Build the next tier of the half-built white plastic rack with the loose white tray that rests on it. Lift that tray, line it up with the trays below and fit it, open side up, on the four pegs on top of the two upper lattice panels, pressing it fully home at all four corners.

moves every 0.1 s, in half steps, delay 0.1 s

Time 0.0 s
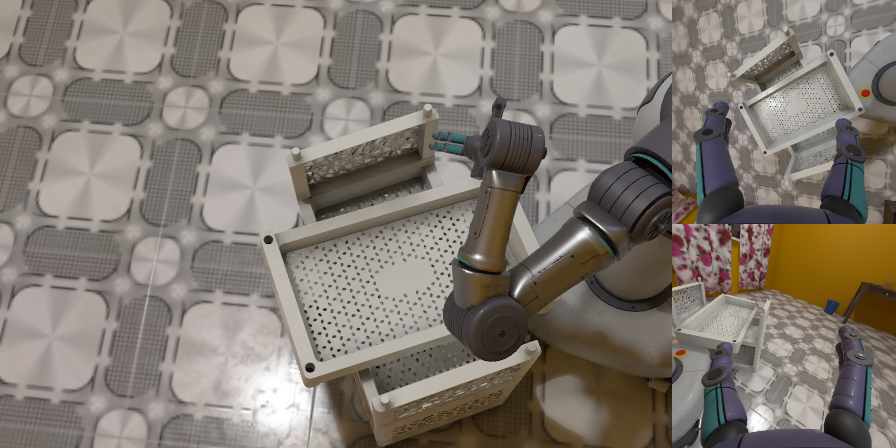C569 R630798484405507469468467589083t500450596i508549597m492549597e677754460 L530769373481590539592530474083t500550596i508451597m492451597e531764313

hold
R500504500 L500504500
R500518500e500518500 L500518500e500518500
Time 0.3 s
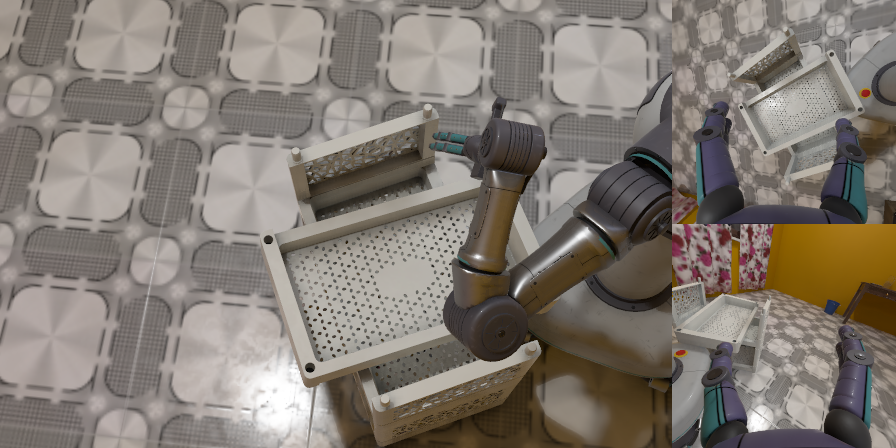C569 R630798484405507469468467589083t500450596i508549597m492549597e677754460 L530770373481590539592530474083t500550596i508451597m492451597e531765313

R500530500e501532499 L500530500e500530500
R500530500e501532499 L500530500e499530501
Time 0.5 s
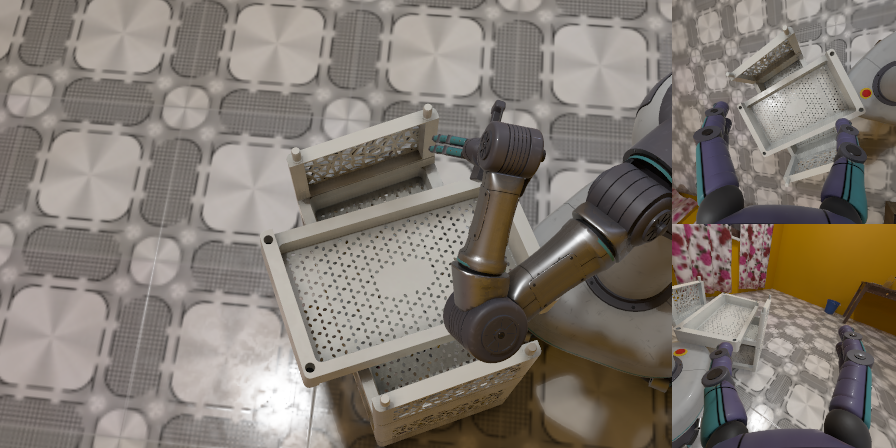C569 R630802484405507469468467589083t500450596i508549597m492549597e677758460 L530773373481590539592530474083t500550596i508451597m492451597e531768313

R500518500e499520501 L500518500
Re500506500
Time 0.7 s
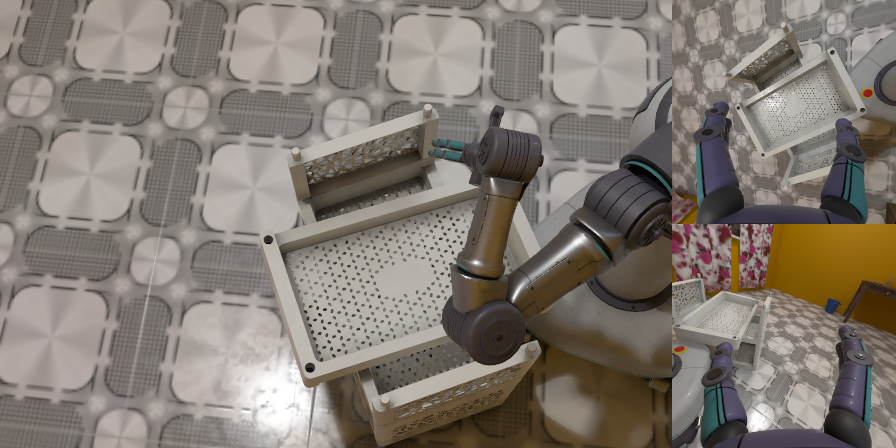C569 R630804484405507469468467589083t500450596i508549597m492549597e677760460 L530775373481590539592530474083t500550596i508451597m492451597e531771313

hold
hold
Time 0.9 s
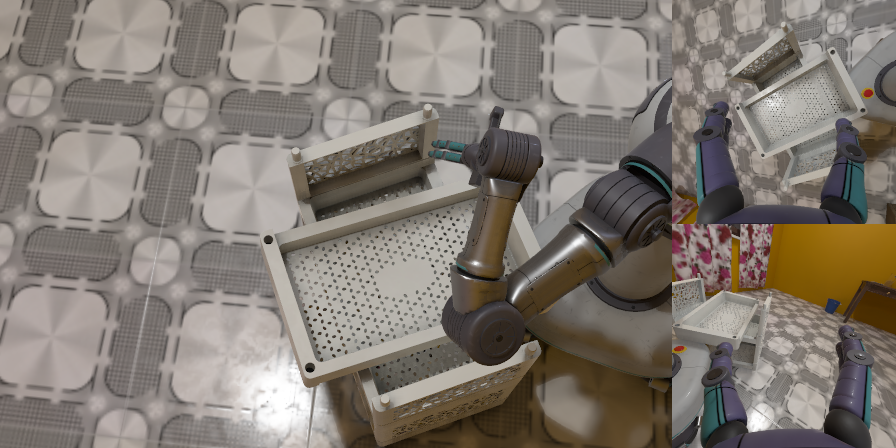C569 R630804484405507469468467589083t500450596i508549597m492549597e677760460 L530775373481590539592530474083t500550596i508451597m492451597e531771313

hold
hold
L489518506503492500500t500496500i500504500m500504500
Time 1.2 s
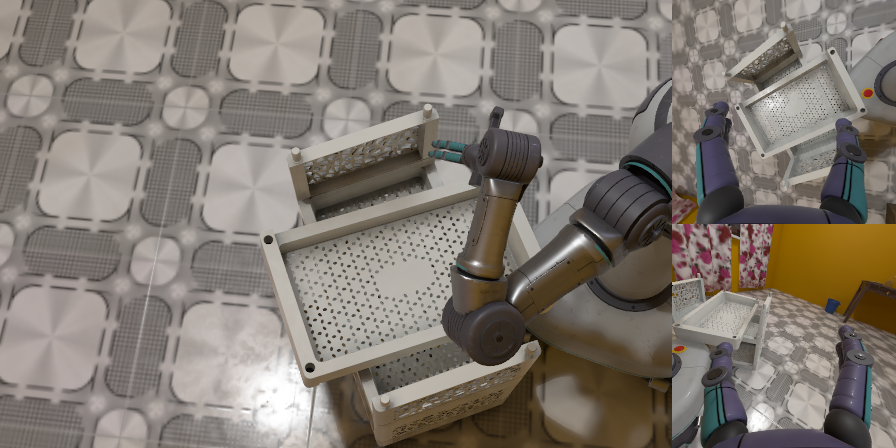C569 R630804484405507469468467589083t500450596i508549597m492549597e677760460 L530776373481590539592530474083t500550596i508451597m492451597e531771313

L474540514506482500500t500493500i500507500m500507500
L463560519508474500500t500490500i500509500m500509500e516520485
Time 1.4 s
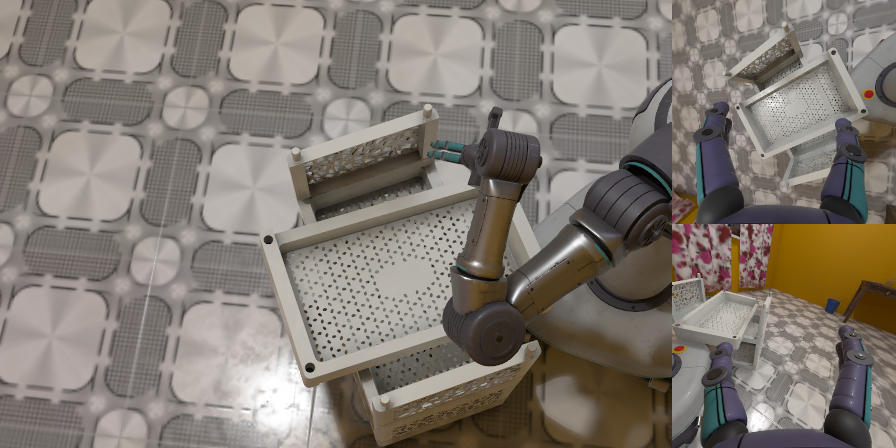C569 R630804484405507469468467589083t500450596i508549597m492549597e677760460 L528778374479590539593531479083t500548596i508453597m492453597e532773313

L453574524510468501500t500490500i500510500m500510500e517516480
L452578525511466500500t500493501i500502501m500502501
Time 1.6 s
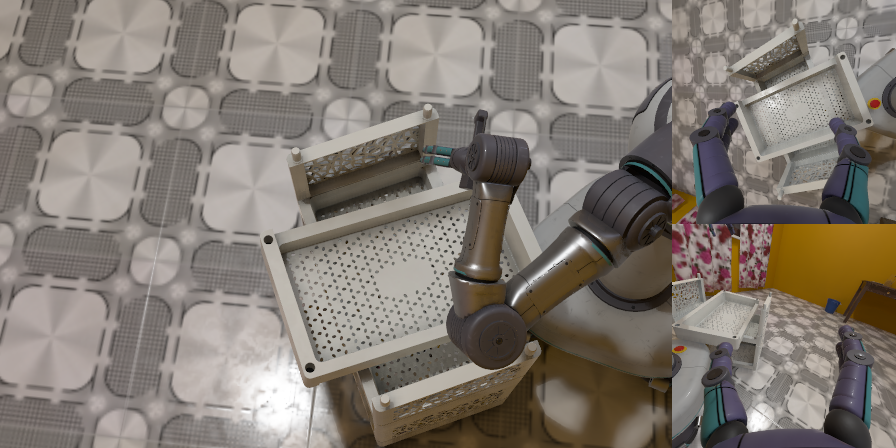C569 R630804484405507469468467589083t500450596i508549597m492549597e677760460 L523786377475588540595531490071t500541596i508459597m492459597e534775311

L455576525513466502500t500488501i500510501m500510501
L459574524513464502500t500503499i500502499m500502499
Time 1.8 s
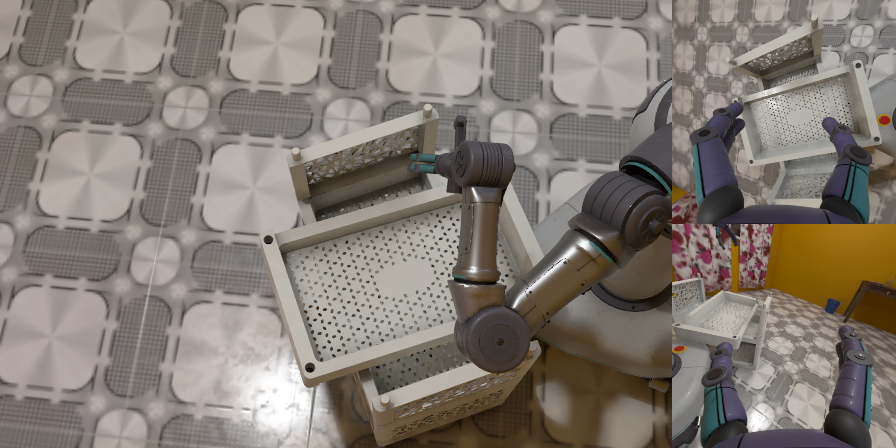C569 R630804484405507469468467589083t500450596i508549597m492549597e677760460 L518794380470587540595531504064t500537597i508462598m492462598e534776310

L462570524511464500500t500503499
L467566521511464500500t500502499i500500499m500500499
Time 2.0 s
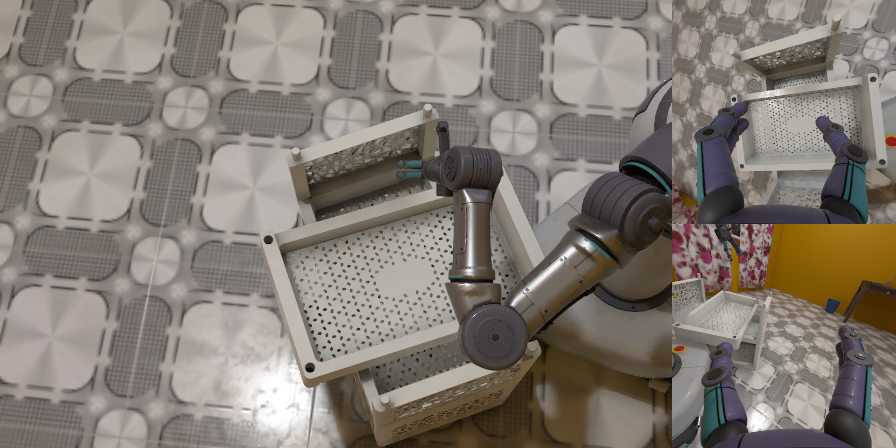C569 R630804484405507469468467589083t500450596i508549597m492549597e677760460 L513803382464585539593531519058t500535597i508466597m492466597e533774311

L472564520511466500500t500494500i500506500m500506500
L476560518511466500500t500480498i500516499m500516499
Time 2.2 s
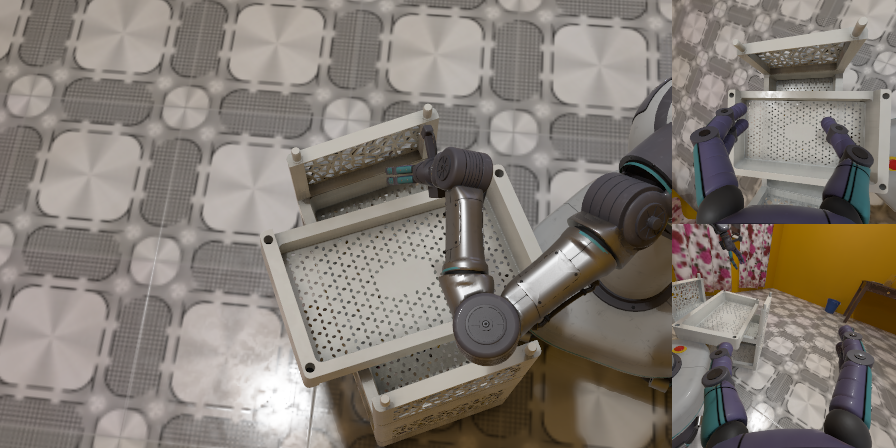C569 R630804484405507469468467589083t500450596i508549597m492549597e677760460 L510810385459583537590530532060t500536596i508465597m492465597e530770314

L481556515511464500500t500499500i500501500m500501500
L486550514511462500500i500495500m500495500
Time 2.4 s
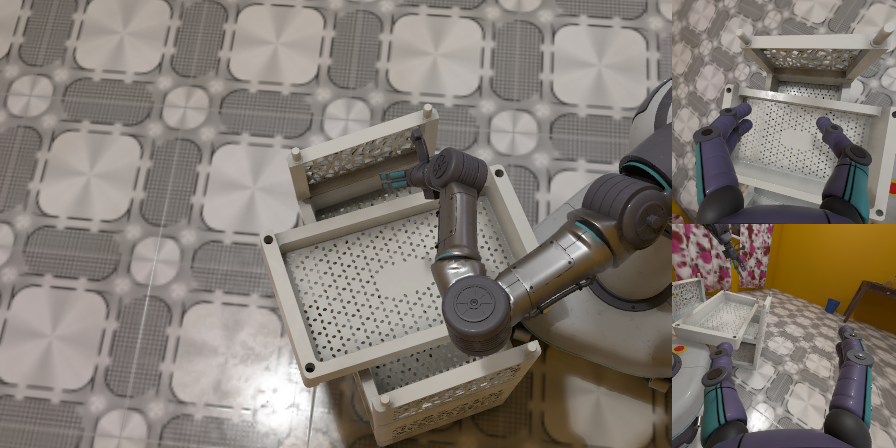C569 R630804484405507469468467589083t500450596i508549597m492549597e677760460 L507816387454582535585529545040t500526596i508474597m492474597e526764320

L491548514511464500500t500509500
L496544513513464502500
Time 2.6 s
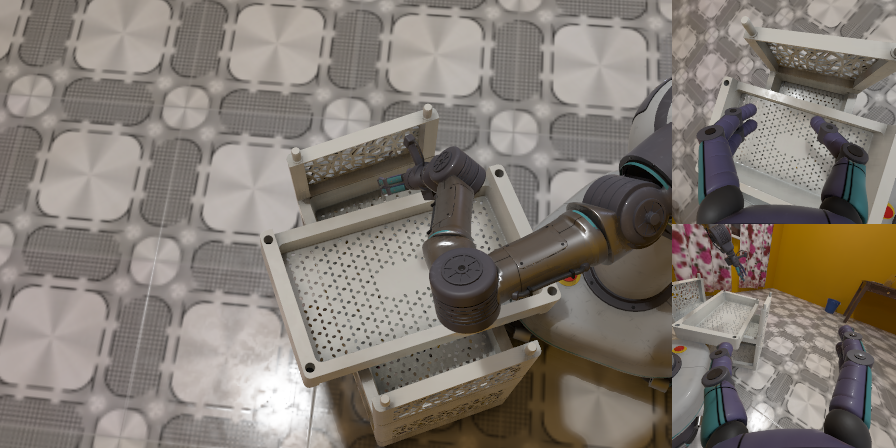C569 R630804484405507469468467589083t500450596i508549597m492549597e677760460 L506822388449580531578527557052t500532596i508469597m492469597e523760328

L500540511514464500500
L504538510513464499500
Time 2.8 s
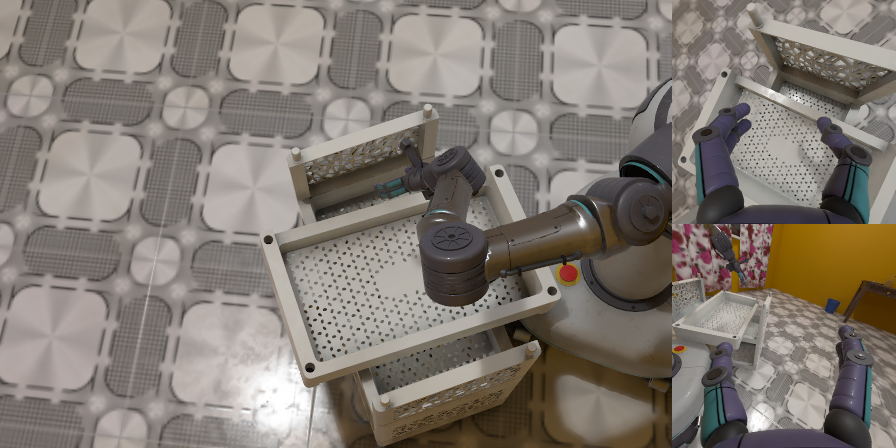C569 R630804484405507469468467589083t500450596i508549597m492549597e677760460 L505827389445578528569524568056t500534596i508467597m492467597e521760335

L506536509511464500500
L507534510511464500500
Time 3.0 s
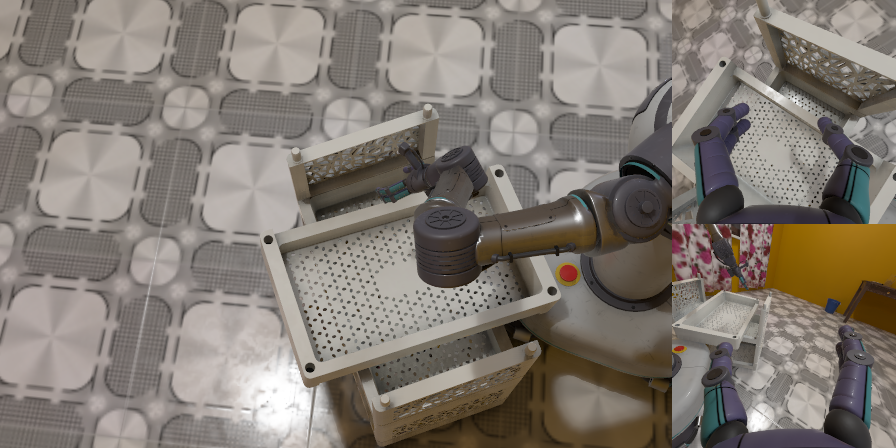C569 R630804484405507469468467589083t500450596i508549597m492549597e677760460 L506831390441577524560521578056t500534596i508467597m492467597e519762341

L506534509511462500500
L506536509511462500500
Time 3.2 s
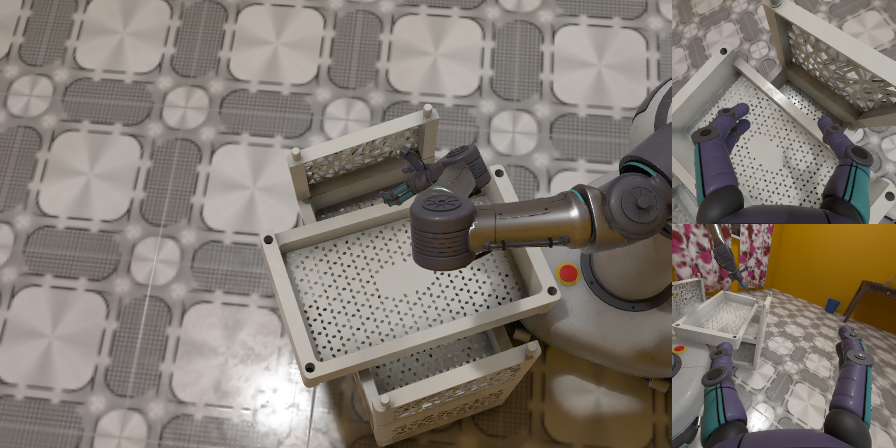C569 R630804484405507469468467589083t500450596i508549597m492549597e677760460 L507835392438576519548517586056t500534596i508467597m492467597e519765347

L506536509511464500500
L506534509511466500500
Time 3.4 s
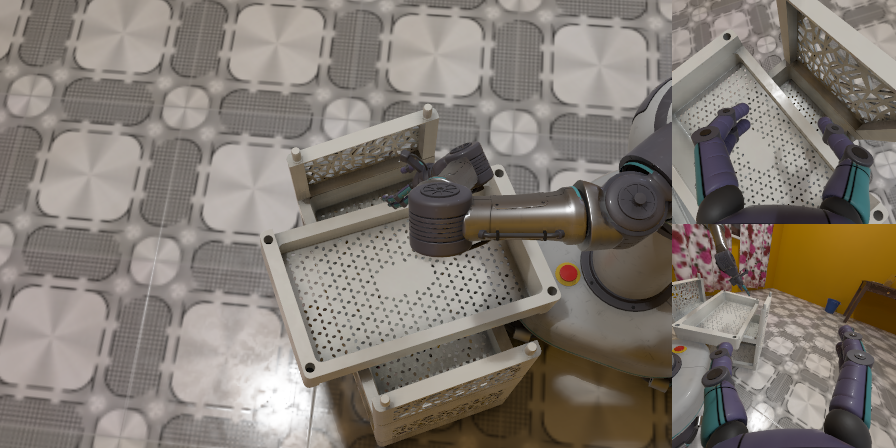C569 R630804484405507469468467589083t500450596i508549597m492549597e677760460 L507839393436575514535513593056t500534596i508467597m492467597e519768352

L507534507511464500500
L507534507511464500500
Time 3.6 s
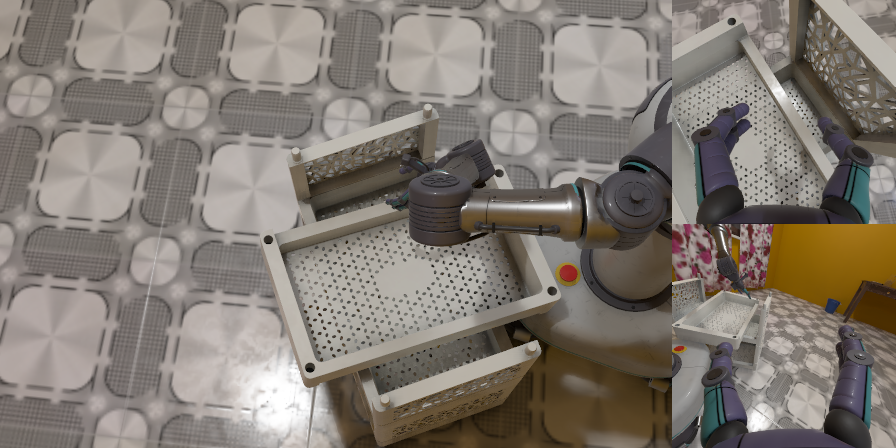C569 R630804484405507469468467589083t500450596i508549597m492549597e677760460 L508843393434575509523509597056t500534596i508467597m492467597e520771356

L506534509511464500500
L506534509513464502500
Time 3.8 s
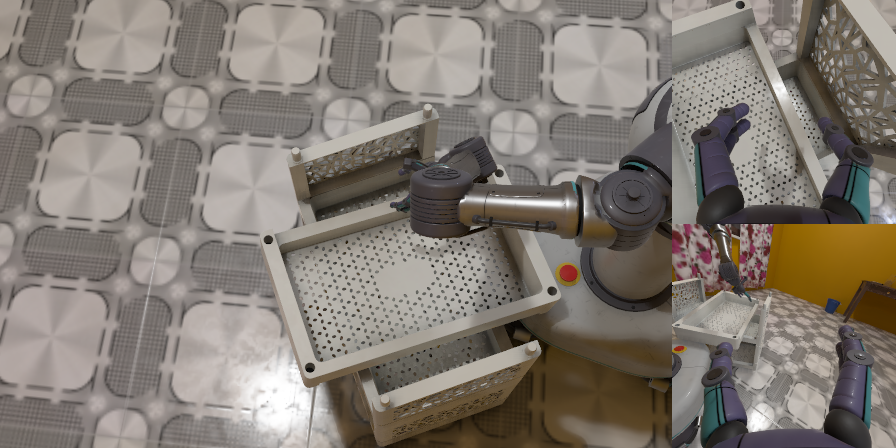C569 R630804484405507469468467589083t500450596i508549597m492549597e677760460 L508847394433575503509505599056t500534596i508467597m492467597e521775360

L507536510511466500500
L504536510510466501500
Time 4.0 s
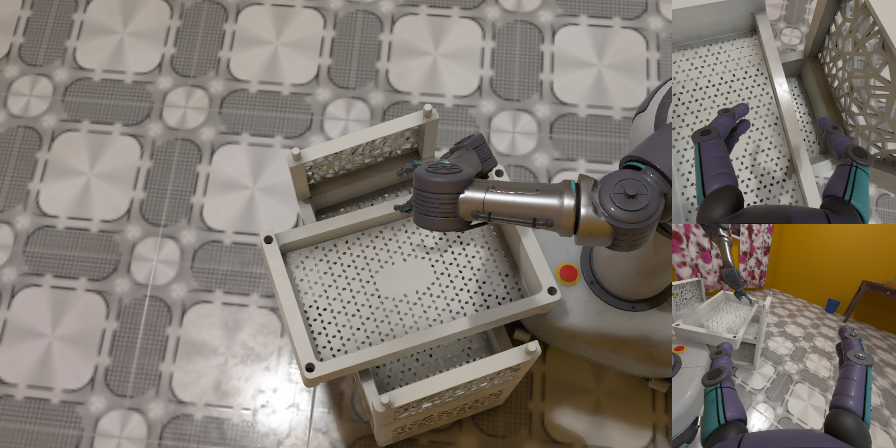C569 R630804484405507469468467589083t500450596i508549597m492549597e677760460 L509850395433574497496500600056t500534596i508467597m492467597e522779363

L503540509510466501500
L499556510508472500500
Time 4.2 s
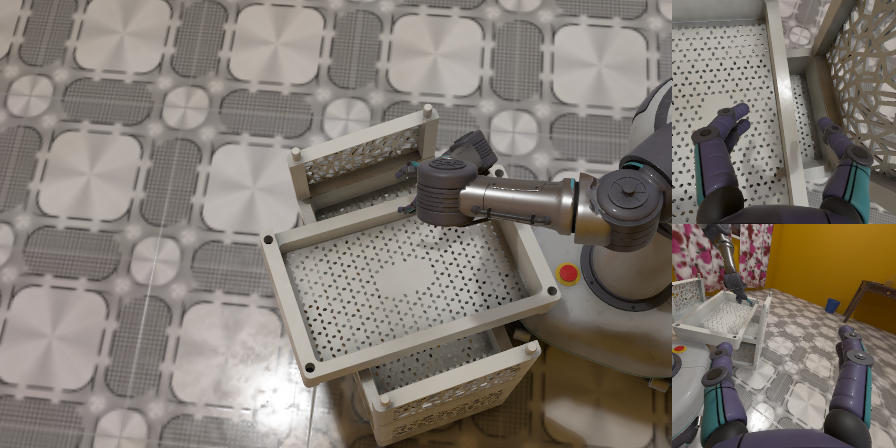C569 R630804484405507469468467589083t500450596i508549597m492549597e677760460 L510855396434574491483496598056t500534596i508467597m492467597e524783366

L493570510507480499500
L487564507506490500500
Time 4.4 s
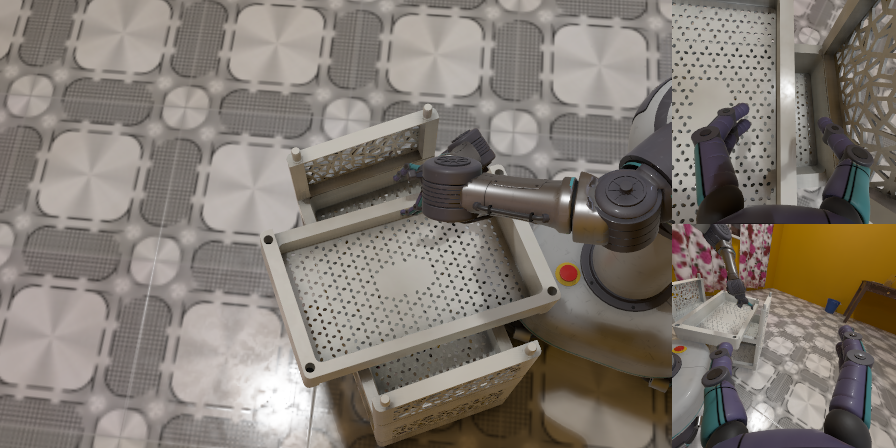C569 R630804484405507469468467589083t500450596i508549597m492549597e677760460 L509862397435575487473493596056t500534596i508467597m492467597e527788369

L490548504
L494526503500500500500
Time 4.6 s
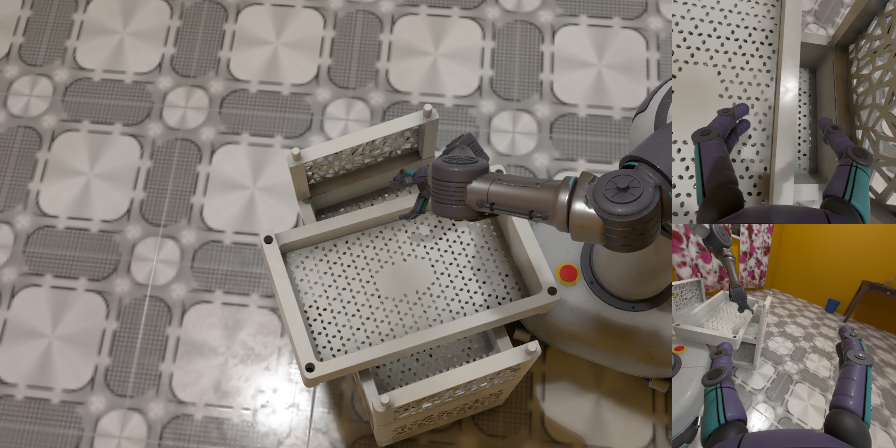C569 R630804484405507469468467589083t500450596i508549597m492549597e677760460 L508868398435575486470492595056t500534596i508467597m492467597e530792371

hold
hold
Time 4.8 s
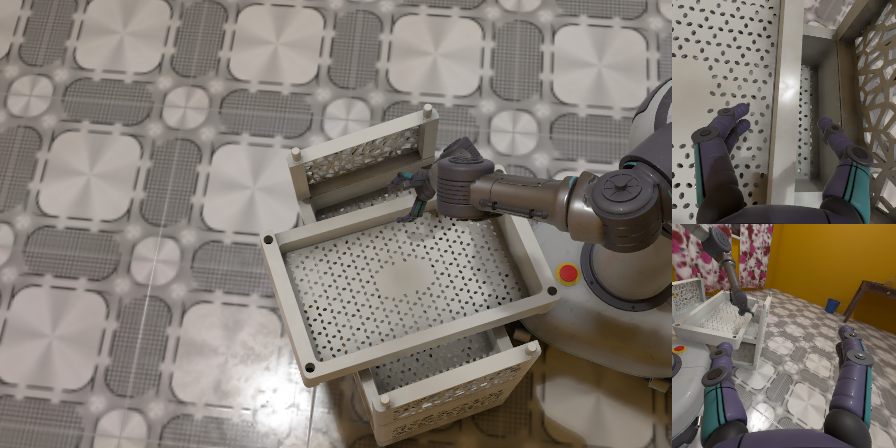C569 R630804484405507469468467589083t500450596i508549597m492549597e677760460 L508870398435575486470492595056t500534596i508467597m492467597e531793371

hold
L490514501t500497500i500502500m500502500
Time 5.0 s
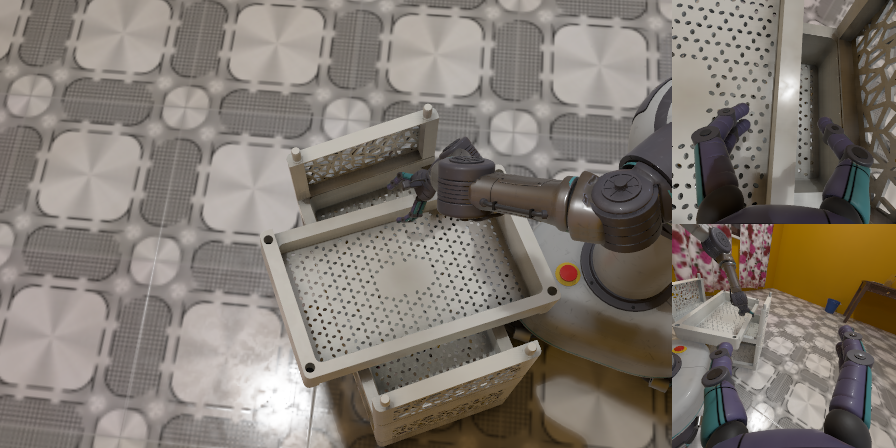C569 R630804484405507469468467589083t500450596i508549597m492549597e677760460 L508870398435575486470492595056t500534596i508467597m492467597e531793371

L482530504t500494500i500505500m500505500
L480538503
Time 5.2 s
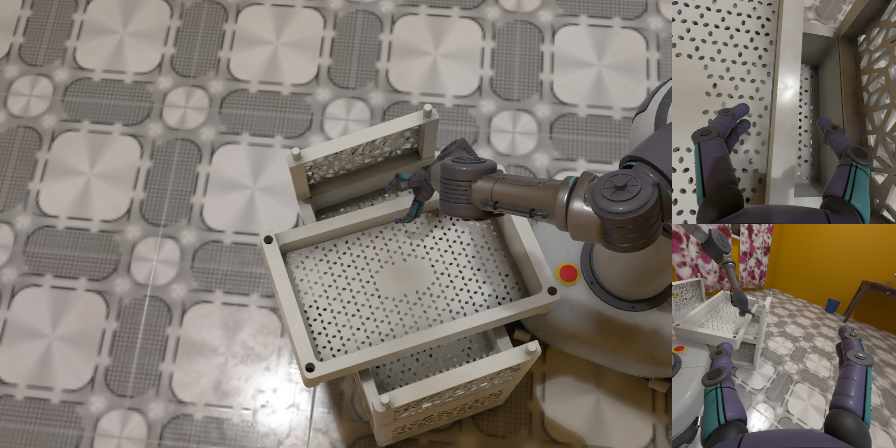C569 R630804484405507469468467589083t500450596i508549597m492549597e677760460 L506874398435575486470492595052t500532596i508468597m492468597e533796372

L482540501t500497500i500505500m500505500
L486536500i500504500m500504500
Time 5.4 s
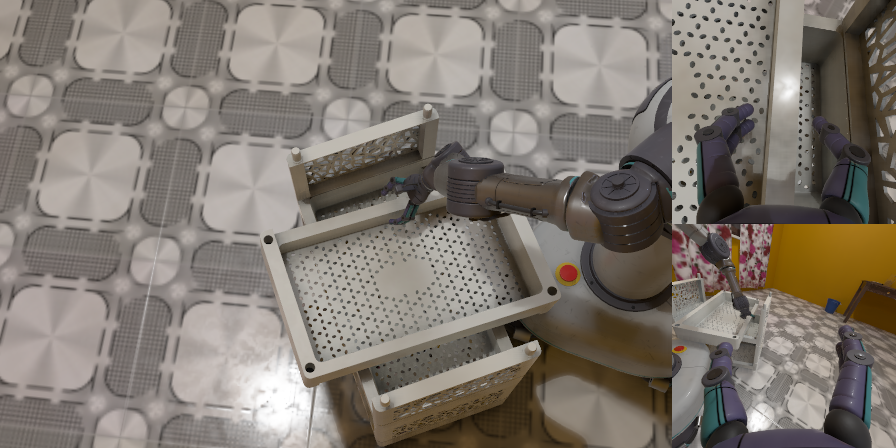C569 R630804484405507469468467589083t500450596i508549597m492549597e677760460 L503878399435575486470492595046t500529596i508471597m492471597e537800374

L490528499t500499500
L496516499t500498500
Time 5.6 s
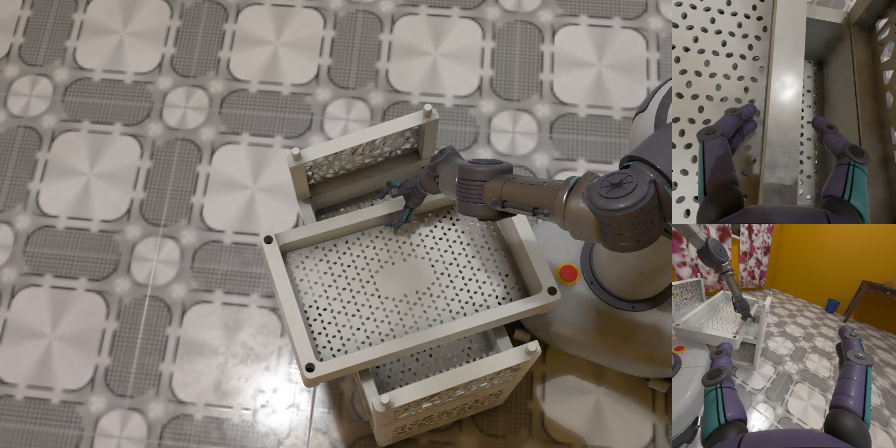C569 R630804484405507469468467589083t500450596i508549597m492549597e677760460 L502881398435575486470492595044t500529596i508473597m492473597e541803375

Lt500497500i500504500m500504500
Lt500492499i500507499m500507499
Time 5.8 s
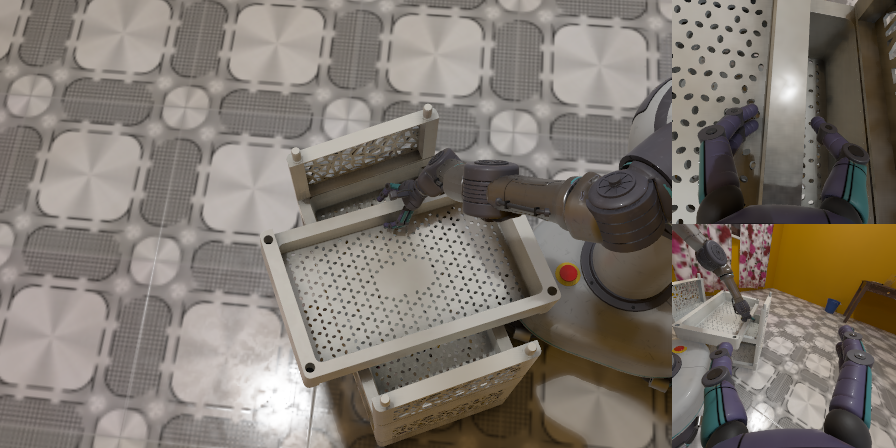C569 R630804484405507469468467589083t500450596i508549597m492549597e677760460 L502882398435575486470492595042t500527596i508474597m492474597e542804375

Lt500499500i500499500m500499500
Lt500499500i500501500m500501500
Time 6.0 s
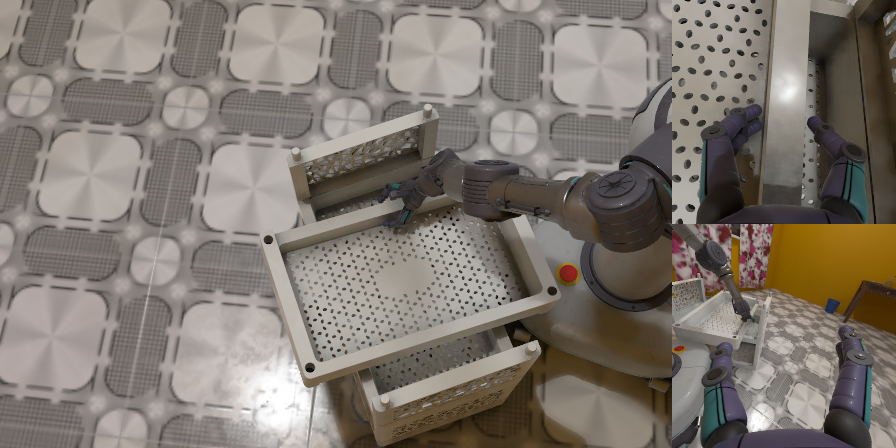C569 R630804484405507469468467589083t500450596i508549597m492549597e677760460 L502882398435575486470492595036t500524596i508477596m492477596e542804375

Lt500498500i500503500m500503500
Lt500495500i500505500m500505500
Lt500495500i500505500m500505500
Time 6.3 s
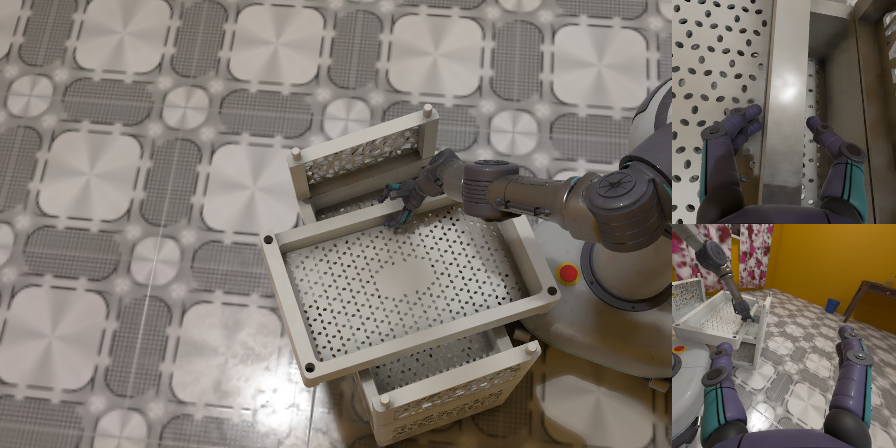C569 R630804484405507469468467589083t500450596i508549597m492549597e677760460 L502882398435575486470492595034t500523596i508478597m492478597e542804375

L500500500t500495500i500505500m500505500
Lt500495500i500505500m500499500
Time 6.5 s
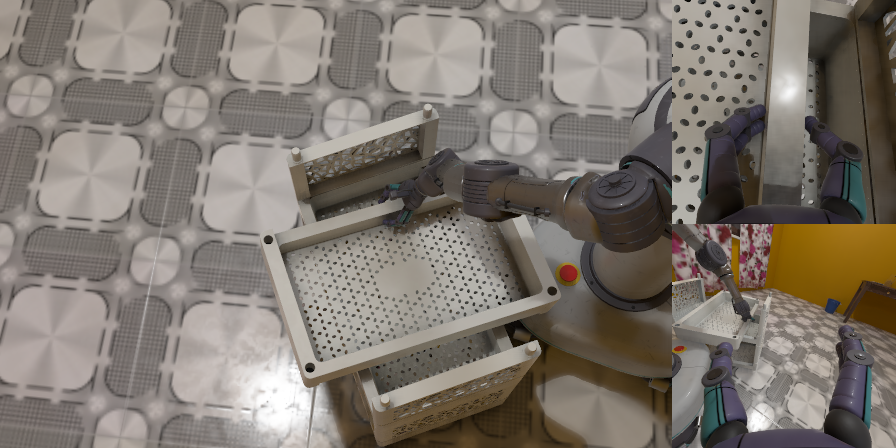C569 R630804484405507469468467589083t500450596i508549597m492549597e677760460 L502882398435575486470492595028t500520596i508481597m492480597e542804375

Lt500495500i500505500m500499500
Lt500495500i500500501
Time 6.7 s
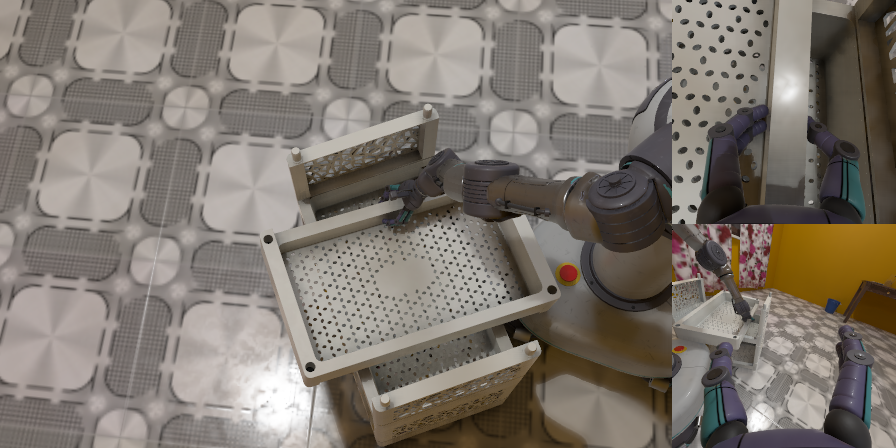C569 R630804484405507469468467589083t500450596i508549597m492549597e677760460 L502882399435575486470492595024t500516596i508482597m492480597e542804375

Lt500491497i500508498m500509498
Lt500481491i500517494m500517495
Lt500474484i500524489m500523491
Lm500521492
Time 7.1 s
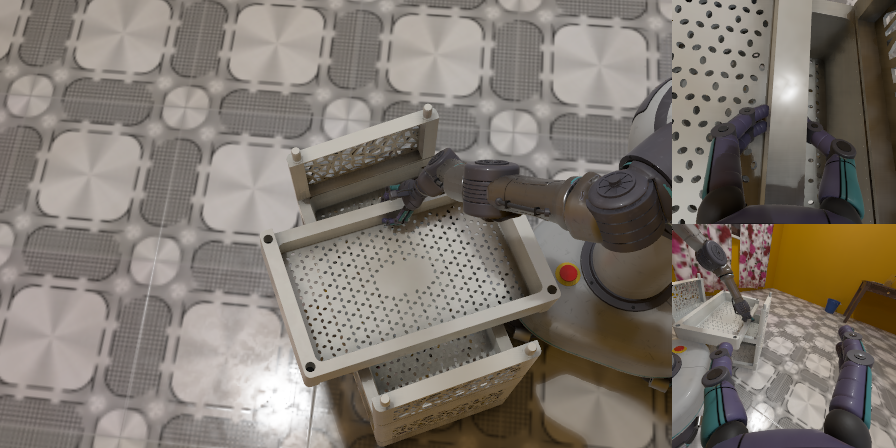C569 R630804484405507469468467589083t500450596i508549597m492549597e677760460 L502882398435575486470492595020t500515595i508484597m492483596e542804375

Lt500474484i500523489m500522491
Lt500474485
hold
L500498500499500501500
L500492497494498500500
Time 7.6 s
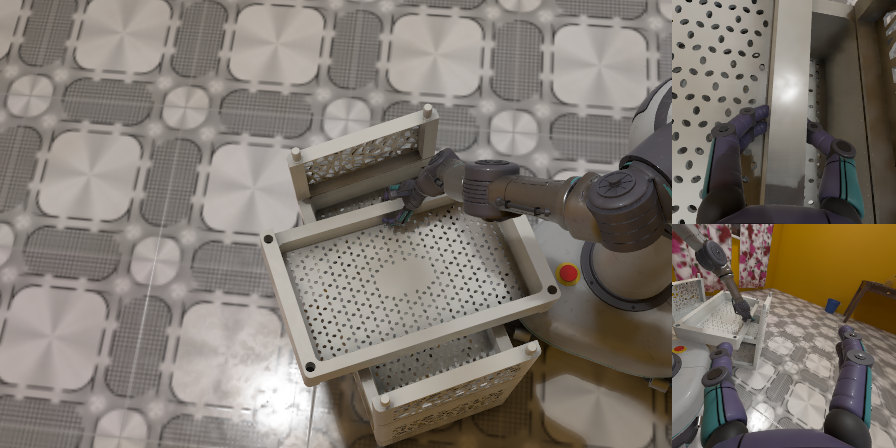C569 R630804484405507469468467589083t500450596i508549597m492549597e677760460 L502882398435575486470492595020t500515595i508484597m492483596e542804375

L501486496490498496500
L501480496487500496500
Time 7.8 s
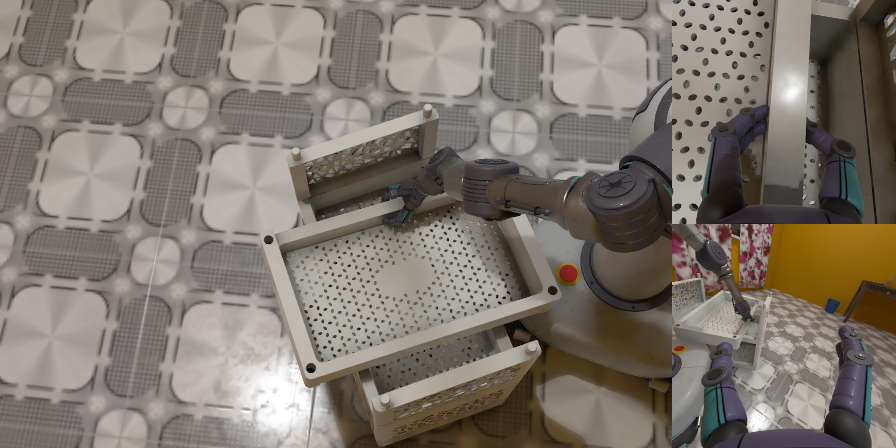C569 R630804484405507469468467589083t500450596i508549597m492549597e677760460 L502881398436575482469496595020t500515595i508484597m492483596e541803375

L501480496486500497500
L500478494484498496500
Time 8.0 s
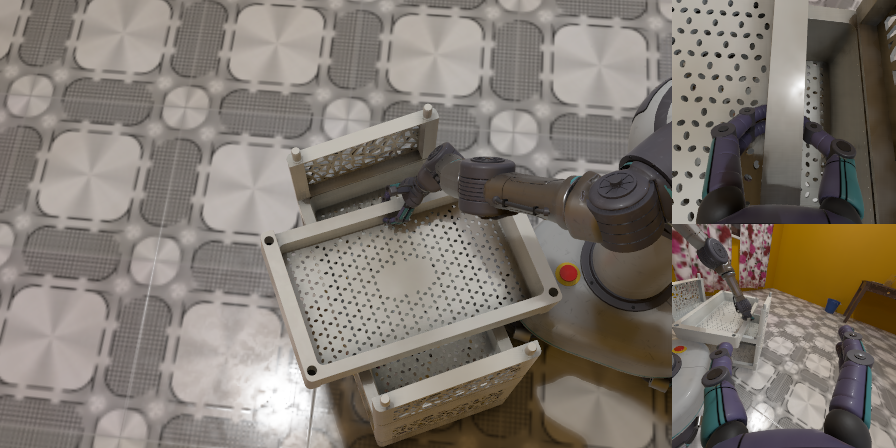C569 R630804484405507469468467589083t500450596i508549597m492549597e677760460 L503879397437575479469501595020t500514595i508483597m492483596e539802375

L501476493485498493500t500475486i500525488
L503474494483498494500
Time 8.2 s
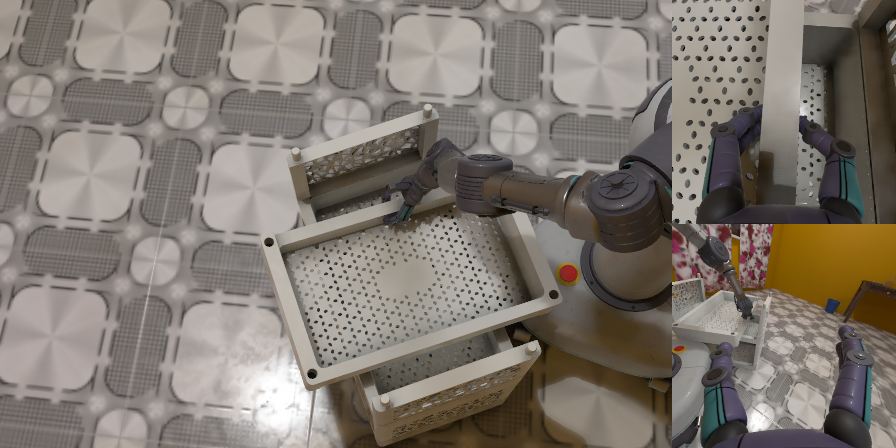C569 R630804484405507469468467589083t500450596i508549597m492549597e677760460 L503876397439575474468507595020t500513595i508482597m492483597e538800375

L503474494483498494500t500477487i500527486
L501474493482498493500
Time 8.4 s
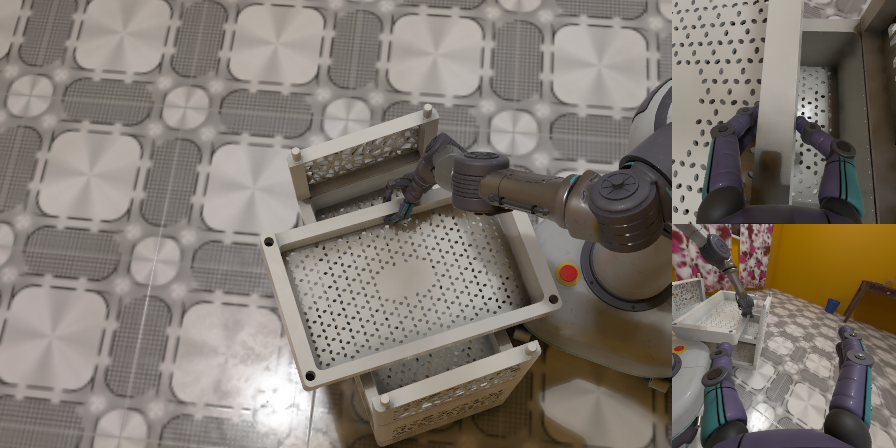C569 R630804484405507469468467589083t500450596i508549597m492549597e677760460 L503874396441575469467513594020t500513594i508481598m492482597e537798376

L503474492479500493500
L504470493479500493500t500480490i500530484m500524489
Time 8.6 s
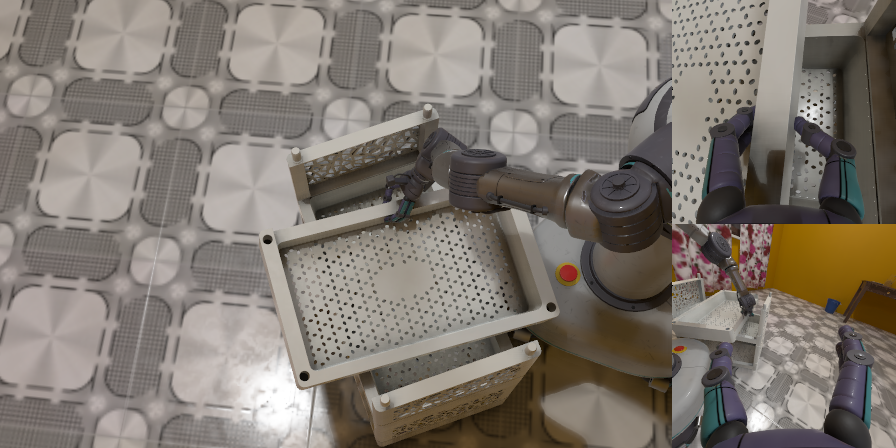C569 R630804484405507469468467589083t500450596i508549597m492549597e677760460 L503871395443574464468520592019t500511593i508480598m492481598e536796376

L504466493479498490500
L503458492479498487500t500482492i500532483m500526488
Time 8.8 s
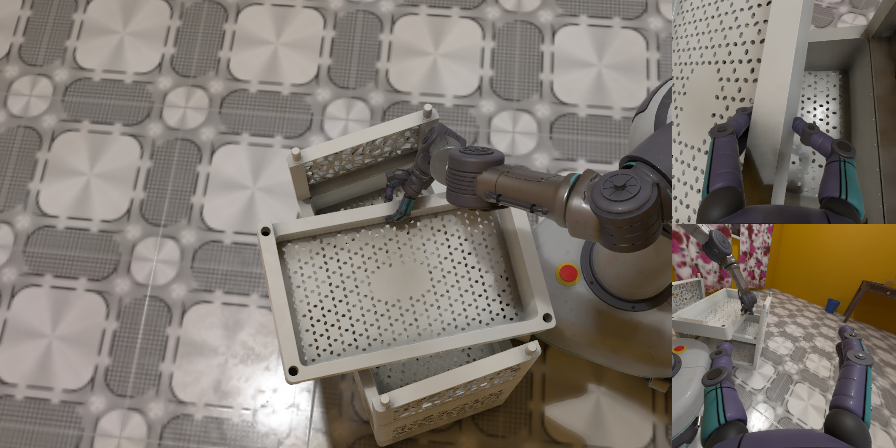C569 R630804484405507469468467589083t500450596i508549597m492549597e677760460 L504868394446573459468527591019t500511593i508480598m492481598e534794376

L504450493480498483500
L504450493486498483500
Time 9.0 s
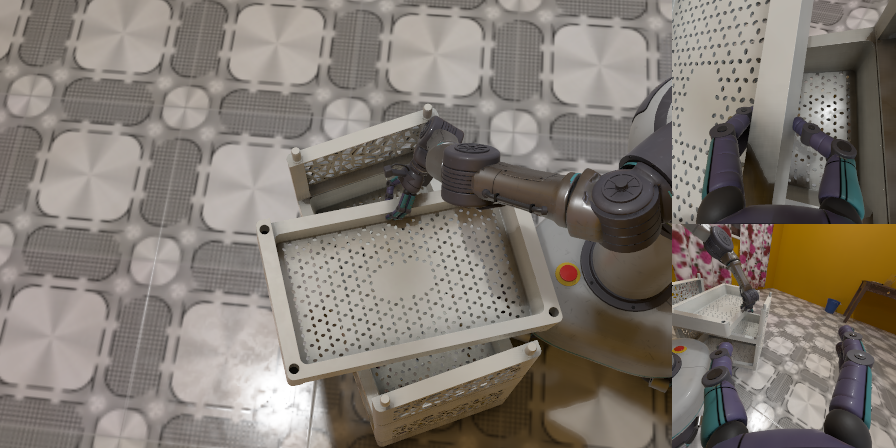C569 R630804484405507469468467589083t500450596i508549597m492549597e677760460 L504863393450574454469535589020t500512593i508480598m492481598e531790375

L504456496489500486500
L501474499493500490500
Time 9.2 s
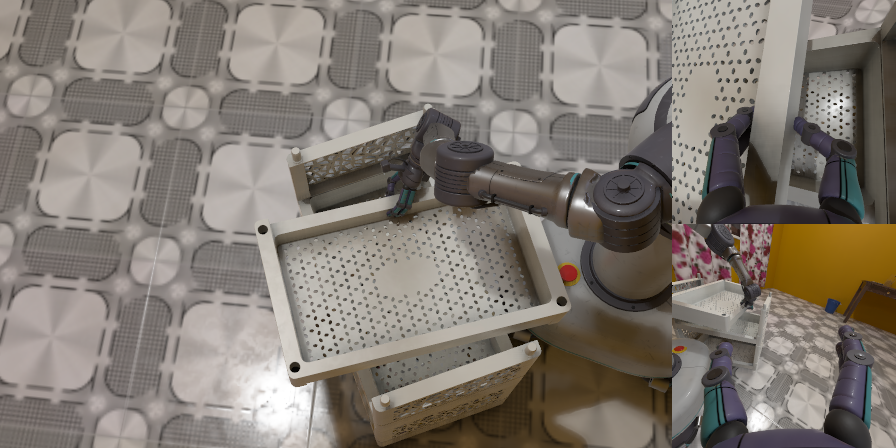C569 R630804484405507469468467589083t500450596i508549597m492549597e677760460 L505858393454575452471539587020t500512593i508480598m492482598e529787374

L500490500
L501496499497500500500
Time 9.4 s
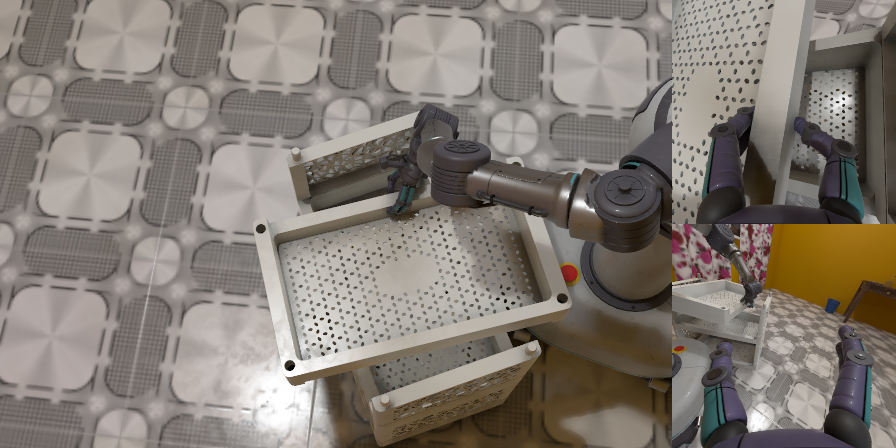C569 R630804484405507469468467589083t500450596i508549597m492549597e677760460 L504857393456575451472540587020t500512593i508481598m492482598e528786374

hold
L500498500
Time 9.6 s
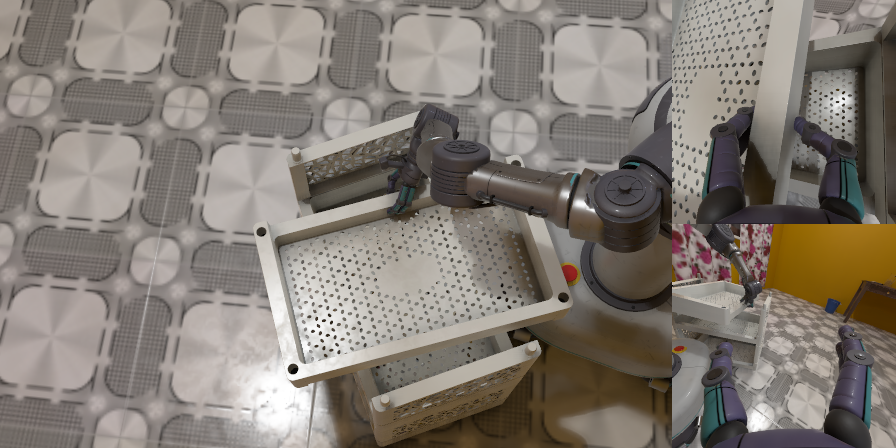C569 R630804484405507469468467589083t500450596i508549597m492549597e677760460 L505857393455575452472539587020t500512593i508481598m492482598e528786374

hold
hold
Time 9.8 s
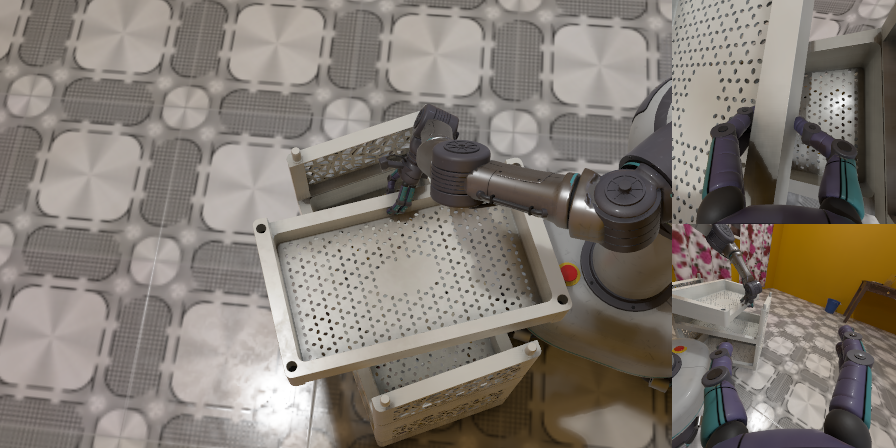C569 R630804484405507469468467589083t500450596i508549597m492549597e677760460 L504857393455575452472539587020t500512593i508481598m492482598e528786374

R500498500 Lt500481493
R500490500e500492500 L501488499e501498499
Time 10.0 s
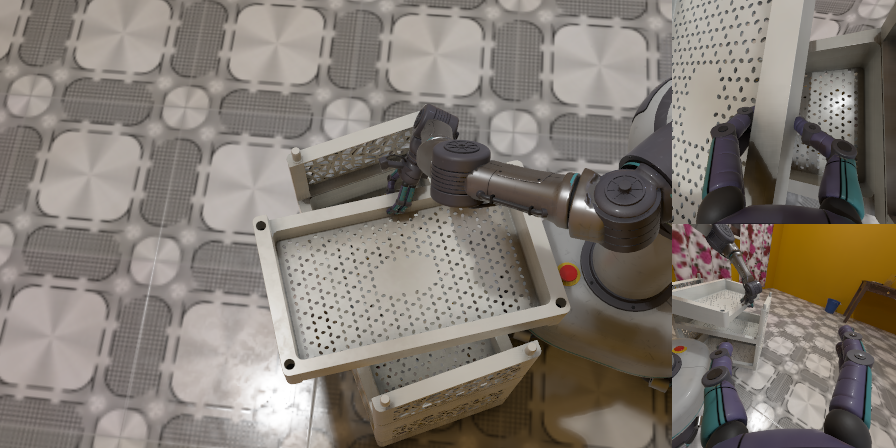C569 R630804484405507469468467589083t500450596i508549597m492549597e677760460 L504857393455575452472539587020t500512594i508481598m492482598e528786374

R500476500e500478500 L501474499e501482499
R501462499e500464500 L501460499e501466501
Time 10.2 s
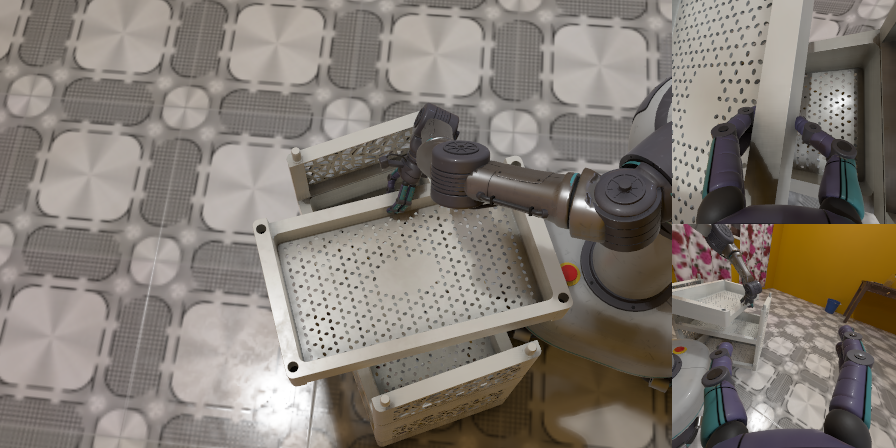C569 R629801484405507469468467589083t500450596i508549597m492549597e677758460 L504855393455575452472539587020t500514595i508482598m492483598e528784373

R501452499e503454497 L500448500t500479490i500529483m500523488e499454501
R500448500e506452497 L500446500e497452500
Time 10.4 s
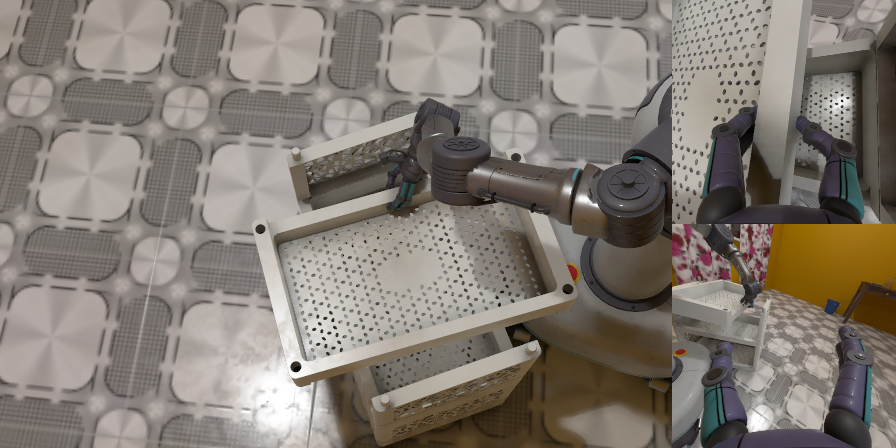C569 R630796484405507469468467589083t500450596i508549597m492549597e678753460 L504849393455575452472539587020t500514595i508482598m492483598e528779373

R500456500e501458499 L501454499e500458503
R500462500e500462500 L503460500496500499500e503462503
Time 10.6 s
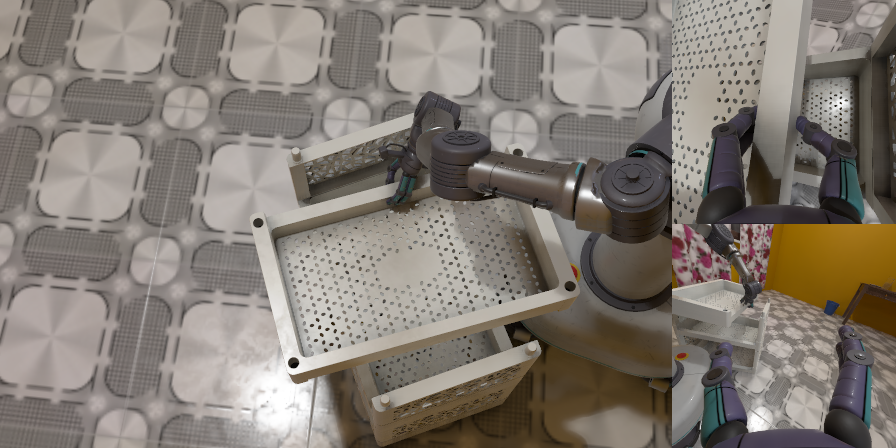C569 R630791484405507469468467589083t500450596i508549597m492549597e678748460 L504844393455575452472539587020t500514595i508482598m492483598e528774372

R500462500e500462500 L501460501e503464503
R501464499e500464500 L500462500494500500500e503464503
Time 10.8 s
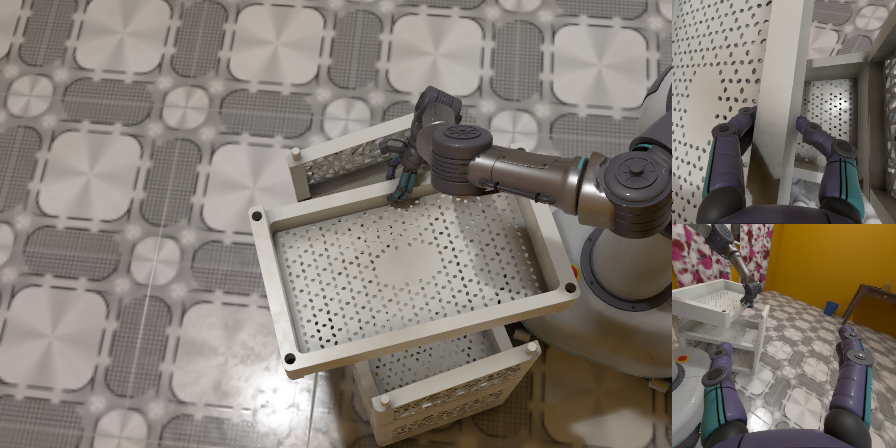C569 R629787484405507469468467589083t500450596i508549597m492549597e678744460 L505840393456575451472540587020t500514594i508482598m492483598e528770373

R501468499e500468500 L500464500e503468503
R500468500e500468500 L500466500e503466503
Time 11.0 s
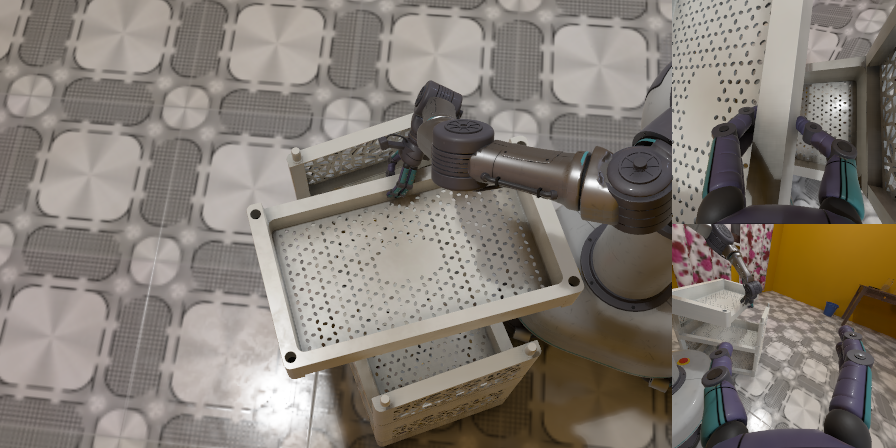C569 R630783484405507469468467589083t500450596i508549597m492549597e678740460 L504836393455575451472540587020t500514594i508482598m492483598e528767373

R500470500e499468501 L501468499496500499500e503468503
R500480500e493476504 L501478499e507476504
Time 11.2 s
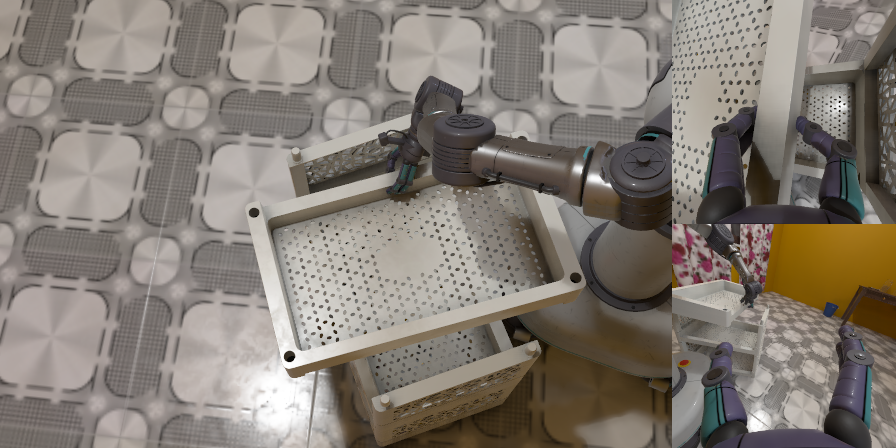C569 R630780484405507469468467589083t500450596i508549597m492549597e678737460 L504833393456575451472540587020t500514594i508482598m492483598e528763373

Le508490503
hold
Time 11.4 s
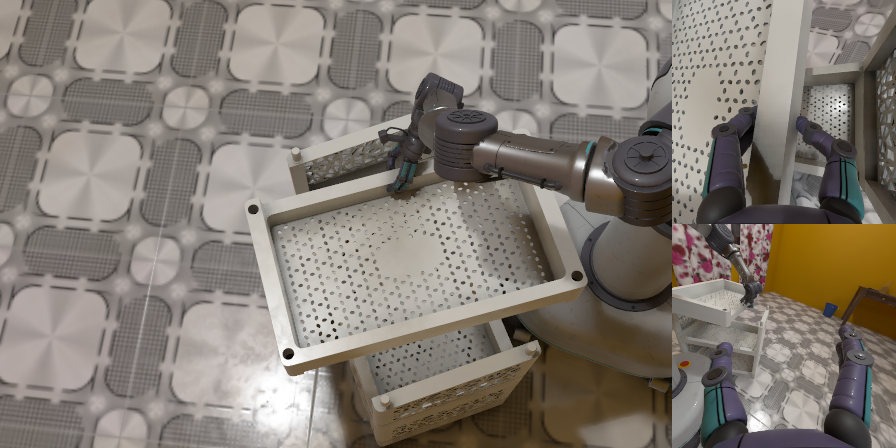C569 R630779484405507469468467589083t500450596i508549597m492549597e677735460 L504832392456575451472541587020t500514594i508482598m492483598e529762373

L501496501
hold
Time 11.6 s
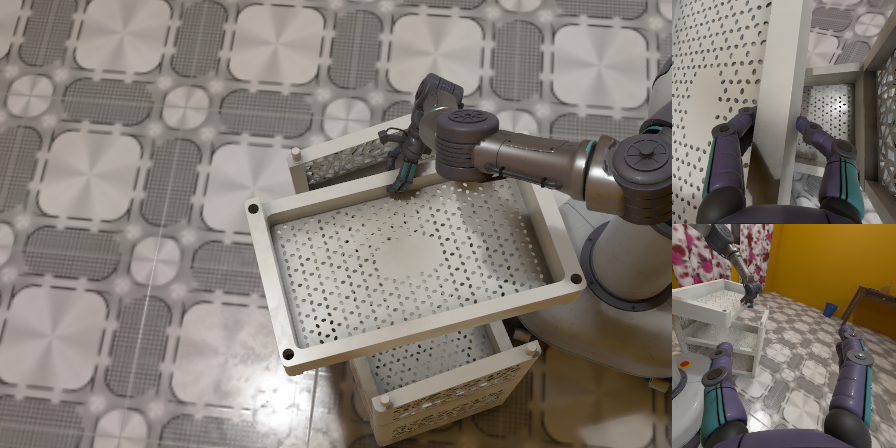C569 R629779484405507469468467589083t500450596i508549597m492549597e677735460 L504832393456575451472541587020t500514594i508482598m492483598e529762373

hold
L510476501497508497500t500478490i500530481m500523487
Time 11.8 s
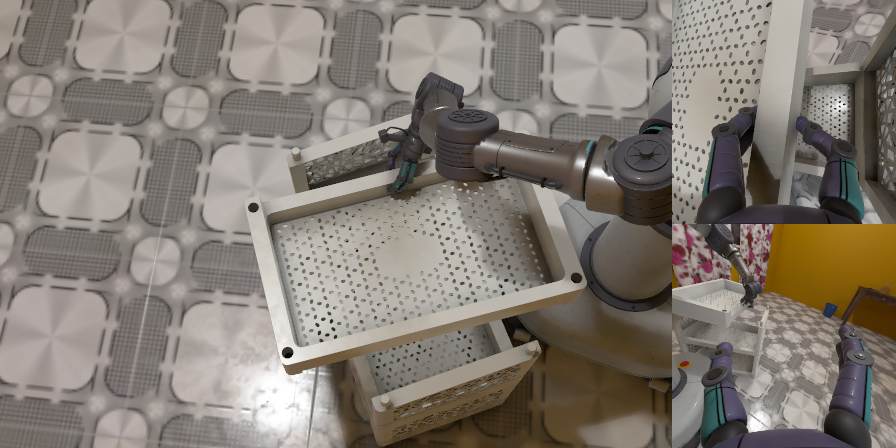C569 R630779484405507469468467589083t500450596i508549597m492549597e677735460 L505832393456575451472541587020t500514594i508482598m492483598e529762373

L520458503497516497500
L530460502499526499500t500477489i500531480m500524486
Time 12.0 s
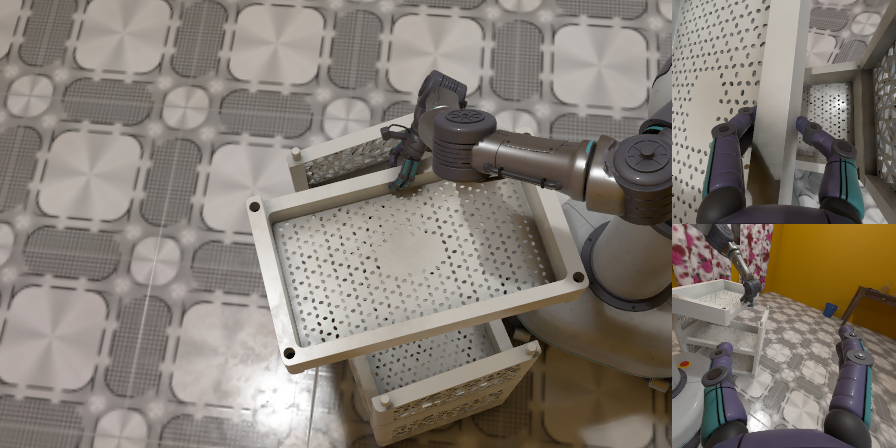C569 R630779484405507469468467589083t500450596i508549597m492549597e677735460 L507828393454575454477540589020t500514595i508482598m492484597e526758371

L538470502499532499500
L542478500496536499500
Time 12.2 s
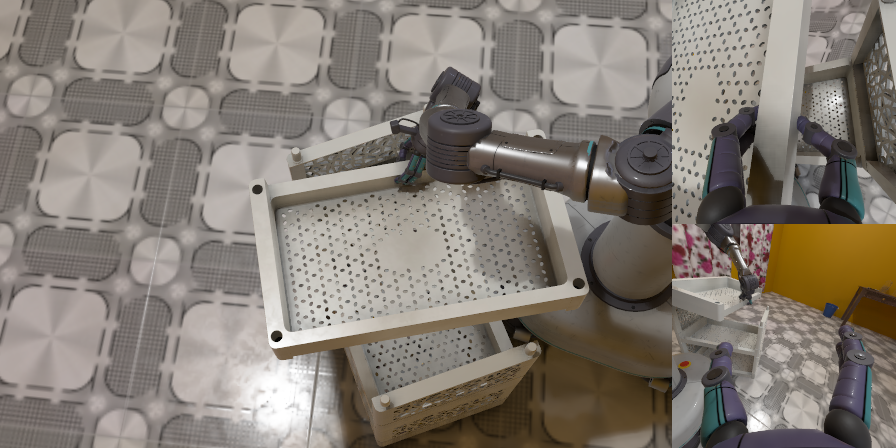C569 R630779484405507469468467589083t500450596i508549597m492549597e677735460 L510825394448576460488540591020t500515595i508482598m492484597e525755369

L541486499496536499500
L542490498497536500500
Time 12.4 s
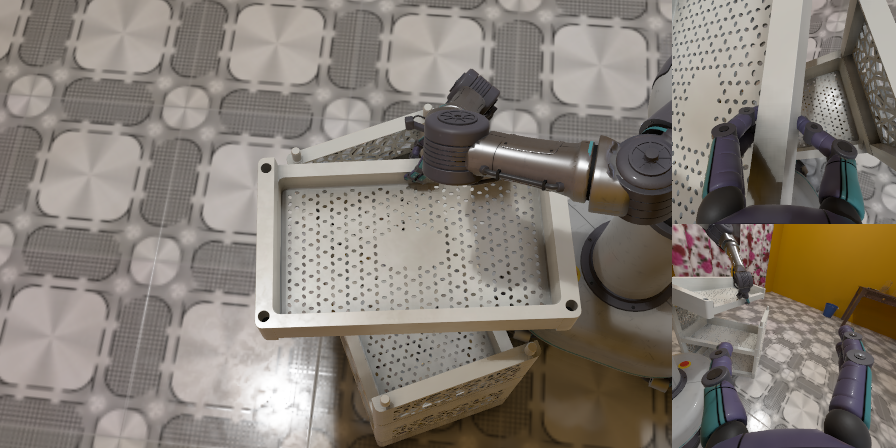C569 R630779484405507469468467589083t500450596i508549597m492549597e677735460 L515823394444576468501540592020t500515595i508483598m492484597e524754368

L541492493497536500500
L538494490496538499500
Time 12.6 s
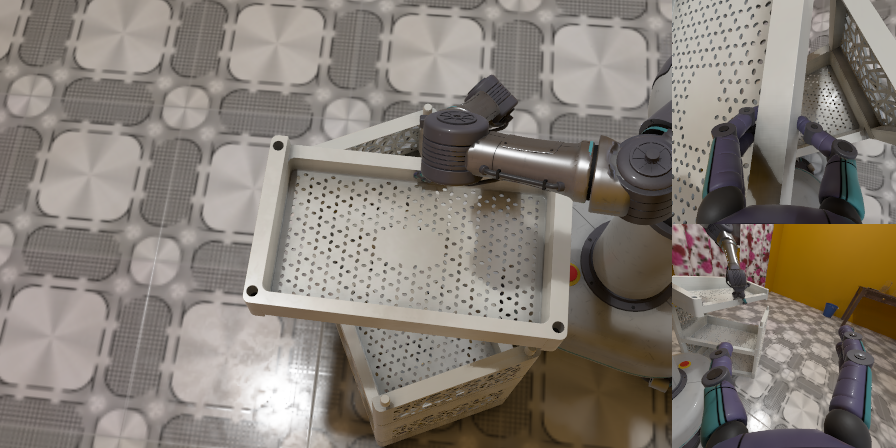C569 R630779484405507469468467589083t500450596i508549597m492549597e677735460 L519823393440576476514539591020t500515595i508482598m492484597e523753368

L538496488496538499500
L538496485497536500500
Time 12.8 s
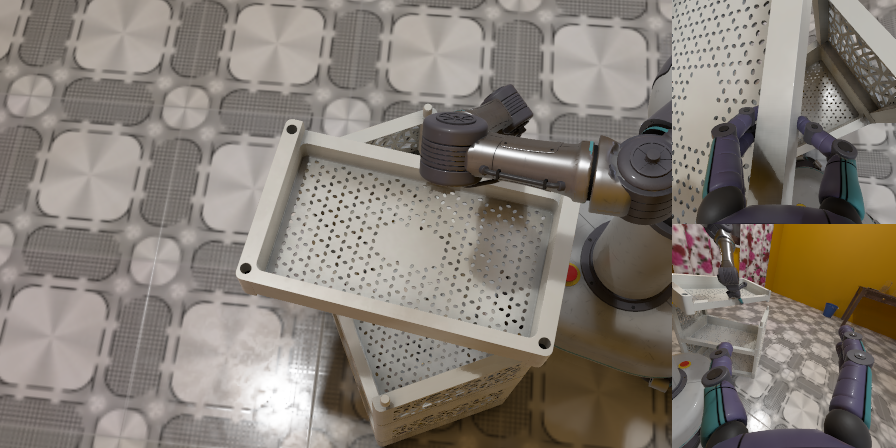C569 R630779484405507469468467589083t500450596i508549597m492549597e677735460 L523823392437576485528540588020t500515595i508482598m492484597e523753367

L537498483496536501500
L536498482496536501500
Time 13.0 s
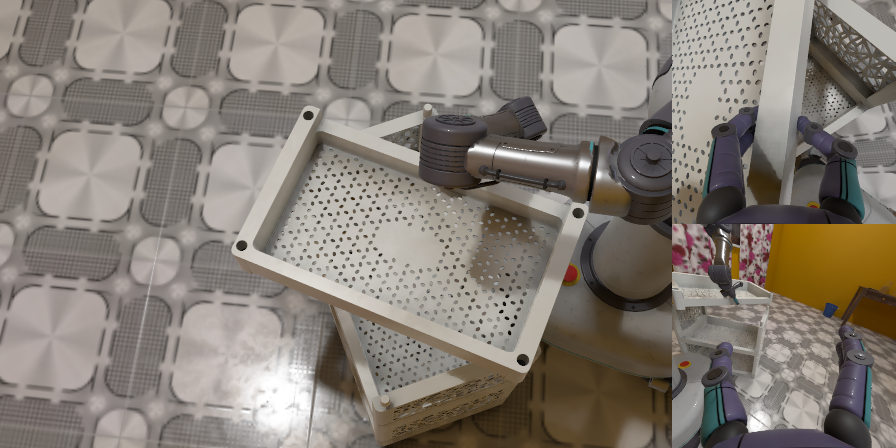C569 R630779484405507469468467589083t500450596i508549597m492549597e677735460 L527823390436576494539540583020t500515595i508483598m492484597e523753367

L534498480497536500500
L531500478499536501500
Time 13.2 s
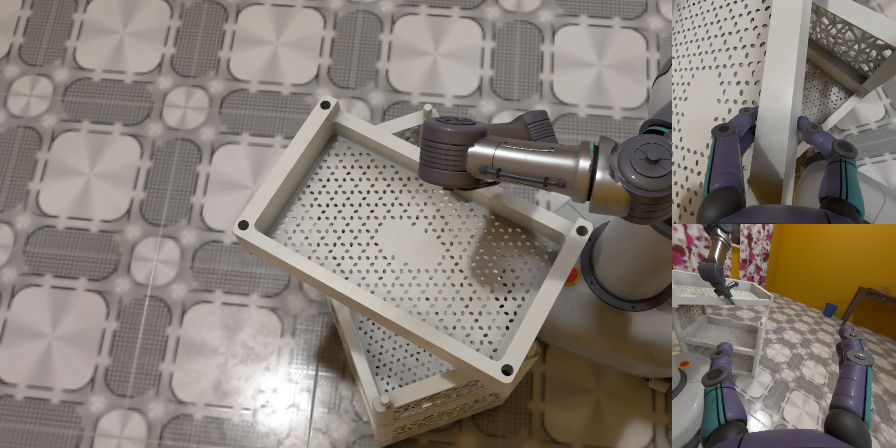C569 R630779484405507469468467589083t500450596i508549597m492549597e677735460 L531823388436577503551539577020t500515595i508482598m492484597e523753366

L527502476497534503500
L523504475497534503500
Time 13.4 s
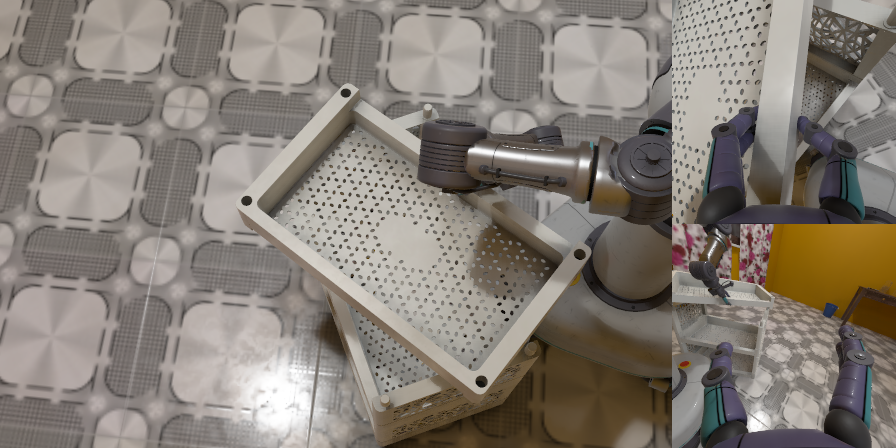C569 R630779484405507469468467589083t500450596i508549597m492549597e677735460 L534823386437577512560539569020t500515595i508483598m492484597e523753365

L521504473497534503500
L520504469496534504500
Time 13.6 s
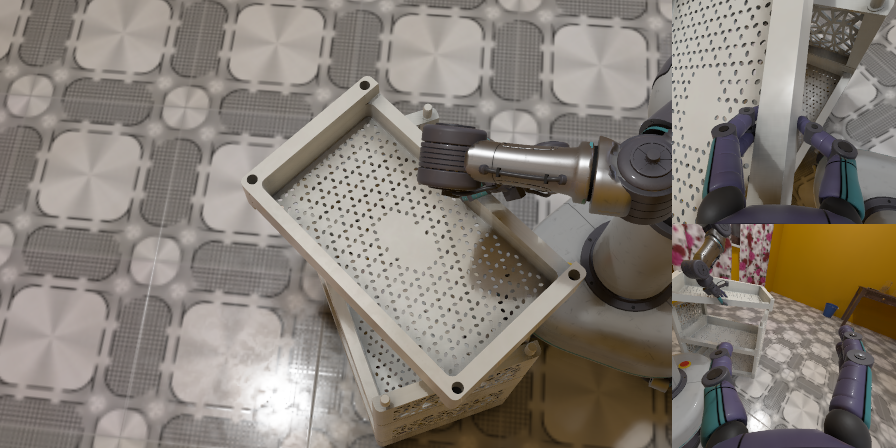C569 R630779484405507469468467589083t500450596i508549597m492549597e677735460 L536824383439577520569540561020t500515595i508482598m492484597e523754364

L520504469497534506500
L519506470499532504500
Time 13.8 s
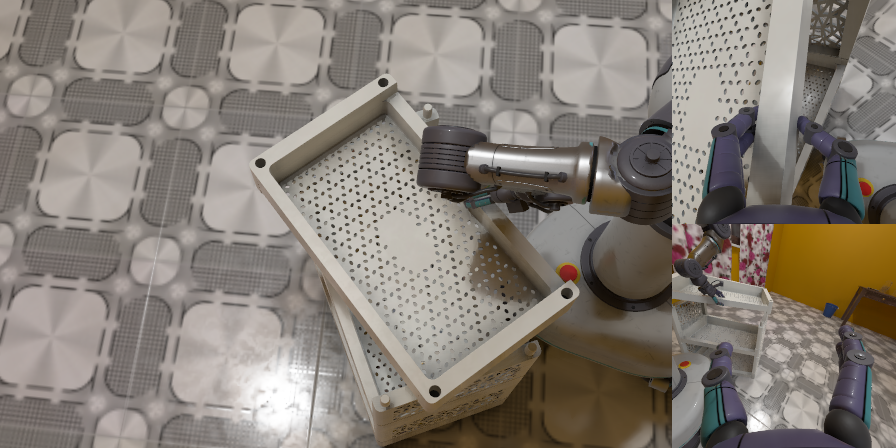C569 R630779484405507469468467589083t500450596i508549597m492549597e677735460 L539824380441576527576541551020t500515595i508483598m492484597e523755364

L517504472499530504500e500512489
L513502476497526506500
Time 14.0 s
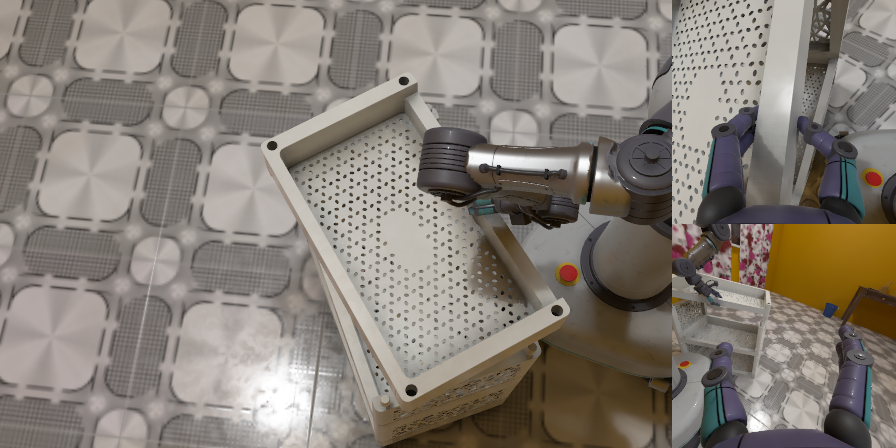C569 R630779484405507469468467589083t500450596i508549597m492549597e677735460 L541825377445576534581541542020t500515595i508482598m492484597e523756362

L510502482497518506500
L506500492499510504500
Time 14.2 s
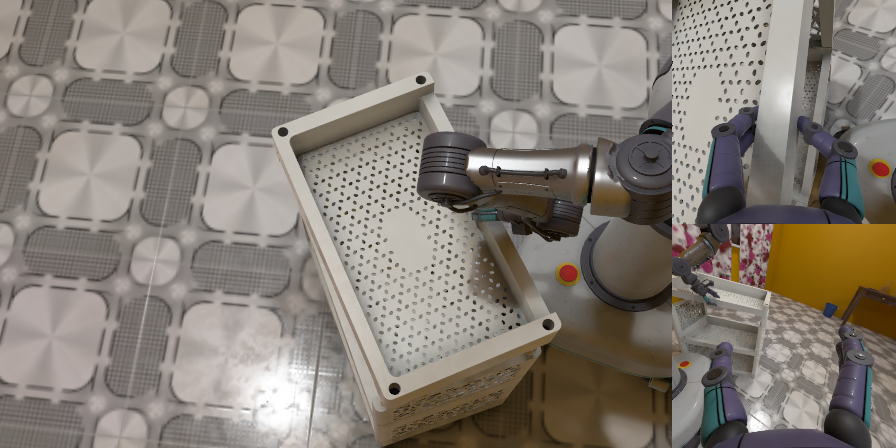C569 R630779484405507469468467589083t500450596i508549597m492549597e677735460 L542826375446575538584542535020t500515595i508483598m492484597e523757362

hold
hold
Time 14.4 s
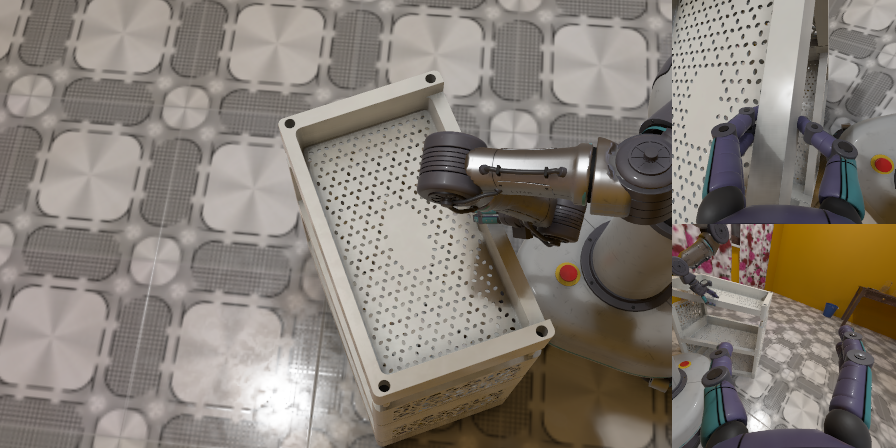C569 R630779484405507469468467589083t500450596i508549597m492549597e677735460 L542826375447575539584542534020t500515595i508483598m492484597e523757362

L500512497
L501526499500500503500
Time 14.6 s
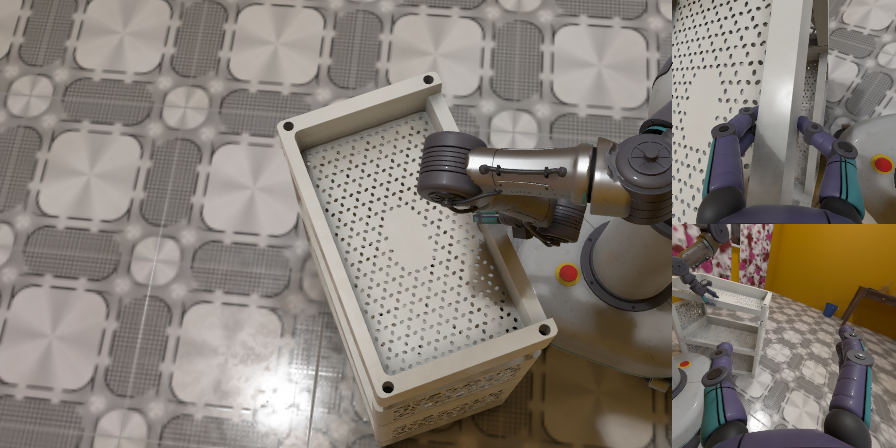C569 R630779484405507469468467589083t500450596i508549597m492549597e677735460 L542827375447575539584542534020t500515595i508483598m492484597e523758362

L501526499
L501522499
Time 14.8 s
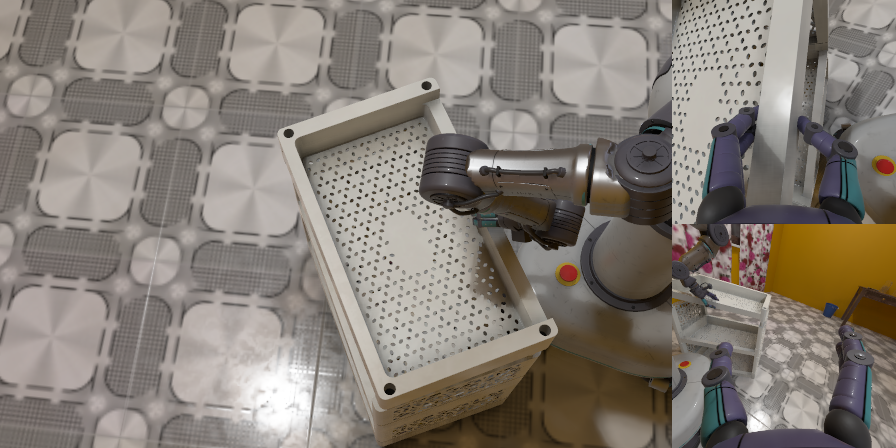C569 R630779484405507469468467589083t500450596i508549597m492549597e677735460 L542830375447575539585541534020t500515595i508482598m492484597e524760362

L501520499
L500518500499500501500
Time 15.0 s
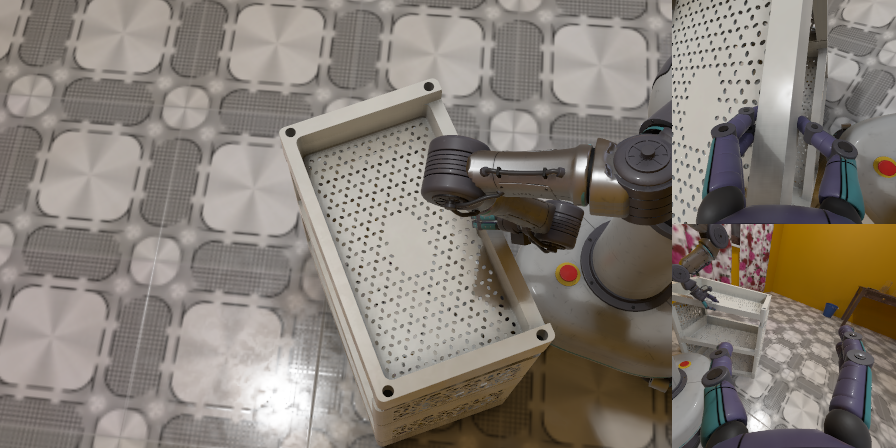C569 R630779484405507469468467589083t500450596i508549597m492549597e677735460 L542832375447575540584541534020t500514594i508481597m492483597e525762363

L499524499
L497528497t500475485i500528487m500525489
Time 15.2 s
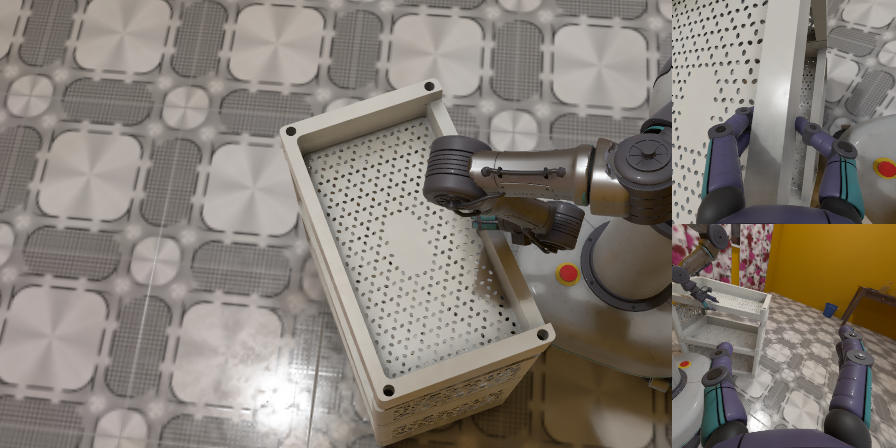C569 R630779484405507469468467589083t500450596i508549597m492549597e677735460 L543833375447575540584541534020t500512593i508479597m492481596e525763363

L497524497
L499496499500500503500t500478488i500531488
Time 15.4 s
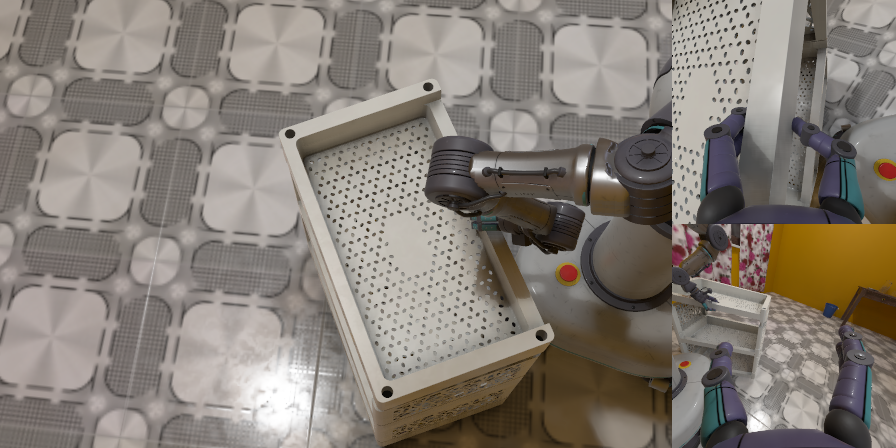C569 R630779484405507469468467589083t500450596i508549597m492549597e677735460 L543834375447575539584542534020t500510592i508478597m492480597e526764363

L499492501500500503500
Lt500477486i500529488m500525489
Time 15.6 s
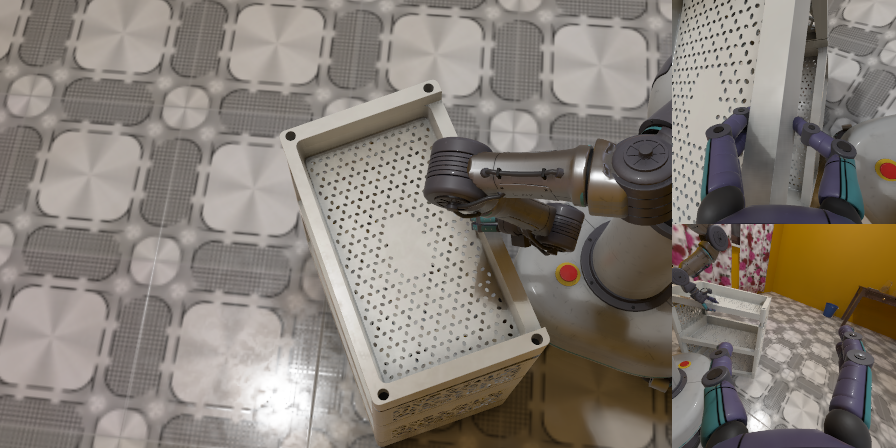C569 R629779484405507469468467589083t500450596i508549597m492549597e677735460 L543833375447575540584542535021t500511593i508478598m492481598e525763363

L500496500
hold
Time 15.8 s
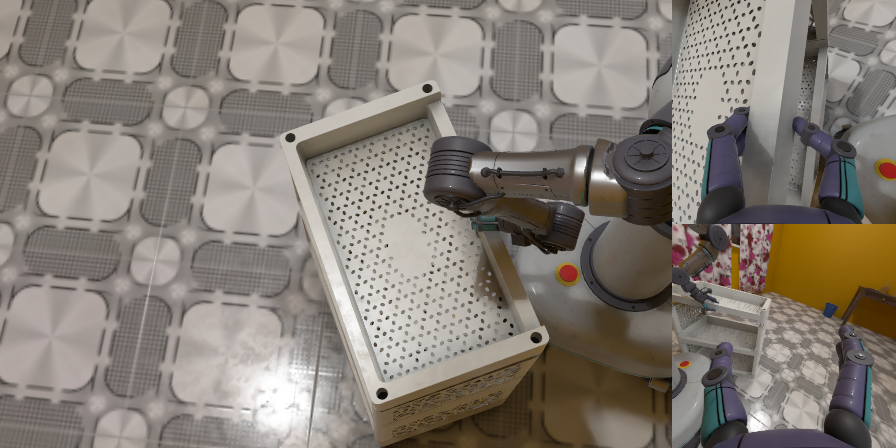C569 R629779484405507469468467589083t500450596i508549597m492549597e677735460 L543833375447575539584542535021t500511593i508478598m492481598e525763363

L500498500
L501502501499500504500
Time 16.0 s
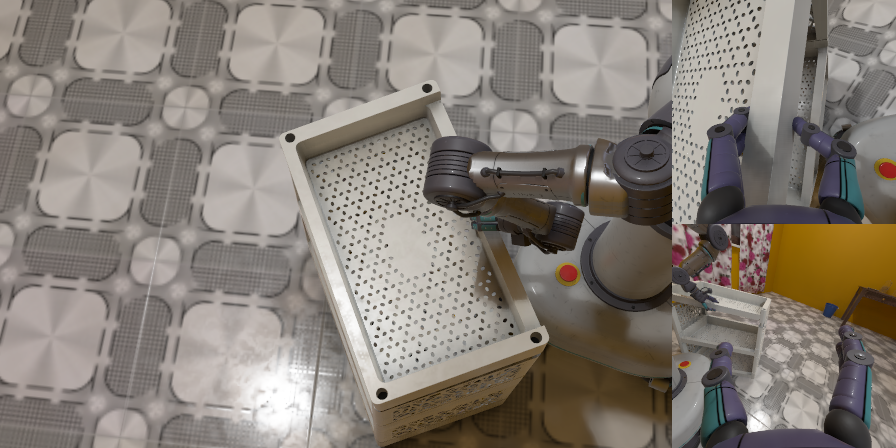C569 R630779484405507469468467589083t500450596i508549597m492549597e677735460 L543833375447575539584542535020t500511593i508478598m492481598e525763363

L501504501499500507500
L501506501
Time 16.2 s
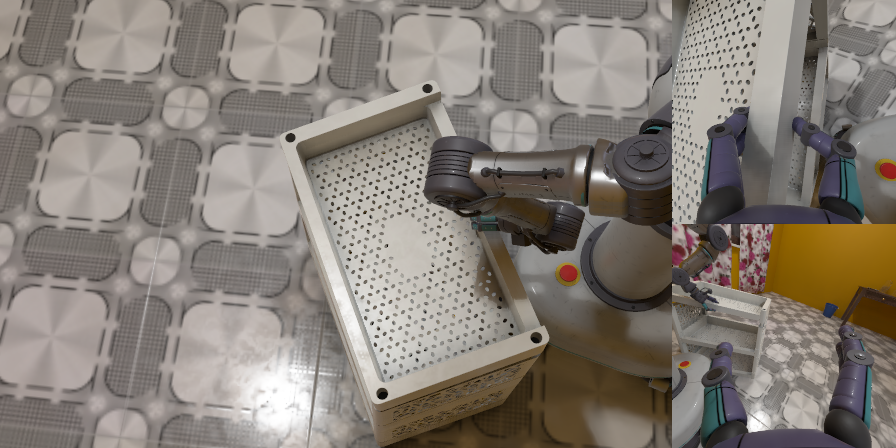C569 R630779484405507469468467589083t500450596i508549597m492549597e677735460 L543834375446574539584543534020t500511593i508478598m492480598e526764363

L501506501499500507500
L501506501499500507500
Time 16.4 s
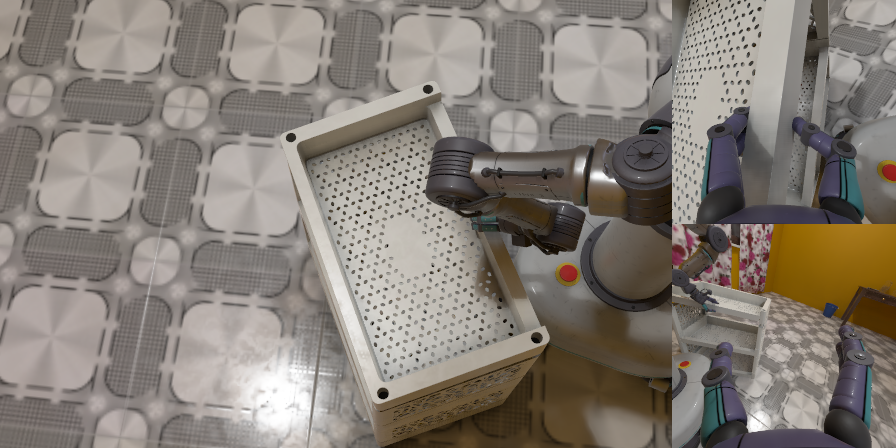C569 R630779484405507469468467589083t500450596i508549597m492549597e677735460 L543835375445574539583544535020t500511593i508478598m492480598e527765364

L501508501499500507500
L501508501499500507500
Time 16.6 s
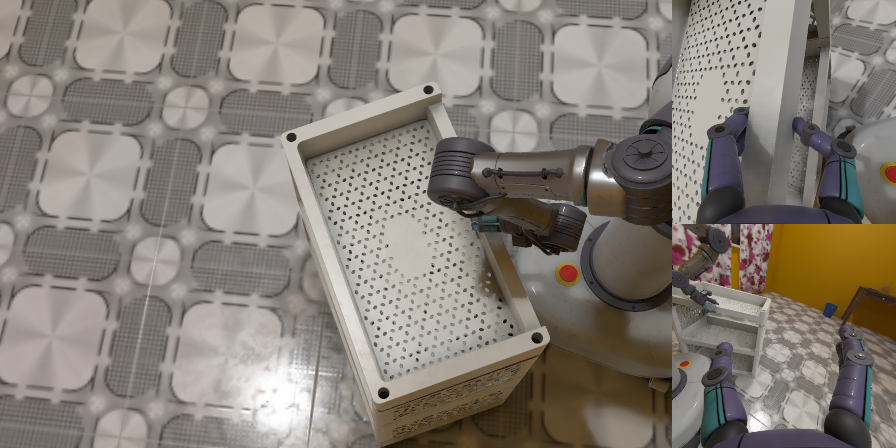C569 R630779484405507469468467589083t500450596i508549597m492549597e677735460 L543836375444573539582545534020t500511593i508478598m492480598e527766364

L500506500497500506500
L500502500
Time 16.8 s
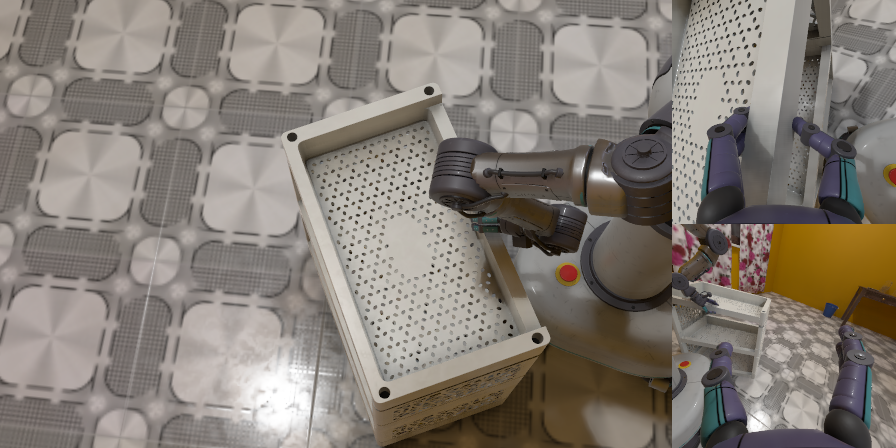C569 R630779484405507469468467589083t500450596i508549597m492549597e677735460 L543837375443572538582547534020t500511593i508478598m492480598e528767365

hold
hold
L500500500500500500500t500483491i500522492m500519493
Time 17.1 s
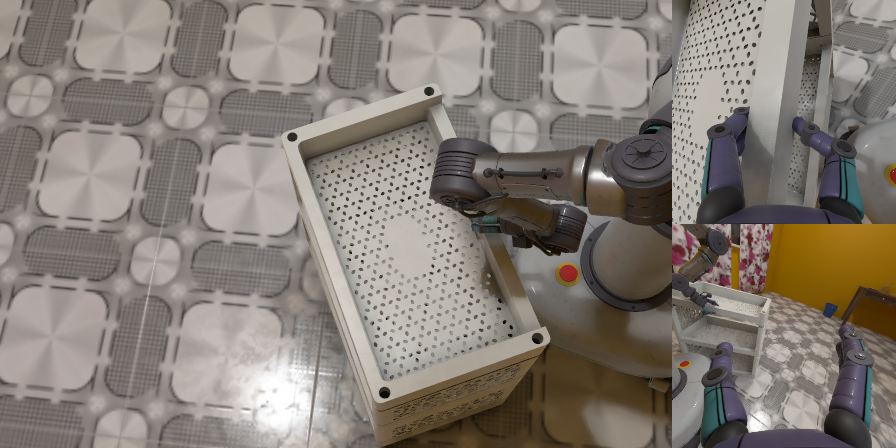C569 R630779484405507469468467589083t500450596i508549597m492549597e677735460 L543837375443572538582547534020t500511593i508478598m492480598e528767365

Lt500495498i500507499m500506499
Lt500501500i500499500m500499500
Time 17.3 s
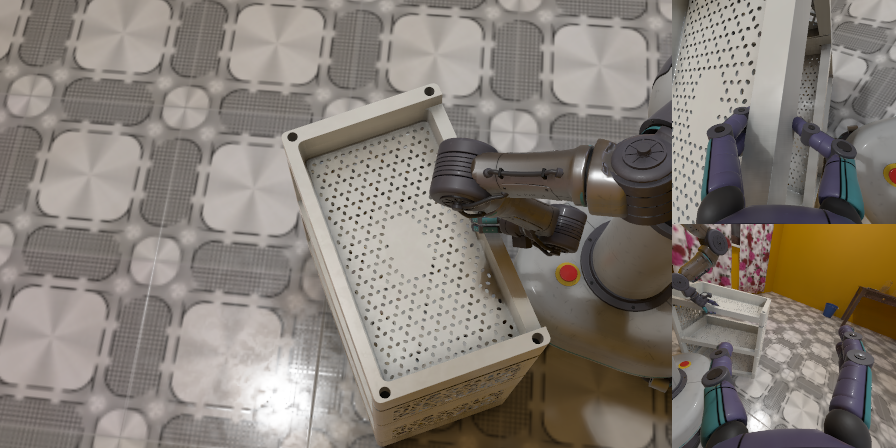C569 R630779484405507469468467589083t500450596i508549597m492549597e677735460 L543837375443573538582546534023t500512593i508477598m492479598e528767364

hold
Li500499500
Lt500501500m500500499
Lt500503500i500498499m500497499
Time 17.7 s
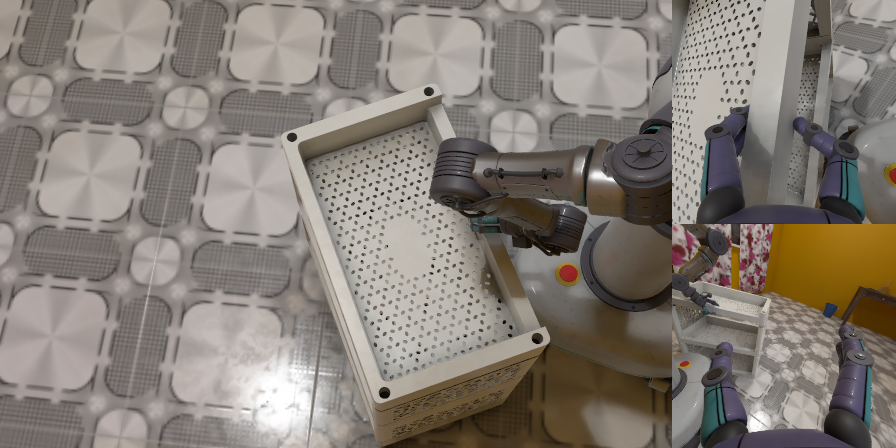C569 R630779484405507469468467589083t500450596i508549597m492549597e677735460 L543837375443573538582547534026t500513593i508475598m492478598e528767365

Lt500510502i500495499m500494499
Lt500517503i500494499m500493500
Lt500512503i500497499m500496500
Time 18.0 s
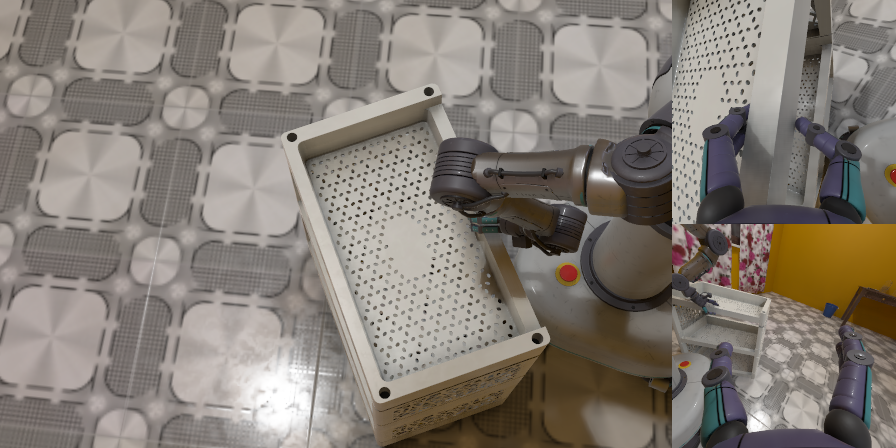C569 R630779484405507469468467589083t500450596i508549597m492549597e677735460 L543837375443572538582547534034t500519594i508473598m492474597e528767365

Li500500499
hold
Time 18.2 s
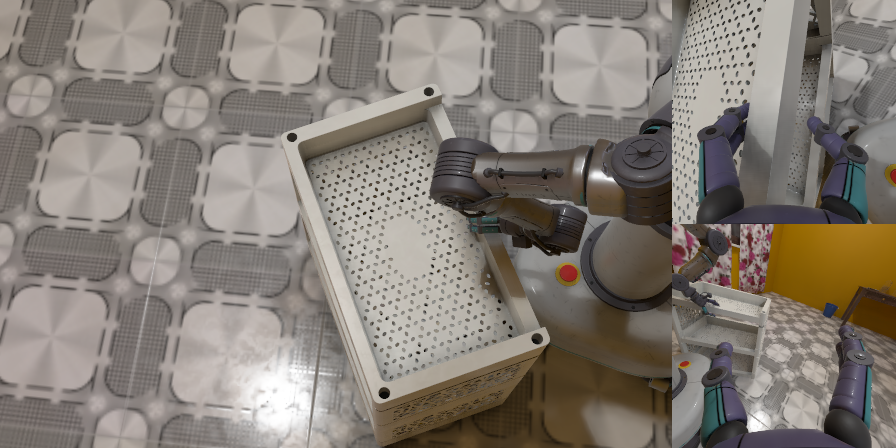C569 R630779484405507469468467589083t500450596i508549597m492549597e677735460 L543837375443572538582547534046t500528596i508471597m492472597e528767365

hold
hold
L497488508t500498500i500502500m500502500
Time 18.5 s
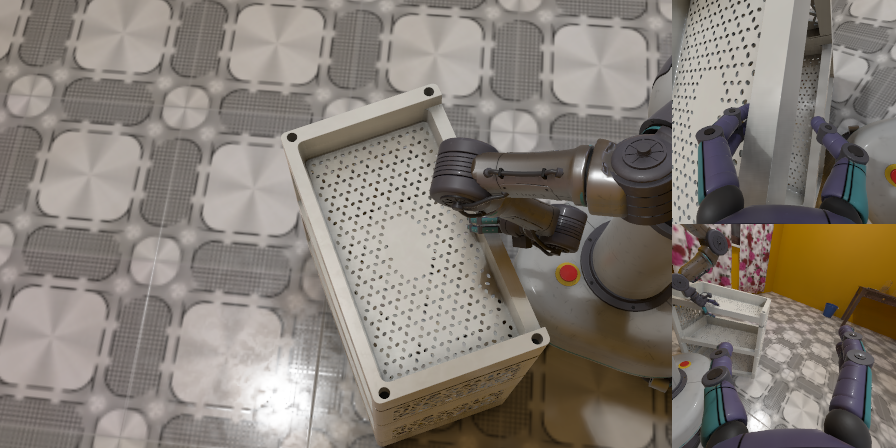C569 R630779484405507469468467589083t500450596i508549597m492549597e677735460 L543837375443572538582547534046t500528596i508472597m492471597e528767365

L493476518t500495500i500505500m500505500
L490464527i500505500
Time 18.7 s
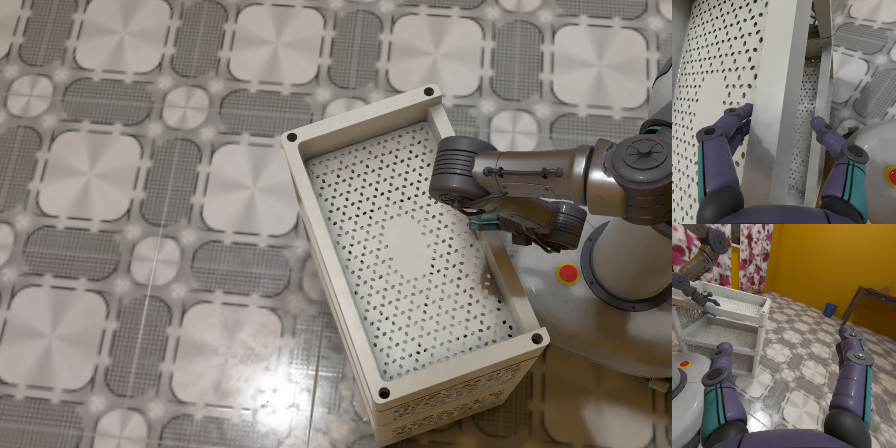C569 R630779484405507469468467589083t500450596i508549597m492549597e677735460 L542835377443572538582547534042t500527596i508473597m492473597e527765365

L488456534t500495500i500505500m500505500
L484454544504500499500t500495500i500505500m500505500
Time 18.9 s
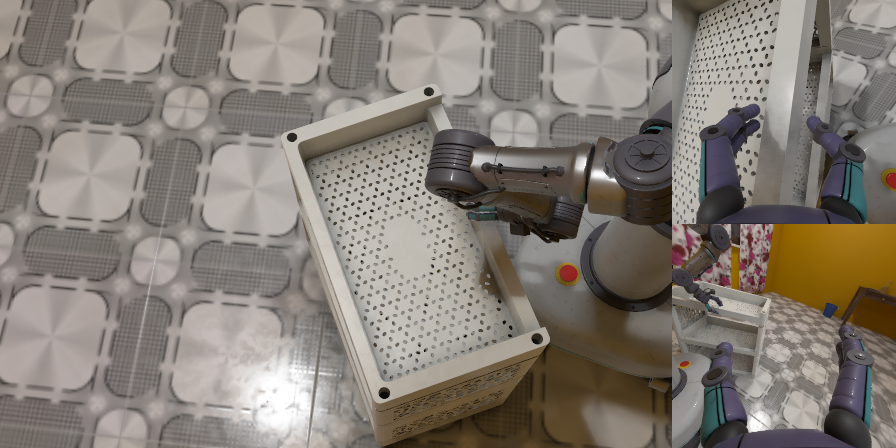C569 R630779484405507469468467589083t500450596i508549597m492549597e677735460 L541830381443572538582547534036t500524596i508476597m492476597e525760366

L478458549507498496500t500495500i500505500m500505500
L473466555513496493500t500495500i500505500m500506500
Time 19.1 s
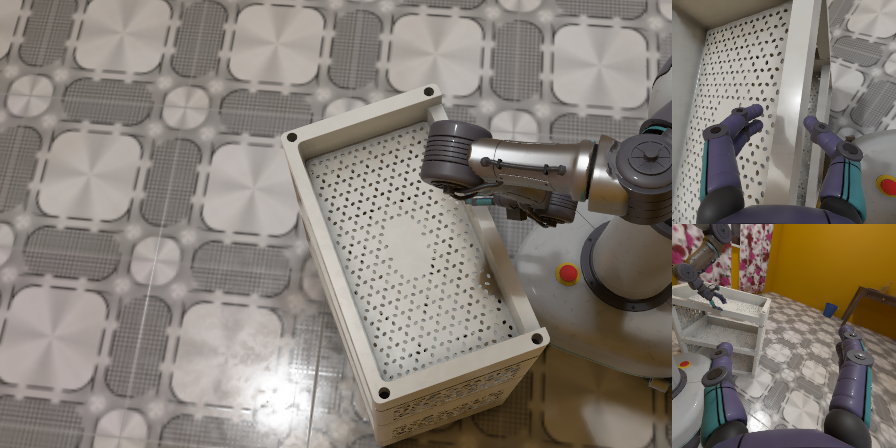C569 R630779484405507469468467589083t500450596i508549597m492549597e677735460 L539825386443572540582545536030t500521596i508479597m492479597e524755367

L470474561517496489500t500494500i500505500m500506500
L467480563518494487500t500494500i500505500m500506500
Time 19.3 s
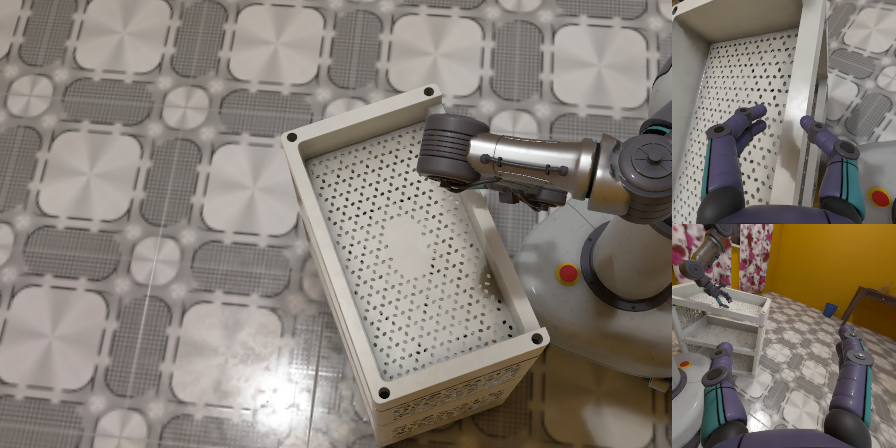C569 R630779484405507469468467589083t500450596i508549597m492549597e677735460 L535822393446572543583539540024t500517596i508482597m492482597e522750366

L467480563518494487500t500494500i500505500m500506500
L467482563518494487500t500494500i500505500m500506500
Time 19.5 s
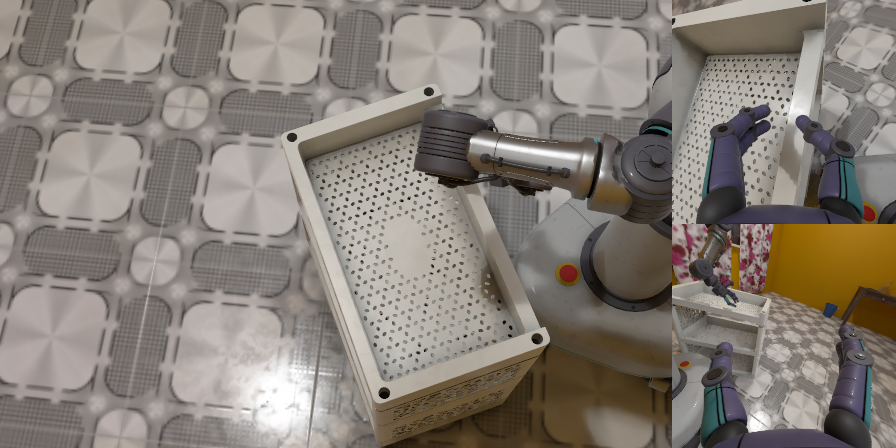C569 R630779484405507469468467589083t500450596i508549597m492549597e677735460 L532820400448571547584532544017t500514596i508485597m492486597e522746366

L467482563520494489500t500494500i500505500m500506500
L467480563520494489500i500505500m500506500
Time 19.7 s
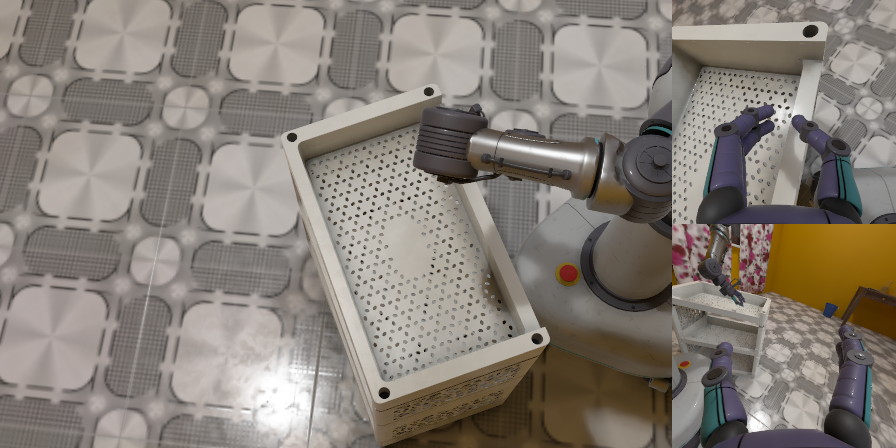C569 R630779484405507469468467589083t500450596i508549597m492549597e677735460 L528818407450570551584525548010t500510596i508488597m492489597e521744366

L466480562518494487500i500505500
L466482562518494487500t500496498i500503499m500504498
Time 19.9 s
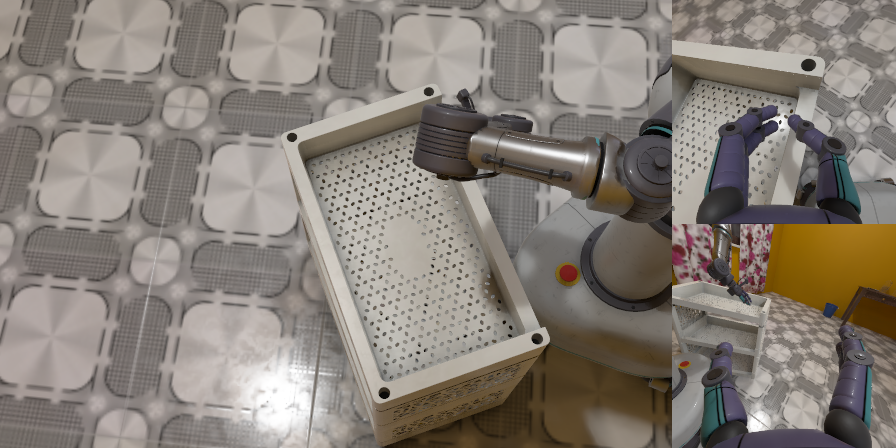C569 R630779484405507469468467589083t500450596i508549597m492549597e677735460 L525816414452569555584517552005t500508596i508491597m492492597e521743366

L467484563520494486500t500499500i500503500m500501500
L467488561518494487500
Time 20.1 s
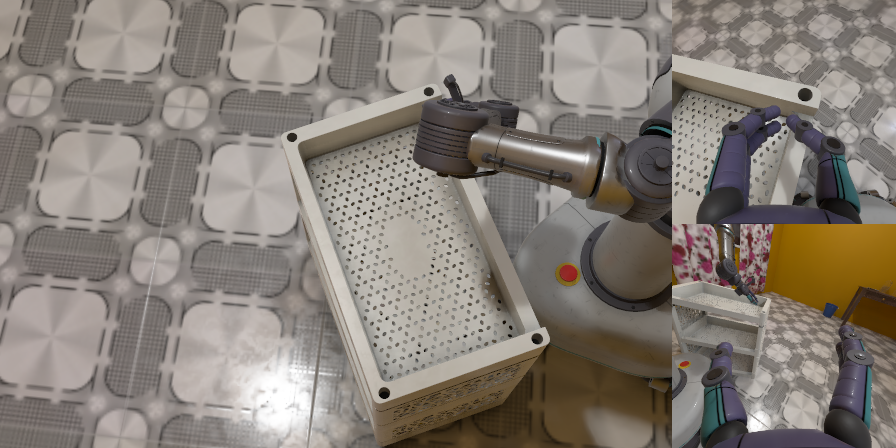C569 R630779484405507469468467589083t500450596i508549597m492549597e677735460 L521814422454567559583509555002t500506595i508492596m492494596e522742367

L471496554516494490500m500499500
L483516534511496494500
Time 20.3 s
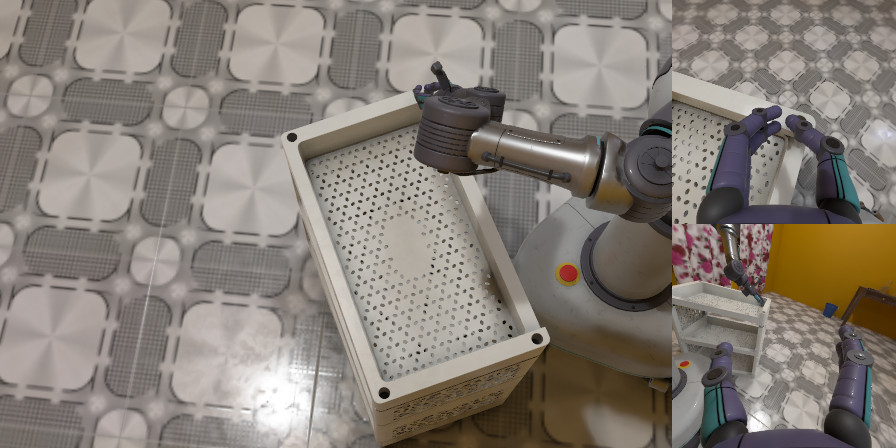C569 R630779484405507469468467589083t500450596i508549597m492549597e677735460 L518814428456565562582502557003t500507596i508493597m492493597e522743368

L494534514
L500536503501500499500
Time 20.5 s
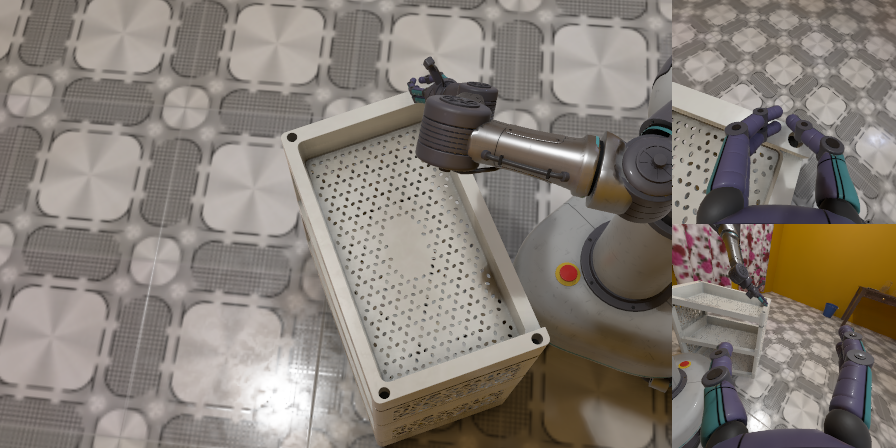C569 R630779484405507469468467589083t500450596i508549597m492549597e677735460 L517817430456564563582500558003t500507596i508493597m492493597e523747370

L500530500
L499524499
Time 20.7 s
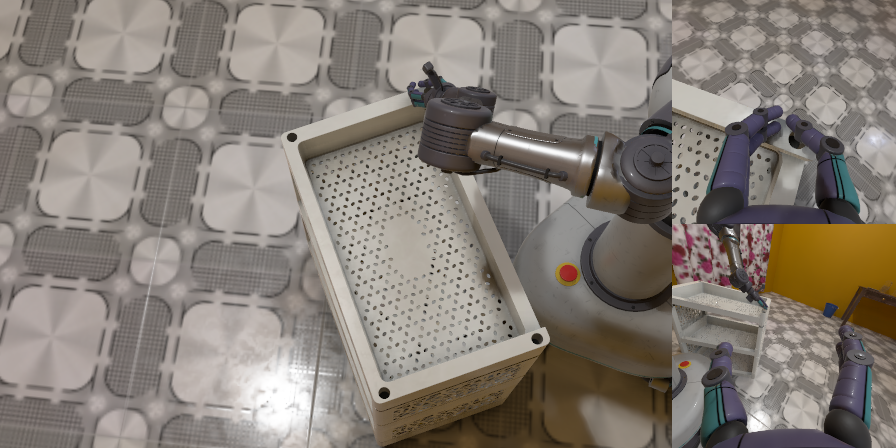C569 R630779484405507469468467589083t500450596i508549597m492549597e677735460 L517821430456564563582499558003t500507596i508493597m492493596e524749370

L499520499
L499522499m500498502
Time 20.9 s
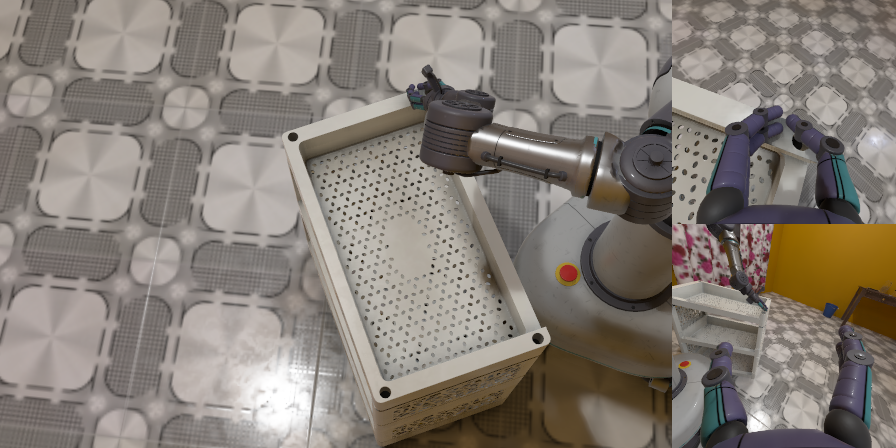C569 R630779484405507469468467589083t500450596i508549597m492549597e677735460 L516822430456564563582499558001t500507596i508493597m492495595e524751371

L499522499m500497503
L500516497m500496503
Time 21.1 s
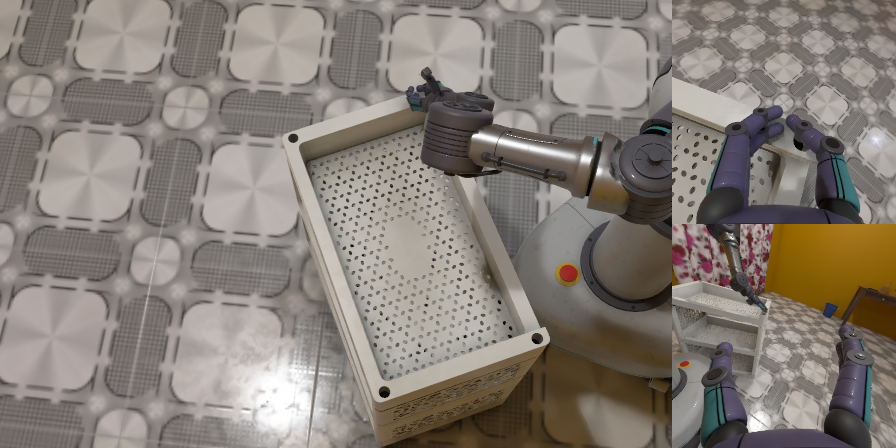C569 R630779484405507469468467589083t500450596i508549597m492549597e677735460 L516823430456563563582499558001t500507596i508493597m492497594e524752371

hold
Lm500493505
hold
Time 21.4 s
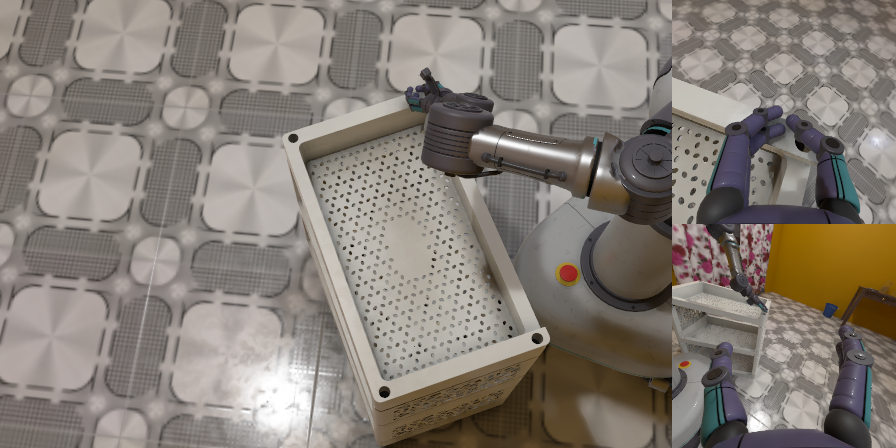C569 R630779484405507469468467589083t500450596i508549597m492549597e677735460 L516823430455563563582499558001t500507596i508493597m492497594e524752371

L501512499m500492506
L501494499m500491506
L499472499m500490506
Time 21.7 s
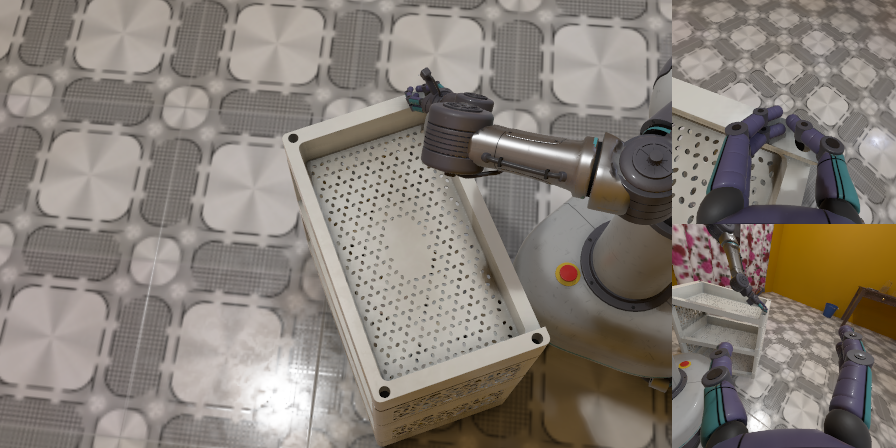C569 R630779484405507469468467589083t500450596i508549597m492549597e677735460 L516823430456564563582499558002t500507596i508493597m492495597e524751371

L479450493500494500500m500491504
L458440486500488500500m500501499
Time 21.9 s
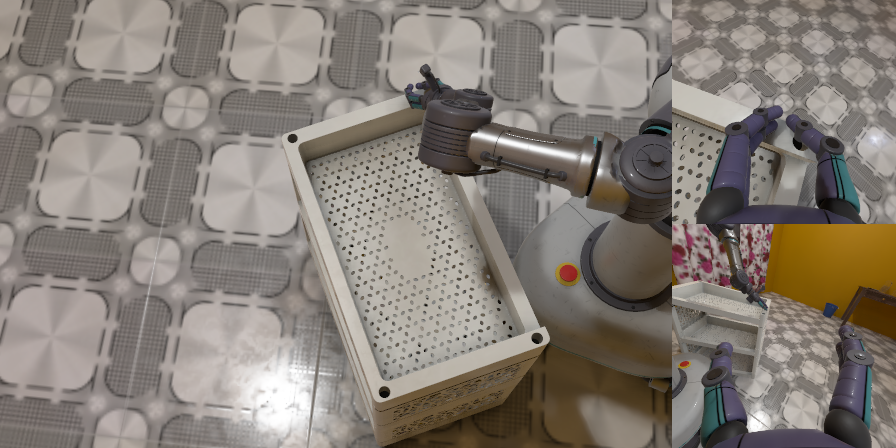C569 R630779484405507469468467589083t500450596i508549597m492549597e677735460 L514818429455564562581499559005t500507596i508493597m492488600e523747369

L432460480500482500500m500505497
L415486474500476500500
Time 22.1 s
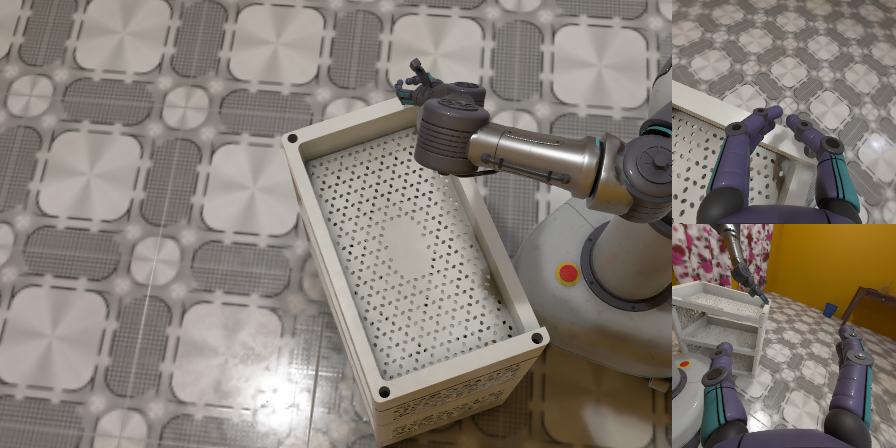C569 R630779484405507469468467589083t500450596i508549597m492549597e677735460 L507813427451564559577499564004t500507596i508493597m492490599e521743366

L408498470500472500500
L407498471500472500500
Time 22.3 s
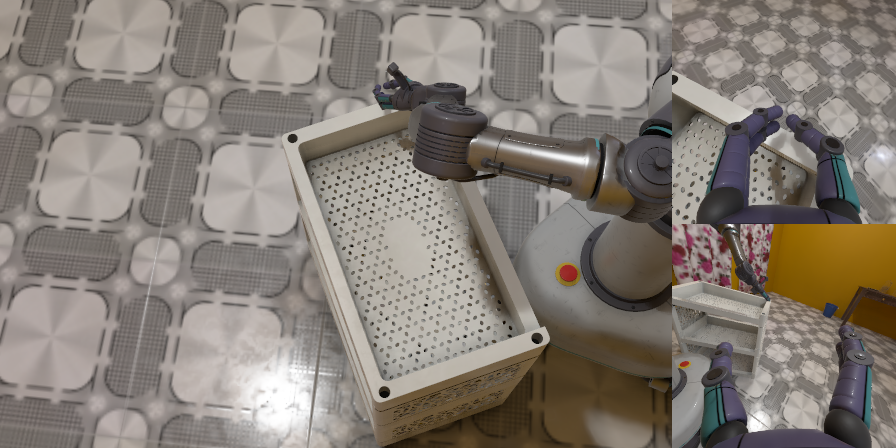C569 R630779484405507469468467589083t500450596i508549597m492549597e677735460 L497812424445564554570499572003t500507596i508493597m492493597e521742364

L407498471500474500500
L408498470499474501500
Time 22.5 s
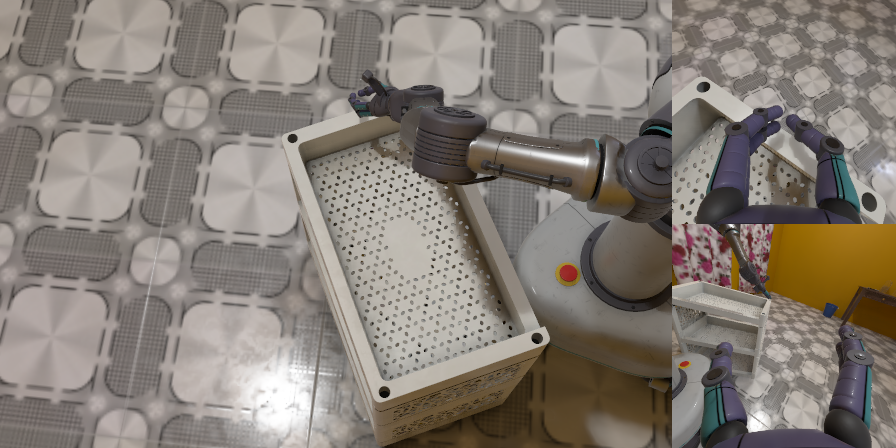C569 R630779484405507469468467589083t500450596i508549597m492549597e677735460 L487812420440564548562499578003t500507596i508493597m492493597e521743364

L410502471499474501500
L418510474500476500500
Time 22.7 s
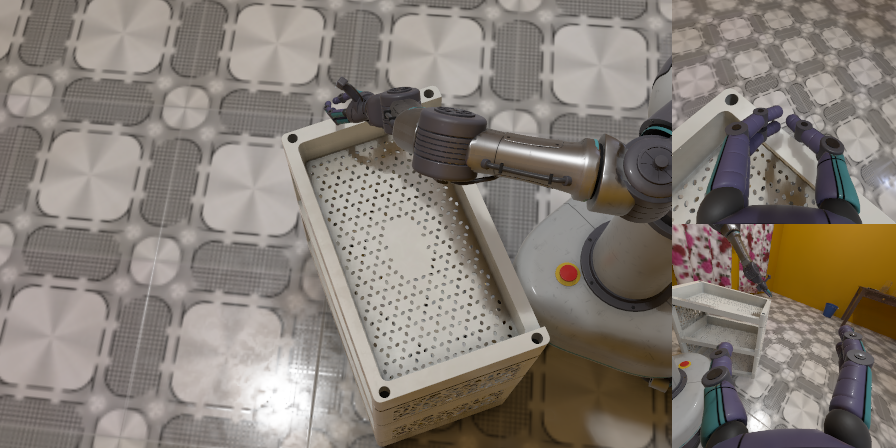C569 R630779484405507469468467589083t500450596i508549597m492549597e677735460 L476813417436564541554500584003t500507596i508493597m492493597e521744365

L448528484500484500500
L479544493
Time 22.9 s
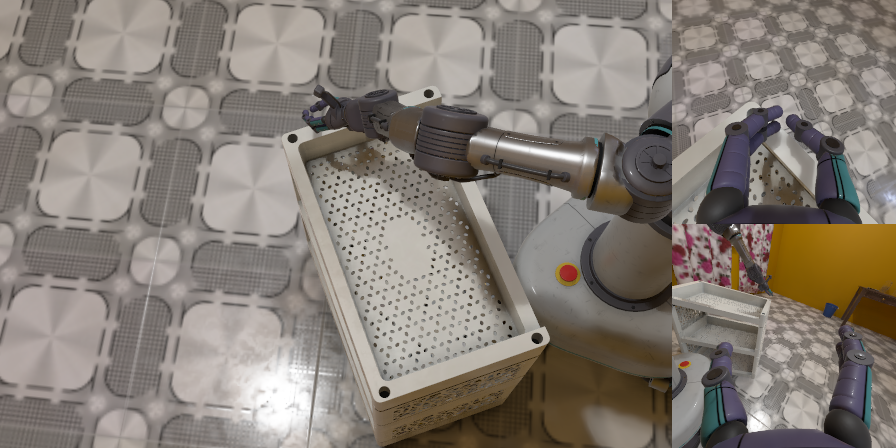C569 R630779484405507469468467589083t500450596i508549597m492549597e677735460 L470815415433564537548499588003t500507596i508493597m492493597e523748368

L494542497
L499534499
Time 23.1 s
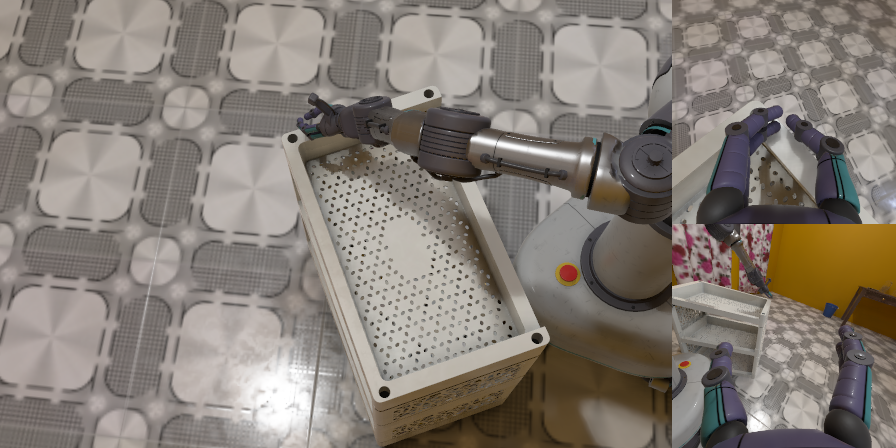C569 R630779484405507469468467589083t500450596i508549597m492549597e677735460 L469820415433564537548499588003t500507596i508493597m492493597e524753369

L499528501
L497522500
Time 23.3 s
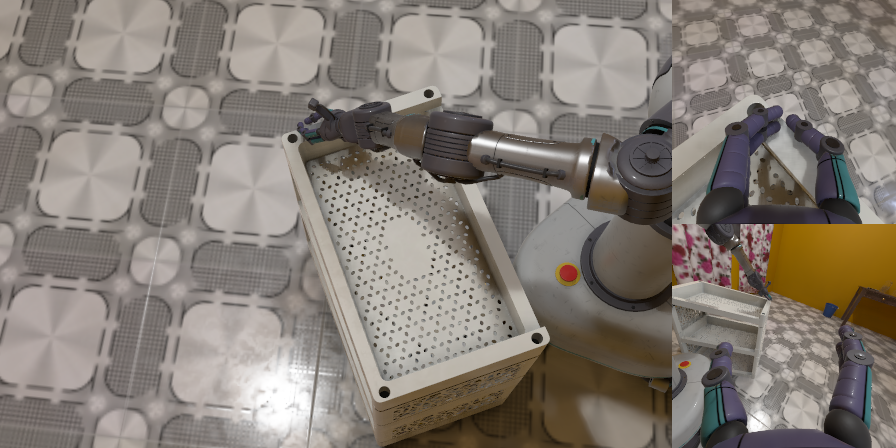C569 R630779484405507469468467589083t500450596i508549597m492549597e677735460 L469823415433564537548500588002t500507596i508493597m492494596e525756370

L500518500
hold
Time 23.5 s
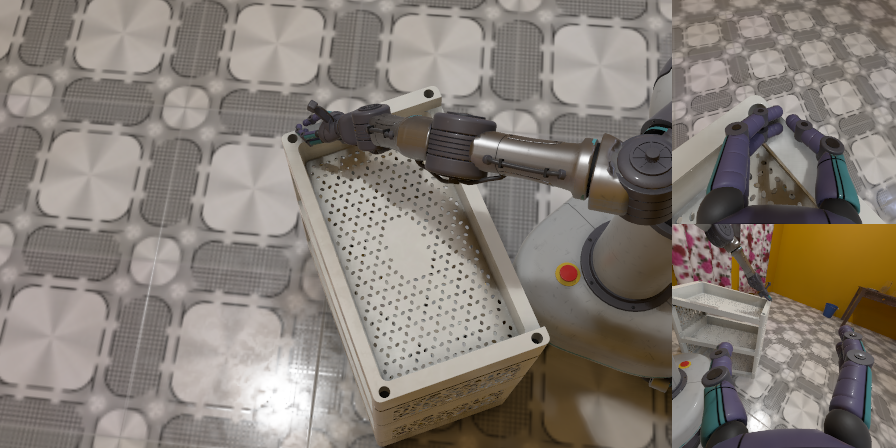C569 R630779484405507469468467589083t500450596i508549597m492549597e677735460 L468823414432563537547500588001t500507596i508493597m492496594e526758371

hold
L504492501m500496504
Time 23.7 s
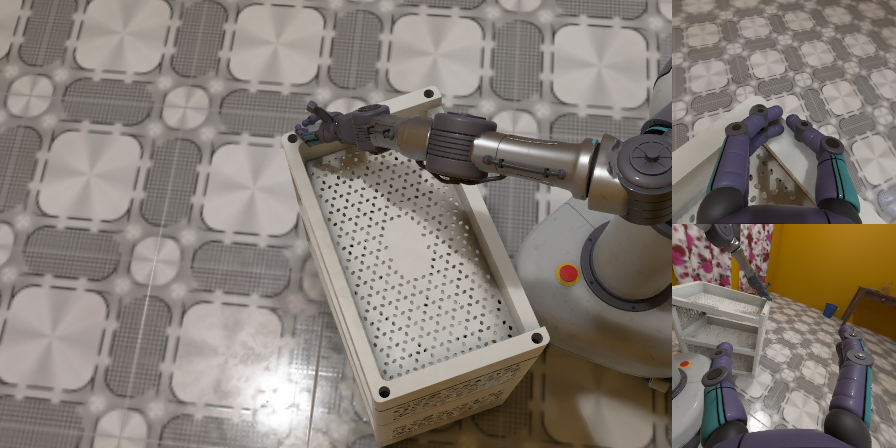C569 R630779484405507469468467589083t500450596i508549597m492549597e677735460 L468823414432564537547500588001t500507596i508493597m492496594e526758371

L507468496500500497500
L509446472500492500500
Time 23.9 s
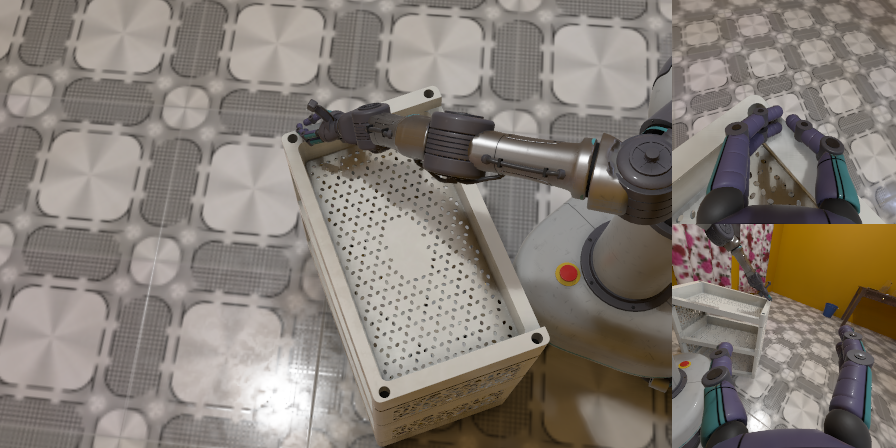C569 R630779484405507469468467589083t500450596i508549597m492549597e677735460 L469820414433564537548500588003t500507596i508493597m492492597e524753369

L519444445500484500500m500501500
L528466422500480500500e478454421
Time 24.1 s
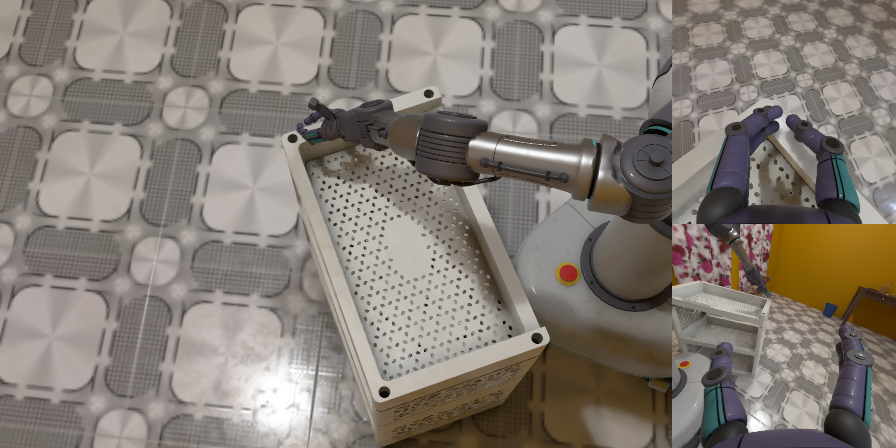C569 R630779484405507469468467589083t500450596i508549597m492549597e677735460 L471814408431564533542500591003t500507596i508493597m492492598e521745363

L532488407500476500500m500501499
L533498403500474500500
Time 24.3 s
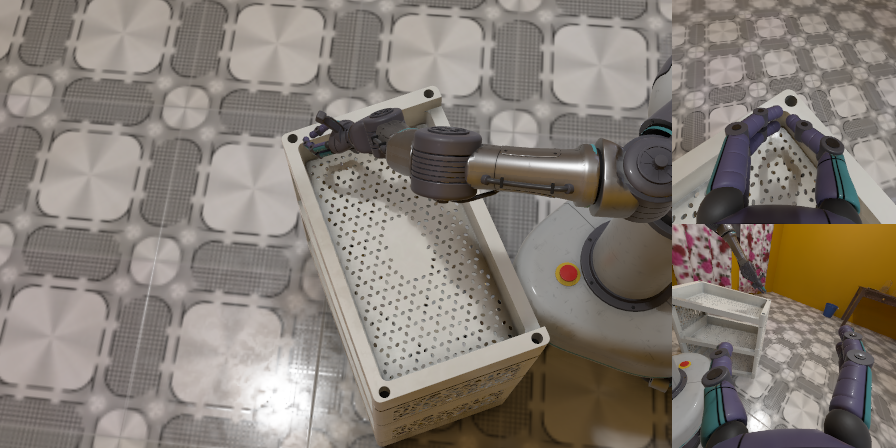C569 R630779484405507469468467589083t500450596i508549597m492549597e677735460 L474813398428564526534500594003t500507596i508493597m492493597e519743354

L533500403500472500500
L533500403500472500500
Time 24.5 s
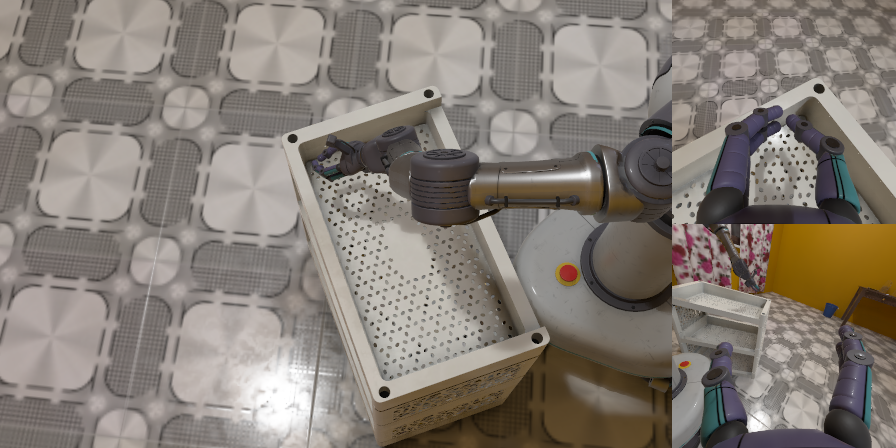C569 R630779484405507469468467589083t500450596i508549597m492549597e677735460 L478813387426564519524500597003t500507596i508493597m492493597e519742346

L532500401500474500500
L530500403500474500500
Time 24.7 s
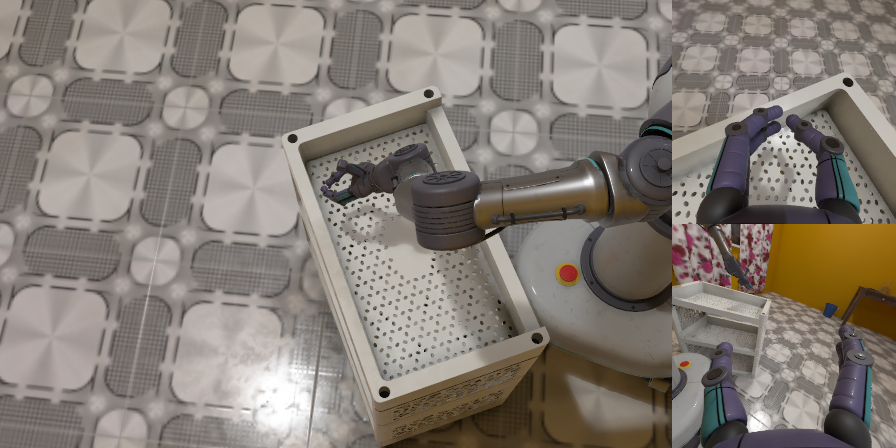C569 R630779484405507469468467589083t500450596i508549597m492549597e677735460 L481813376424564511514500599003t500507596i508493597m492493597e520742337

L530500403501472499500
L532498401500472500500
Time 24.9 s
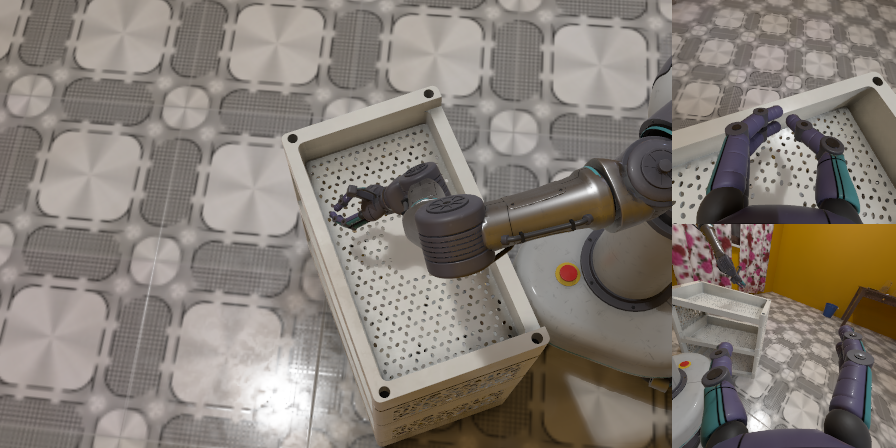C569 R630779484405507469468467589083t500450596i508549597m492549597e677735460 L484813365424564503504499600003t500507596i508493597m492493597e522742329

L533498403500474500500
L532500404500474500500
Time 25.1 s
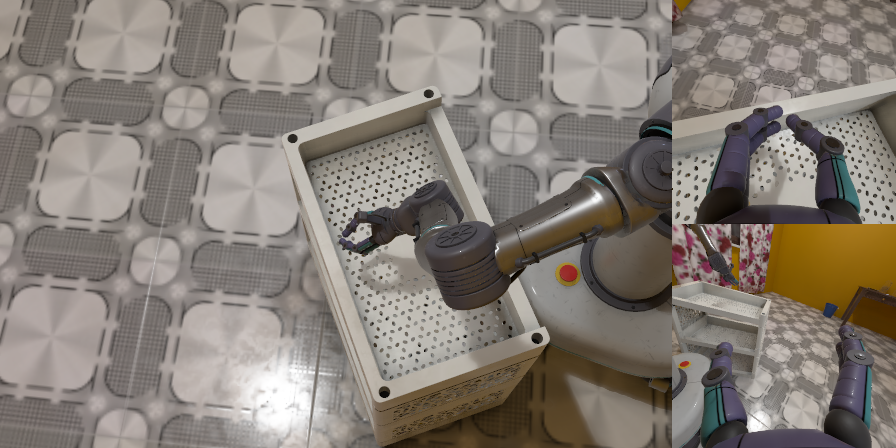C569 R630779484405507469468467589083t500450596i508549597m492549597e677735460 L488812354424564496494499600003t500507596i508493597m492493597e527744319

L532500401500474500500
L532500401500474500500e570516423
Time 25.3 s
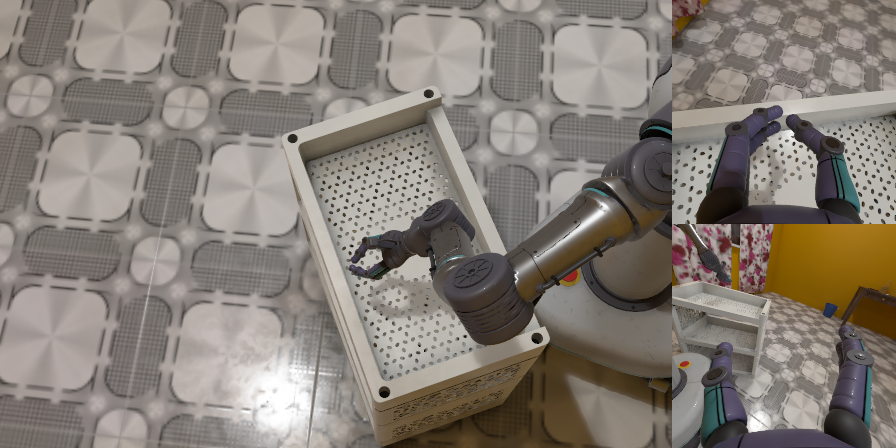C569 R630779484405507469468467589083t500450596i508549597m492549597e677735460 L491813343425565488484499599003t500507596i508493597m492493597e534747309

L532500401500472500500e568508438
L529498401497472500500
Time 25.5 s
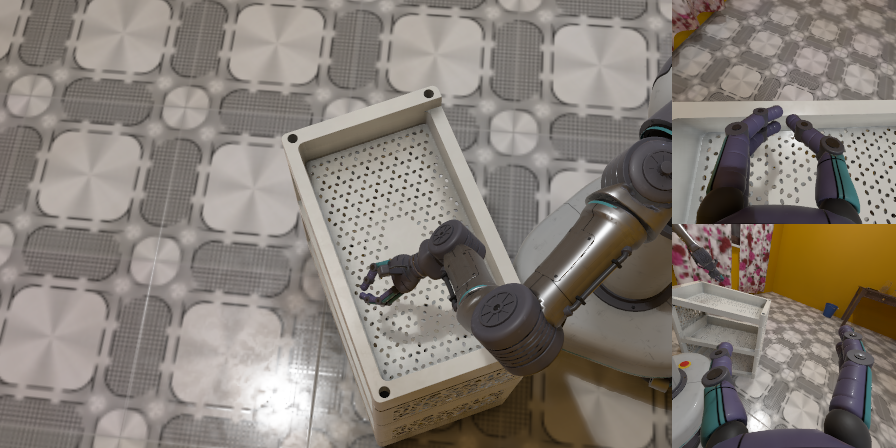C569 R630779484405507469468468589083t500450596i508549597m492549597e677735460 L495813332426565480473499596003t500507596i508493597m492493597e542747302

L530498403499474499500
L530500403500474500500
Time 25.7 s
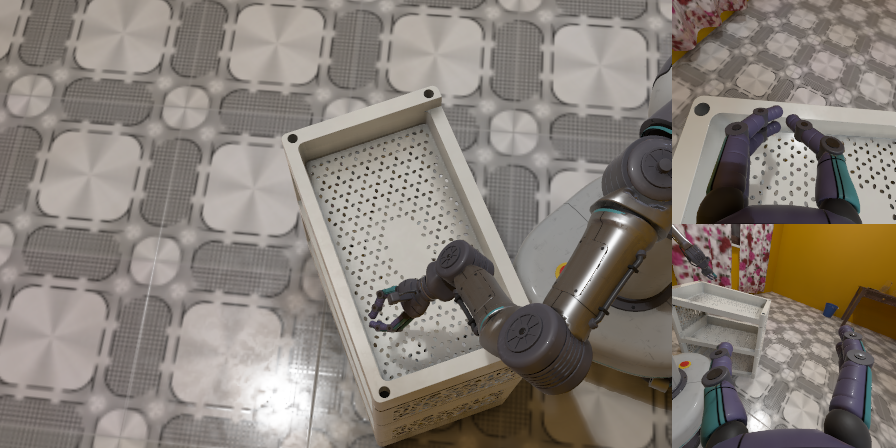C569 R630779484405507469468467589083t500450596i508549597m492549597e677735460 L498813321429565473464500593003t500507596i508493597m492493597e549747297

L529504407500474500500
L522524434500482500500
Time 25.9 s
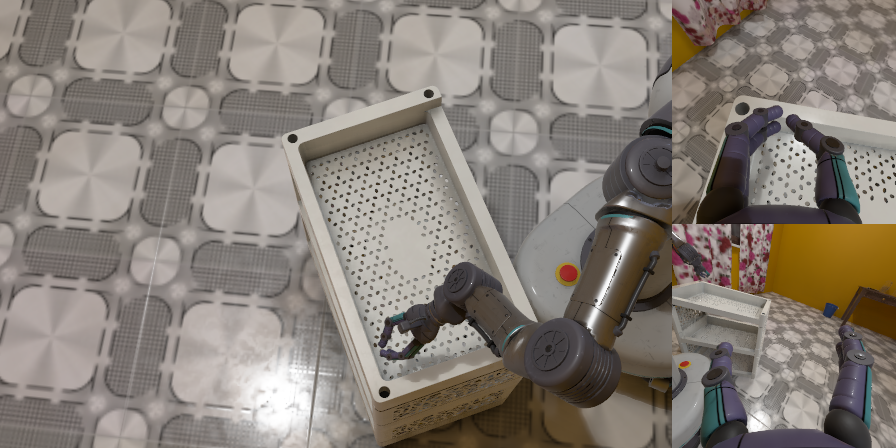C569 R630779484405507469468467589083t500450596i508549597m492549597e677735460 L502813311432565466455500589003t500507596i508493597m492493597e555746294

L513544462500490500500
L504546484
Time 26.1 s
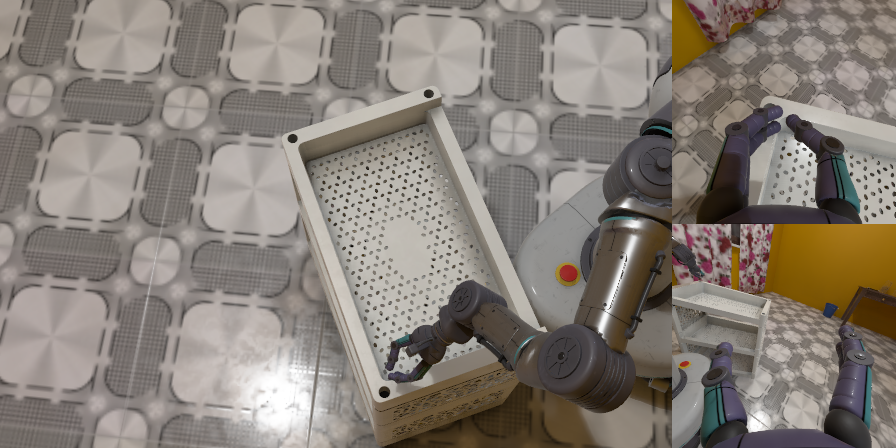C569 R630779484405507469468467589083t500450596i508549597m492549597e677735460 L503818306433565463451500587003t500507596i508493597m492493597e556748294

L501538496500498500500
L500532500
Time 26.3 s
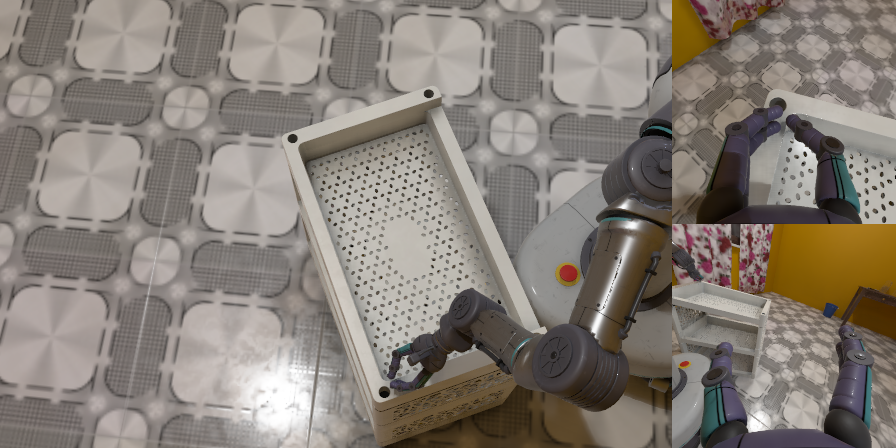C569 R630779484405507469468467589083t500450596i508549597m492549597e677735460 L503822306433564462451500587003t500507596i508493597m492493596e555751295

L501528499
L499520499
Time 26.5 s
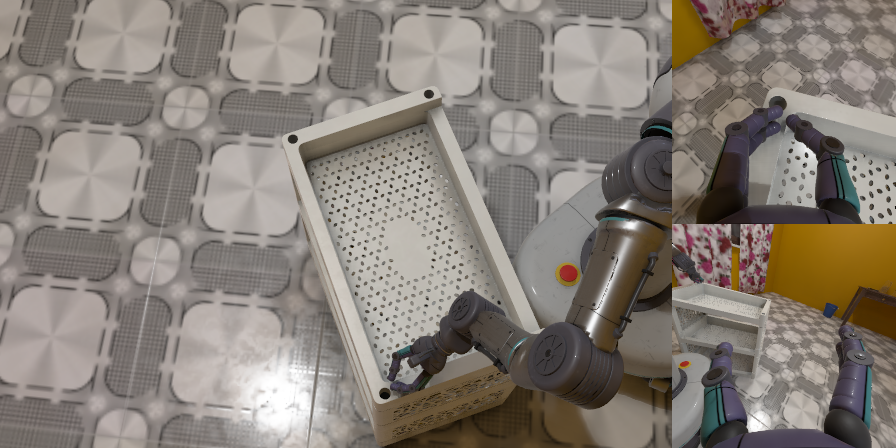C569 R630779484405507469468467589083t500450596i508549597m492549597e677735460 L503823305433564462450500587002t500507596i508493597m492494594e554752296

Lm500499503
L499500501500500500500t500501500i500499500m500498504
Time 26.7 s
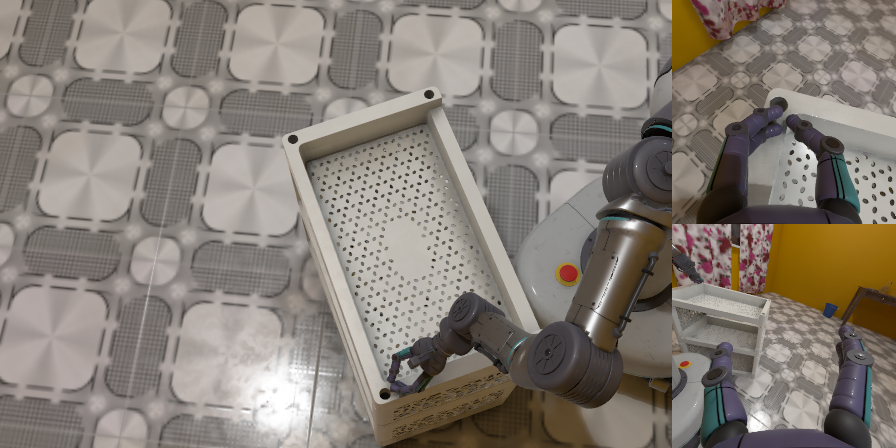C569 R630779484405507469468467589083t500450596i508549597m492549597e677735460 L503823305433564462450500587002t500507596i508493597m492494593e554752296

Lm500498505
Lm500497504
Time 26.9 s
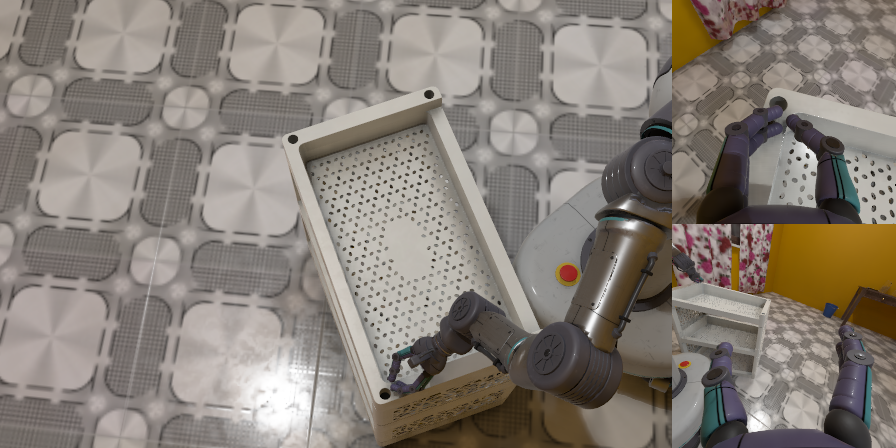C569 R630779484405507469468467589083t500450596i508549597m492549597e677735460 L503823305433563461450501587003t500508596i508493597m492495595e554752296

hold
Lm500496503
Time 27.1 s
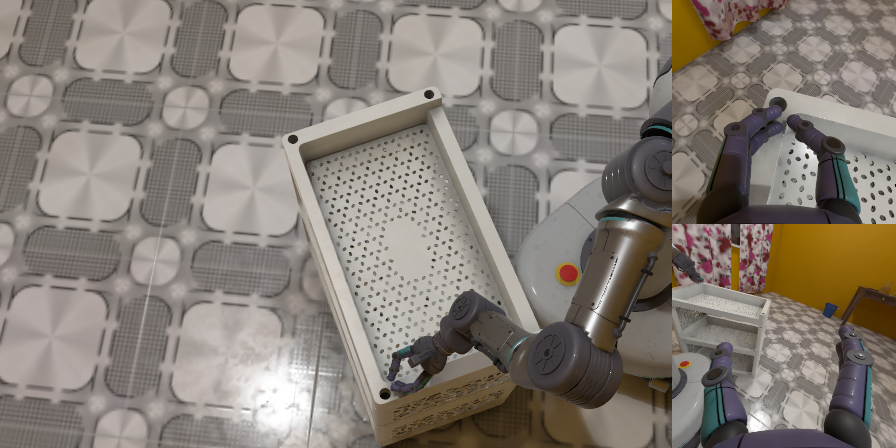C569 R630779484405507469468467589083t500450596i508549597m492549597e677735460 L503823305433563461450500587003t500508596i508493597m492495596e554752296

L499494499t500499500i500501500
L499472499m500495503
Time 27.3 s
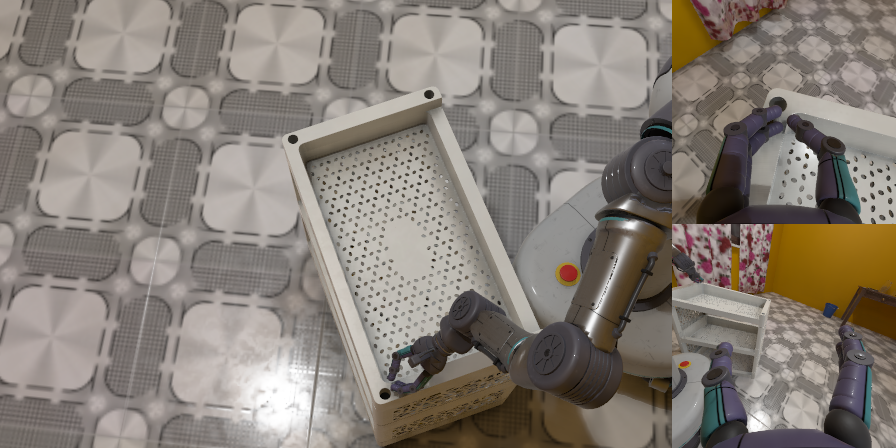C569 R630779484405507469468467589083t500450596i508549597m492549597e677735460 L503822305433564461450500587004t500508596i508493597m492493598e554752295

L517456506500508500500m500498501
L548454515500520500500m500501499
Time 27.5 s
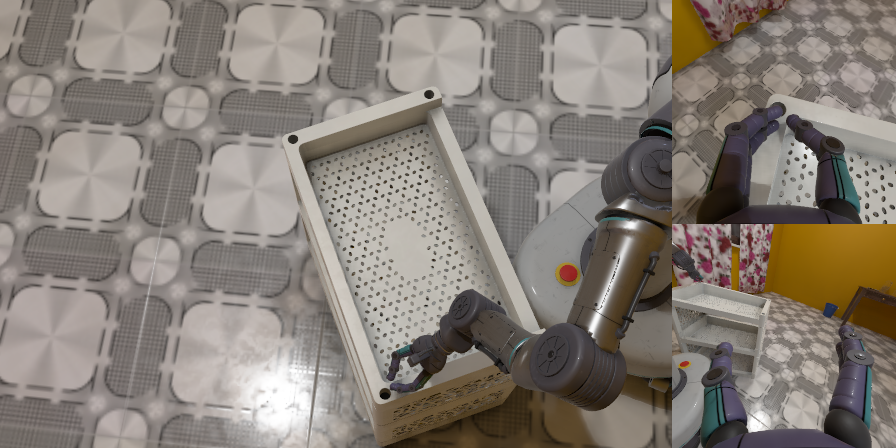C569 R630779484405507469468467589083t500450596i508549597m492549597e677735460 L505818306432564463452500588004t500507596i508493597m492491599e557748294

L569466522500528500500m500502498
L579482526500532500500
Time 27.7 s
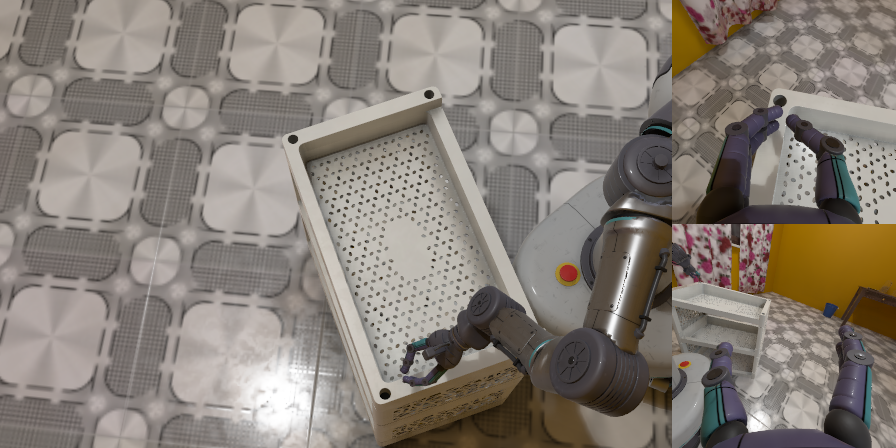C569 R630779484405507469468467589083t500450596i508549597m492549597e677735460 L512814308429564470462500592003t500507596i508494597m492492598e563744291

L586494528500534500500e535472490
L589498528503534500500e511470497
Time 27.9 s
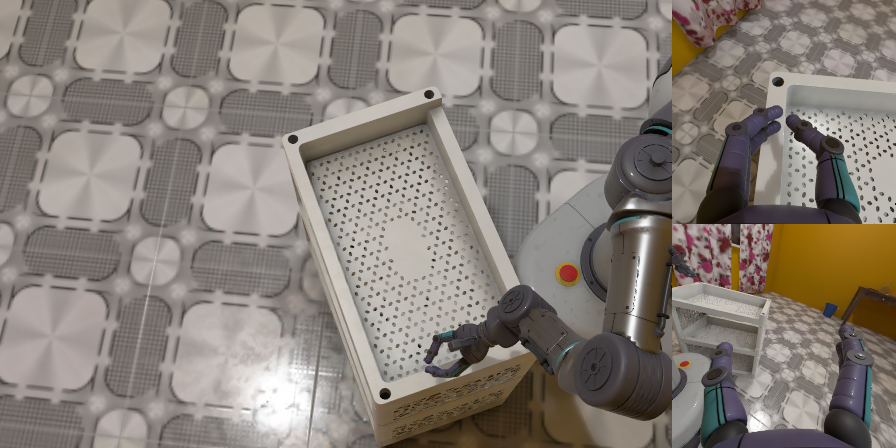C569 R630779484405507469468467589083t500450596i508549597m492549597e677735460 L522813311426564479474501597003t500507596i508494597m492493597e567741290

L587498529503534500500e500476500
L586498528501534499500e501488501
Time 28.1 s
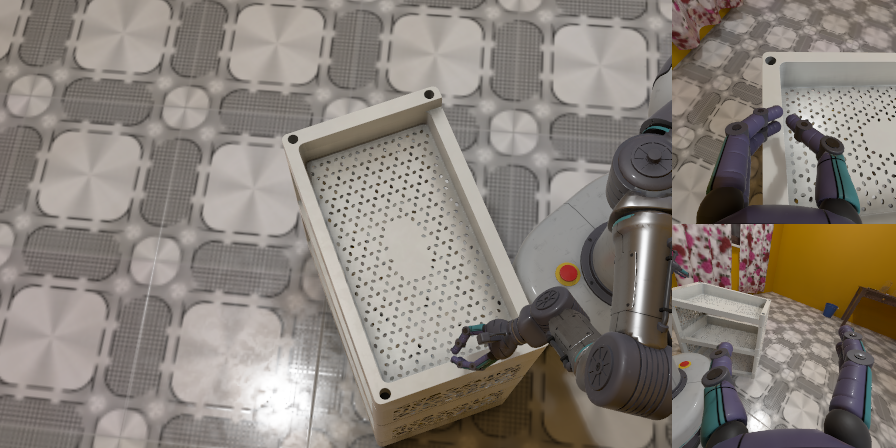C569 R630779484405507469468467589083t500450596i508549597m492549597e677735460 L531813315424564490487500599003t500507596i508494597m492493597e567738290

L586498528500536500500e511494497
L586500528500536500500e511504497
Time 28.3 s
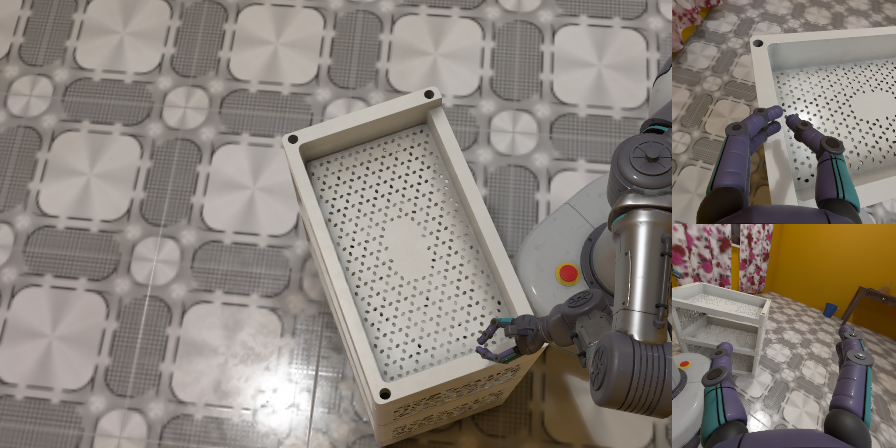C569 R630779484405507469468467589083t500450596i508549597m492549597e677735460 L541813318423564500500500600003t500507596i508494597m492493597e568737290

L571512523500528500500e507520496
L542534514501518499500
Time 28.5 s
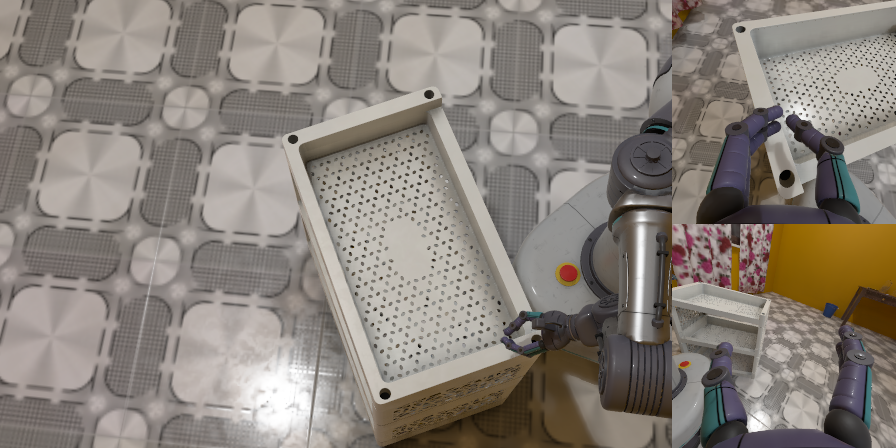C569 R630779484405507469468467589083t500450596i508549597m492549597e677735460 L549814320424564509511500599003t500507596i508494597m492493597e569739290

L521546507501510499500
L508542503
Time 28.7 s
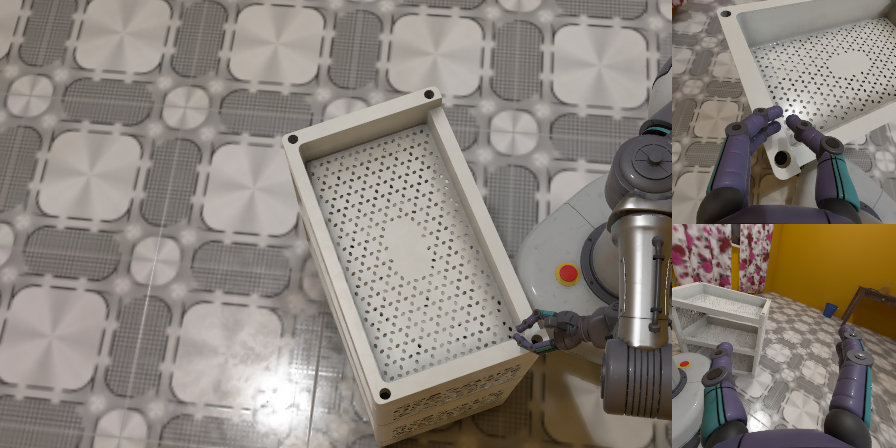C569 R630779484405507469468467589083t500450596i508549597m492549597e677735460 L552819321425565512515499599003t500507596i508494597m492493597e571744289

L500534500e497534506
L496528499e487528507
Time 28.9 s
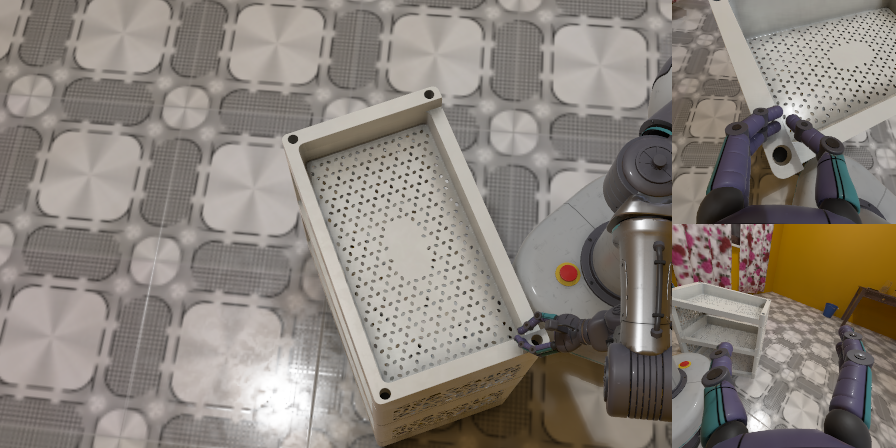C569 R630779484405507469468467589083t500450596i508549597m492549597e677735460 L552823321425565512515499599003t500507596i508494597m492493597e571748290

L496520499e493518504
Le499512501
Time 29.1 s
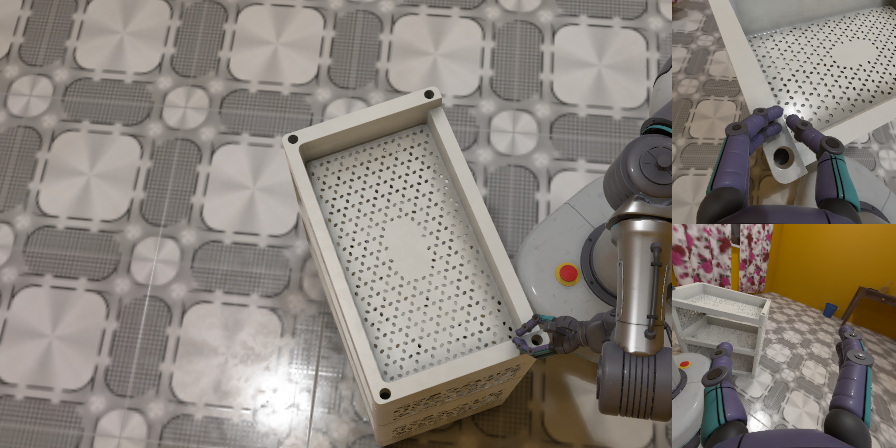C569 R630779484405507469468467589083t500450596i508549597m492549597e677735460 L551823321424564512515500599002t500507596i508494597m492494594e570749290

L499500499500500500500t500501500i500499500m500498503
hold
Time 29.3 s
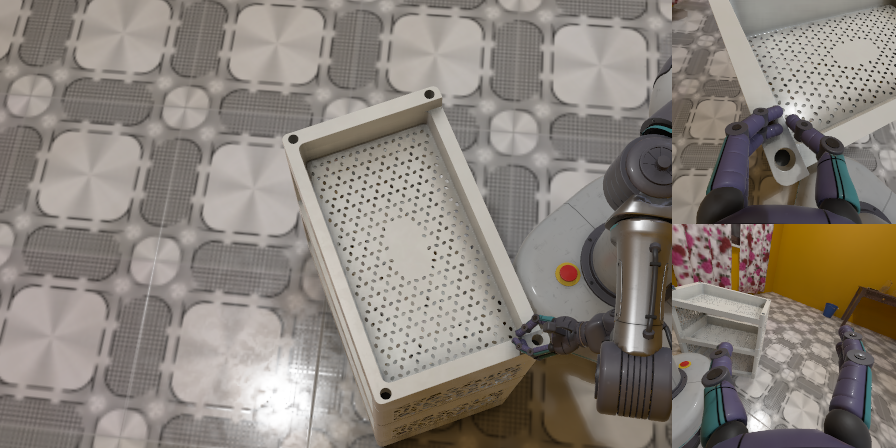C569 R630779484405507469468467589083t500450596i508549597m492549597e677735460 L552823321424564512516500599002t500507596i508493597m492495595e570749290

Lm500496504
L499502501
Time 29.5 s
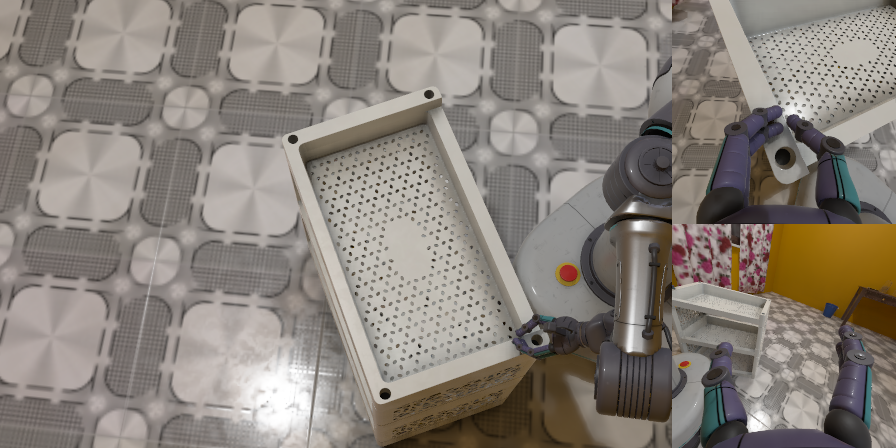C569 R630779484405507469468467589083t500450596i508549597m492549597e677735460 L552823321424563512515500599003t500508596i508493597m492495596e570749290

Lm500495503
hold
L497492500t500503500i500497500m500491503
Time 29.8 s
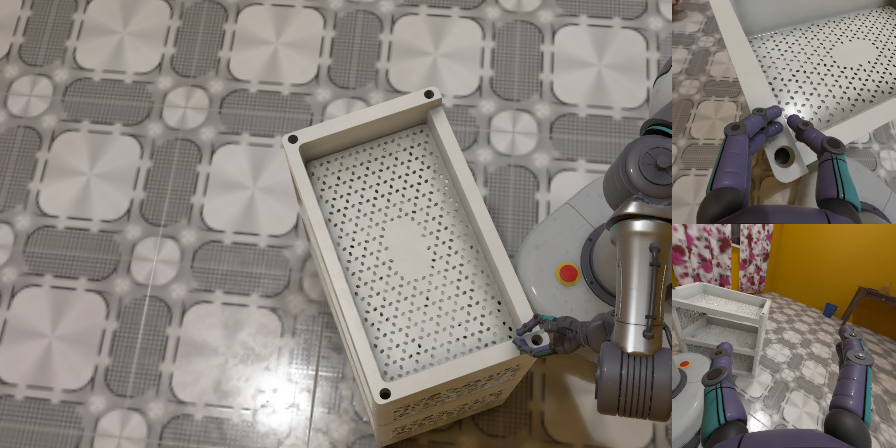C569 R630779484405507469468467589083t500450596i508549597m492549597e677735460 L552823321424564512515500599003t500508596i508493597m492495596e570749290

L496472499t500507500i500493500m500486502
L490450493t500510500i500490500m500488500
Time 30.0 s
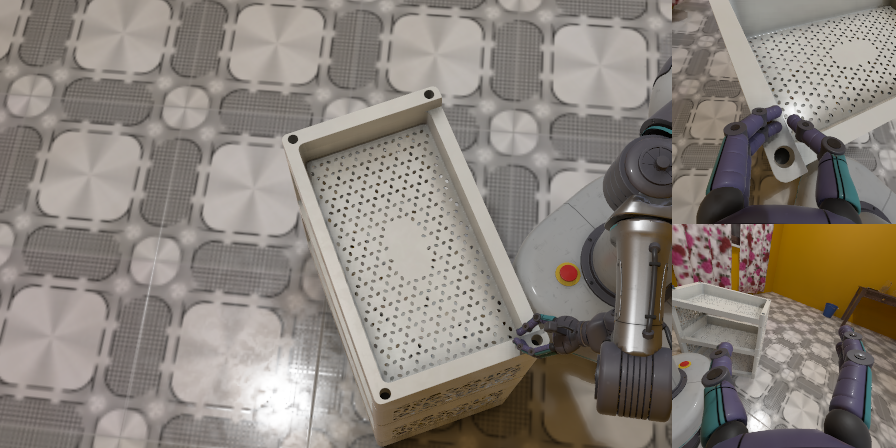C569 R630779484405507469468467589083t500450596i508549597m492549597e677735460 L551822321424564512515500599008t500510596i508491597m492490598e569746290

L483436483t500511500i500489500m500491499
L472434471t500511500i500488500m500492499e450424515
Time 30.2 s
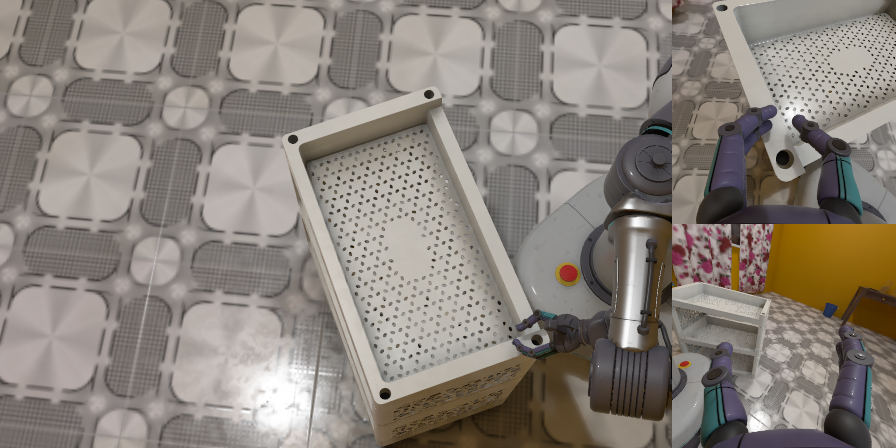C569 R630779484405507469468467589083t500450596i508549597m492549597e677735460 L550815320424564512515500599021t500516596i508485597m492482598e563739291

L464438463t500511500i500488500m500491499e452418522
L459444459t500511500i500488500m500489499e466420525
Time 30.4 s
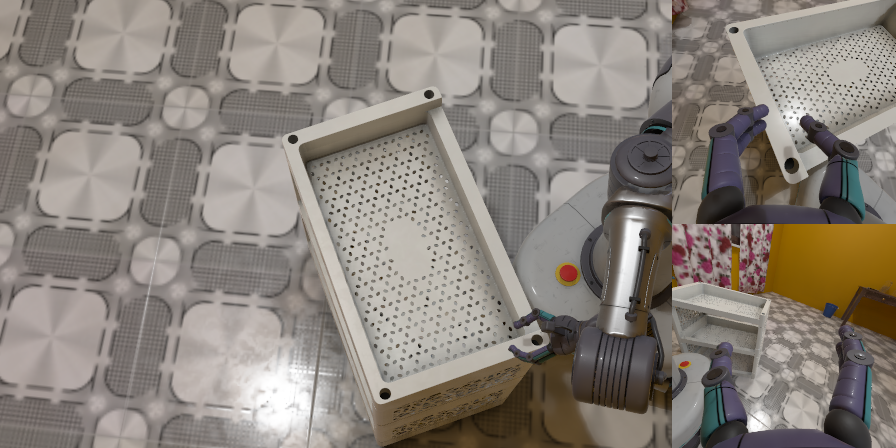C569 R630779484405507469468467589083t500450596i508549597m492549597e677735460 L547808316424564512515500599033t500522596i508479597m492478598e558730293

L459448459t500512500i500488500m500488500e486422525
L464454463t500512500i500488500m500488500
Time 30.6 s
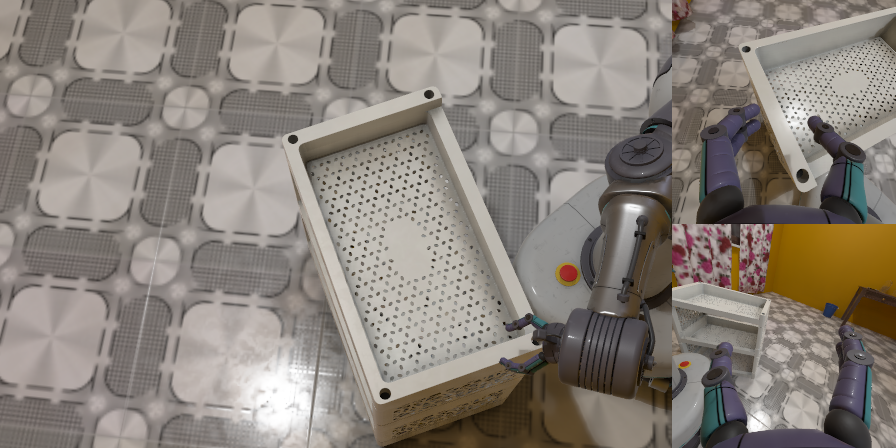C569 R630779484405507469468467589083t500450596i508549597m492549597e677735460 L542802312424564512515499599046t500529597i508472597m492472597e556722296

L473466473t500512500i500488500m500488500
L485480484t500511499i500488499m500489499
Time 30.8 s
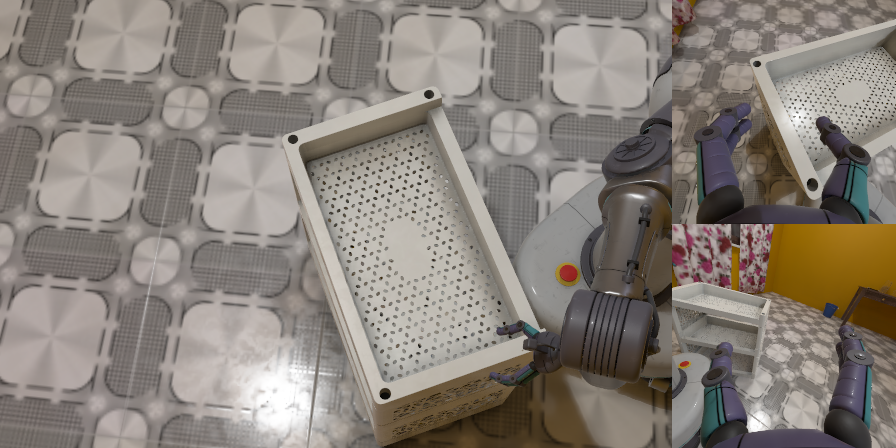C569 R630779484405507469468467589083t500450596i508549597m492549597e677735460 L539798308424564512515499599061t500537597i508464597m492464598e557716298

L493492493t500510499i500489499m500489499
Lt500508500
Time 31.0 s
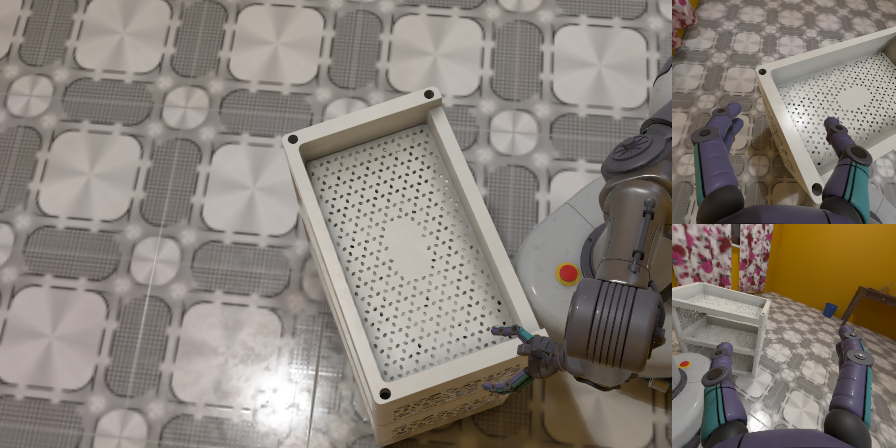C569 R630779484405507469468467589083t500450596i508549597m492549597e677735460 L537796307424564512515499599075t500543596i508457597m492457597e557715299

Lt500505500i500496500m500495500
hold
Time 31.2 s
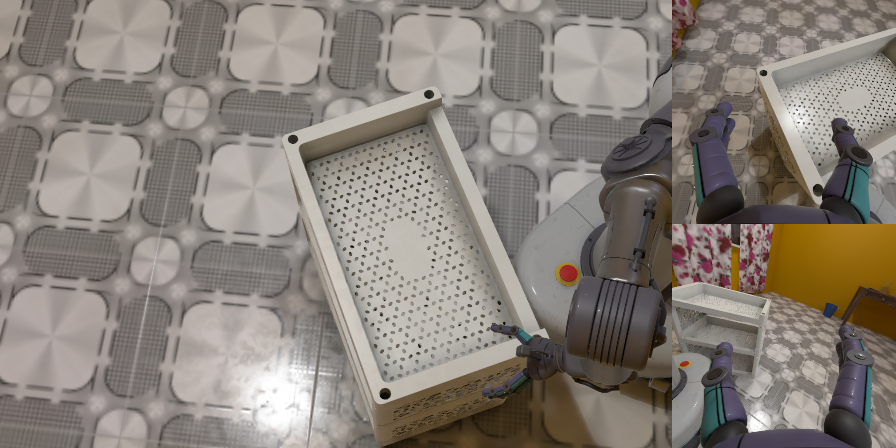C569 R630779484405507469468467589083t500450596i508549597m492549597e677735460 L537796307424564512515499599083t500549596i508452596m492452597e557715299

hold
hold
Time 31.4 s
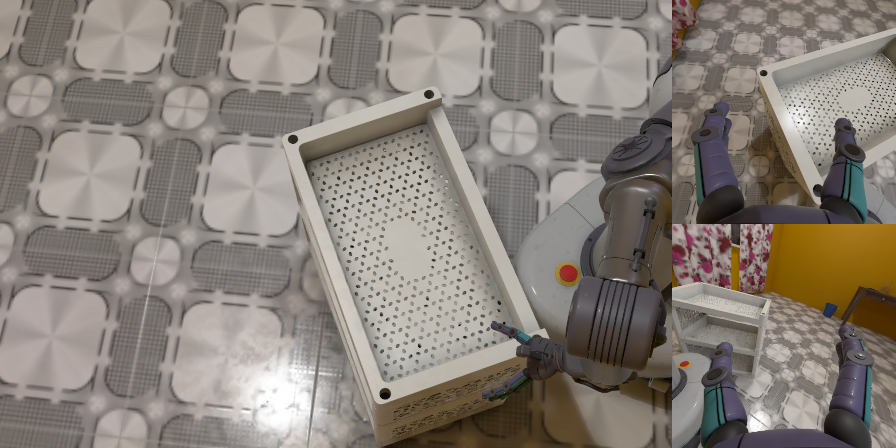C569 R630779484405507469468467589083t500450596i508549597m492549597e677735460 L537796307424564512515499599083t500550596i508451597m492450597e557715299

hold
hold
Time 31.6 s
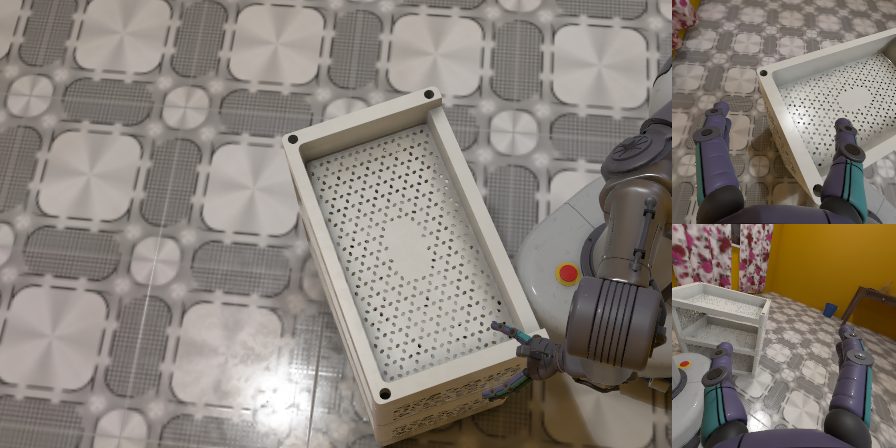C569 R630779484405507469468467589083t500450596i508549597m492549597e677735460 L537796307424564512515499599083t500550596i508451597m492450597e557715299

hold
hold
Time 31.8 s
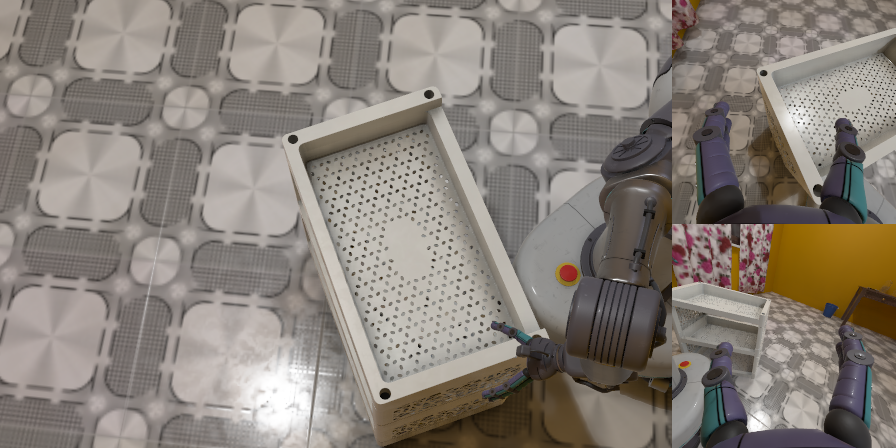C569 R630779484405507469468467589083t500450596i508549597m492549597e677735460 L537796307424564512515499599083t500550596i508451597m492450597e557715299

hold
hold
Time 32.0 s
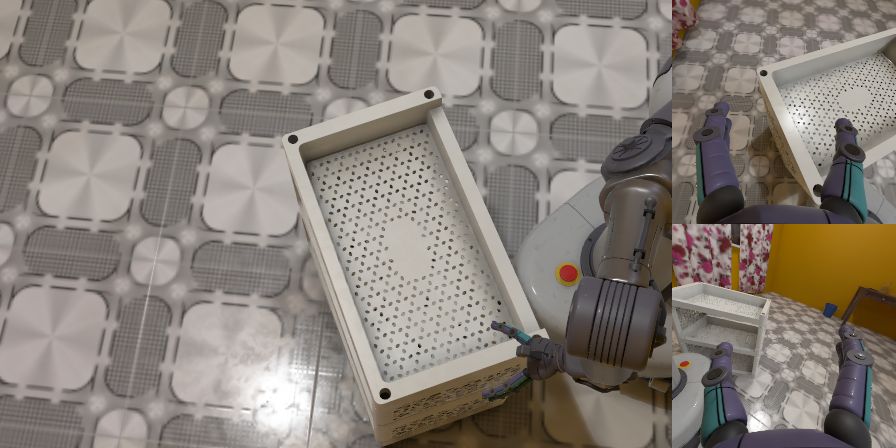C569 R630779484405507469468467589083t500450596i508549597m492549597e677735460 L537796307424564512515499599083t500550596i508451597m492450597e557715299

done
